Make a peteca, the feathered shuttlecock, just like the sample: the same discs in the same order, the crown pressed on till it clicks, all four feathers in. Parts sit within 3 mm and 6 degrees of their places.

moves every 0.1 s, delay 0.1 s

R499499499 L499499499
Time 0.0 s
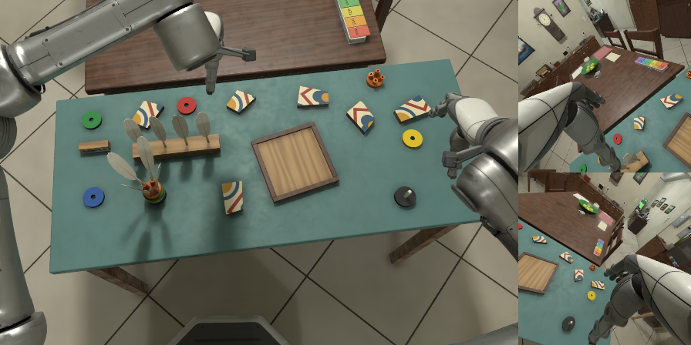C568 R580690341500600500498500600104t509490633i525612635m507613635r489613631e622693259 L474686383500600500502500400104t509510633i525388635m507387635r489387631e394641322

R499496499 L499497499
R499490498e500491501 L499490499e502493501
R499481498e500483501 L499481498e502484501
R499474498e500477502 L499474498e502478501
R498472498e500475503 L498473498e502477500
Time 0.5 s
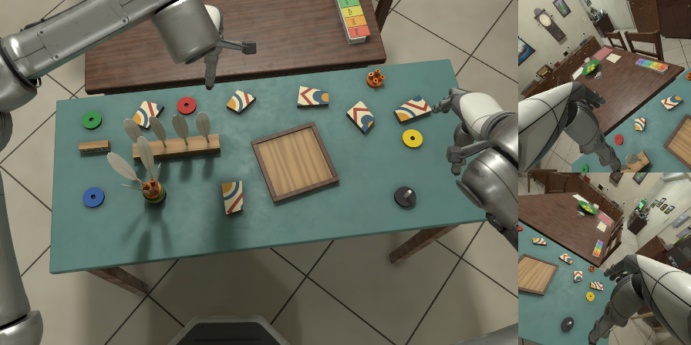C568 R580685341500600500498500600104t509490633i525612635m507613635r489613631e622689259 L474681383500600500501500400104t509510633i525388635m507387635r489387631e394637322

R499475499e500477502 L499475499e502479501
R499478499e500479501 L499478499e502481501
R499480499e500481501 L499480499e502482501
R499483499e499484501 L499483499e501484502
R499489499e499489500 L499489499e501488502
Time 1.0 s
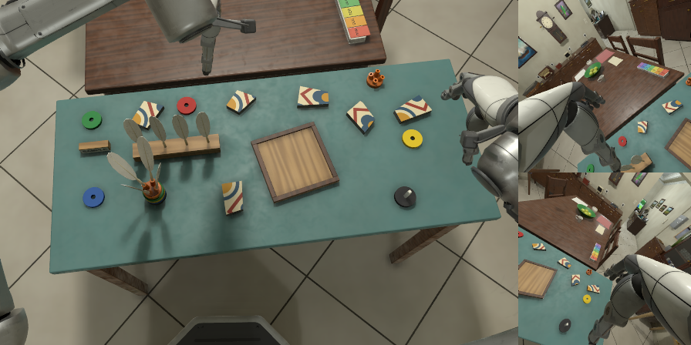C568 R580673341500600500498500600104t509490633i525612635m507613635r489613631e622677259 L474669383500600500501500400104t509510633i525388635m507387635r489387631e394625322

hold
hold
hold
hold
hold
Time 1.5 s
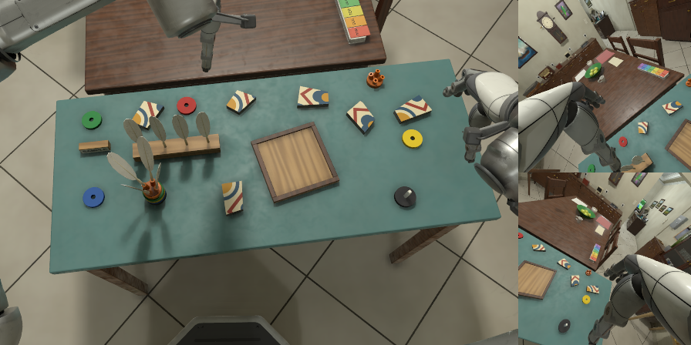C568 R580672341500600500498500600104t509490633i525612635m507613635r489613631e622674259 L474668383500600500501500400104t509510633i525388635m507387635r489387631e394622322

B501494500
B502482500
B504469501
B505461501
L505500499 B506462501
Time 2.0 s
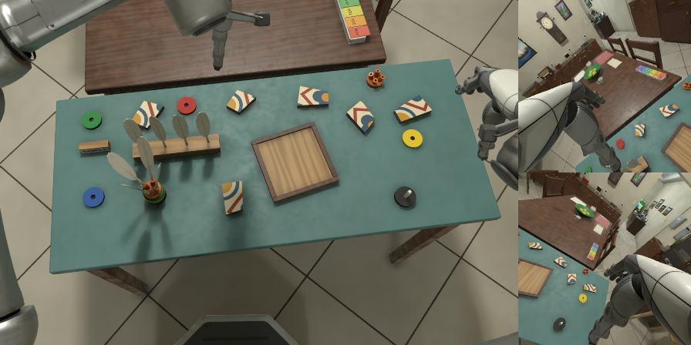C568 R585671342501600500498500600104t509490633i525612635m507613635r489613631e629674260 L479668384500600500502500400104t509510633i525388635m507387635r489387631e401622323

B504472500
B502486500
hold
hold
hold
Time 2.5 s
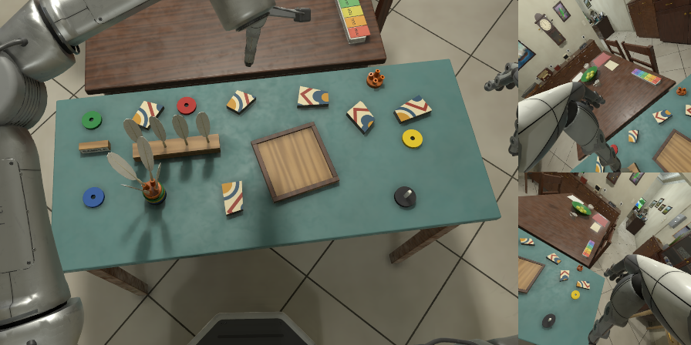C568 R598671344500600500498500600104t509490633i525612635m507613635r489613631e641674262 L492668386500600500502500400104t509510633i525388635m507387635r489387631e411622325

hold
hold
hold
hold
hold
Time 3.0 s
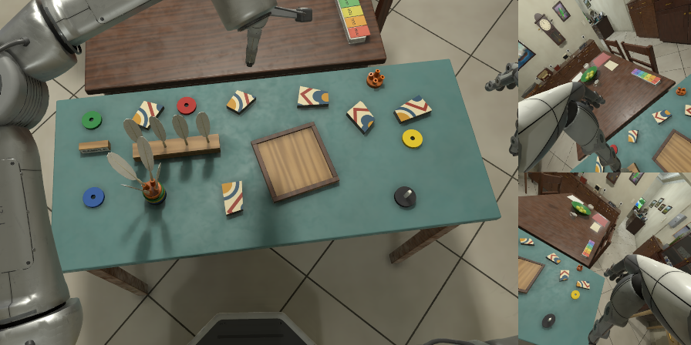C568 R599672345500600500498500600104t509490633i525612635m507613635r489613631e641674262 L493668386499600500502500400104t509510633i525388635m507387635r489387631e413622325

hold
hold
R498514498t500503501i500497501m500497500r500497500
R495530498t501507501i500493501m500493500r500493500
R492542497t502510500i500490500m500490500r500490500
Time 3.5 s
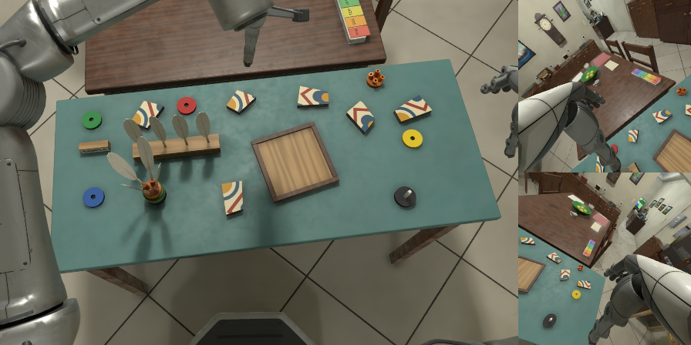C568 R598676344500600500498500600103t509491634i525611635m507611635r489611631e641676261 L493668386500600500502500400104t509510633i525388635m507387635r489387631e412622325

R492547497t502510500i500490499m500489500r500489500
R491551497t501509499i500491499m500489500r500489500
R491552497501500500500t501504500i500496500m500495500r500495500
R490551496t501505500i500495500m500495500r500495500e490538486
R490551496t500504500m500499500r500496500
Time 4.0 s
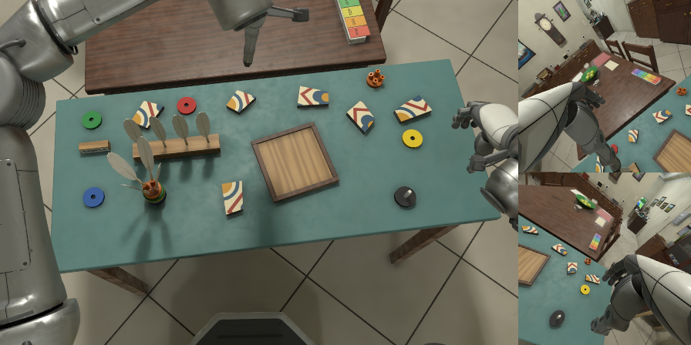C568 R594702344500600501498499600076t511505634i525597635m506597635r489597631e638693254 L492668386500600500502500400104t509510633i525388635m507387635r489387631e412622325

R490551496t501518499i500489500m500495499
R490552496t500502500i500498500m500498500
R490551496m500498500
R491550496
R492550496501500500500
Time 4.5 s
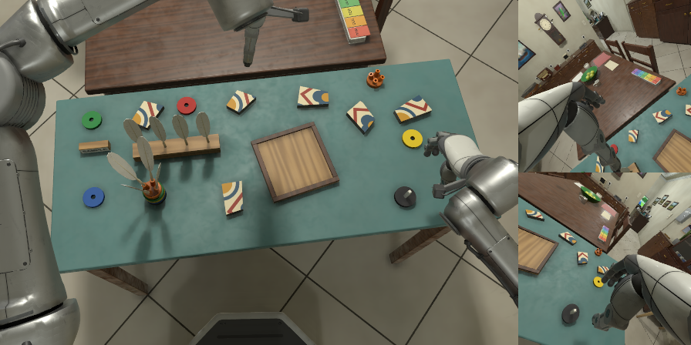C568 R589730342500600500498500600065t512511634i525592635m506593635r489593631e632710246 L492668386500600500502500400104t509510633i525388635m507387635r489387631e412622325

R492551496
R493551496
R494550497
R496544498
R498535498
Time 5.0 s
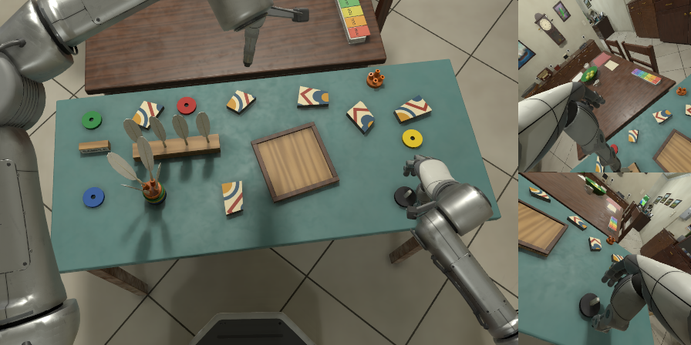C568 R586757341499600501498499600067t512509634i525592635m506593635r489593631e623724237 L492668386500600500502500400104t509510633i525388635m507387635r489387631e412622325

R500526499
R500517500
R499509499
hold
R500499499
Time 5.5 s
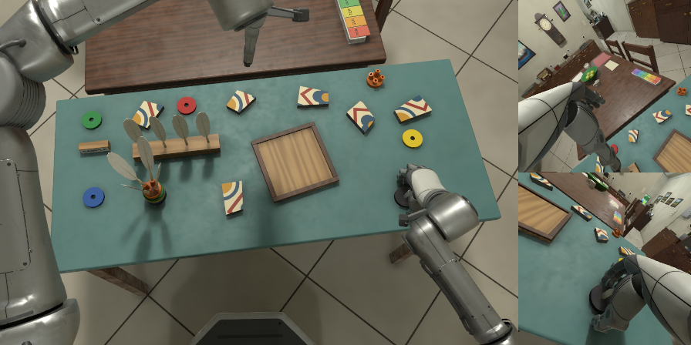C568 R586768341500600501498499600067t512509634i525592635m506593635r489593631e618730233 L492668386500600500502500400104t509510633i525388635m507387635r489387631e412622325

hold
hold
hold
R499498499
R499497499
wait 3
R498499499t501504500i500496500m500497500r500497500
R497499500t501505500i500494500m500495500r500495500
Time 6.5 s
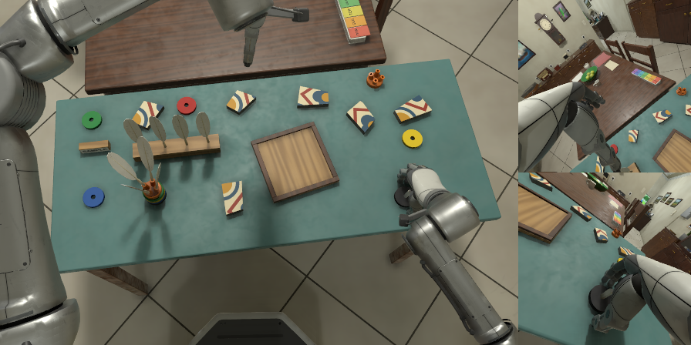C568 R586767341500600501498499600067t512509634i525592635m506593635r489593631e619730233 L492668386500600500502500400104t509510633i525388635m507387635r489387631e412622325

R498500500t501505500m500495500r500495500
Rt501504500i500495500m500495500r500495500
R499500499t501504500i500495500m500495500r500495500
R499500499t501504500i500495500m500495500r500495500
Rt501504500i500495500m500495500r500495500
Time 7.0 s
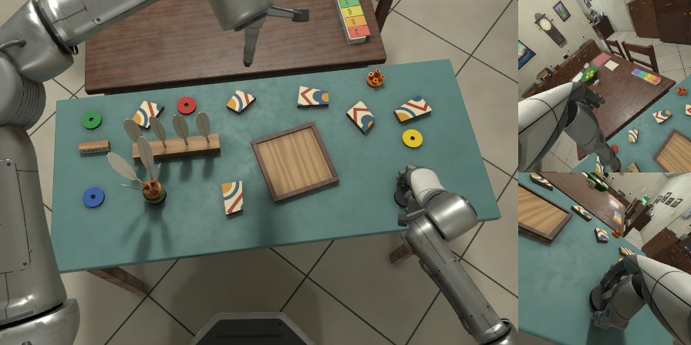C568 R586768341500600501498499600051t513516634i525583635m506585635r489585631e618730233 L492668386500600500502500400104t509510633i525388635m507387635r489387631e412622325

Rt501504500i500495500m500495500r500495500
Rt500500501i500501500m501500500r500495500
Rt500507500i500498500m500499500r500496500
Rt501514498i499494499m500498499
R499498499t501518497i499491499m500495499
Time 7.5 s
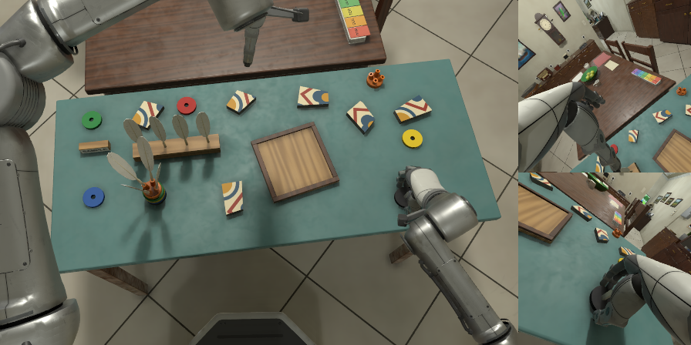C568 R586768341500600501498499600047t513518634i525581635m507583635r489578631e618730233 L492668386500600500502500400104t509510633i525388635m507387635r489387631e412622325

R499490500t501516497
R498480502t501517497i499488498m500492498r500497500
R491473506501499499500t501516497
R482472512t501516497
R470480521500499500500t501517497
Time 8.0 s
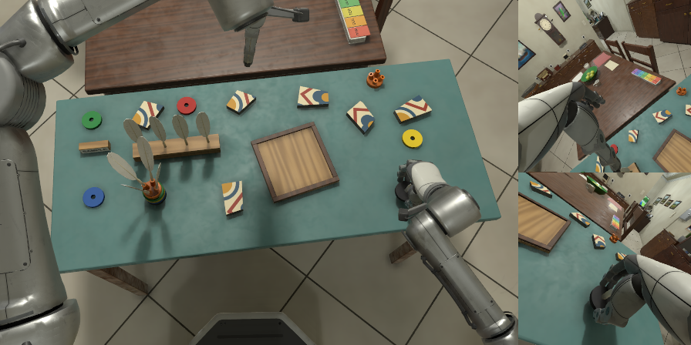C568 R583760343500600502497498600045t514520634i525581636m507582635r489575631e620728237 L493668386500600500502500400104t509510633i525388635m507387635r489387631e412622325

R461489528499498500500t501517497
R457495532500498500500t501517497
R456496532500498500500t501517497
R456498532500498500500t501517497
R456498532501498500500t501517497
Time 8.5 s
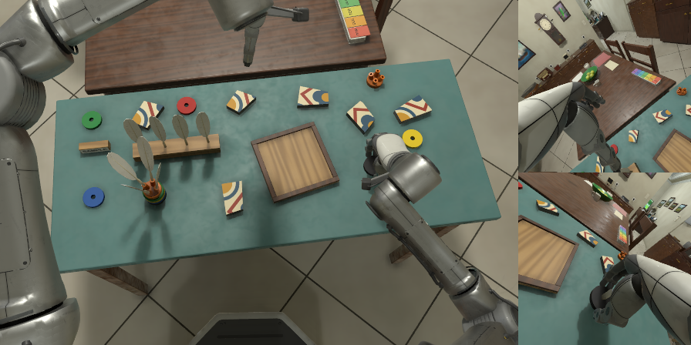C568 R565756357500600501495499600045t514520634i525580635m507582635r489574631e611733259 L492668386500600500502500400104t509510633i525388635m507387635r489387631e412622325

R455499532501498501500t501517497
R454499531501498500500t501517497
R455498530501498500500t501517497
R456496530501498500500t501517497
R456496531t501517497
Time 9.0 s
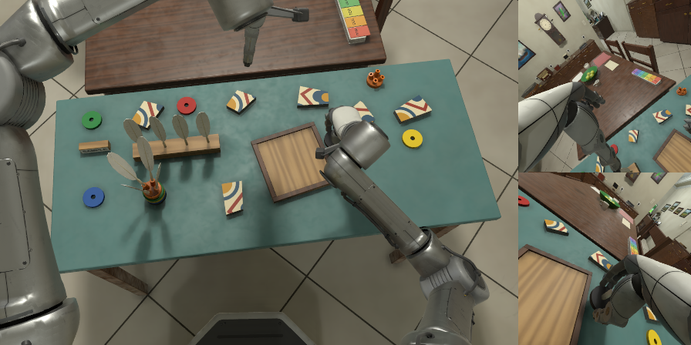C568 R542756374500600501491499600045t514520634i525580635m507582635r489574631e594735281 L492668386500600500502500400104t509510633i525388635m507387635r489387631e412622325

R455497531501498500500t501517497
R456499531t501517497
R457500531501498501500t501517497
R460500529501498501500t501517497m500493499
R463502526t501517497
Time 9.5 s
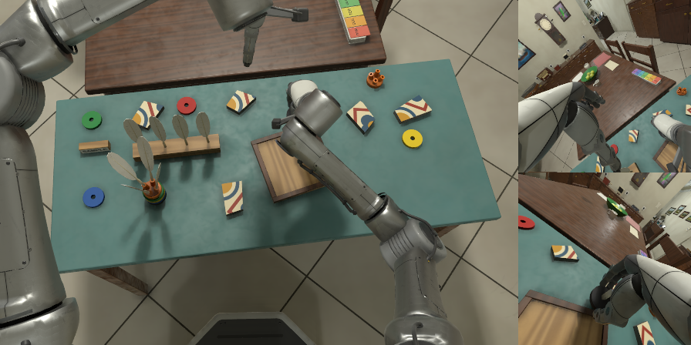C568 R517755393500600501488499599045t514520634i525580635m507582635r489574631e574732299 L492668386500600500502500400104t509510633i525388635m507387635r489387631e412622325

R472511521501499500500t501517497
R481519515t501517496
R491522508t501517496
R497520502501499501500t501517496
R500517499t500517497
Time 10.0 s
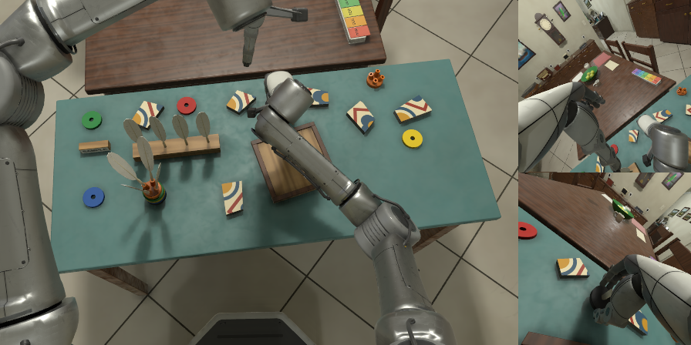C568 R505763402501600501486499599045t514520634i525580635m507582636r489574631e561729307 L492668386500600500502500400104t509510633i525388635m507387635r489387631e412622325

R501512499t500517497e500501499
R500506499t500517497e501499501
Rt500517497
Rt500517497
Rt500517497
Rt500517497
Rt500517497
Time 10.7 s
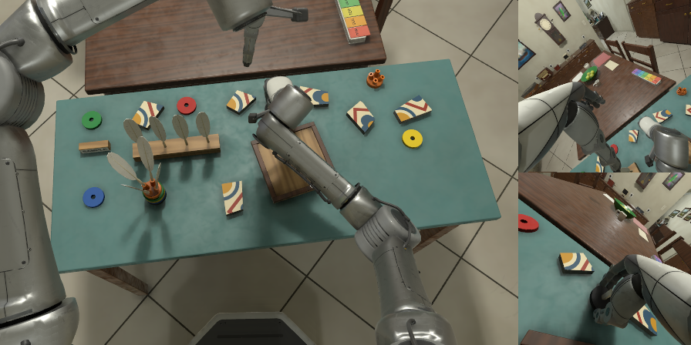C568 R505768402500600502485498599045t514520634i525580635m507582636r489574631e561730305 L492668386500600500502500400104t509510633i525388635m507387635r489387631e412622325

R501499499t500517497
Rt500517497
Rt500517497
Rt500517497
Rt500517497
Rt500517497
Rt500509499i500495499m500496499 L492503499t500497501i500503501m500503500r500503500
R500498499t500501500i500499500m500499500 L478510501500501500500t501493501i500507501m500507500r500507500
Rt500499500i500501500m500501500r500501500 L464516502500502500500t502490500i500510500m500510500r500510500
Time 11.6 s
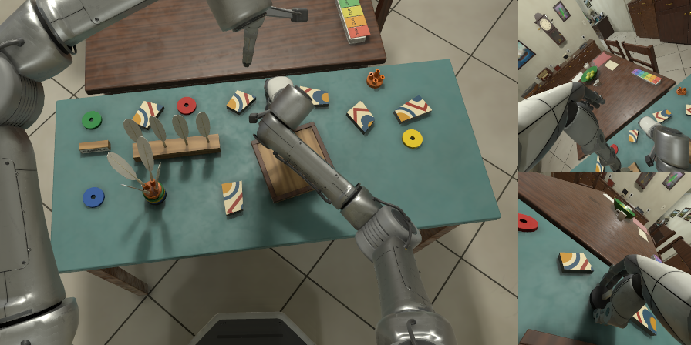C568 R506768402500600502485498599045t514520634i525580635m507582636r489574631e561730305 L491668386500600500502500400104t509510633i525388635m507388635r489387631e411622325

R499498499 L454520502500502500500t502490500i500510500m500511500r500511500
Rt500500499i500501500m500501500r500502500 L450522502500502500500t501491499i500509499m500511500r500511500
R500498499t500499500i500501500m500502500r500502500 L449524502500502500500t501496500i500504500m500505500r500505500
R500492499t499496500i500506500m500505500r500506500 L448525502500503500500t501495500i500504500m500505500r500505500
R500483499t499493500i500509500m500508500r500512500 L448526501500503500500t500499500i500501500m500501500r500504500
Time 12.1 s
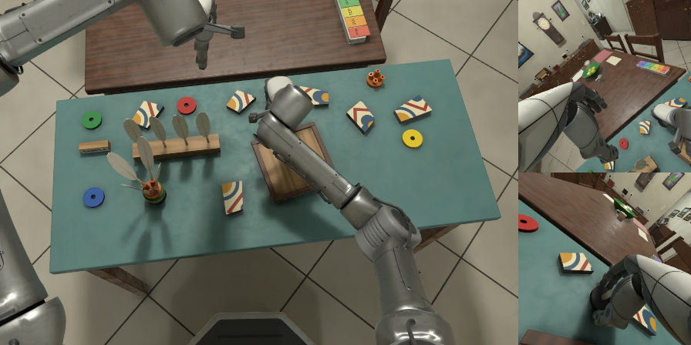C568 R506767402500600502485498599049t513517633i525582636m507584636r489576631e562730305 L468679388500600500498500400076t511495634i525403635m506403635r489403631e391629320

R500473499t499491500i500511500m500509500r500515500 L448526498500503500500t500488500i500506500m500503500
R501464499t499491500i500509500m500508500r500515500 L449526493500502500500t500499500i500501500m500501500r500501500
R506456498 L449525489500502500500t500499500
R514453496 L451525485500503500500i500501500m500502500
R526461492 L453526481500503500500i500501500
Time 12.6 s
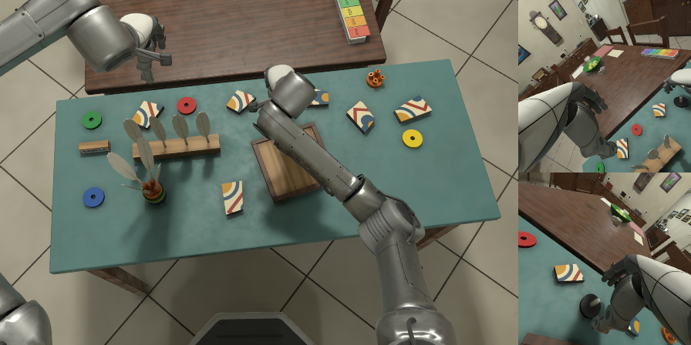C568 R506755402500600502485498599071t511507634i525595636m507595636r489594632e563726309 L443692387500600501493501400067t512489634i525407636m506406635r489407631e368638308

R541476489 L456526477500503500500m500501500
R551489487 L460525473500503500500
R556497487e539500485 L464525468
R556500488e539499483 L467526463499502500500
R554500489499501500500e536498482 L469526460499503500500
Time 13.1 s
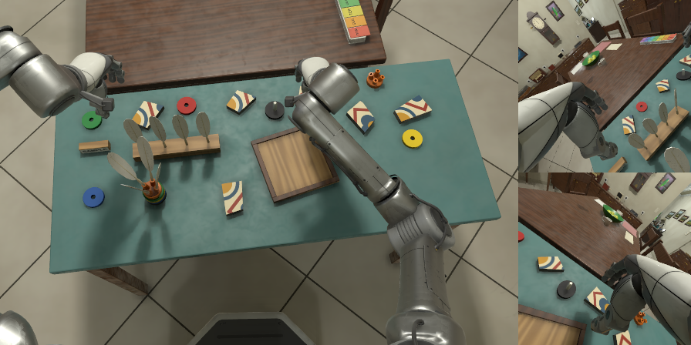C568 R527741397500600502485498599074t511505634i525596636m507596636r489596631e579725304 L417708374500600502488502401067t512491634i525407636m506407635r489406631e351643289

R553500488 L470527460500503500500
R554500488499500500500 L471530462500503500500
R555500487 L473535465499503500500
R555500486 L475539468499503500500
R555501486 L479544472500502500500
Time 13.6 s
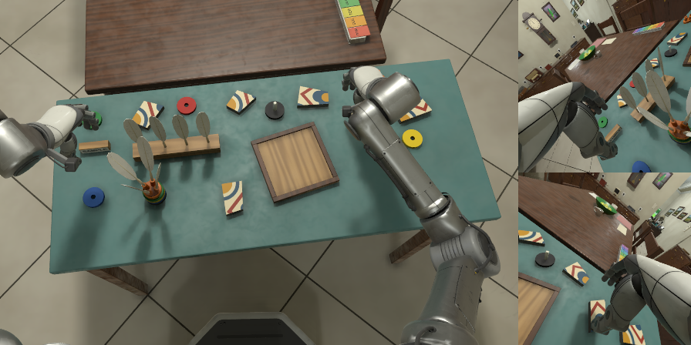C568 R555741391500600501486499599074t511505634i525596636m507596636r489596631e598724293 L401724354500600502482502402068t512491634i525407636m506407635r489406631e341644268

R555501486 L483548476500502500500e496510492
R555501487499500499500 L487552481500503500500e498515502
R553500487 L492553487500503500500
R547499489 L496551492
R539500491 L499546495500501500500
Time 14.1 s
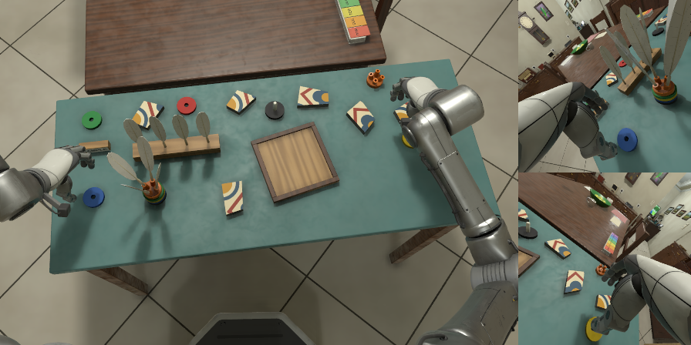C568 R584741384500600500485500599074t511505634i525596636m507596636r489596631e614719279 L393750343500600502477502403068t512491634i525407636m506407635r489406631e338651264

R527499494 L499535498
R513499497 L500524499
L500514499
hold
hold
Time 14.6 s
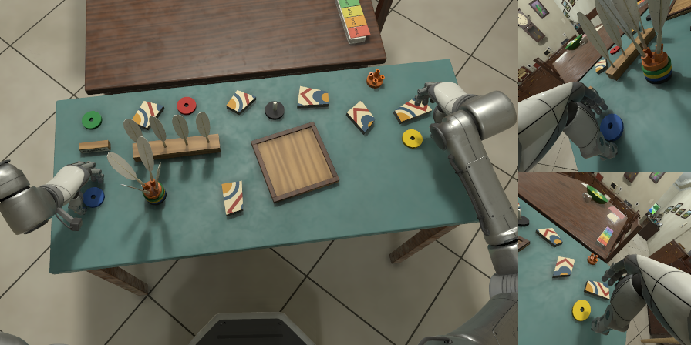C568 R596742381500600500485500599074t511505634i525596636m507596636r489596631e619716274 L392767342501600502476502403068t512491634i525407636m506407635r489406631e339662268

L501499499
hold
L501500498t501497500i500503500m500504500r500504500
L501501497t501495500i500504500m500505500r500505500
L501501497i500504500m500505500r500505500
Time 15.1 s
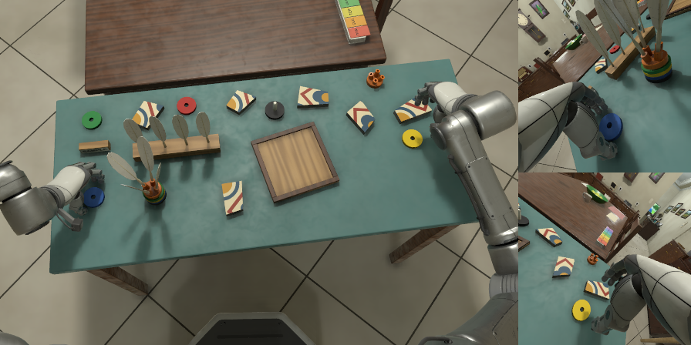C568 R596742381501600500485500599074t511505634i525596636m507596636r489596631e619716274 L392768342500600502476502403067t512490634i525408636m506408635r489407631e339662268

Lt501496500i500505500m500505500r500505500
L500500499t501496500i500505500m500505500r500505500
L500501499t501496500i500505500m500505500r500505500
Lt501496500i500505500m500505500r500505500
Lt501496500i500505500m500505500r500505500
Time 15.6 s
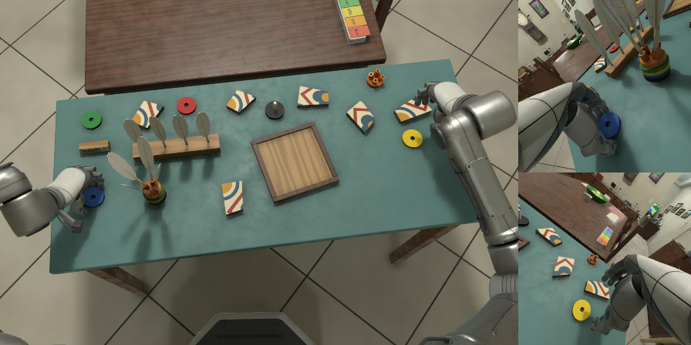C568 R596742381500600500485500599074t511505634i525596636m507596636r489596631e619716274 L393768341500600502476502403053t513485634i525415636m506416635r489415631e339663268

Lt501495500i500505500m500505500r500505500
Li500506500m500505500r500505500
Li500506500m500505500r500505500
Lt500499500i500501500m500501500r500505500
L500496499t500494499i500502499r500504500
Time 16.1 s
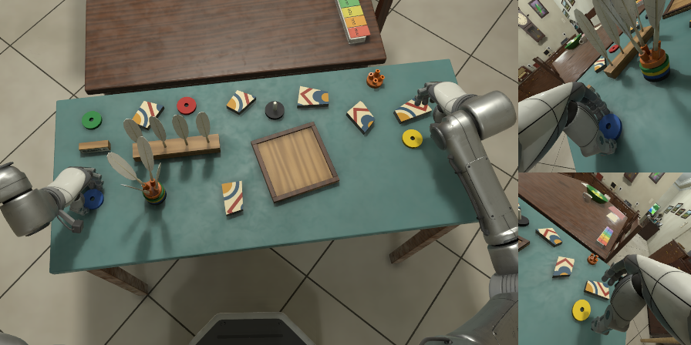C568 R596742381500600500485500599074t511505634i525596636m507596636r489596631e619716274 L393768341500600501476501403047t513485634i525421636m506423636r489422631e339663268

L500488498t501489499i500504499m500501499
L500475498t501486499i499507499m500503499
L500463499t501488499i499507499m500504499
L502455502t501488499i499509499m500506499r500502500
L503450506t501488498i499509498
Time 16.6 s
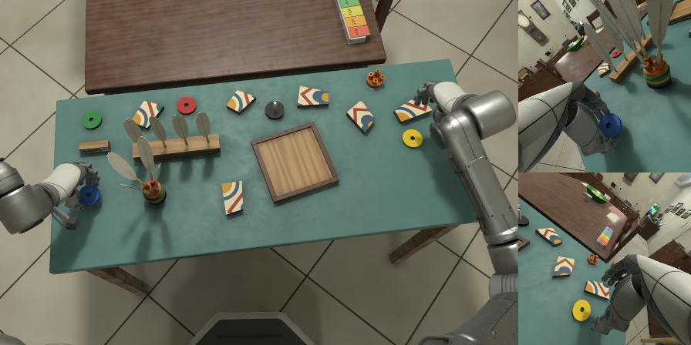C568 R596742381501600500485500599074t511505634i525596636m507596636r489596631e619716274 L392759341500600502476502403044t513482634i525421636m506422636r489427631e338656265

L505448512t501488498
L508449520t501487498
L511454529t501487499m500504499
L515462535t501486499e509494524
L519471541t501486499
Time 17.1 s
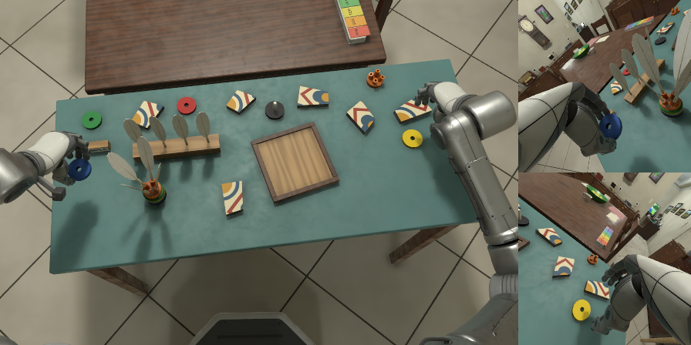C568 R596742381501600500485500599074t511505634i525596636m507596636r489596631e619716274 L396733350500600502476502403044t513483634i525423635m506424636r489429631e339645264

L522478546t501486498
L523486549t501487498
L523492549t501487498
L523497548t501487498
L525499548t501487498
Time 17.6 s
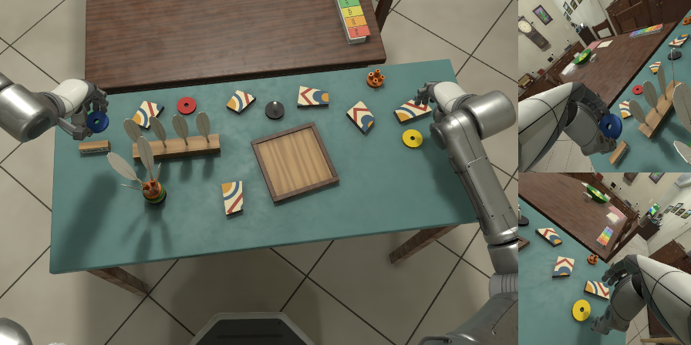C568 R596742382501600500485500599074t511505634i525596636m507596636r489596631e619717275 L407723374500600501476501403044t513483634i525423635m506424636r489429631e347648285

L527499547t501487498e531512544
L531498545t500487498e535509543
L536497541t500487498e537508540
L539497536t500487498e539509538
L543496530t500487498e539506533
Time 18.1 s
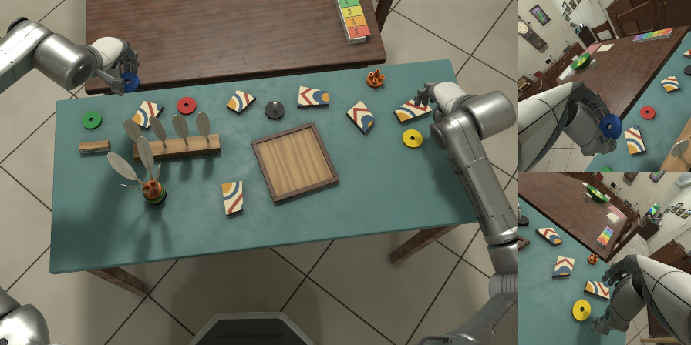C568 R596742381501600500485500599074t511505634i525596636m507596636r489596631e619717274 L420723397501600500476500403044t513483634i525423635m506424636r489429631e364653307

L547497524t500487498e541504531
L550496517t500487498
L553494509t500487498i500507499
L554494501t500487498
L554494495t500487498
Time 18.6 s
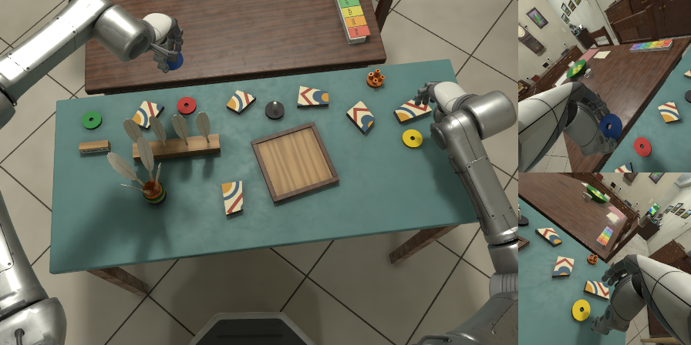C568 R596742382500600500485500599074t511505634i525596636m507596636r489596631e619717274 L448720411500600501476501403044t513483634i525423635m506424636r489429631e384654322

L554494492t500487498
L554494491t500487498
L554497491t500487498
L554500491t500487498
L553506490t500487498m500504498
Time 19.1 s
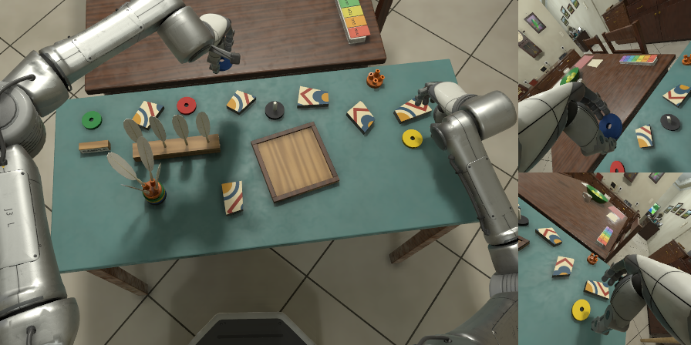C568 R596742381500600500485500599074t511505634i525596636m507596636r489596631e619717274 L474718408500600502476502403044t513483634i525422636m506423636r489429631e403651329

L550515491t500487498
L543525491t500487498
L533533493t500487498
L522536494t500487498
L513535495t500487498
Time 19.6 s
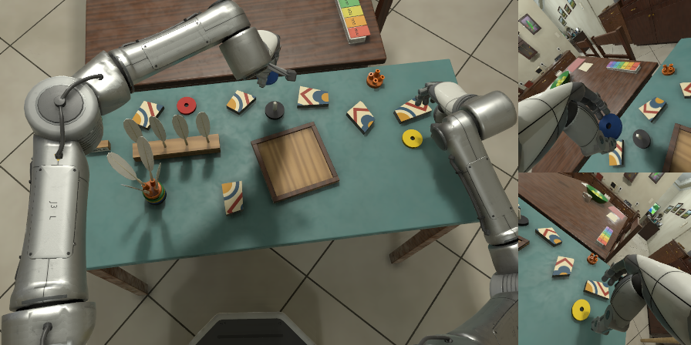C568 R596742381500600500485500599074t511505634i525596636m507596636r489596631e619717274 L502728404500600501476501403044t513482634i526422636m506423635r489429631e423656333

L505531497t500487498
L501528497t500487498
L499522499t500487498
L500517498t500487498
L500510499t500487498
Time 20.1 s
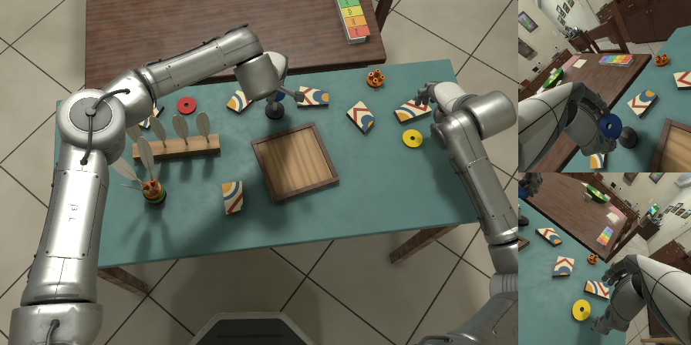C568 R596742381500600500485500599074t511505634i525596636m507596636r489596631e619717274 L506744403500600501476501403044t513482634i526422636m506423635r489429631e429666334

Lt500487498m500504499
Lt500487498
L499499498t500487498
Lt500487498
Lt500487498
Lt500487498
Lt500487498
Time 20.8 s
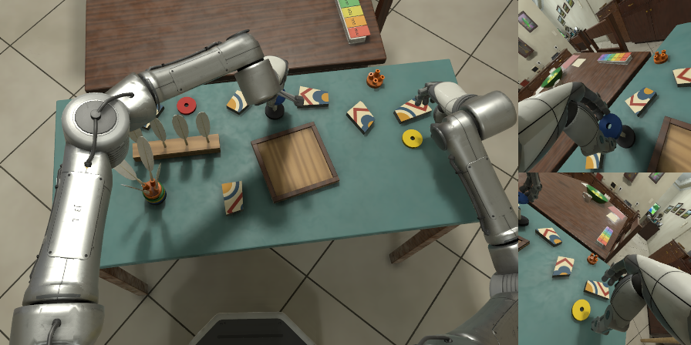C568 R596742381500600500485500599074t511505634i525596636m507596636r489596631e619717274 L506748403500600502476502403044t513482634i526422636m507423635r489429631e429667333

Lt500487498
L498498498t500487498i498508498
Lt500487498
L499498498t500487498
Lt500487498
Lt500487498
L499500499t500487498
L499508500t500487498i500508499
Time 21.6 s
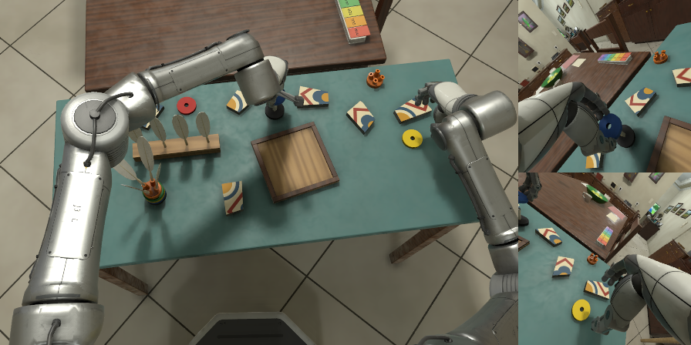C568 R596742381500600500485500599074t511505634i525596636m507596636r489596631e619717274 L506747402500600502476502403044t513482634i524422635m506423635r489429631e429667334

L500517501t500487498
L500518500t500487498
L499514500t500487498
L498508499t500487498
L499506499t500487498
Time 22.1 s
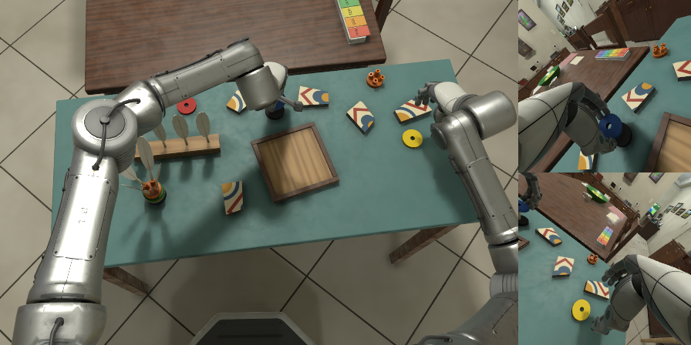C568 R596742382500600500485500599074t511505634i525596636m507596636r489596631e619717274 L506755403500600501476501403044t513482634i525422636m507423635r489429631e431672333

L499507499t500487498
L499509499t500487498
L500512498t500487498
L500514499t500487498
R499499499 L500512499t500487498
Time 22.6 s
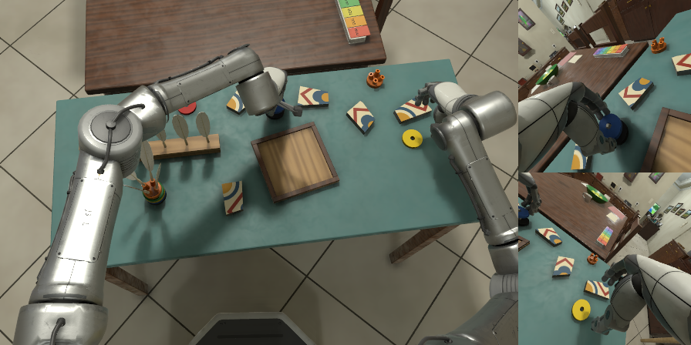C568 R596742381500600500485500599074t511505634i525596636m507596636r489596631e619717274 L506760403500600501476501403044t513483634i525422636m507423635r489429631e433675333

L500510498t500487498
L499507498t500487498
L498504499t500487498
L499502499t500487498
Lt500487498
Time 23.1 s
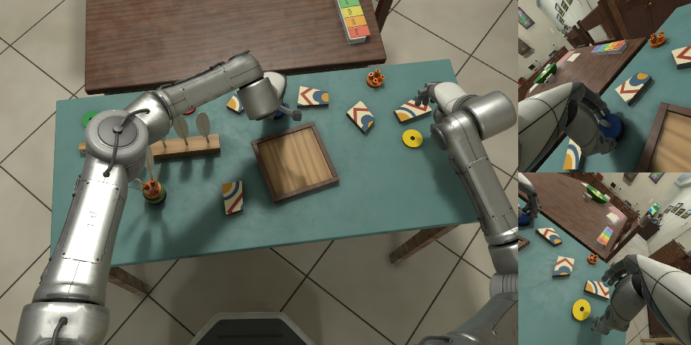C568 R596742381500600500485500599074t511505634i525596636m507596636r489596631e619717274 L506765403500600502476502403044t513483634i525422636m507423635r489429631e434679332

Lt500487498
Lt500487498
R499500499500502500500t501503501i500499500m500498500r500499500 Lt500490499i499506499m500503500
R498506499500508500500t500503500i500501500m500500499r500497500 Lt500497500i500502500m500501500
R498512498500515500500t500507500i499498500m500499499 L499498499t500501500i500499500m500500499
R498515498501518500500t500500499i500499500m500499500r500499500 Lm500499500r500499500
R498515499501519500500t500501500i500499500r500499500 L499496499t500501500i500499500m500499500r500498500
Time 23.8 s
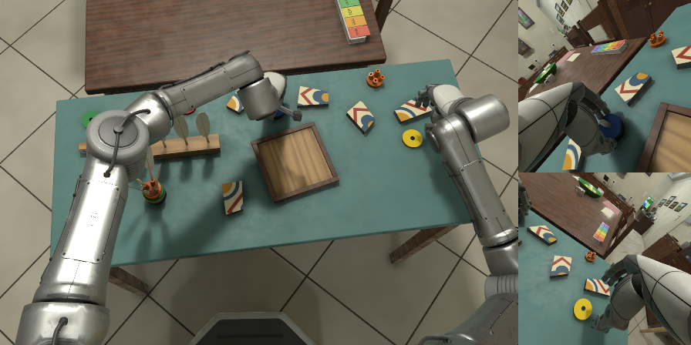C568 R596745381500600500497500600070t512509634i525596636m507595635r489594631e617720274 L506765403500600502476502403046t513484634i526422636m507423635r489429631e434679332

R498515499501519500500t500507500i500496500m500496500 L499489498i500499500m500499500
R498515499500519499500t500500501i500498500m500499500 L498481499t500503500i500497500m500497500r500496500
R498515499500519499500t500498500 L495471500t499505500i500492500m500491500r500491500
R499514499501519499500 L491464500t499507500i500489500m500488500r500487500
R499514499501519499500 L480460500t499509500i499488500m500487500r500485500
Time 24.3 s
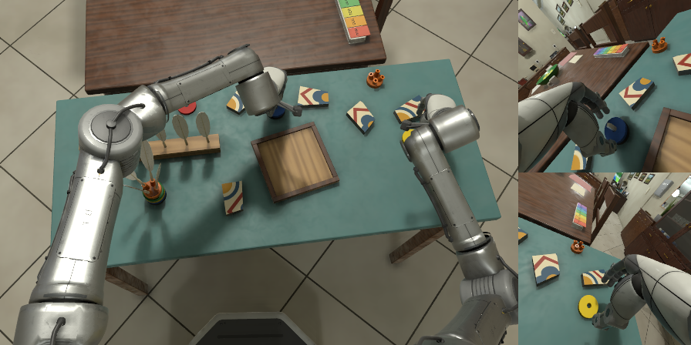C568 R595753381500600501531499595065t512511634i525592636m507593635r489593631e608729274 L506758404500600502476502403053t512487634i526417636m507418635r489424631e432674333

R498515499500518499500 L469462500t499507500i499491500m500490500r500484500
R498518499500516499500 L458470501
R499520499500512499500 L452479501t500501500
R500520499500507499500 L449482501498500500500t500499500
R500517499 L448483501
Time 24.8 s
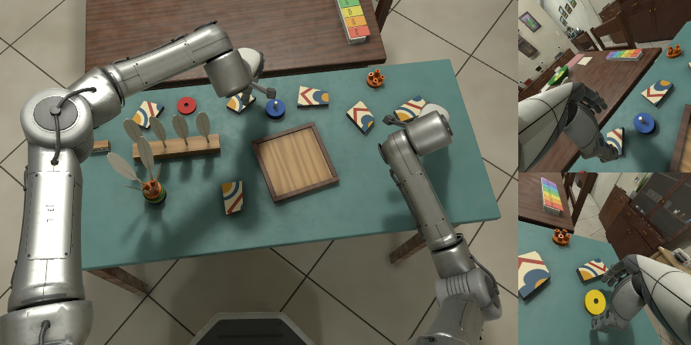C568 R595763381501600501558498581068t512509634i525592636m507593635r489593631e599736276 L489741405500600502476502403076t511496634i525404636m507404635r489404631e414662332

R500510498 L447484502
L448485502
L450485501
L453486500499500500500
L460488500
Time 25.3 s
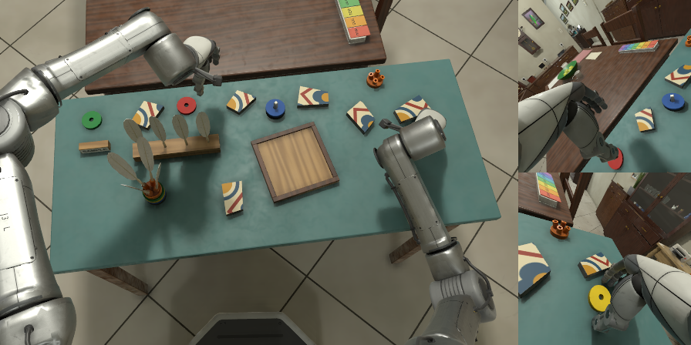C568 R596768381501600501560498580068t512509634i525592636m507593635r489593631e598737275 L462733406500600501476501403075t511495634i525404636m507404635r489403631e392657326

L468491501
L482494500
hold
hold
hold
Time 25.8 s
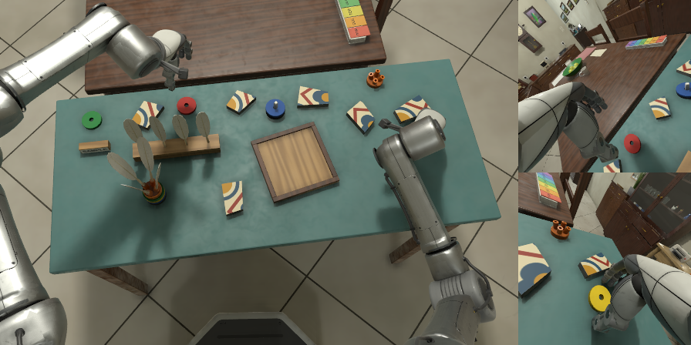C568 R596768381502600501560498580068t512509634i525592636m507593635r489593631e598737275 L449729406500600500476500403075t511495634i525404636m507404635r489403631e383655321

hold
L499499499
R499498499
hold
R499499500
hold
R499499499
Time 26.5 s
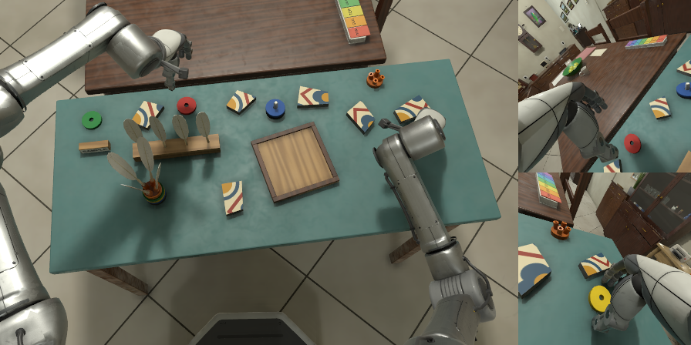C568 R595768381502600501560498580068t512509634i525592636m507593635r489593631e597737275 L449729407500600500476500403075t511495634i525404636m507404635r489403631e384655321

Rt500502500i500499500m500498500r500498500
R499499499t501505500i500496500m500495500r500495500
R499500500
Rt501505500i500496500m500495500r500495500
R499500500t501504500i500495500m500495500r500495500
R499501499t501504500i500495500m500495500r500495500
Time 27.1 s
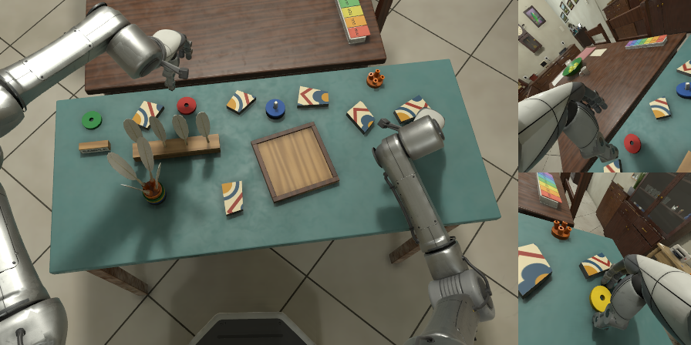C568 R595768381502600501560498580057t513514634i525588636m507587635r489587631e597737275 L449729407500600500476500403075t511495634i525404636m507404635r489403631e384655321

Rt501504500i500495500m500495500r500495500
Rt501504500i500495500m500495500r500495500
Ri500494500m500495500r500495500
Rt500499500i500494500m500499500r500495500
Ri500494500r500495500
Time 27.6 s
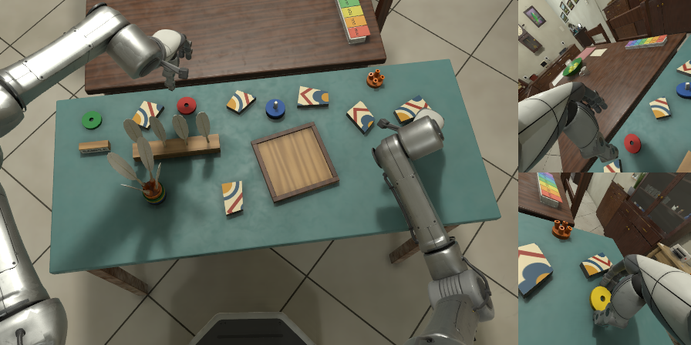C568 R595768381501600501560498580047t513517634i525580636m507581636r489579632e597738275 L449729407500600500476500403075t511495634i525404636m507404635r489403631e384655321

Rt500503500i500498500m500498500r500495500
R500498499t501509499i499497499m500497499
R500490498t501514499i499495499m500496499
R499480498t501513499
R496468500500498500500t501513498i500493498m500495499r500499500e505489509
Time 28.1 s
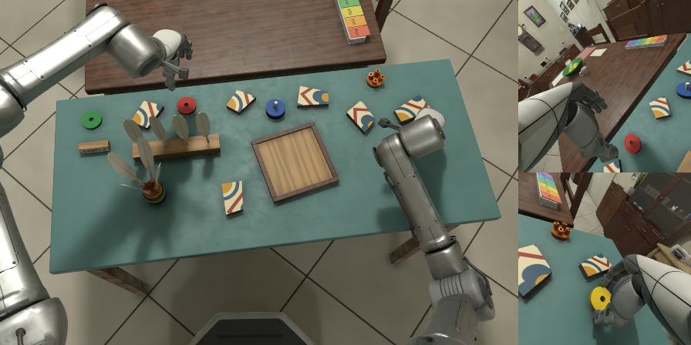C568 R595767381501600501560498580045t513518634i525578636m507580635r489574631e597737275 L449729407500600500476500403075t511495634i525404636m507404635r489403631e384656321

R491461501500497500500t501512498e504487514
R479460504500497500500t501512498e497488521
R466464508500497500500t501512498i499493499
R454474511500496500500t501512498
R448485511499496500500t501512498
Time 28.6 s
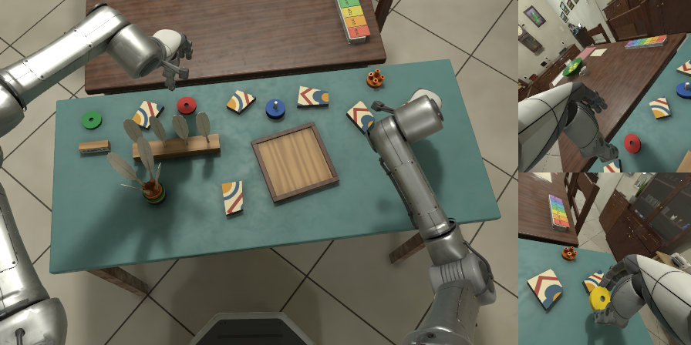C568 R584748384501600502556498583044t513519634i525578635m507580635r489573631e597732283 L449729407500600500476500403075t511495634i525404636m507404635r489403631e384655322

R447492511499496500500t501512498
R447494512500495500500t501512498
R446493512500495501500t501512498e471496524
R445492512500496501500t501512499e470494525
R444493512500496500500t501512499e467493524
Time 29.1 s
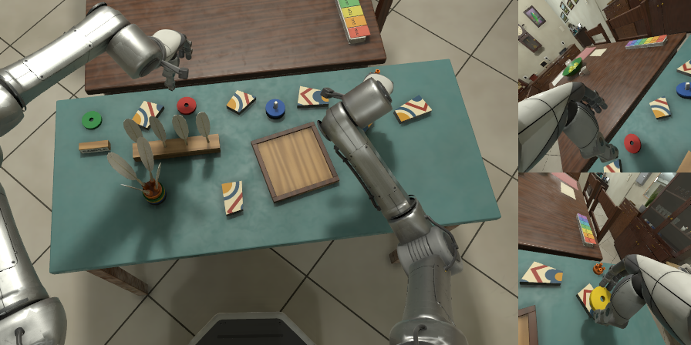C568 R556744391501600501549498587044t513519634i525578635m507580635r489573631e582732296 L449729407500600500476500403075t511495634i525404636m507404635r489403631e384655322

R444494512500496500500t501512498e465492522
R445494512501496500500t501512498e465491521
R446494512501495501500t501512498
R449494512500496501500t501512498
R452494511500496500500t501512498
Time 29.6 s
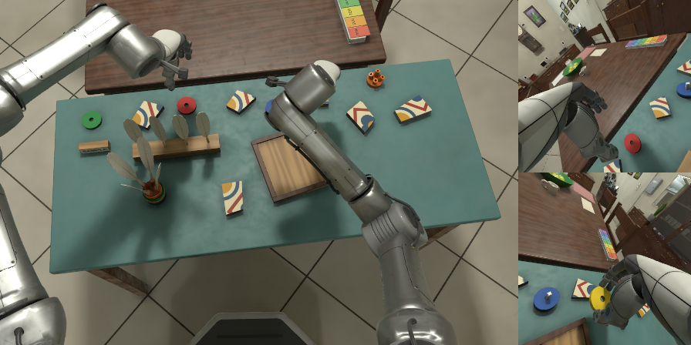C568 R527741398501600501542498591044t513519634i525578635m507580635r489573631e564728307 L449729407500600500476500403075t511495634i525404636m507404635r489403631e384655321

R458498509501497500500t501512498
R464503508501497501500t501512498e482488512
R474509506t501512498e493488510
R483513503501498501500t501512498e496493505
R492514501t501512498e497500500
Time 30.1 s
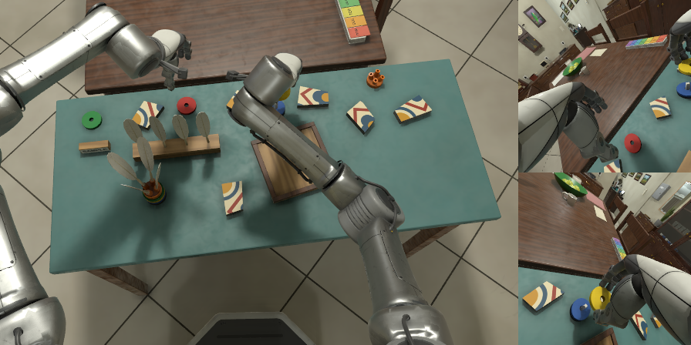C568 R507743403501600501538498593044t513519634i525578635m507580635r489573631e552722314 L448729407500600500476500403075t511495634i525404636m507404635r489403631e384655321

R498512499t501512498
R500507499500500500500t501512498
Rt501512498
R501499499t501512498
Rt501512499
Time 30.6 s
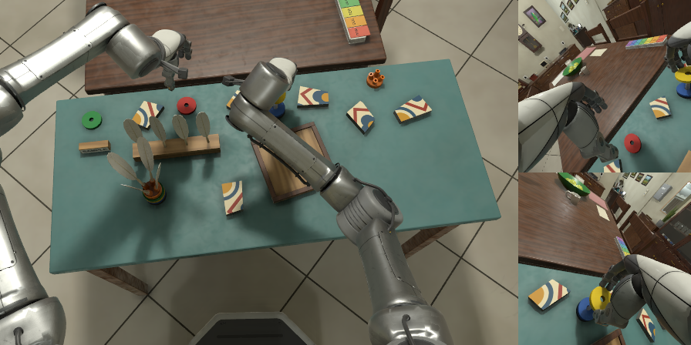C568 R506748403501600502537498593044t513519634i525578635m507580635r489573631e551722313 L449729407500600500476500403075t511495634i525404636m507404635r489403631e384655321

Rt501512499
Rt501512498
Rt501512498
Rt501512498
Rt500512498
R502499499t500512498
Rt500512498
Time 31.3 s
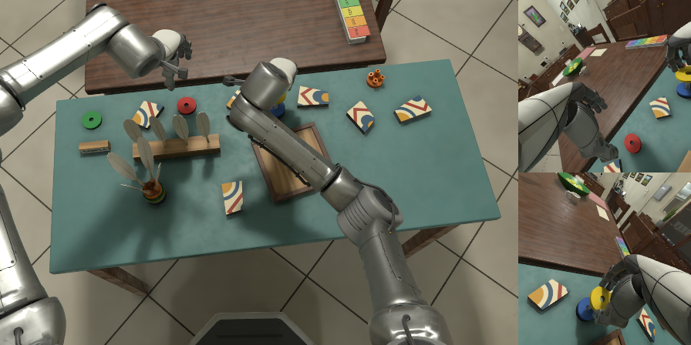C568 R506748403501600502537498593044t513519634i525578635m507580635r489573631e552722313 L449729407500600500476500403075t511495634i525404636m507404635r489403631e384655321

Rt500512498
Rt500512498
Rt500512498
R501504499t500512498
R501513499t500512498
R501518499t500512498
R501516499t500512498
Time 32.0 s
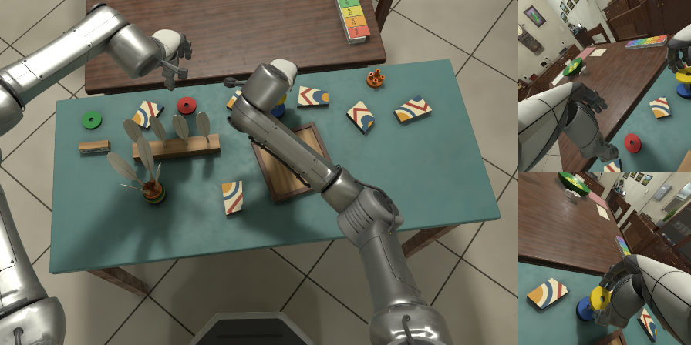C568 R506750403501600501537498593044t513519634i525578635m507580635r489573631e552723312 L449729407500600500476500403075t511495634i525404636m507404635r489403631e384655321

R501512499t500512498
R501508499t500512498
R501507499t500512498
R501508499t500512498
R501510499t500512498
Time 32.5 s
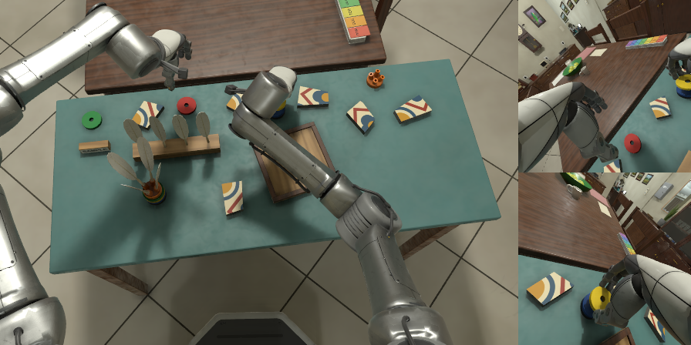C568 R506757403501600502537498593044t513519634i525578635m507580635r489573631e551725311 L449729407500600500476500403075t511495634i525404636m507404635r489403631e384655321

R502514499t500513498
R502511500t500513498i499494499
R501508500t500513498
R501504500t500513498
Rt500512498
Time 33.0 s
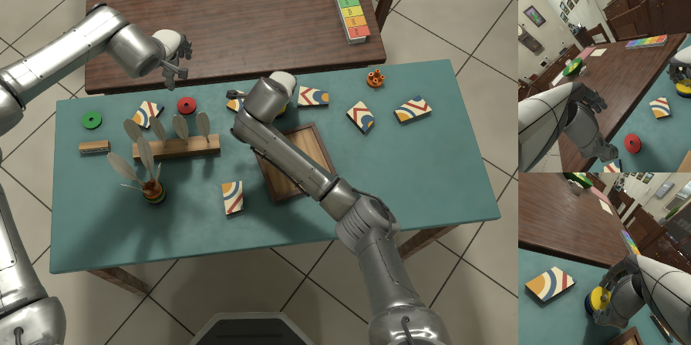C568 R507762404501600501537498593044t513519634i525578635m507580635r489573631e551727309 L449729407500600500476500403075t511495634i525404636m507404635r489403631e384655321

R501500499t500512499
Rt500512499
Rt500512499
Rt500506499i500497499m500497499 L494502497t500497500i500501500m500503500r500503500
R501499499t500500499i500500501m500499500 L481507494500498500500t501496500i500502500
Ri500501500m500501500r500501500 L467511493500497500500m500503500r500503500
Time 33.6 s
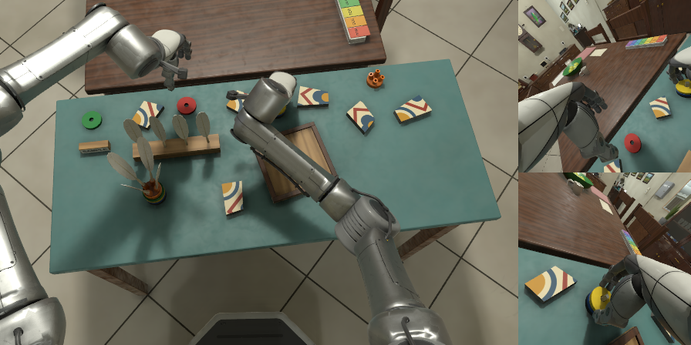C568 R507763404501600501537498593044t513519634i525578635m507580635r489573631e551727309 L448729406500600500476500403075t511495634i525404636m507404635r489403631e383655321

R500498498t500499500 L458513492500496500500t500499500i500498500m500501500
R500493498i500501499m500501500r500502500 L454515491500495500500t500495500i500501500m500502500
R501485498t500499500i500501500m500502500r500502500 L454515491500495500500t500499500i500499500m500501500
R503476499t499496500i500505500m500505500r500506500e504491508 L454515490500495500500i500502500
R507469501t499493500i500510500m500508500r500512500 L454515490501495500500t500502500
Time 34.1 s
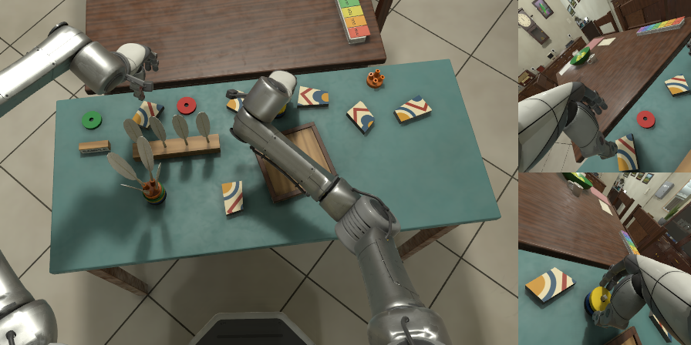C568 R507761403501600502537498593048t513516634i525580635m507582636r489574631e551727310 L428736403500600500483501402067t512489634i525405636m507408635r489407631e370658313

R517467506t499491500i500513500m500510500r500514500 L454516490501494500500
R529470510t499491500i500512500m500510500r500516500 L454516490500494500500
R541479513t499495500r500511500 L454517491500494500500
R549488514t500498500 L455518491500495501500
R551494515 L459521492501495501500
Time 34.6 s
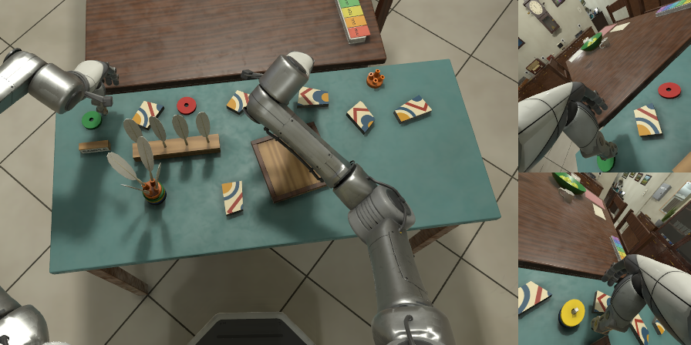C568 R518746407501600502537498593074t511505634i525595636m507595636r489594632e559721314 L401746398501600501494501400067t512491634i525407636m507408636r489407631e360661303

R551496515499500500500e526489503 L464527493501495500500
R550497515e525487503 L474532494500496500500
R549496516 L486532495500497500500
R550496516 L496527497
R551496515 L499521498
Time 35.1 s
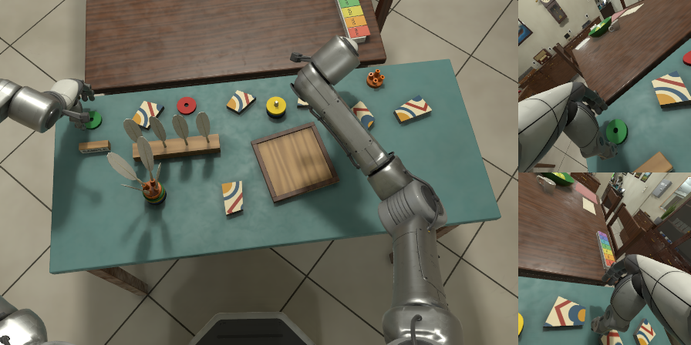C568 R544744416501600500537500593075t511505634i525596635m507596636r489596632e572716314 L384761395501600501501501400067t512491634i525407636m507408636r489407631e356669298

R549495515 L501512498
R546495515 L501504498
R542495513500501501500
R536496510
R524497506501500500500
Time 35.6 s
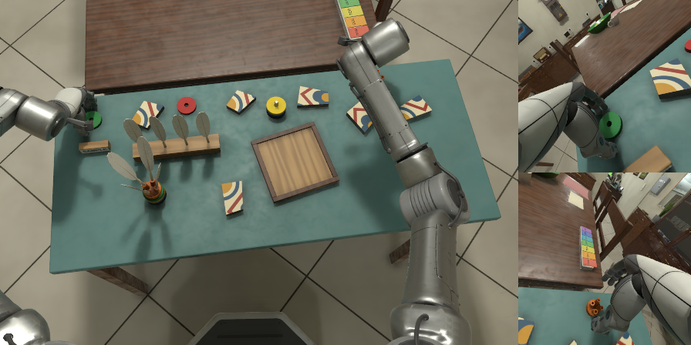C568 R569742424500600500537500593075t511505634i525596635m507596636r489596632e581709316 L384768395500600502502502400067t512491634i525407636m507408636r489407631e357673299

hold
R503499499
hold
hold
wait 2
L503498499
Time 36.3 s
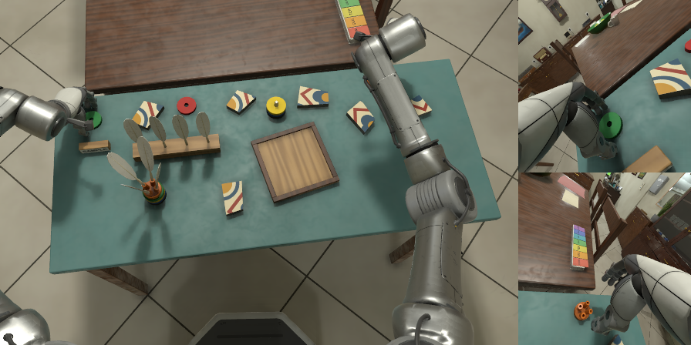C568 R575742426500600500537500593075t511505634i525596635m507596636r489596632e582707316 L384768395500600502502502400067t512491634i525407636m507408636r489407631e357673299

hold
hold
hold
L502500499t500497500m500504500r500503500
Lt501496500i500502499m500505500r500505500
L502500499t501496500m500505500r500505500
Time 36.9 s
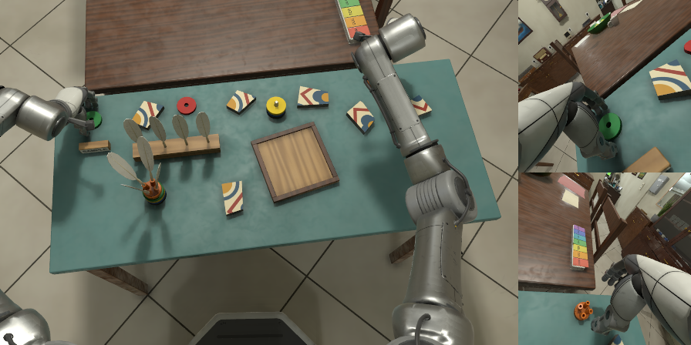C568 R575742426500600500537500593075t511505634i525596635m507596636r489596632e582707316 L384768395500600502502502400067t512490634i525407636m507408636r489407631e358673299

Lt501496500i500503500m500505500r500505500
L501500499t501496500i500505500m500505500r500505500
L501501499t501496500i500505500m500505500r500505500
Lt501496500i500505500m500505500r500505500
Li500505500m500505500r500505500
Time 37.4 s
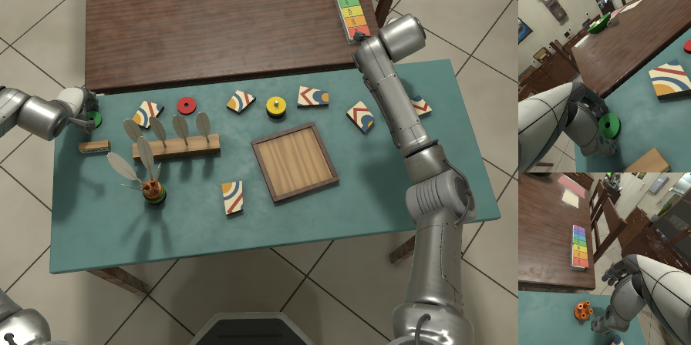C568 R575742426500600500537500593075t511505634i525596635m507596636r489596632e582707316 L385768395500600502502502400054t513485634i524413635m506417636r489415631e358673299

R500499499 Lt501496500i500505500m500505500r500505500
Lt501495500i500505500m500505500r500505500
Li500505500m500502500r500505500
L501499499t500499500i500505500m500500499r500505500
L501491499i500505500r500505500
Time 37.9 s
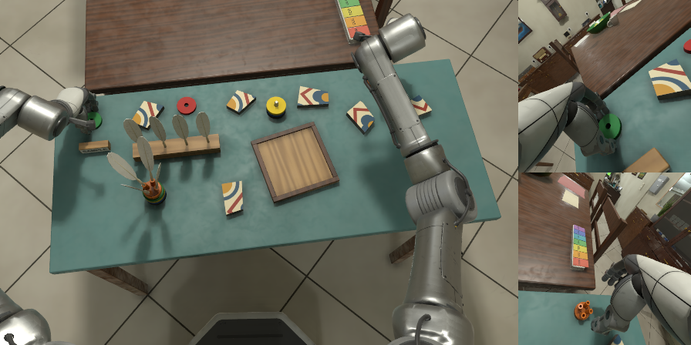C568 R575742426500600500537500593075t511505634i525596635m507596636r489596632e582707316 L385768395500600501502501400047t513484634i524420635m506422636r489423631e358673300

L501480499t500497500i500501500m500502500r500503500
L503468499t501491499i500502499m500503499
L508462498t501486498i500504499m500504499
L520460500t501486498i500506499m500504499
L534463501t501487498i499507499m500506499
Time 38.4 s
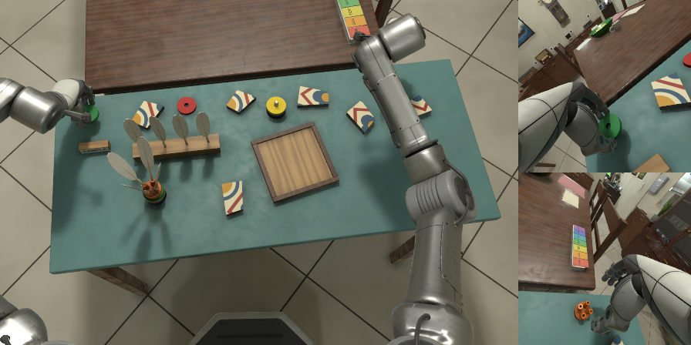C568 R575742426500600500537500593075t511505634i525596635m507596636r489596632e582707316 L385759396500600502502502400045t513483634i525421635m506422635r489428631e356666298

L546474502t501488499
L553485502t501488499
L555493503t501488499
L554494503t501488499
L555495503t501488498
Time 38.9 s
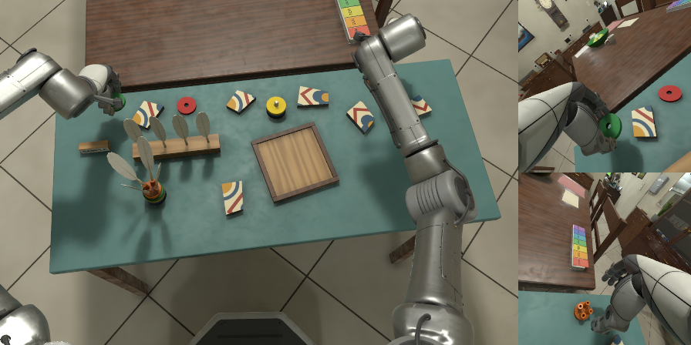C568 R575742426500600500537500593075t511505634i525596635m507596636r489596632e582707316 L409746397500600502502502400044t513482634i525422635m506423636r489428631e362661305

L555494503t501487498e532500527
L556495502t501487498
L556496503t501488499
L555496504t501488499
L553495505t501488499
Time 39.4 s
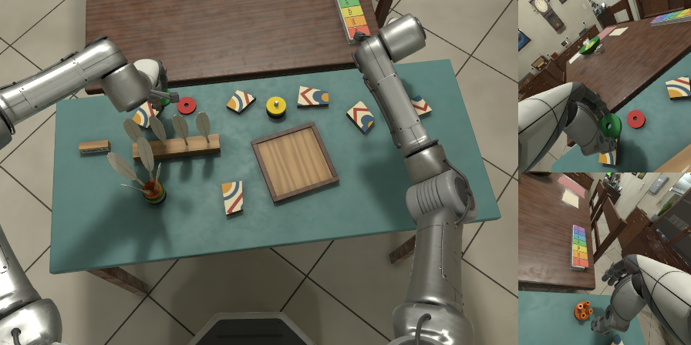C568 R575742426500600500537500593075t511505634i525596635m507596636r489596632e582707316 L438744399500600502502501400044t513482634i525422635m506423636r489428631e377661318

L554494503t501487498
L554496502t501487498
L554497502t501487498
L553497502t500488498
L552496501t500488498
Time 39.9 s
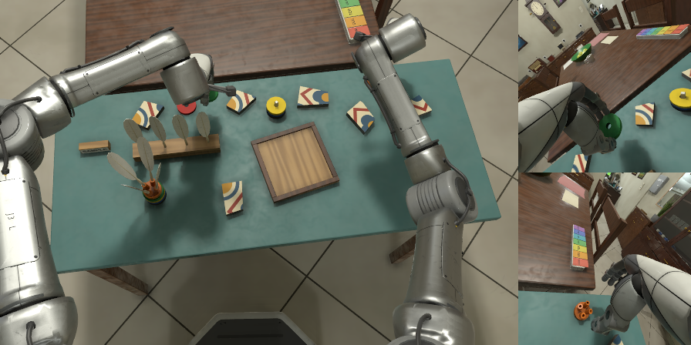C568 R575742426500600500537500593075t511505634i525596635m507596636r489596632e582707316 L467742401500600501502501400044t513482634i525422635m506423636r489428631e398662328

L552495500t500488498
L550495501t500488499
L547495502501500500500t500488499
L542499502t500488499
L537504501t500487498
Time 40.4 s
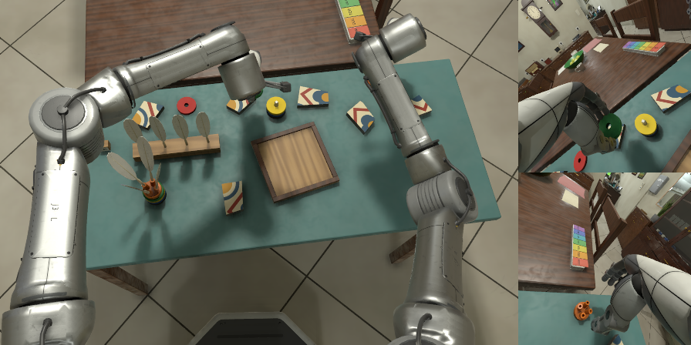C568 R575742426500600500537500593075t511505634i525596635m507596636r489596632e582707316 L494740403500600501502501400044t513483634i525422635m506423636r489428631e422664333

L527508501t500487498
L517512500t500487498
L507513499t500488498
L502512499t500488498
Lt500488498
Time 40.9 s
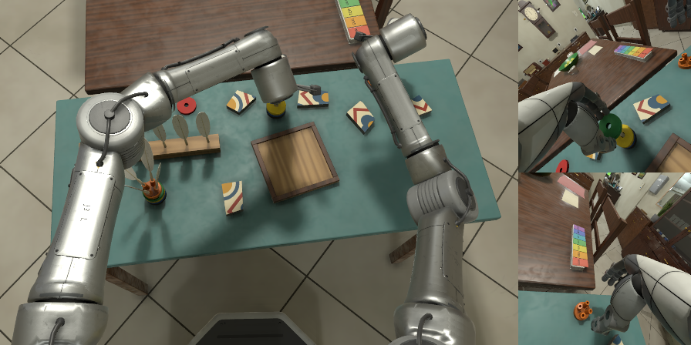C568 R575742426500600500537500593075t511505634i525596635m507596636r489596632e582707316 L507745404500600501502501400044t513482634i525422635m506423636r489428631e436668333

L499502498t500488498
Lt500488498
Lt500488498
Lt500488498
Lt500488499
Lt500488499
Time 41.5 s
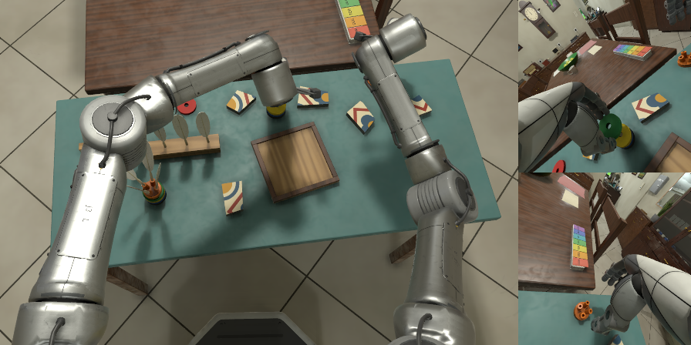C568 R575742426500600500537500593075t511505634i525596635m507596636r489596632e582707316 L507747404500600502502502400044t513482634i525422635m506423636r489428631e436669333

Lt500488499
L498499499t500487498
L497499499t500487498
Lt500488498
Lt500488498
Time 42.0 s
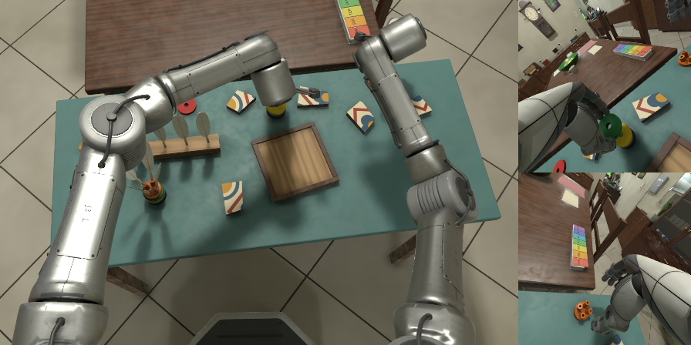C568 R575742426500600500537500593075t511505634i525596635m507596636r489596632e582707316 L507748404500600502502502400044t513482634i525422635m506423636r489428631e436669333

Lt500488498
Lt500488498
L499503499t500488498
L498511499t500488498i500506499
L498517499t500488498
L498516500t500488498
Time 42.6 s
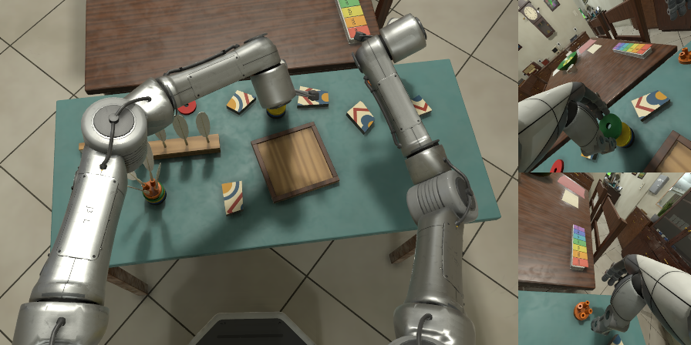C568 R575742426500600500537500593075t511505634i525596635m507596636r489596632e582707316 L507751404500600502502502400044t513482634i525422635m506423636r489428631e436671333

L499512499t500488499
L499508498t500488499
L499507498t500488499
L499509499t500488498
L499510499t500488498
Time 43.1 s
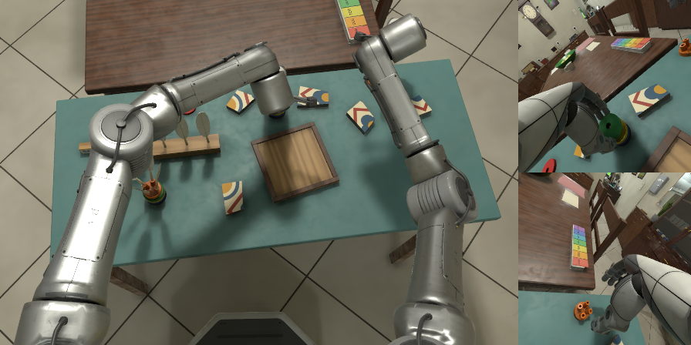C568 R575742426500600500537500593075t511505634i525596635m507596636r489596632e582707316 L506757404500600502502502400044t513483634i525422635m507423635r489428631e438675332

L499510499t500487498
L499509500t500487498
L499502499t500487498
Lt500487499
Lt500488499
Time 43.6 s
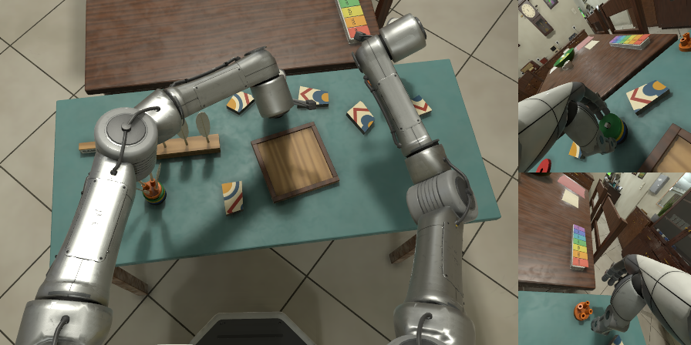C568 R575742426500600500537500593075t511505634i525596635m507596636r489596632e582707316 L506761404500600502502502400044t513482634i525422635m507423635r489428631e439677332

Lt500488499
Rt500503500i500499500m500499500r500499500 Lt500489499i499505499
R499504499500494500500t501506501i500496500m500495500r500496500 Lt500496500i500502500m500502500
R499510498500487500500i500495500 Lt500500499i500499500m500499500
R500514497500483500500t501504500i500495500m500495500r500496500 L499498498t500501500r500499500
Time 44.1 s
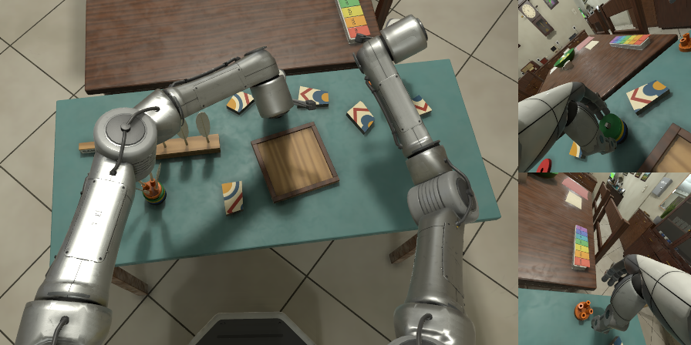C568 R575743426500600500532500595068t512509634i525594635m507593636r489594632e583707316 L506761404500600502502502400045t513483634i525422636m507423636r489428631e439677332

R499513498501482500500i500499500m500500499r500497500e509499497 L499497499i500499500m500499500r500498500
R499512499501481500500t500498500i500499500m500499500r500499500 L499490499t500501500i500499500m500499500
R500511498501481500500t500499500r500499500 L498481499t500502500i500498500m500498500r500497500
R500511498501482500500t500504500i499497500m500498500 L494471500t499505500i500493500m500493500r500493500
R500512497501482500500t500500499i500499500m500499500 L489464500t499506500i500490500m500489500r500487500
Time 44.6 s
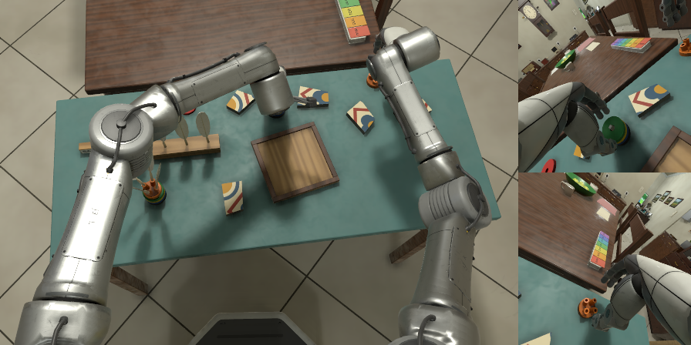C568 R575751426501600501498499600064t512511634i525591635m507591636r489591632e588708313 L506756404500600502502502400050t513486634i525419636m507420636r489425631e438675332

R500511498501482501500t500501500 L478461500t499508500i500488500m500487500r500482500
R500511498501482501500 L466462501t499508500i500490500m500489500r500484500
R500511499500482500500 L457467500t499504500e459484499
R499513498500482500500 L452471499499500500500t500501500
R499514499500485500500 L450475499
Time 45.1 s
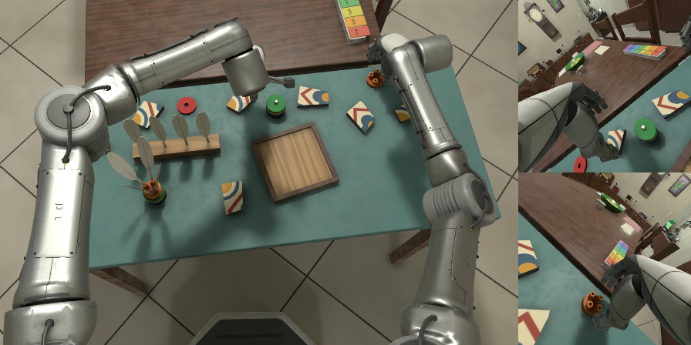C568 R576758426500600501465499594061t512512634i525590635m507590635r489590632e589705314 L491737405500600503502503400075t511495634i525404636m507404636r489404632e422663333

R499517498500488500500 L449474499
R499517498501493500500 L449474498
R499515498 L450474497
R500510497500500500500 L451474497
L450474498
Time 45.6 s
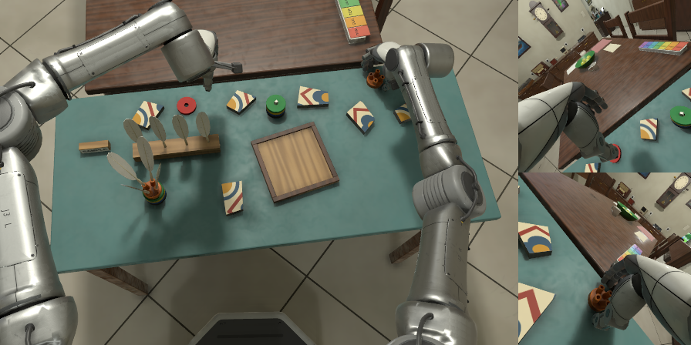C568 R575767426499600502452498588061t512512634i525590635m507590635r489590632e584704317 L465724404500600502502502400075t511495634i525404636m507404636r489403632e398654328

L449474499498500500500
L450474499
R499498498 L452474500
L453475500
L452475501
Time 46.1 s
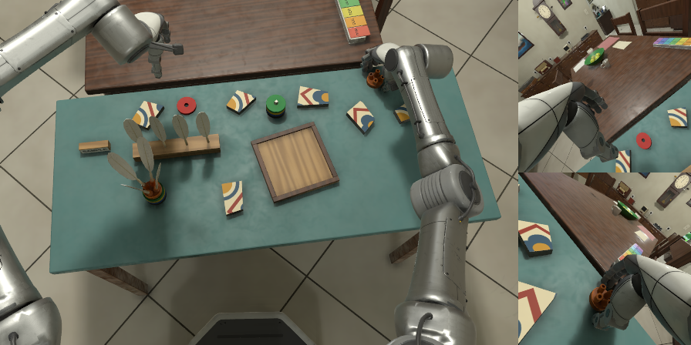C568 R575768426499600502452498588061t512512634i525590635m507590635r489590632e584704318 L439710404500600501502501400075t511495634i525404636m507404636r489403632e379647318

L451475500
L451475500
L452474501
L455474501
L457476500
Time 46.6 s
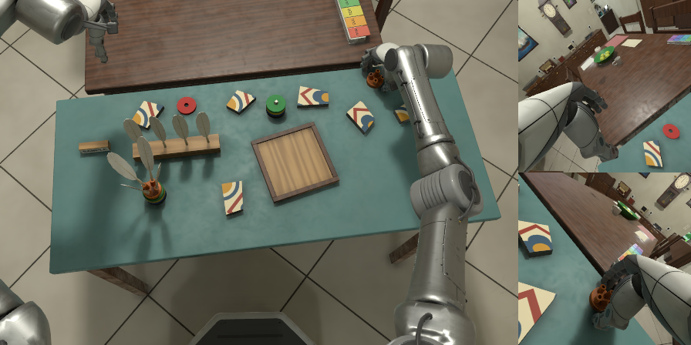C568 R575768426500600502452498588061t512512634i525590635m507590635r489590632e583704318 L414697405500600501502501400075t511495634i525404636m507404636r489403632e366643307

L462478499
L469482499
L481489499
L494495499
hold
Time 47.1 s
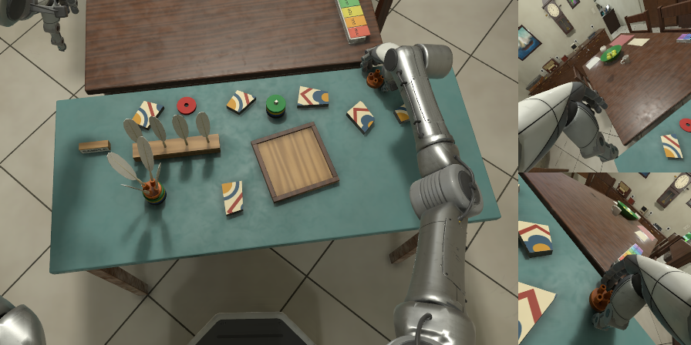C568 R575768426500600502452498588061t512512634i525590635m507590635r489590632e583704318 L398689406500600500501500400075t511495634i525404636m507404636r489403632e361641301

hold
hold
hold
R500498497
R499498496 L502499499
hold
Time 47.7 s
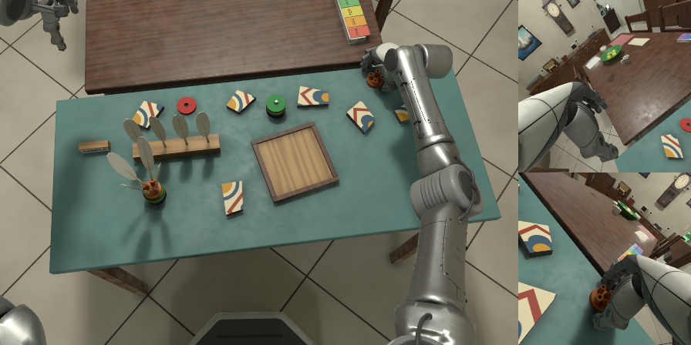C568 R575768426500600502452498588061t512512634i525590635m507590635r489590632e584704318 L398689406500600500502500400075t511495634i525404636m507404636r489403632e361641301

hold
hold
R499499497t500502500i500497500m500497500r500497500 L500499498
R499500496t501505500i500495500m500495500r500495500
R500500496m500495500r500495500
R500500497t501504500i500495500m500495500r500495500
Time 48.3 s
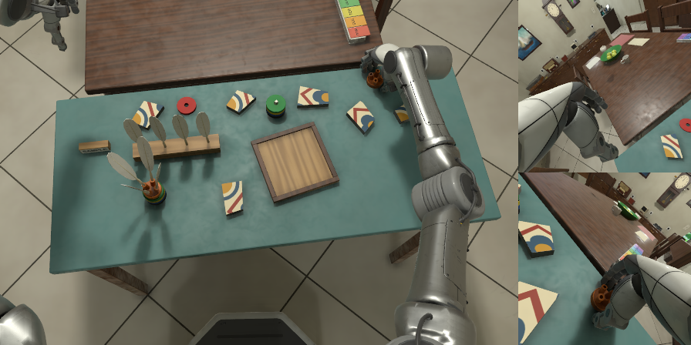C568 R575768425500600502452498588057t513514634i525587635m507587635r489588632e585705317 L398689406500600500502500400075t511495634i525404636m507404636r489403632e361641301

R500500497t501504500i500495500m500495500r500495500
Rt501504500i500495500m500495500r500495500
R500500498i500495500m500495500r500494500
Rt501504500i500495500m500495500r500494500
Rt501504500i500495500m500495500r500494500
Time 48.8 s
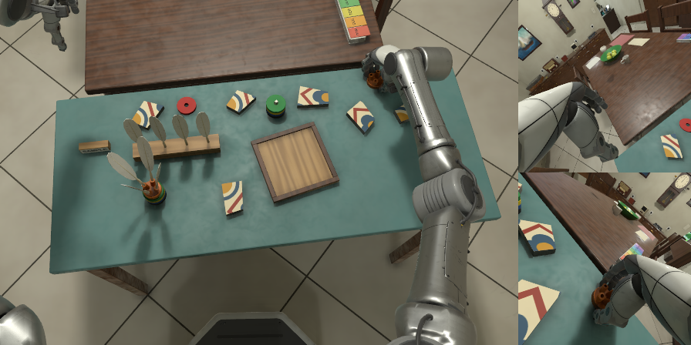C568 R575768425500600502452498588045t513519634i525580635m507580635r489581632e585705316 L398689406500600500502500400075t511495634i525404636m507404636r489403632e361641301

Rt501505500i500495500m500495500r500494500
Rt500501500i500495500m500498500r500494500
R499498498t500502500i500499500
R499491498t501512498i499495499m500497499
R499480498t502523495i499490497m500494498
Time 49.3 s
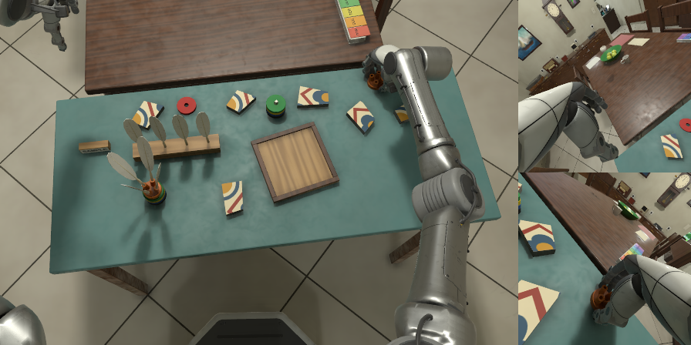C568 R575768425500600501452499588040t513519634i525574636m507575636r489571632e585705316 L398689406500600500502500400075t511495634i525404636m507404636r489403632e361641301

R498469497500499500500t503528493i498486496m500492497
R495462495500498500500t502526494m500491497
R485460492500498501500t502526493i498484495m500489496r500498500
R473462489500498501500t502526493
R462472486500497500500t502526494
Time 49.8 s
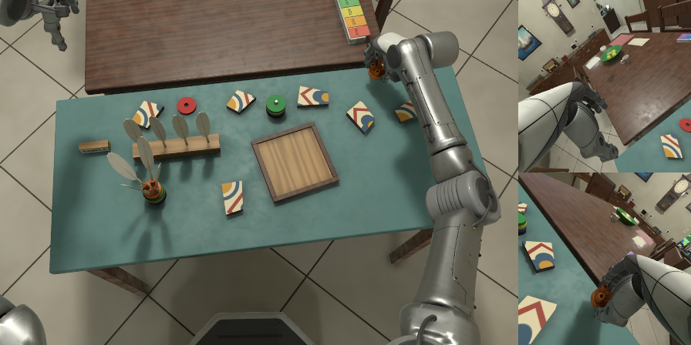C568 R572753424500600502450498587036t514523634i525574636m507575636r489570632e591703314 L398689406500600500502500400075t511495634i525404636m507404636r489403632e361641301

R455483484499497500500t502526493m499490497e497503500
R451490484499497501500t502527493i498485496
R451492484500497501500t502527493
R450493483500497500500t502527493
R449494482499497500500t502526493
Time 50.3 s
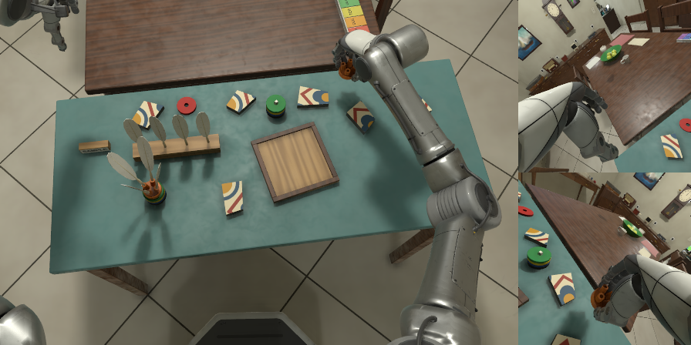C568 R549744416499600502446498584036t514522634i526574635m506575635r489568632e591706312 L398689406500600500502500400075t511495634i525404636m507404636r489403632e361641301

R449493482499497501500t502526493
R450493483500497501500t502526493
R454493485t502526493
R457494486500498500500t502526494
R462498487t501526494
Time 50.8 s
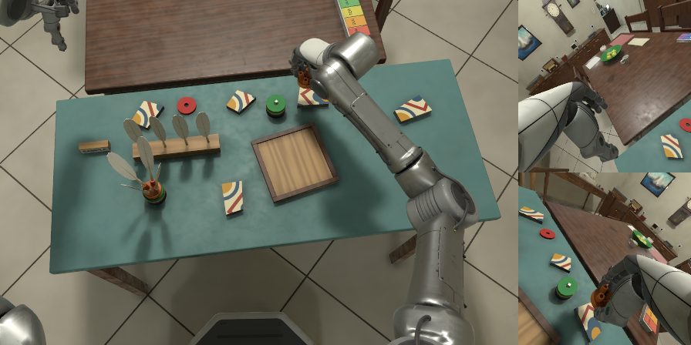C568 R524741409499600502442498582036t514523634i526574635m506575636r489568632e583711314 L398689406500600500502500400075t511495634i525404636m507404636r489403632e361641301

R468504489500498501500t501526494
R477509493500498501500t501526493
R485514495t501526493
R494515498t501526493
R498512499t501526493
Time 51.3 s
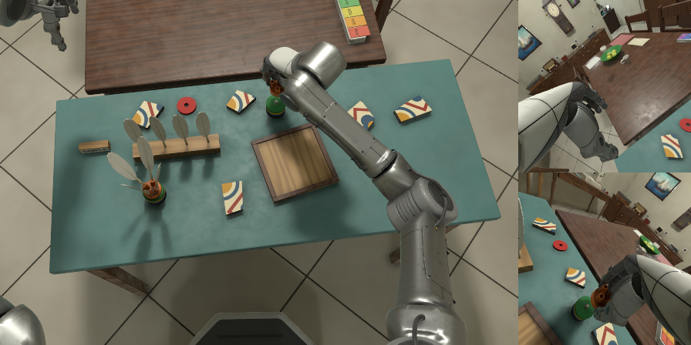C568 R507744404499600502440498580036t514523634i526574635m506575636r489568632e575714315 L398689406500600500502500400075t511495634i525404636m507404636r489403632e361641301

R501506499t501526493
Rt501526493
Rt501526493
Rt501526493
Rt501526493
Rt501526493
Rt501526493m501490497
R501499499t501526493
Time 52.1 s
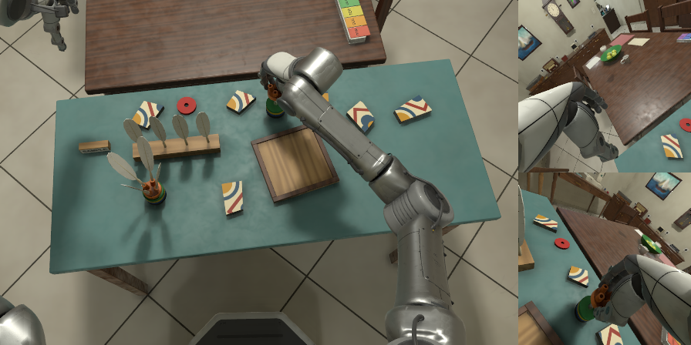C568 R506747404499600502440498580036t514523634i526574635m506575636r489568632e574716314 L398689406500600500502500400075t511495634i525404636m507404636r489403632e361641301

R501500500t500526493
R502500501t500526493
Rt500526493
Rt500526493
Rt500526493
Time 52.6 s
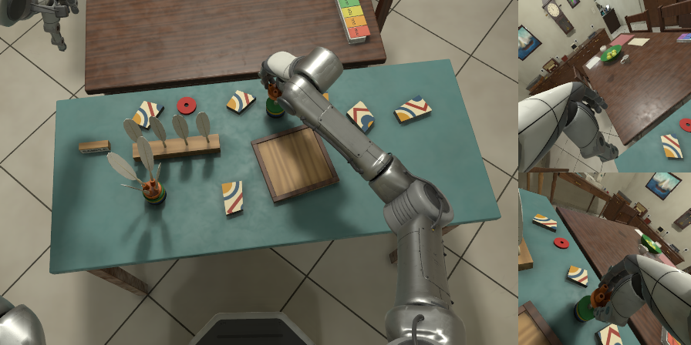C568 R506747404499600502440498580036t514523634i526574635m507575636r489568632e574716314 L398689406500600500502500400075t511495634i525404636m507404636r489403632e361641301

Rt500526493
R501504498500498500500t500526493
R501513497500496500500t500526493
R501518497500495500500t500526493
R501516498500496500500t500526493
R502511499500497500500t500526493
R501507498t500526493
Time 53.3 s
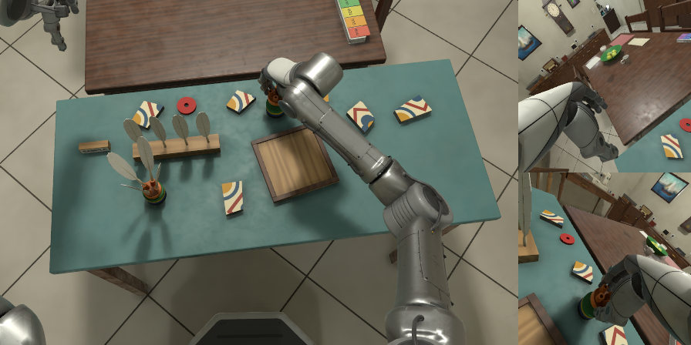C568 R506754404499600501435498576036t514523634i526574635m507575636r489568632e574717313 L398689406500600500502500400075t511495634i525404636m507404636r489403632e361641301

R501505498t500526493
R501505499t500526493
R501505499t500526493
R501504499t500526493
R501504499t500526493
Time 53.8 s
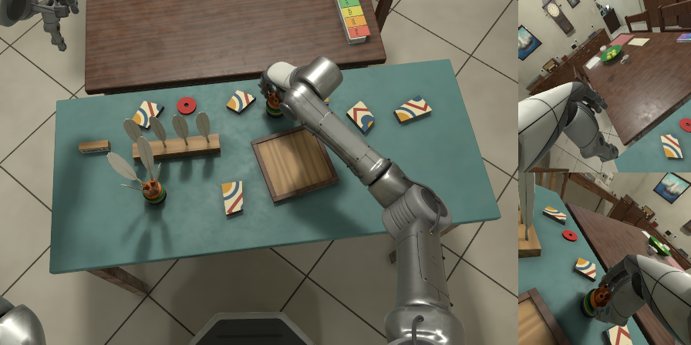C568 R507758403499600501434499575036t514523634i526574635m507575636r489568632e573718312 L398689406500600500502500400075t511495634i525404636m507404636r489403632e361641301

R500503499t500526493
R500503499t501526493
Rt501526493
Rt501526493
Rt501526493
R501502499t501526493
Rt500513497i499492498m500495498
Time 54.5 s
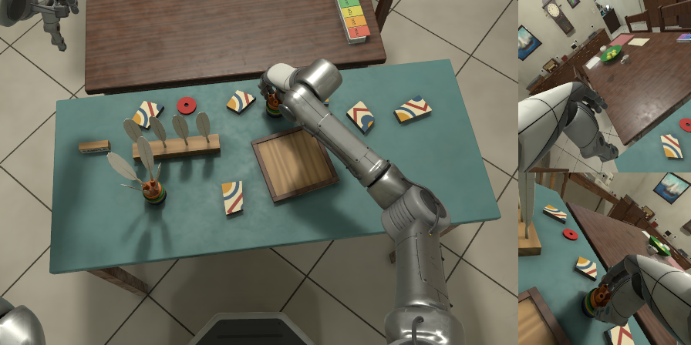C568 R506759404499600502434498575036t514522634i526574635m507575636r489568632e573719312 L398689406500600500502500400075t511495634i525404636m507404636r489403632e361641301

Rt500501500i500499500m500499500
R501501499t500499500i500501500m500501500r500501500
hold
R501500498i500501500m500502500r500502500
Rt500500499i500501500r500502500
R501494499t499496500i500506500m500506500r500506500
R501486499t499493500i499511500m500510500r500511500
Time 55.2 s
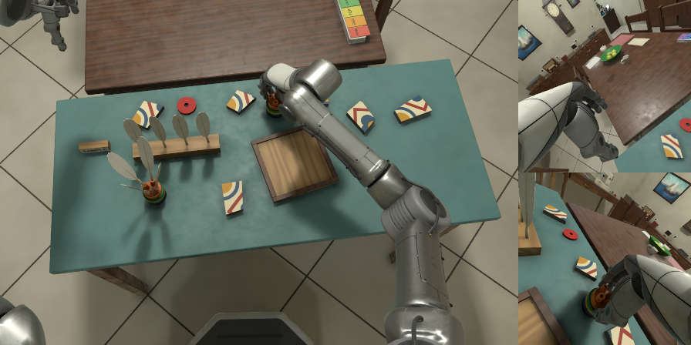C568 R506759403499600501434498575040t514520634i526576636m507577635r489570632e573719312 L398689406500600500502500400075t511495634i525404636m507404636r489403632e361641301

R500475500t499492500i499512500m500512500r500516500
R500468500t499492500i499511500m500510500r500517500
R501467499t499491500i500510500m500509500r500515500
R500470498t498490500i500510500m499509500r500513500
R500479498t498489500i500510500m499510500r500512500
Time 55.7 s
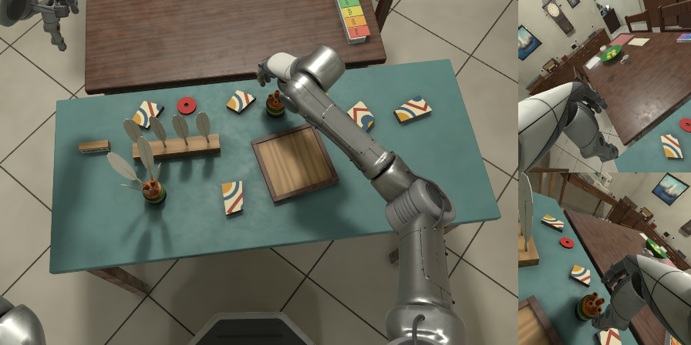C568 R506748404499600501434498575064t512511634i525590636m507591635r489589632e575714315 L398689406500600500502500400075t511495634i525404636m507404636r489403632e361641301

R500489499i500508500m500509500r500509499
hold
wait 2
Ri500501500
Rt500498500i500503500m500502500r499492500
Rt499495500i500506500m500504500r499464492
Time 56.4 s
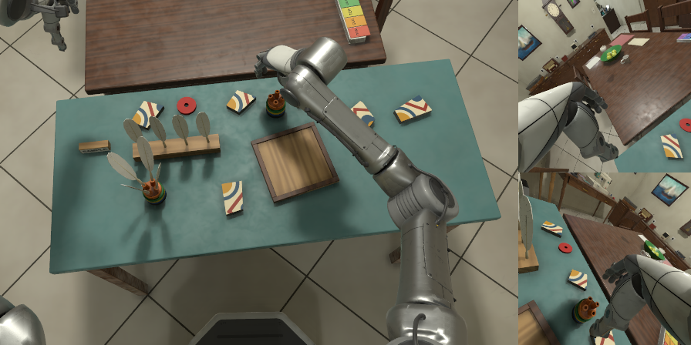C568 R506741404499600501434498575089t510498634i525603636m507604635r489604631e575712316 L398689406500600500502500400075t511495634i525404636m507404636r489403632e361641301

Rt499493499i500507499m500507500r499444468
Rt499494499i500506499m500507500r500451450
Rr501476451
Ri500501500r501495472
hold
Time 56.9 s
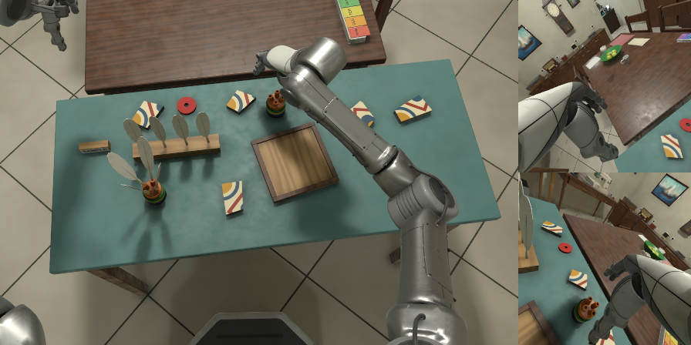C568 R506741404499600501434498575104t509490633i526613635m507612636r488543583e575712316 L398689406500600500502500400075t511495634i525404636m507404636r489403632e361641301

Rr501501497
Rt501506501i500497501m500497500
Rt501509501i500493501m500493500r500500499
Rt502511501i500490501m500490500
Rt502510500i500490500m500490500
Rt502510500i500491499m500490500
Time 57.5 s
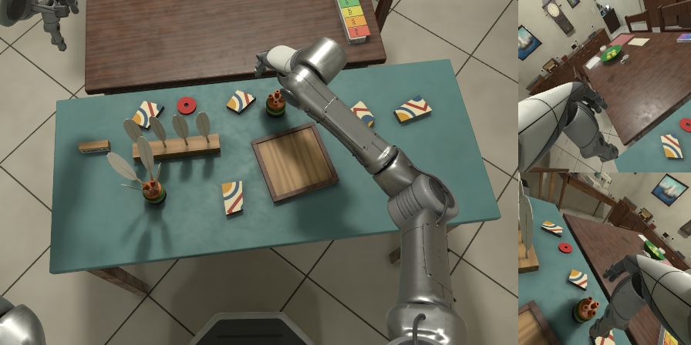C568 R506741404499600501434498575090t510498634i525605636m507606636r489543571e575712316 L398689406500600500502500400075t511495634i525404636m507404636r489403632e361641301

Rt502509500i500492499m500489500
Rt502510500i500491500m500489500
Rt502510500i500490500m500489500
Rt502509500i500489500m500489500
Rt501509500i500489500m500489500
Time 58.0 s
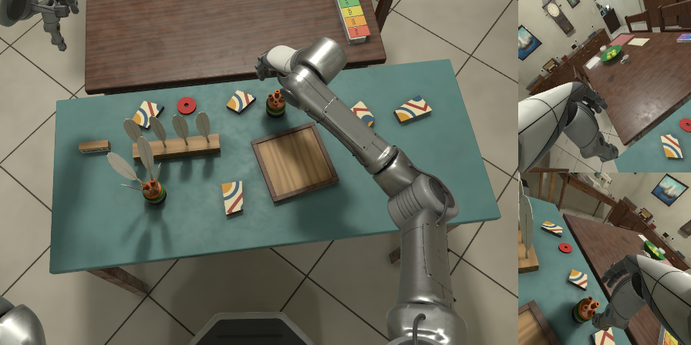C568 R506741404499600501434498575059t513514634i525590636m507589636r489543571e575712316 L398689406500600500502500400075t511495634i525404636m507404636r489403632e361641301

Rt501509500i500489500m500489500
Rt501509500i500493500m500495500
Rt500503500i500495500m500494500
Rt500503500i500496500
Rt500502499i500498499m500498499
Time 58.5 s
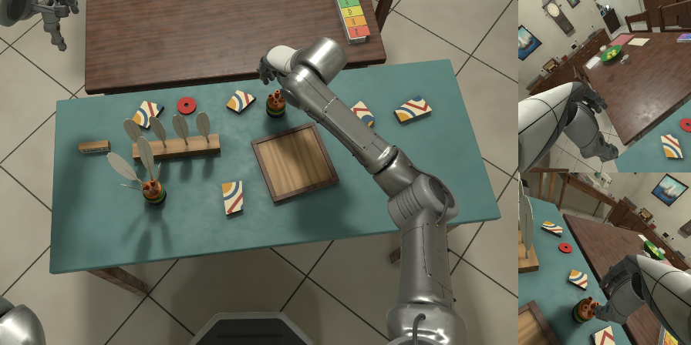C568 R506741404499600501434498575033t515526634i525576636m507576636r489543571e575712316 L398689406500600500502500400075t511495634i525404636m507404636r489403632e361641301

Rt501511498i500494499m500495498r500500498
Rt500502500i500499500m500500499r501500500
Rt500505499i500497499m500497499r500500499
Rt499496501i500502500m500502501r500500501
hold
Ri500502501
hold
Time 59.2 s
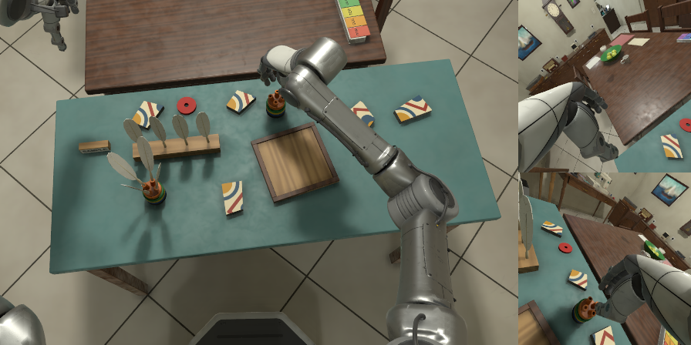C568 R506741404499600501434498575026t515529634i525572635m507572635r489543571e575712316 L398689406500600500502500400075t511495634i525404636m507404636r489403632e361641301

R495495496
R485487489501501501500
R473479482501503501500
R466476476501503501500
R462474474501503501500
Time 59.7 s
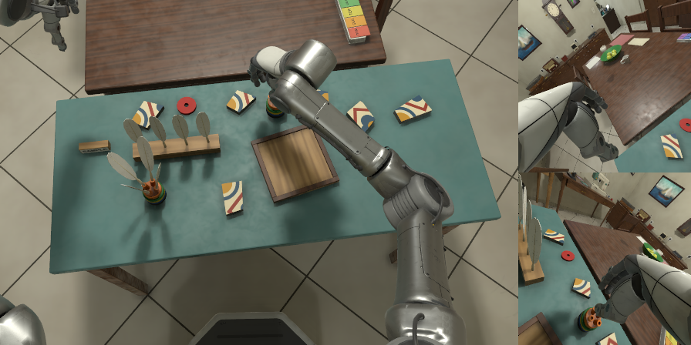C568 R498735399498600502436497577027t515529634i525572635m507572635r489543571e573713316 L398689406500600500502500400075t511495634i525404636m507404636r489403632e361641301

R461474474501503501500
R461473474501503501500
R461473474502503501500
R461474474502503501500
R461475474501503501500
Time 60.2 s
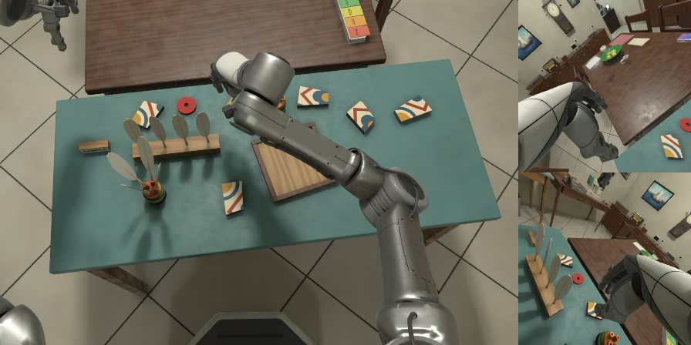C568 R479723387496600505441494580027t515529634i525572635m507572635r489543571e562713319 L398689406500600500502500400075t511495634i525404636m507404636r489403632e361641301

R466489477501503501500
R474514482501503501500e483509495
R485533488
R495540494
R500537498
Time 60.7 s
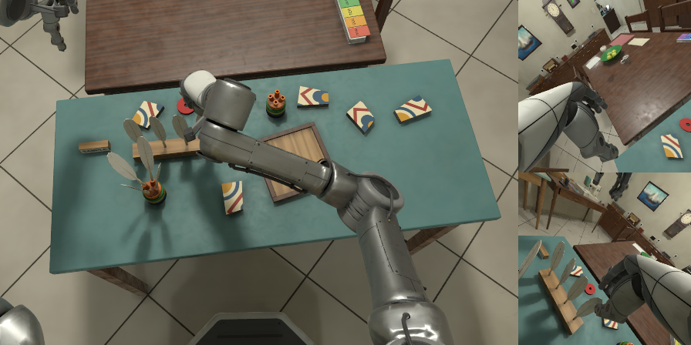C568 R463724377495600507445491583027t515529634i525572635m507572635r489543571e551716318 L398689406500600500502500400075t511495634i525404636m507404636r489403632e361641301

R502530499
R502519498
R501507498
R501501499
hold
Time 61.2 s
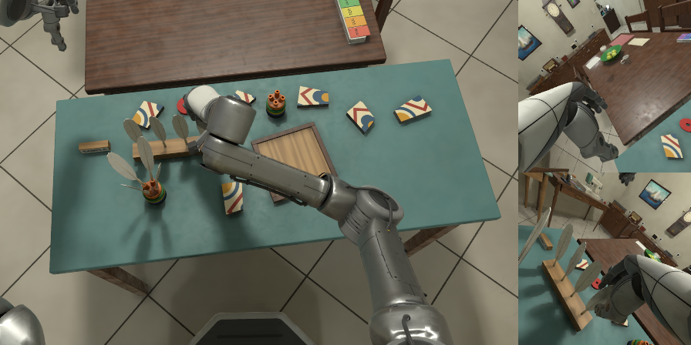C568 R463738376495600507445491583027t515529634i525572635m507572635r489543571e552722313 L398689406500600500502500400075t511495634i525404636m507404636r489403632e361641301

hold
Rt501504500i500497500m500497500
R502500499t501505500i500495500m500495500
Rt501505500
Rt501504500i500495500m500495500
R501499500t501503500i500495500m500495500
Rt501503500i500495500m500495500
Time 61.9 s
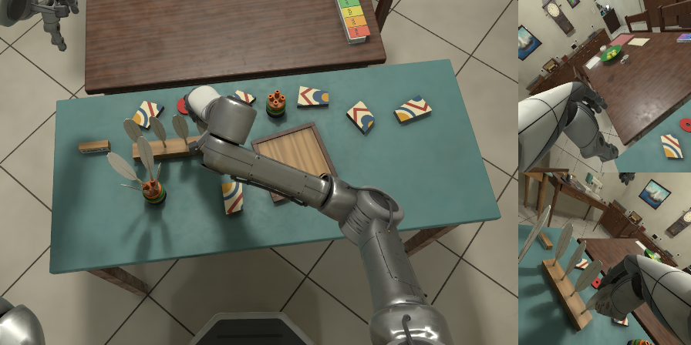C568 R463738376495600507445491583017t516534634i525567635m507567635r489543571e552722313 L398689406500600500502500400075t511495634i525404636m507404636r489403632e361641301

Rt501503500i500495500m500495500
Rt501504500i500495500m500495500
Ri500495500m500495500
Rt501504500i500494500m500495500
Rt501504500m500496500
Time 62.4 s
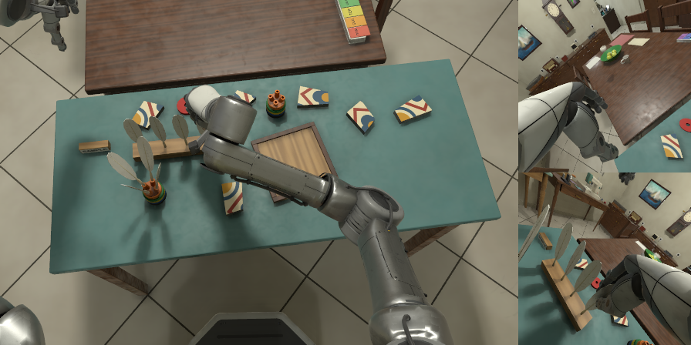C568 R463738377495600507445491583004t517539634i525559636m507559635r489543571e552722313 L398689406500600500502500400075t511495634i525404636m507404636r489403632e361641301

R501497499m500497500
R501489498t500504499i499497499m500498499
R502478498t501512495i498493497m499495496r500500497
R504467499501496501500t502520492i497490496m499491495
R509461502502491501500t502520492i498490496m499491495r500500497
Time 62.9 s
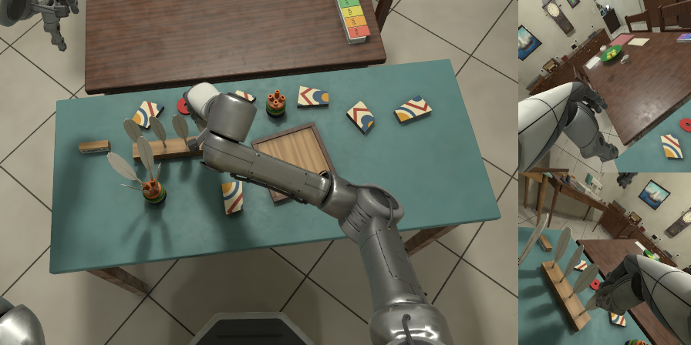C568 R463734376495600507445491583000t517541634i525556636m507556635r489543570e552721315 L398689406500600500502500400075t511495634i525404636m507404636r489403632e361641301

R522463507503487502500t502520492r500500497
R535470513503484503500t502520492i498489495r500500497
R545480518503482504500t502520492r500500497
R549487519503482505500t502520492r500501497
R549492519503482505500t502520492i496491496r500501497
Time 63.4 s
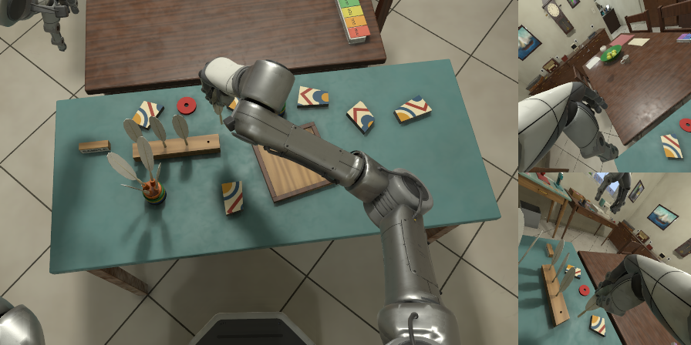C568 R476718382489599511427485567000t517542634i527555635m506555635r489543565e566712319 L398689406500600500502500400075t511495634i525404636m507404636r489403632e361641301

R548493519503482505500t502520492r500501497
R548494519502482505500t502520492
R548495519502482505500t501520492i497489496r500501498
R547494518502482505500t501519493
R545494518501484505500t501519492r500502499
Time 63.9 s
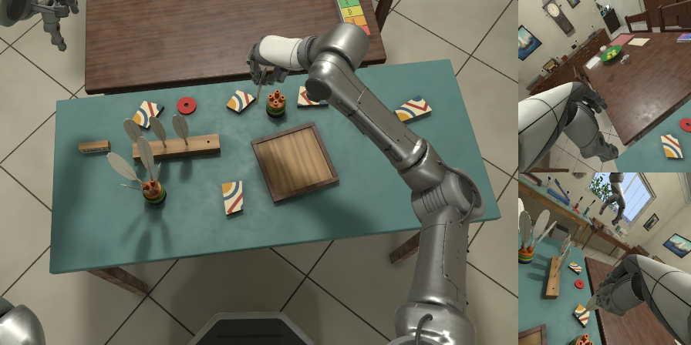C568 R500714392477597510411475539000t517543634i525556636m506555635r489545561e586704316 L398689406500600500502500400075t511495634i525404636m507404636r489403632e361641301

R540497516500486504500t501519492
R533502514500488503500t501520492
R523509511501491503500t501519492i498489495
R513515507500494502500t501519492
R505515503500497500500t501519492
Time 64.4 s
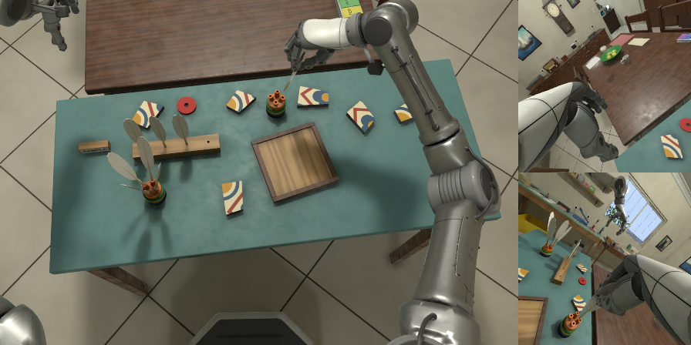C568 R518715400468595506407468516000t517542634i525555636m506555635r489547560e589698318 L398689406500600500502500400075t511495634i525404636m507404636r489403632e361641301

R501511501t501520492
R499506499t501520492
R500501499500500500500t501520492
Rt501520492
Rt501520492
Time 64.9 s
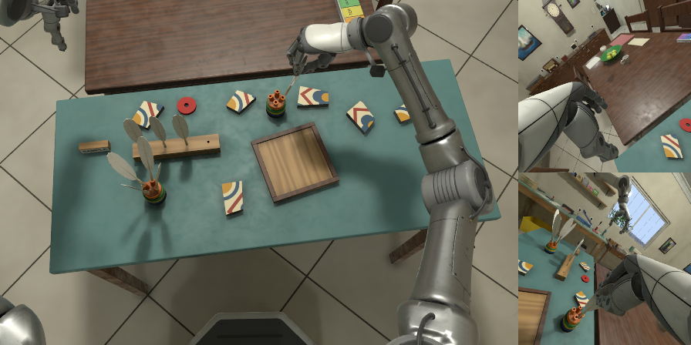C568 R519720402468595505406467513000t517542634i526555635m506555635r489547560e587699318 L398689406500600500502500400075t511495634i525404636m507404636r489403632e361641301

Rt501520492
Rt500520492
Rt500520492
Rt500520492
Rt500520492
R499501498t500520492
R497502497t500520492m500492496
R497503497t500520492
R498503498t500520492
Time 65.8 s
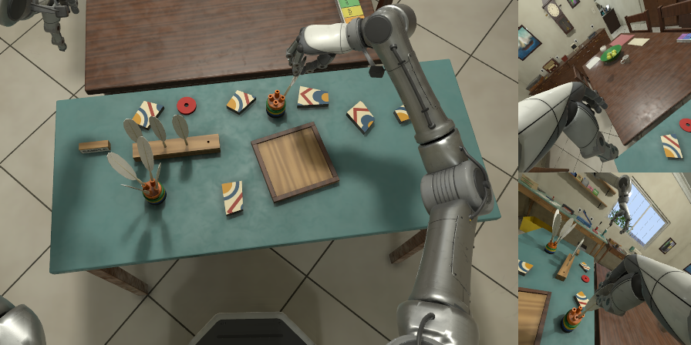C568 R518721401468595505406467513000t517542634i526555635m507555635r489547560e587699318 L398689406500600500502500400075t511495634i525404636m507404636r489403632e361641301

R498503498t500520492
R499503498t500520492
R500504499t500520492
R500504499t500520492
R501499499t500519492
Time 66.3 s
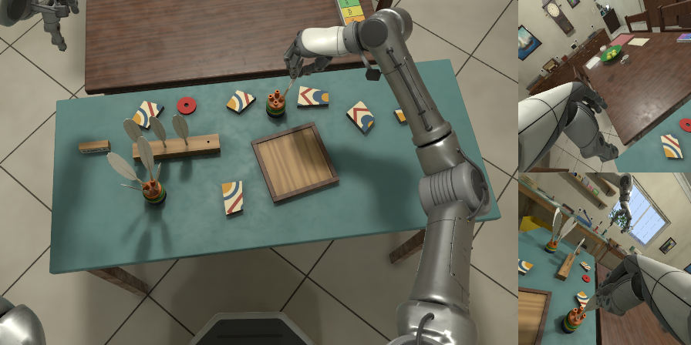C568 R517723401468594505406467513000t517542634i526555635m508555635r489547560e586700318 L398689406500600500502500400075t511495634i525404636m507404636r489403632e361641301

R500499499t500519492
Rt500520492
Rt500520492
Rt500520492
Rt500520492
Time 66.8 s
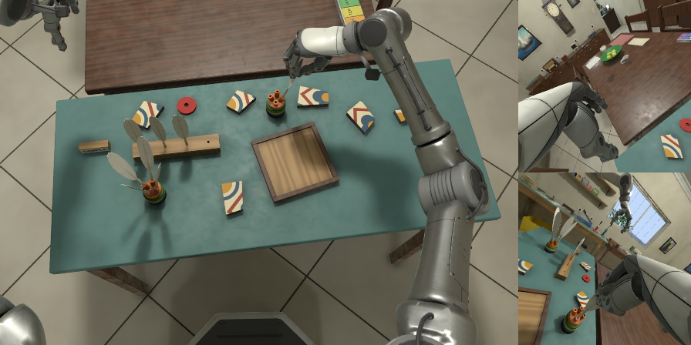C568 R517723401468595504406467513000t517542634i526555635m508555635r489547560e586700318 L398689406500600500502500400075t511495634i525404636m507404636r489403632e361641301

Rt501520492
R502496498t501520492
R504492498t501520492
R504492498t501520492
Rt501520492
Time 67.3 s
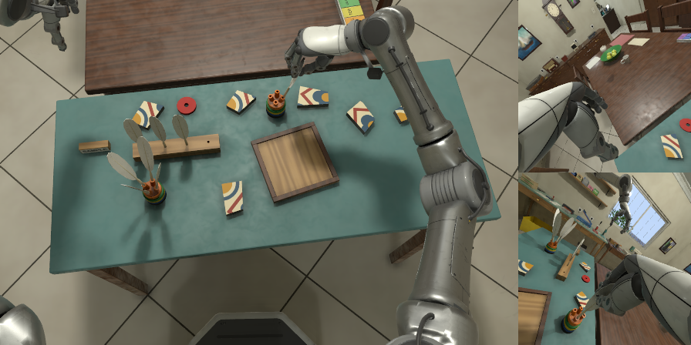C568 R518721401468595505406467513000t517542634i526555635m508555635r489547560e587700318 L398689406500600500502500400075t511495634i525404636m507404636r489403632e361641301

Rt501520492
Rt501520492
Rt501520492
Rt501520492
Rt501520492
Rt501520492
Rt501520492
Rt501520492
Rt501520492
Rt501520492
Rt501520492
Rt501520492
R500499499t501520492
R499500500t501520492
R498501500t501520492
R499501500t501520492
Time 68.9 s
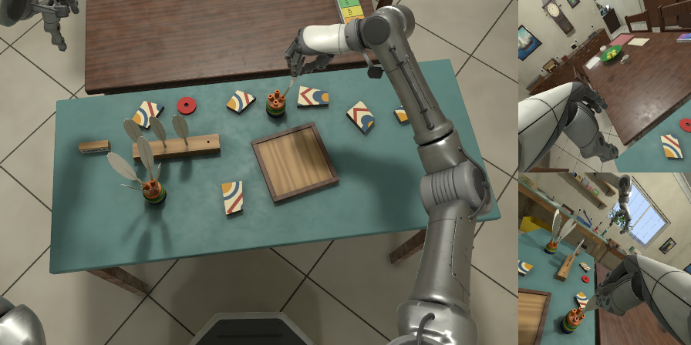C568 R518721401468595504406467513000t517542634i526555635m508555635r489547560e587699318 L398689406500600500502500400075t511495634i525404636m507404636r489403632e361641301

R499501500t501520492
R500502500t501520492
R500503499t501520492
R500504499t501520492
R500504499t501520492
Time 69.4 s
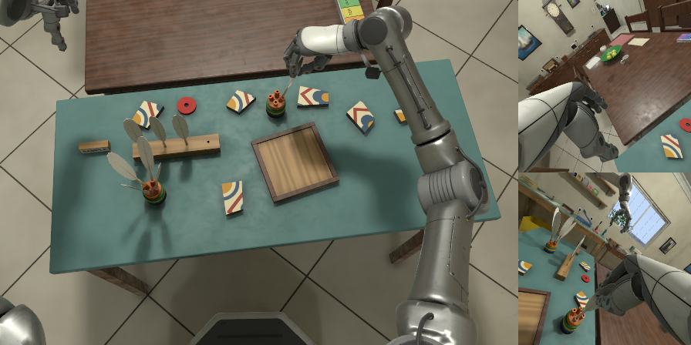C568 R517722402468595504406467513000t517542634i526555635m508555635r489547560e586700319 L398689406500600500502500400075t511495634i525404636m507404636r489403632e361641301

R500505499500500501500t501520492
R501505498501500502500t501520492
R502504498501501503500t501520492
R503503499501501503500t501520492
R503504499500500503500t501520492
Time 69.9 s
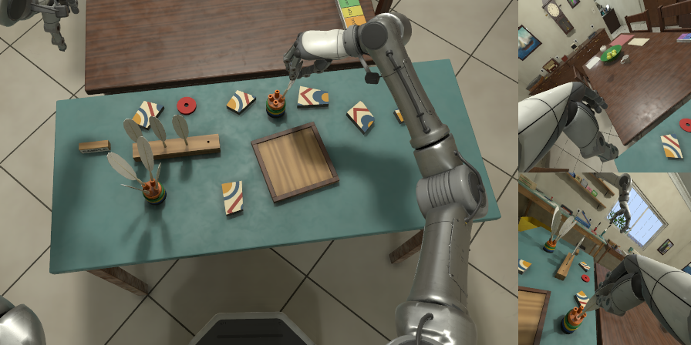C568 R517725402465594505407465513000t517542634i526555635m508556635r489547560e586702317 L398689406500600500502500400075t511495634i525404636m507404636r489403632e361641301

R503504498500500503500t501520492
R503504498501501503500t501520492
R503502498501501503500t501520492
Rt501520492
R501500498t502520492
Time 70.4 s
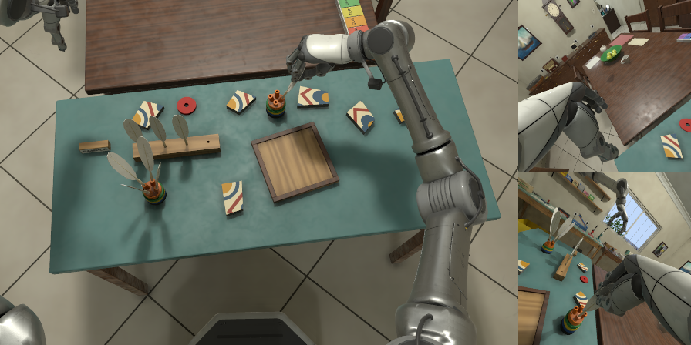C568 R518727402460592506409460514000t517542634i526555635m508556635r489547560e586705316 L398689406500600500502500400075t511495634i525404636m507404636r489403632e361641301

Rt502520492i497490496
Rt502520492
Rt501512496i498494498m499495498
R501498499t500502500i499499500m500499500
Rt500499500i500500499m500501500
R500498499i500501500
R500497499t500500499m500501499
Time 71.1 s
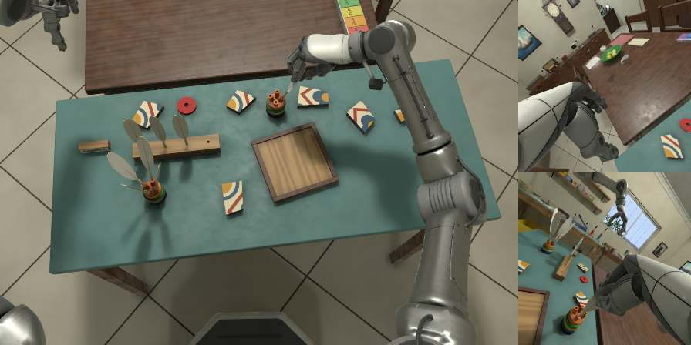C568 R519727402460591506410460514000t517541634i526556636m508557636r489547560e587705316 L398689406500600500502500400075t511495634i525404636m507404636r489403632e361641301

Rt500500499i500501500
R502494498t499496499i500504499m500504499
R505484497t499491500i500510499m500510500r500498504
R508473498t498488501i500513500m499512501r500497507
R512463498t498490501i500512501m499511501r500497507
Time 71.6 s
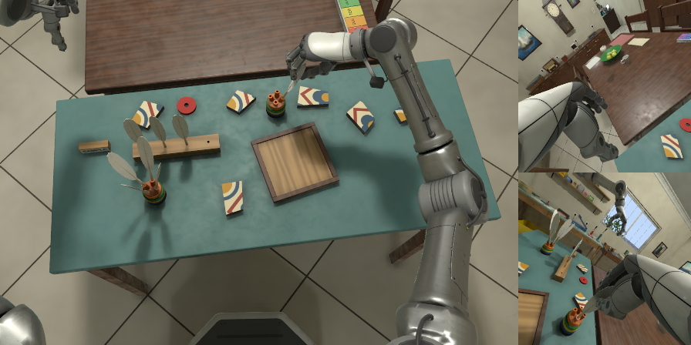C568 R519725401460591506410460514004t517538633i526558635m508559634r489547560e587704316 L398689406500600500502500400075t511495634i525404636m507404636r489403632e361641301

R508457496500502499500t499495501r500499506
R496457491499509497500t500499500i499503500r500500504
R481467486499516496500t500501500r500500503
R466484482499518496500
R456499481498518496500
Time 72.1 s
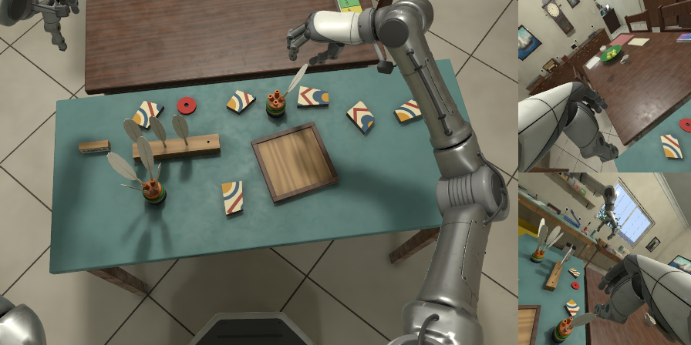C568 R519705399465593510410464525028t515528634i525572635m507572635r489544570e594698315 L398689406500600500502500400075t511495634i525404636m507404636r489403632e361641301

R454506484498519496500
R454506485498519496500
R456504484498518497500
R456504484498518497500
R457504484498519496500
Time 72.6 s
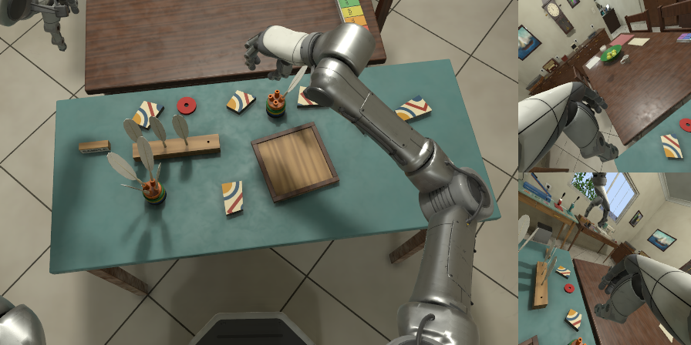C568 R496706391477596516422472556028t515528634i525572635m507572635r489543571e586704316 L398689406500600500502500400075t511495634i525404636m507404636r489403632e361641301

R457505485497519496500
R457505485496519496500
R456506485496519497500
R456507486496519497500
R455507485496519497500
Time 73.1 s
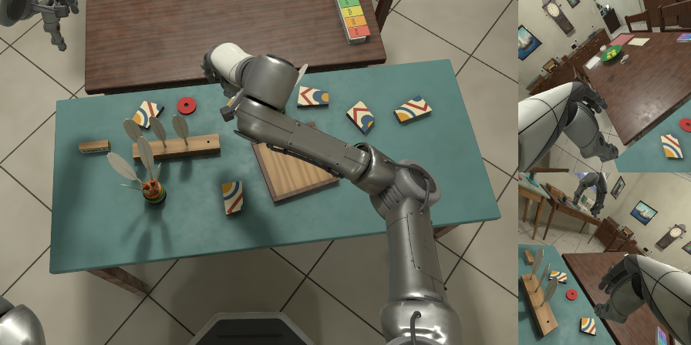C568 R473709383488598516444481581028t515528634i525572635m507572635r489543571e563708322 L398689406500600500502500400075t511495634i525404636m507404636r489403632e361641301

R453509484496518497500e448488508
R457516484496518497500e461477511
R468529488496517497500e474478510
R483540493497514499500e484494502
R494543497498507500500e494510494
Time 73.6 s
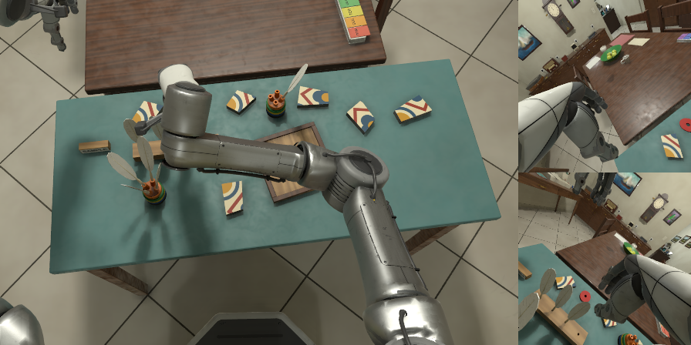C568 R451718376498599510473489596028t515528634i525572635m507572635r489543571e540702326 L398689406500600500502500400075t511495634i525404636m507404636r489403632e361641301

R501540499499502500500e500517491
R502531499e502515493
R501521498
R500509498
hold
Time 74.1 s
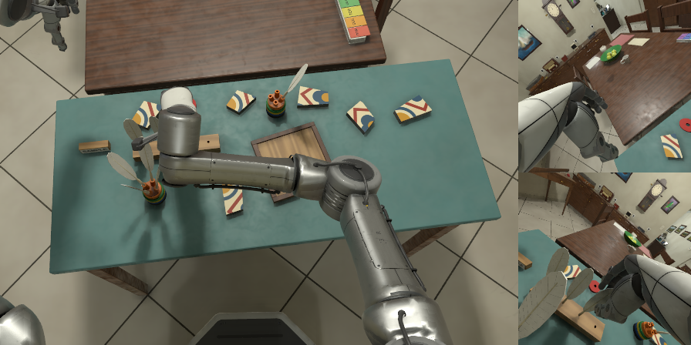C568 R449736375499600509480491598028t515528634i525572635m507572635r489543571e540708323 L398689406500600500502500400075t511495634i525404636m507404636r489403632e361641301

R501499499
hold
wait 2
R501499500
hold
hold
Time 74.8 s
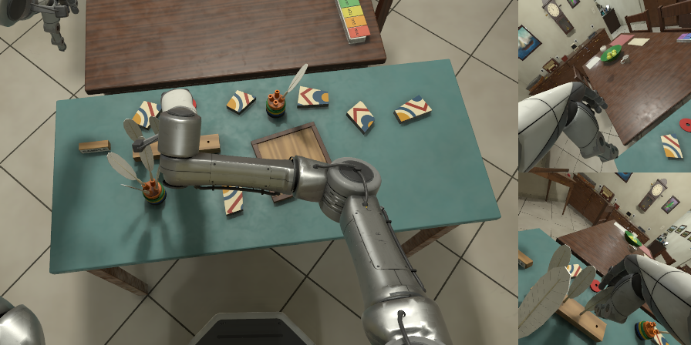C568 R449737375499600509480491597028t515528634i525572635m507572635r489543571e540708323 L398689406500600500502500400075t511495634i525404636m507404636r489403632e361641301

hold
R502499499t500503500i500498500m500497500
R503500498t501505500i500495500m500495500
R503501498t501505500m500495500
Rt501504500i500495500m500495500
Rt501504500i500495500m500495500
Rt501504500i500495500m500495500
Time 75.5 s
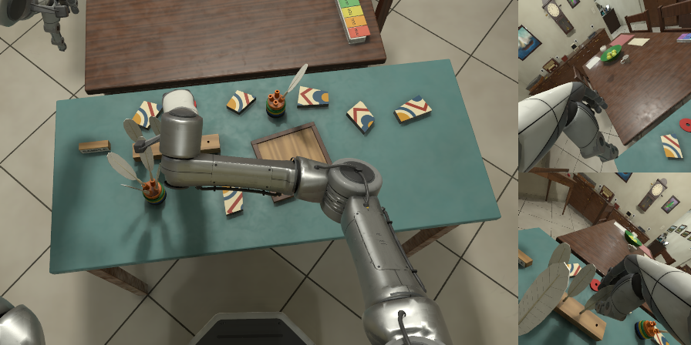C568 R450738375499600509479491597017t516534634i525567635m507567635r489543571e540709323 L398689406500600500502500400075t511495634i525404636m507404636r489403632e361641301

Rt501504500i500495500m500495500
R501499499t501504500i500495500m500495500
Rt501504500i500495500m500495500
Rt501504500i500495500m500494500
Rt501504500i500495500
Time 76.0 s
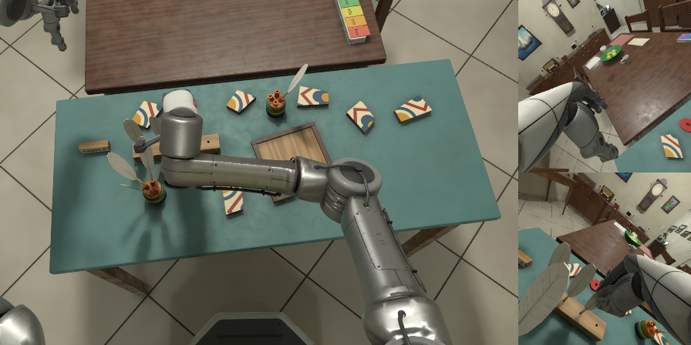C568 R450738375499600509479491597003t517540634i525559636m507559636r489543571e540709323 L398689406500600500502500400075t511495634i525404636m507404636r489403632e361641301

R501498499t500501500i500498500m500499500
R501489499t501508497i499496498m500497497r500500499
R501479499t502516494i498493497m499493496r500500497
R502468500499501500500t502521491i498491495m499490494
R506462502498503500500t502519492r500500497e497478511
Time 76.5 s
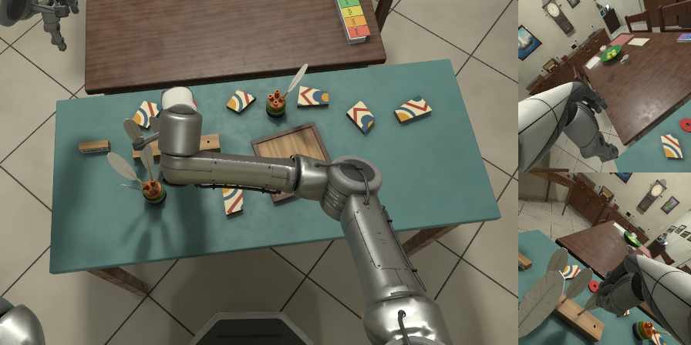C568 R450734375498600509479491597000t517542634i525556635m507556635r489543570e540707323 L398689406500600500502500400075t511495634i525404636m507404636r489403632e361641301

R517463511497505499500t502520492i498490496m499490495r500500497e508466516
R529470520496506499500t502519492i497490496r500500497e517467515
R538480527495506499500t502519492r500500497e521478509
R543489529495506500500t502519492r500501497e521488505
R544493529496507500500t502519492r500501497
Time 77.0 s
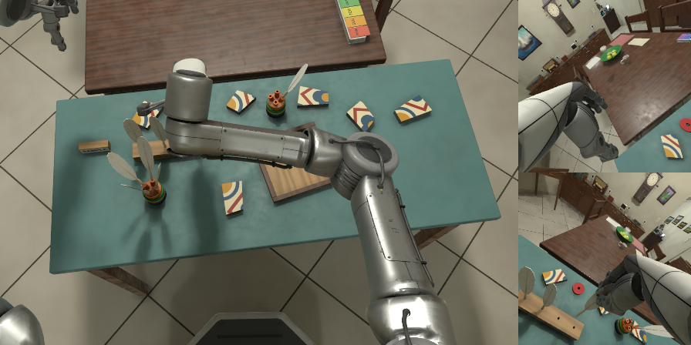C568 R460718383500600503488497599000t517543634i526556635m507555635r489543565e546694330 L398689406500600500502500400075t511495634i525404636m507404636r489403632e361641301

R544495529496507499500t502519492r500501497
R542494530495507499500t501519492r500501498
R542493531495507500500t501519493
R542493531496506500500t501519493r500502499
R543494530496506500500t501519492
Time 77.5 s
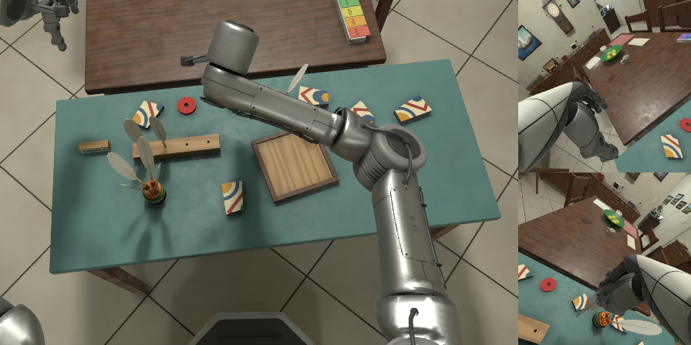C568 R483715399500600493500507600000t517543634i525556635m507555635r489545561e555689331 L398689406500600500502500400075t511495634i525404636m507404636r489403632e361641301

R541494527497506500500t501519492m499491495e510486503
R537495525497506500500t501519492e508486503
R532499521498505500500t501519492e502493502
R526503516498504500500t501519492e498500500
R519509510499503500500t501519492
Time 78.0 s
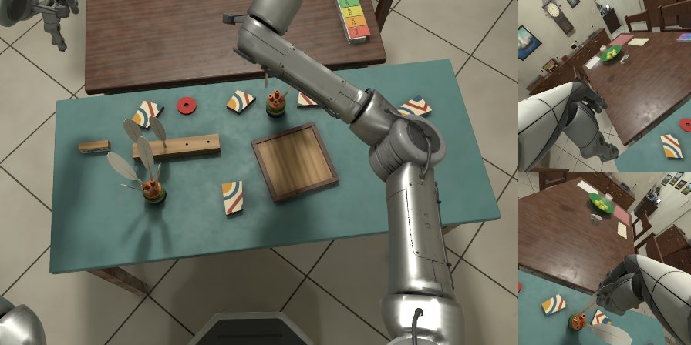C568 R503713413499599486510514599000t517543634i525556635m506555635r489547560e561683332 L398689406500600500502500400075t511495634i525404636m507404636r489403632e361641301

R513514504499502500500t501519493
R508514500t501519493
R504511498t501519493
R501505497t501519492
R500501498t500519492
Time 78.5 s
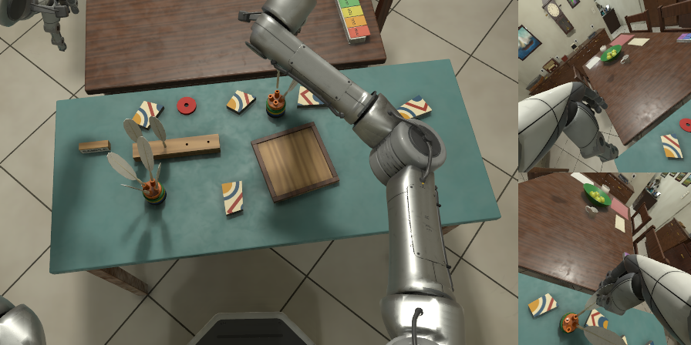C568 R509720416498599484513516598000t517543634i525556635m506555635r489547560e562686331 L398689406500600500502500400075t511495634i525404636m507404636r489403632e361641301

Rt500519492
Rt500519492
Rt500519492
Rt500519492
Rt500519493
Rt500519493
Rt500519493
R502500499t500519492
R503502499t500519492
R503504500t500519492
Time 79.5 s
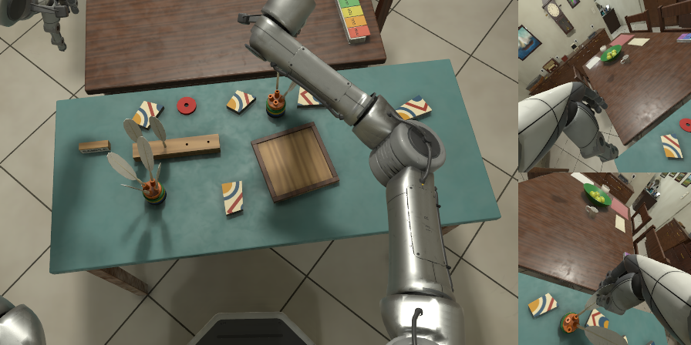C568 R508720416498599485513515598000t517543634i525556635m506555635r489547560e562687331 L398689406500600500502500400075t511495634i525404636m507404636r489403632e361641301

R502504499t499519492
R501504498t499519492m500491496
R501503498t499519492
R501503498t499519492
R501504497t499519492
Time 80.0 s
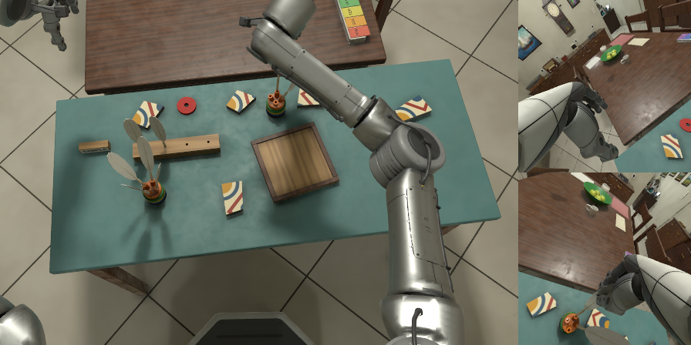C568 R509723416498599485513515598000t517543634i525556635m507555635r489547560e562688331 L398689406500600500502500400075t511495634i525404636m507404636r489403632e361641301

R501506497500500501500t499519492
R501499499500500500500t499519492
Rt499519492
Rt499519492
Rt499519492
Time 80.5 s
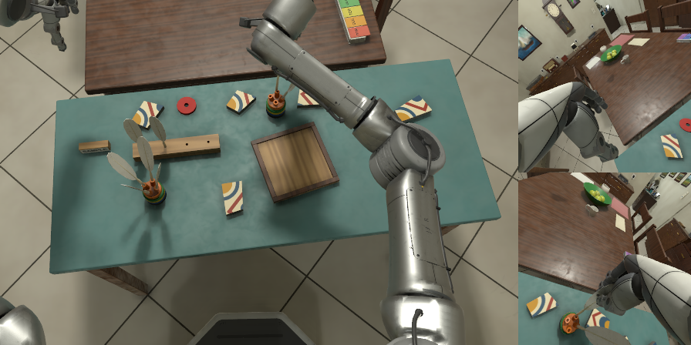C568 R509723416498599485513515598000t517543634i525556635m507555635r489547560e562688331 L398689406500600500502500400075t511495634i525404636m507404636r489403632e361641301

Rt499519492
Rt499519492
R501498498t499519492
R501494499t499519492
R502491500t499519492m499491495
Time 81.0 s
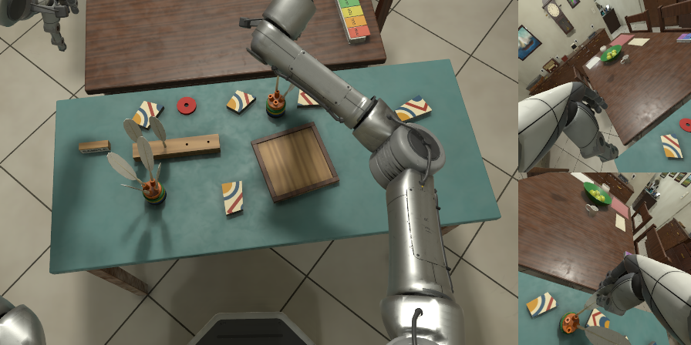C568 R509723416499599485513515598000t517543634i525556635m507555635r489547560e562688331 L398689406500600500502500400075t511495634i525404636m507404636r489403632e361641301

R502492500t499519492
Rt499519492
Rt499519492
Rt499519492
Rt499519492
Rt498519492
Rt498519492
Rt498519492
Rt498519492
R501500498t498519492
Rt498519492
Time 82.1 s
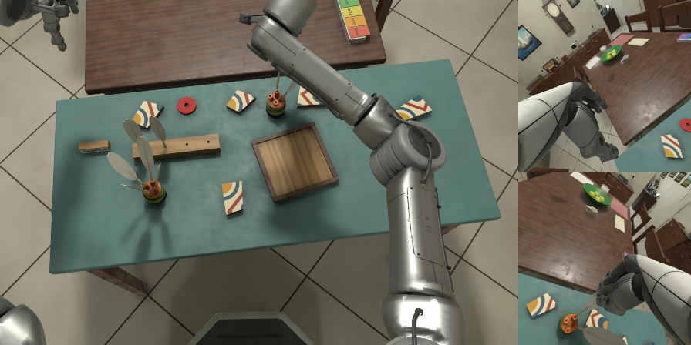C568 R509720417499599485513515598000t517543634i525556635m507555635r489547560e562687331 L398689406500600500502500400075t511495634i525404636m507404636r489403632e361641301

Rt498519492
Rt498519492
Rt498519492
Rt498519492
R502501498t498519492
R502502498t498519492
R502502498t498519492
R501502498t498519492
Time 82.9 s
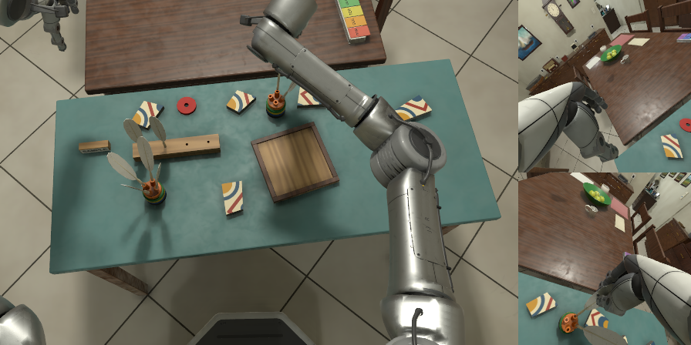C568 R509721416499599485513515598000t517543634i525556635m507555635r489547560e562688331 L398689406500600500502500400075t511495634i525404636m507404636r489403632e361641301

R501503497t498519492
R500504497t498519492
R500504498t498519492
R500504498t498519492
R501504498499499501500t498519492
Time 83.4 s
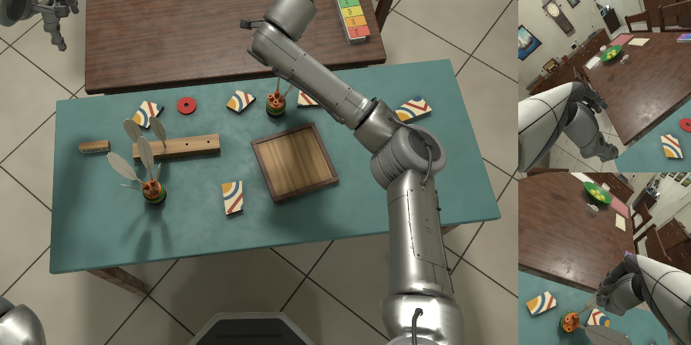C568 R509724416499599485513515598000t517543633i525556635m507555635r489547560e563689330 L398689406500600500502500400075t511495634i525404636m507404636r489403632e361641301

R501504498t498519492i498491496
R501504498499498501500t498519492
R500504498t498519492
R501503499500498500500t498519492
R501503499499497500500t498519493
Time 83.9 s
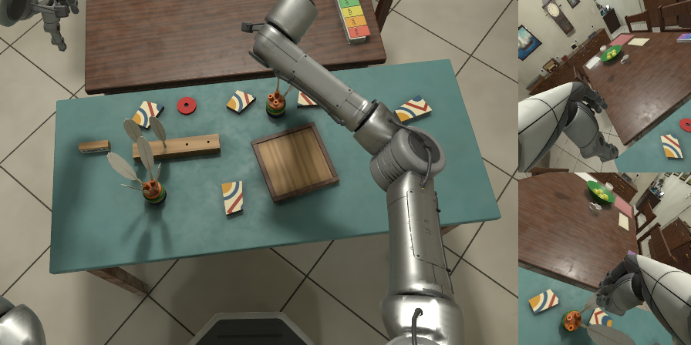C568 R509726415498599483511517598000t517543633i526556635m507555635r489547560e563690330 L398689406500600500502500400075t511495634i525404636m507404636r489403632e361641301

R501502499499497501500t498519493
R501501499t498519493
R501500498t498519492
Rt498519492
Rt498519492
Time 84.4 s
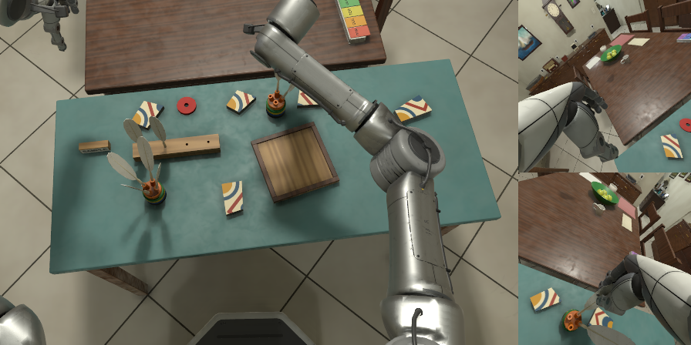C568 R509727415498598482507518598000t517543634i526556635m507555635r489547560e563691330 L398689406500600500502500400075t511495634i525404636m507404636r489403632e361641301

Rt498517493i498492497m499492495
Rt499508497i499496499m499496498
R501499499t500499500i500501500m499500500
Rm500501500
R501498499
Rt500499500i500501500m501501500
R501497499i500502500m500502500
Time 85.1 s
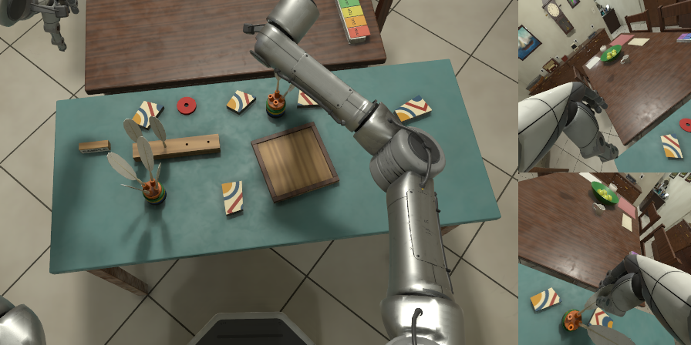C568 R509727415498598482507518598000t517541634i526558635m507557635r489547560e563690330 L398689406500600500502500400075t511495634i525404636m507404636r489403632e361641301

R501490501t499494500i500507500m500507500r500499502
R502479504t498491500i500509500m500511500r500498505
R502468507t498488500i500511500m500513500r500497507
R502459510i500509500m499509500r500498507
R495456505501498500500t499496500r500499506
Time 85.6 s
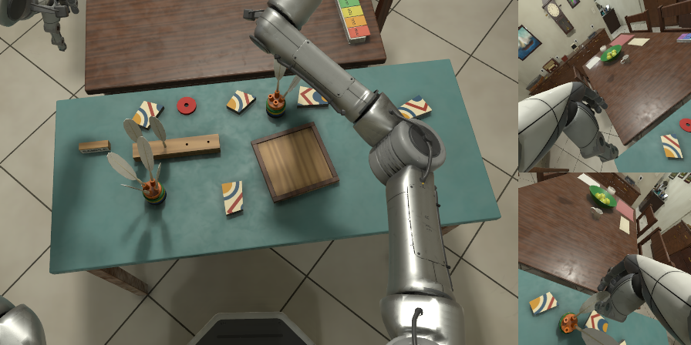C568 R509718418498598482507518598023t515530634i526569635m508570635r489544566e561686331 L398689406500600500502500400075t511495634i525404636m507404636r489403632e361641301

R484458497503495499500
R471473485504494499500e491489503
R461491475504493500500
R456503468504492500500
R454506466504492500500
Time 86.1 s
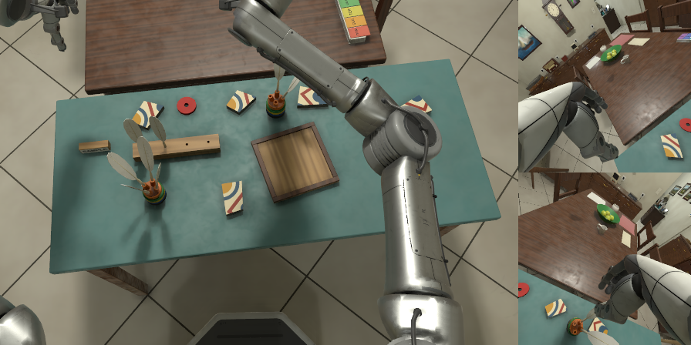C568 R495704413500599488498512599028t515528634i526573635m507572635r489544571e557678334 L398689406500600500502500400075t511495634i525404636m507404636r489403632e361641301

R454507466504492501500
R455507468504492501500
R455507468504492501500
R455505468504492501500e480508498
R454505467504492501500e478506498
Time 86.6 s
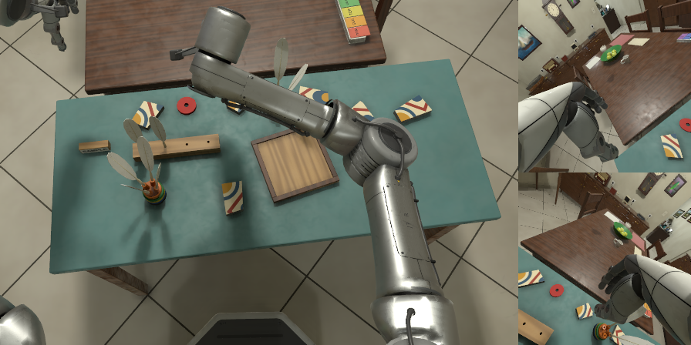C568 R471708396501600496483504599028t515528634i526573635m507572635r489544571e550687332 L398689406500600500502500400075t511495634i525404636m507404636r489403632e361641301

R454505468504492501500e476506497
R454505468504492501500
R453505467504492502500
R457511468504493502500
R464521471504493502500
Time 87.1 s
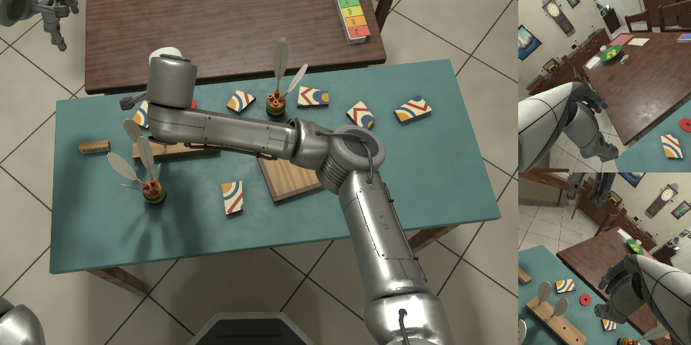C568 R445711380499600504470496595028t515528634i526573635m507572635r489544571e537690331 L398689406500600500502500400075t511495634i525404636m507404636r489403632e361641301

R477531480503494501500
R490537491502496501500e499519492
R498535498
R501529500
R501517499
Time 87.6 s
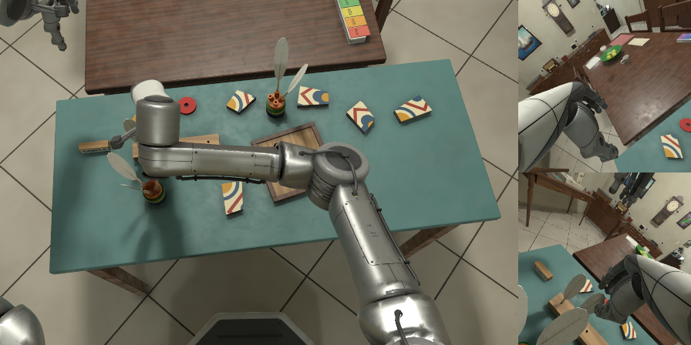C568 R437728374497600508463492592028t515528634i526573635m507572635r489544571e532699326 L398689406500600500502500400075t511495634i525404636m507404636r489403632e361641301

hold
hold
R502499500
Rt500501500m500499500
Rt501504500i500497500m500496500
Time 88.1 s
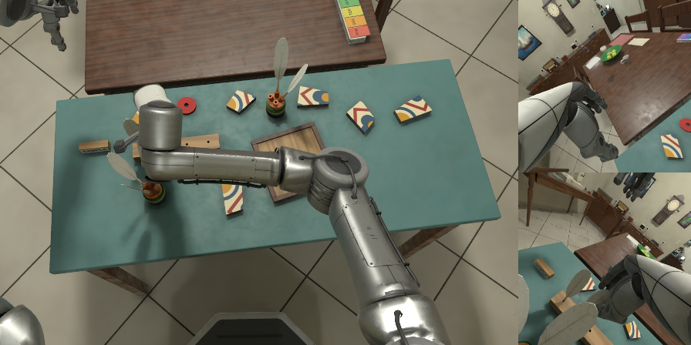C568 R437731374497600508463491592028t515528634i526573635m507572635r489544571e533702325 L398689406500600500502500400075t511495634i525404636m507404636r489403632e361641301

R500499499t501505500i500496500m500495500
R500500498i500496500m500495500
Rt501503500i500496500m500495500
R501500499t500503500i500496500m500495500
Rt500503500i500496500m500495500
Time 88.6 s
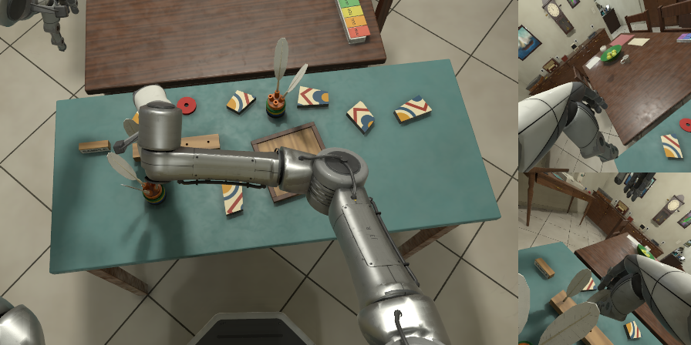C568 R436732374497600508463491592017t516534634i526568635m507565635r489544571e533702325 L398689406500600500502500400075t511495634i525404636m507404636r489403632e361641301

Rt501503500i500495500m500495500
Rt501503500i500495500m500495500
Rt501503500i500495500m500495500
Rt501503500i500495500m500495500
Rt501503501i500495500
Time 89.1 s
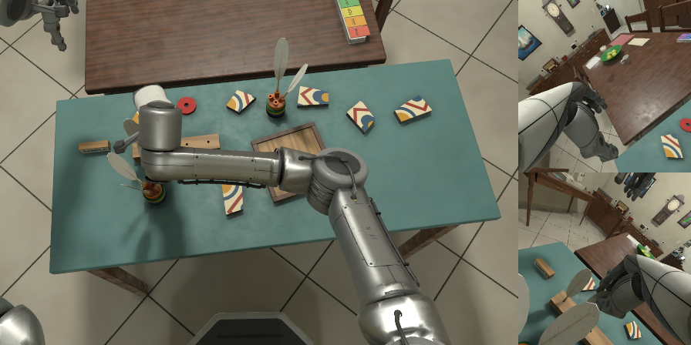C568 R436732374497600508463491592005t517538634i526560635m507558636r489544571e533702325 L398689406500600500502500400075t511495634i525404636m507404636r489403632e361641301

Rt501503501i500495500
R502491498t501504500
R502480498t501506498i499497499m500497498
R504468499501501501500t501513495i498495497m499493496r500500498
R507460499502504501500t502520492i497491496m499489494r500500497e500481508
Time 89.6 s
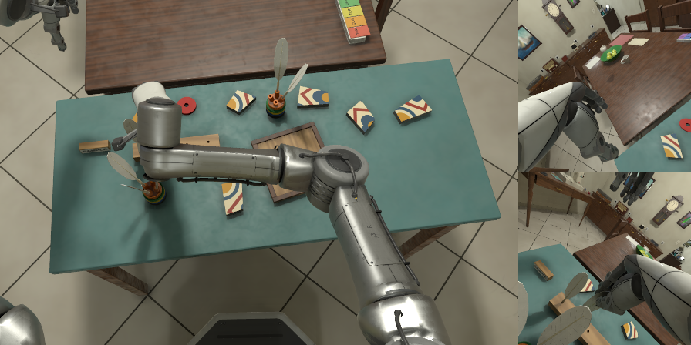C568 R437728374497600508463491592000t517541635i526556636m507556636r489544571e533701326 L398689406500600500502500400075t511495634i525404636m507404636r489403632e361641301

R521462502503507501500t502520492r500500497
R537470505504509501500t502520492i498490496r500500497
R550480508505511501500t502520492r500500497
R556488509505511501500t501520492r500500497
R558492510505512500500t501520492m499490495r500501497e539505499
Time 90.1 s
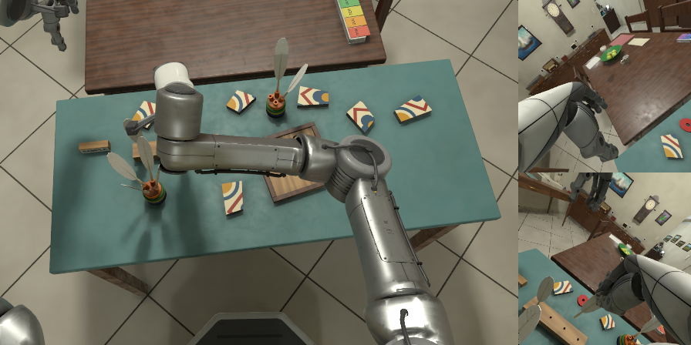C568 R453711377496599516478483596000t517542634i526556635m507554635r489544566e541696329 L398689406500600500502500400075t511495634i525404636m507404636r489403632e361641301

R557494509505512500500t501520492r500501497e539503498
R556494508505512500500t501520492r500501497e537503496
R555493509505511500500t501520492r500501497e535503494
R554494510505511499500t501520492e534502493
R552495509504510499500t501520492r500501499e532502492
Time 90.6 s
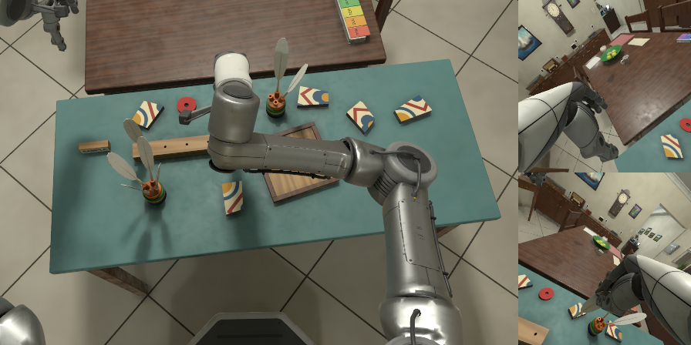C568 R482708382499597526498474596000t517542634i526556635m507554635r489545561e562699327 L398689406500600500502500400075t511495634i525404636m507404636r489403632e361641301

R547499508504509499500t501520492r500501499e529503492
R540502508504508499500t501520492e524503492
R530508508503507499500t501520492e518504492
R521512507502505500500t501520492
R513515505501503500500t501520492
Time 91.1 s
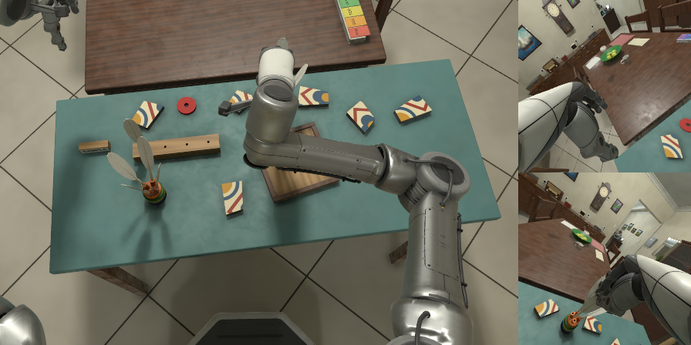C568 R503709387504595532511468594000t517542634i526556635m507554635r489546560e577701322 L398689406500600500502500400075t511495634i525404636m507404636r489403632e361641301

R506513504t501520492
R502507502t501520492
R501503499t501520492
Rt501520492
Rt501520492
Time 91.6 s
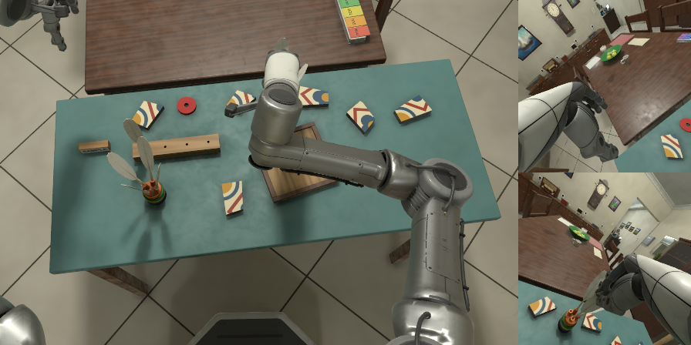C568 R505714389504594533513467594000t517542634i526556635m507554635r489546560e579703320 L398689406500600500502500400075t511495634i525404636m507404636r489403632e361641301

Rt501520492
Rt501520492
Rt501520492
R501500500t501520492
R503502502t501520492
Rt501520492
Rt501520492
R501499499t501520492
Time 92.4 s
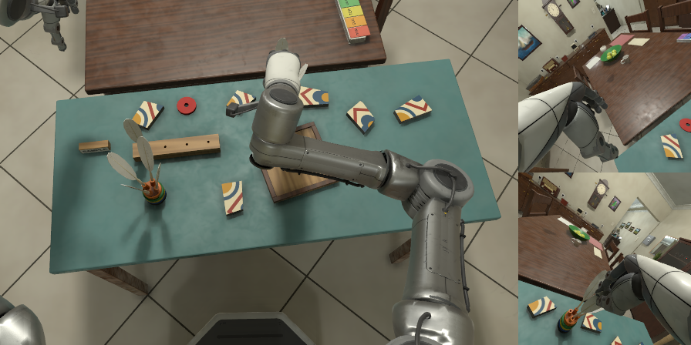C568 R506715390504594533513467594000t517542634i526556635m507554635r489546560e579704320 L398689406500600500502500400075t511495634i525404636m507404636r489403632e361641301

Rt501520492
Rt501520492
Rt501520492
Rt501520492
R501501498t501520492
R501503498t501520492
R501504498t500520492
R501503500t500520492
R501503500t500520492
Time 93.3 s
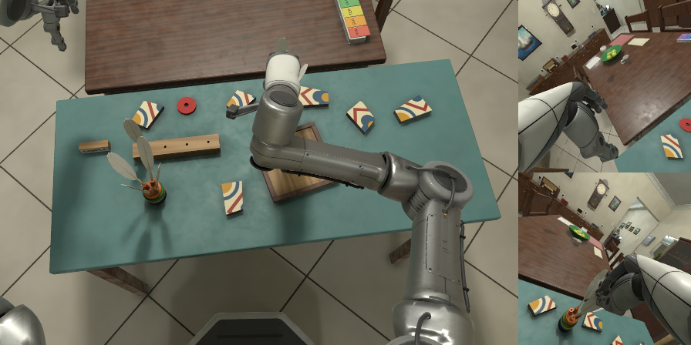C568 R506716390504594533513467594000t517542634i526556635m507554635r489546560e580704319 L398689406500600500502500400075t511495634i525404636m507404636r489403632e361641301

R501504500t500520492
R501505500t500520492
R501505500501499499500t500520492
R501504498501498499500t500520492
R501504497501497499500t500520492
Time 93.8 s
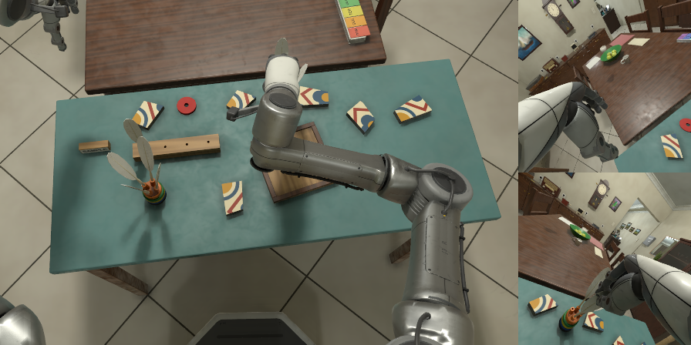C568 R506719390505594533511466593000t517542634i526556635m507554635r489546560e580705318 L398689406500600500502500400075t511495634i525404636m507404636r489403632e361641301

R500504497502497499500t500520492
R500504498502497499500t500520492
R501503498502497499500t500520492
R501502498t500520492
R501501498501498500500t500520492
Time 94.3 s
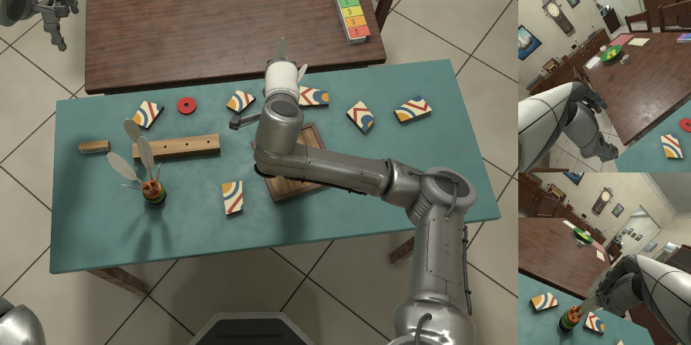C568 R505721390505593536506464593000t517542634i526555635m507554635r489546560e582707317 L398689406500600500502500400075t511495634i525404636m507404636r489403632e361641301

Rt500520492
Rt500520492m499491495
Rt500520492
Rt500518493i497492497m499492496
Rt500508497i499496498m500496498
Rt500499500i501500500m501500500
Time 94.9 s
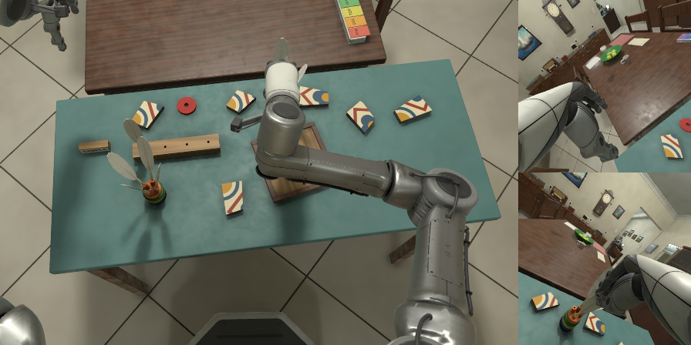C568 R505722389505593537505463593000t517542634i526556635m506554635r489546560e582707316 L398689406500600500502500400075t511495634i525404636m507404636r489403632e361641301

R501498499i501500500m500501500
Ri500501500
R501498499t500500499i499501500m500501500
R501497498t500499500i500502500m500502500
R501490496t499495500i500507500m500507500r500499502e500493504
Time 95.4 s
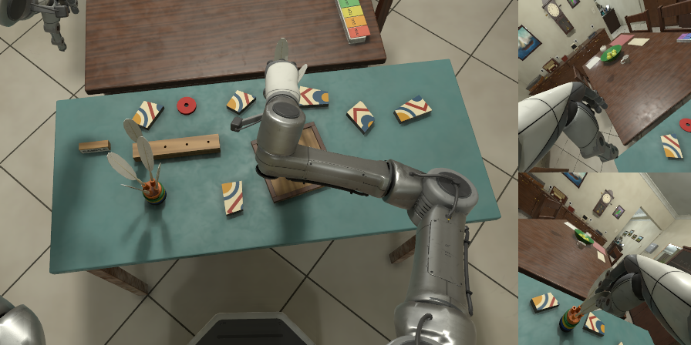C568 R505721390505593537505463593001t517540634i526557635m507556636r489546560e582707316 L398689406500600500502500400075t511495634i525404636m507404636r489403632e361641301

R501482494t499491500i500510500m500512500r500499505
R500471492t498489500i499512500m500513500r500497507
R499461489i499510500m500510500r500498507
R491458486499501500500t499496500r500499506e487480516
R480460484497501500500t500499500r500500504
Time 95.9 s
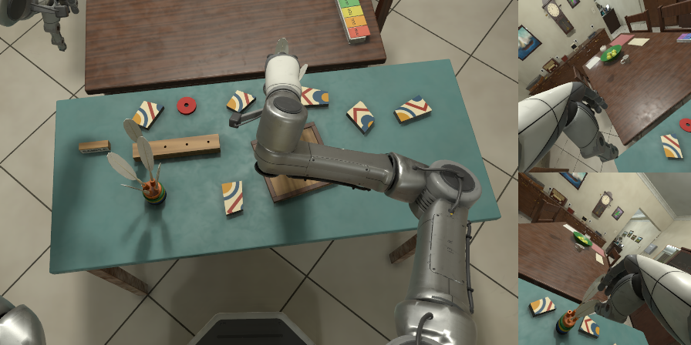C568 R505710386505593537505463593025t515529634i526570635m507570635r489543567e582702319 L398689406500600500502500400075t511495634i525404636m507404636r489403632e361641301

R466474486496500500500t500501500
R455492489495500500500
R450504491495501500500e450497511
R449507492495501501500e451497508
R449508492496500501500e452498505
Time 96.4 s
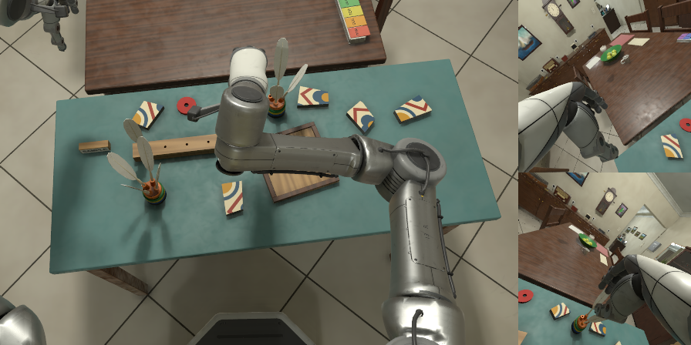C568 R486701380505595530506470595028t515529634i525573635m507572635r489543571e563696328 L398689406500600500502500400075t511495634i525404636m507404636r489403632e361641301

R450510492496500501500e452499503
R449509492495500501500e454493502
R447509492495500502500e458480505
R446508492496500502500e461467507
R448509492496500501500e462462505
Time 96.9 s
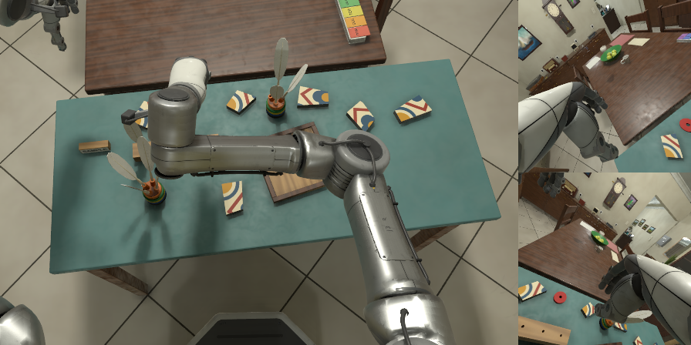C568 R458706376504598521507479597027t515529634i525573635m507572635r489543571e538692330 L398689406500600500502500400075t511495634i525404636m507404636r489403632e361641301

R448508493495500502500e460460502
R449508493495500502500e457465497
R452514494496500502500e456481490
R457522495496500502500e459490487
R470531496497500502500e471492489
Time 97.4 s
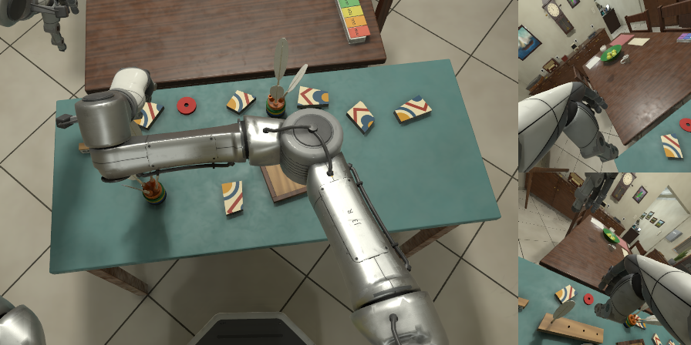C568 R430712373503599512508487599027t515529634i525573635m507572635r489543571e515674329 L398689406500600500502500400075t511495634i525404636m507404636r489403632e361641301

R486536497498500502500e486494494
R497532498e495495498
R503527499500500502500e498497500
R503515500e499498500
R502505499
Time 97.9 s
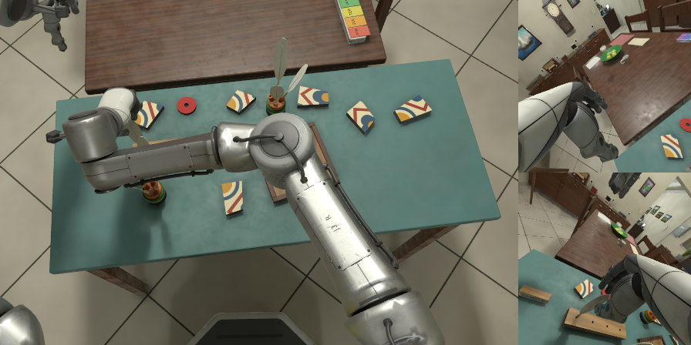C568 R422729372502600509509491599027t515529634i525573635m507572635r489543571e507671327 L398689406500600500502500400075t511495634i525404636m507404636r489403632e361641302

hold
hold
hold
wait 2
R502499500
hold
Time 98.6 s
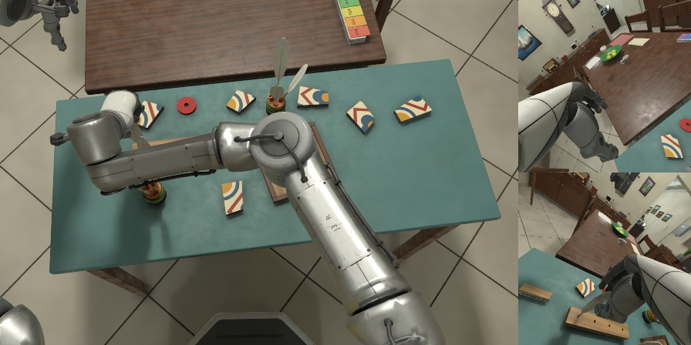C568 R422731372501600509509491599027t515529634i525573635m507572635r489543571e508671327 L398689406500600500502500400075t511495634i525404636m507404636r489403632e361641301

hold
hold
R502499500t500502500i500498500m500497500e498497499
R503500501t501505500i500496500m500495500e498494500
R503500500i500496500m500495500e498493500
R502501499t501504500i500495500m500495500e496495500
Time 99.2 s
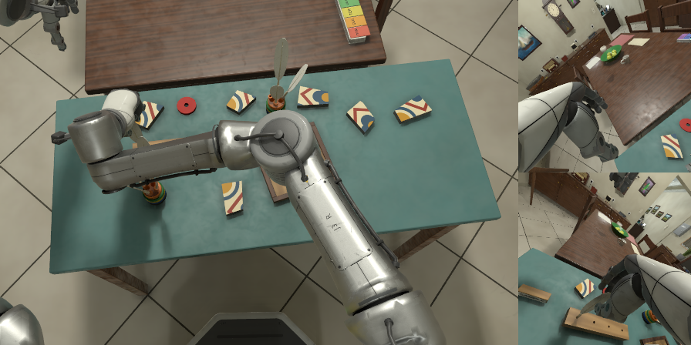C568 R422731372501600509509491599025t515530634i525572635m507571635r489543571e508669327 L398689406500600500502500400075t511495634i525404636m507404636r489403632e361641301

Rt501503500i500495500m500495500e497496499
Rt501503500i500495500m500495500
Rt501503500i500495500m500495500
Rt501503500i500495500m500495500
Rt501503500i500495500m500495500
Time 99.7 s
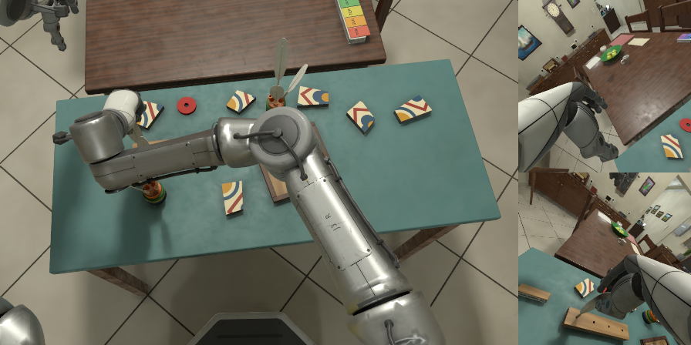C568 R423732373501600509509491599010t516537634i525564635m507562636r489543571e508667327 L398689406500600500502500400075t511495634i525404636m507404636r489403632e361641301

Rt501503501i500495500m500494500
Rt501503501i500495500
R501497499t501504500i500495500
R502488498t500502499i500499499m500499499
R503477498500499500500t501510496i499496498m500495497r500500499
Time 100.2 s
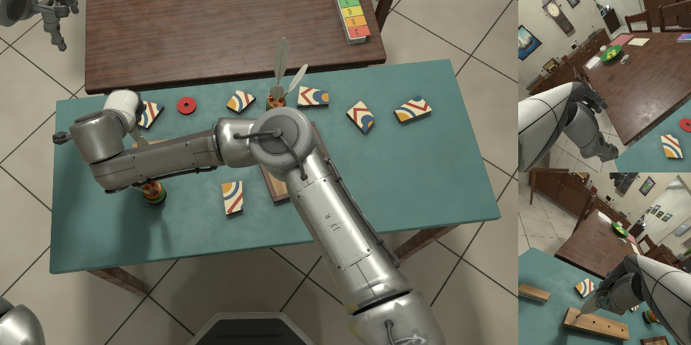C568 R422731373501600509509491599000t517540635i526557636m507556636r489543571e508667327 L398689406500600500502500400075t511495634i525404636m507404636r489403632e361641301

R504467500499494500500t502518493i498494496m499491495r500500497
R506462502498489500500t502522491i497491496m499489494
R514466506497485500500t502521492i498490496r500500497e528478511
R523472511497483500500t502520492r500500497e537481512
R530482515497482500500t502520492i498490496r500500497e543493512
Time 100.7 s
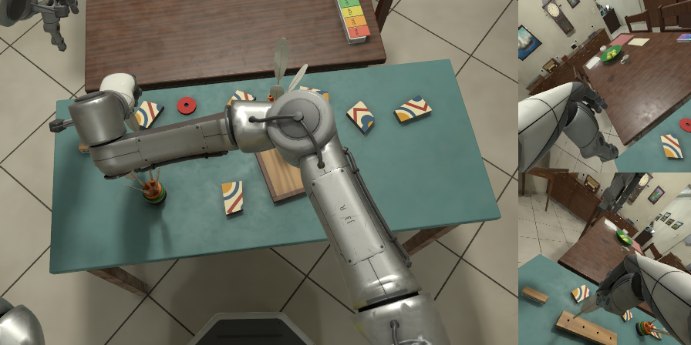C568 R425716374500600507495493600000t517542634i525556635m508554635r489543568e516657331 L398689406500600500502500400075t511495634i525404636m507404636r489403632e361641301

R532491516497481500500t502520492i497491496r500500497e544503510
R534495515497481499500t502520492r500501497
R534496513497481499500t502520492r500501497
R533495514497481499500t502520492
R532497514496482499500t502520492r500501498
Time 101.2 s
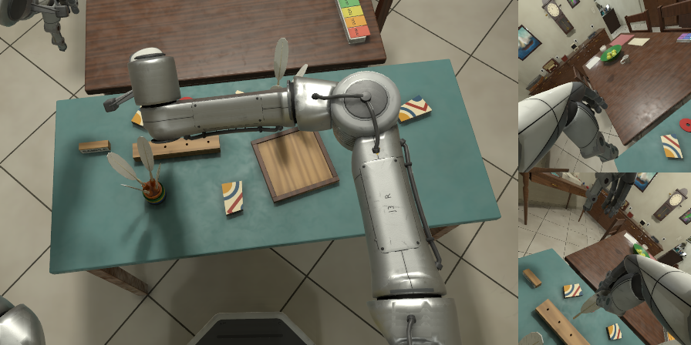C568 R441711382500600502461498592000t517542634i525556635m508554635r489544563e539655336 L398689406500600500502500400075t511495634i525404636m507404636r489403632e361641301

R532496515497482499500t502520492
R532494516497481499500t502520492r500501499
R532494515497481498500t502520492r500502499
R532494514498482498500t502520492
R531494514498482498500t502520492
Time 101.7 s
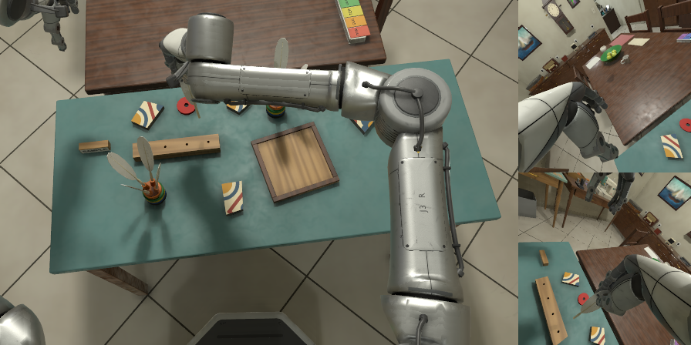C568 R458709390503600497432504573000t517542634i525556635m508554635r489546561e555653336 L398689406500600500502500400075t511495634i525404636m507404636r489403632e361641301

R531496514498482498500t502520492
R531496514498481498500t502520492
R532496515498481497500t502520492
R533495515499481497500t502520492
R533497513499482497500t502520492e496502501
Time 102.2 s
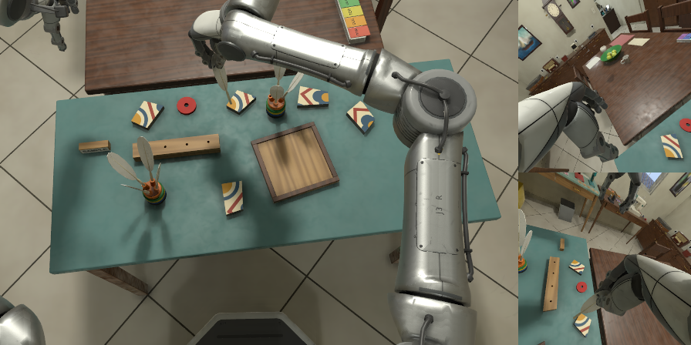C568 R474707398508600496412509546000t517542634i525556635m508554635r489547560e562653335 L398689406500600500502500400075t511495634i525404636m507404636r489403632e361641301

R533501512499482497500t502520492e494504501
R531506511499483497500t502520492e490507502
R525511508499486498500t502520492
R518514505500490498500t502520492
R511512502t502520492
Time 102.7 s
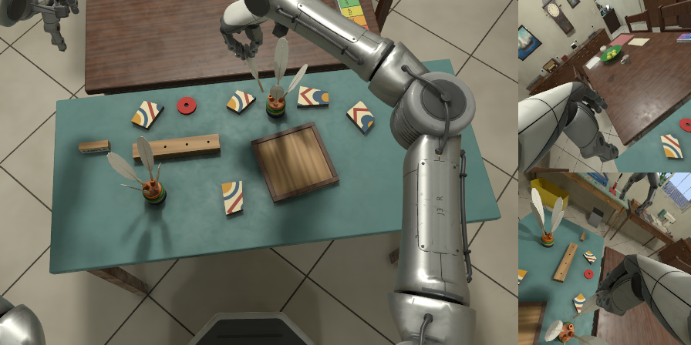C568 R490709405514599497402514517000t517542634i525556635m508554635r489547560e562655335 L398689406500600500502500400075t511495634i525404636m507404636r489403632e361641301

R506510499500499499500t502520492
R504505498t502520492
R502501498t502520492
Rt502520492
Rt502520492i498492497
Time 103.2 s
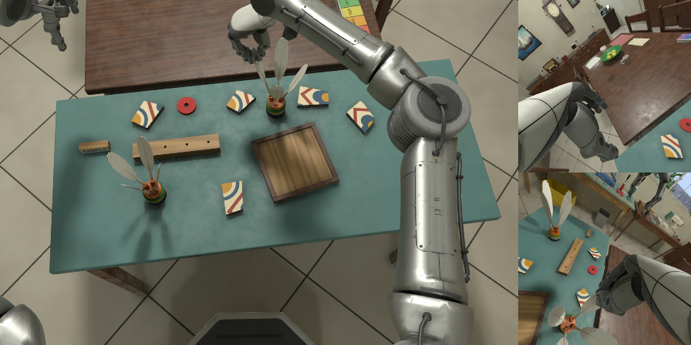C568 R493714405515599498402515513000t517542634i525556635m508554635r489547560e562658335 L398689406500600500502500400075t511495634i525404636m507404636r489403632e361641301

Rt502520492
Rt502520492
Rt502520492
Rt502520492
R501500499t502520492
R500501499t502520492
R500502499t502520492
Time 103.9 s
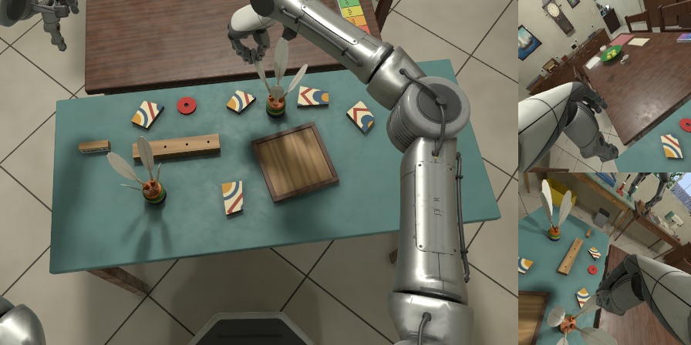C568 R493714406515599498402515513000t517542634i526556635m508554635r489547560e561658335 L398689406500600500502500400075t511495634i525404636m507404636r489403632e361641301

R500501499t502520492
Rt502520492
Rt502520492
Rt502520492
Rt502520492
Rt502520492
Rt502520492
Rt502520492
R501499498t502520492
Rt502520492m498489494
R501499498t502520492
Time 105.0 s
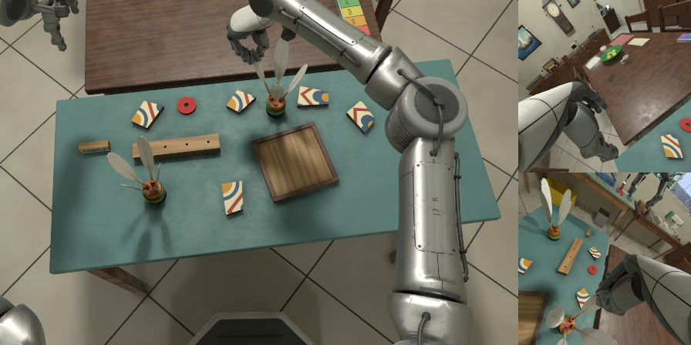C568 R493715406515599498402515513000t517542634i526556635m508554635r489547560e561659335 L398689406500600500502500400075t511495634i525404636m507404636r489403632e361641301

Rt502520492
Rt502520493
Rt502520493
R502501497t502520492
R502503496t502520492
R503504497t502520492
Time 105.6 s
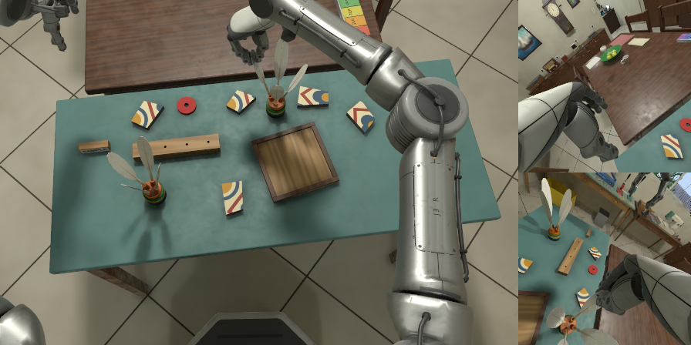C568 R493715405515599498402515513000t517542634i526556635m509554635r489547560e561659335 L398689406500600500502500400075t511495634i525404636m507404636r489403632e361641301

R503503498t502520492m496488493
R502504498t502520492
R502504498t502520492m497489494
R502504498500498500500t502520492m500491495
R502504498500497499500t502520492
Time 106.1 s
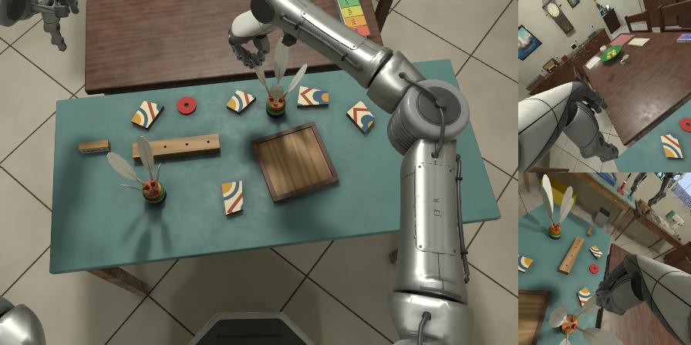C568 R493718405515599498402515513000t517543634i526556635m505554635r489547560e562660335 L398689406500600500502500400075t511495634i525404636m507404636r489403632e361641301

R501505497500497499500t502520492
R500504497499496499500t502520492m499490494
R500503498499495499500t502519492m498489494
R500502498499494499500t502519492
R500503498500495499500t502519492
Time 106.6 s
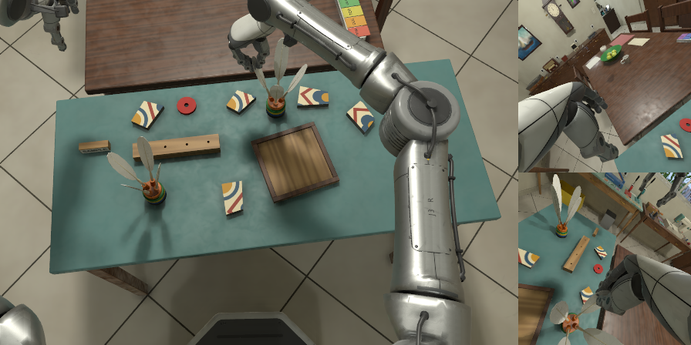C568 R493721405517598498402517505000t517543634i526556635m506554635r489547560e559662335 L398689406500600500502500400075t511495634i525404636m507404636r489403632e361641301

R500502497500496499500t502520492m500491495
R501501497500498499500t502520492
Rt501520492
Rt501520492
Rt501519492
Rt501515495i498493498m500494497
R501499499t500505498i500498499m500498499
R501498499t500499500i500500499m500501500
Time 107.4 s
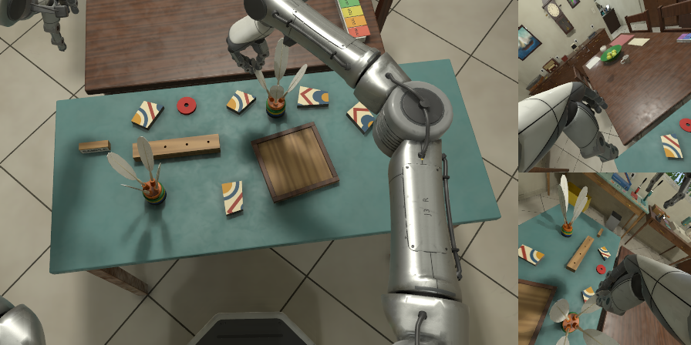C568 R493722404519598498402519500000t517542634i525557635m505554635r489547560e557662335 L398689406500600500502500400075t511495634i525404636m507404636r489403632e361641301

R501498498i500501500
Ri500501500m500501500
R501498498t500500499i500501500
R501496498t500497500i500503500m500503500
R498487499t499493500i500509500m500509500r500498503
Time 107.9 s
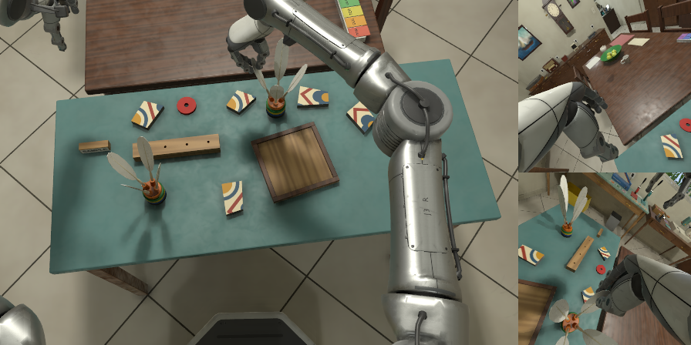C568 R493721404519598498402519500001t517540634i526558635m505556635r489547560e557662335 L398689406500600500502500400075t511495634i525404636m507404636r489403632e361641301

R495477499t498490500i500511500m501512500r500497507
R492467499t498489500i500512500m501513500r500497507e482481501
R491459499t498489500i500511500m501512500r500499506e481477501 Le503503504
R498452502500500502500t498489500i500511500m501512500r500500504e485477500
R508450504500500505500t498489500i500511500m501512500r500500503e494478498
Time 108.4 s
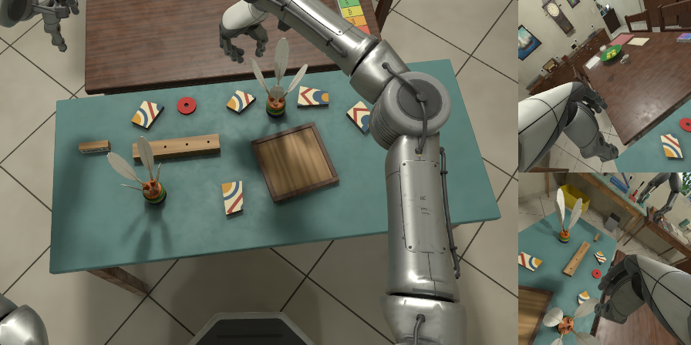C568 R489709405519598498402519500028t515528634i526573635m506572635r489544568e553655336 L398689406500600500502500400075t511495634i525404636m507404636r489403632e361642301

R526461505501500507500t498489500i500511500m501512500e510487498
R541470507501500508500t498489500i500511500m500511500r500500501e521493497
R549478507500500508500t498489500i500510500m500510500e523496497
R548481506500500508500t499494500i500507500m500507500e520497497
R540483505500500506500
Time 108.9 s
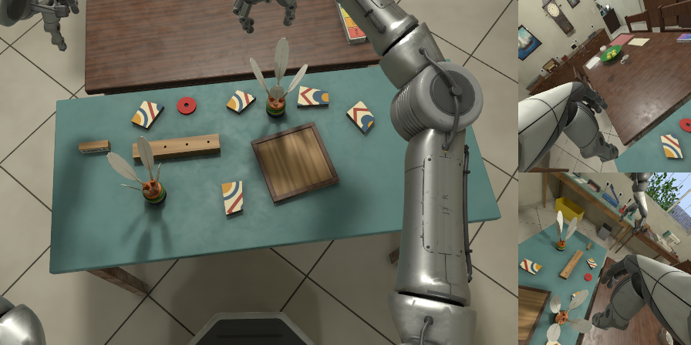C568 R503689409507600499400507500063t512511634i526590635m507590635r489544571e562647334 L398689406500600500502500400075t511495634i525404636m507404636r489403632e361641301

R531485504500500504500
R517491501
hold
hold
hold
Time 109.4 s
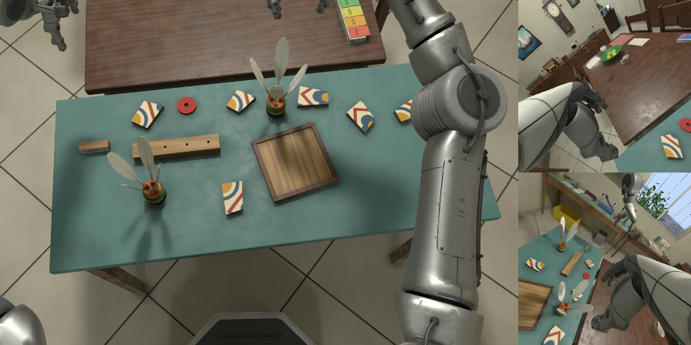C568 R516684411500600500400500500069t512508634i526593635m507594635r489544571e568646333 L398689406500600500502500400075t511495634i525404636m507404636r489403632e361641301

hold
hold
hold
hold
hold
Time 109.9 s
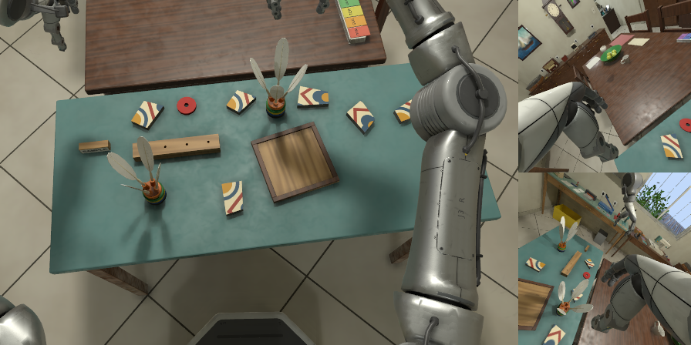C568 R516684411500600500400500500069t512508634i526593635m507594635r489544571e568646333 L398689406500600500502500400075t511495634i525404636m507404636r489403632e361641301

hold
hold
hold
hold
hold
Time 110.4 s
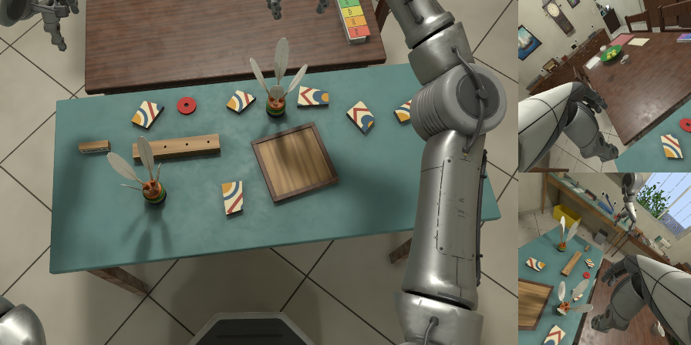C568 R516684411500600500400500500069t512508634i526593635m507594635r489544571e568646333 L398689406500600500502500400075t511495634i525404636m507404636r489403632e361641301

done
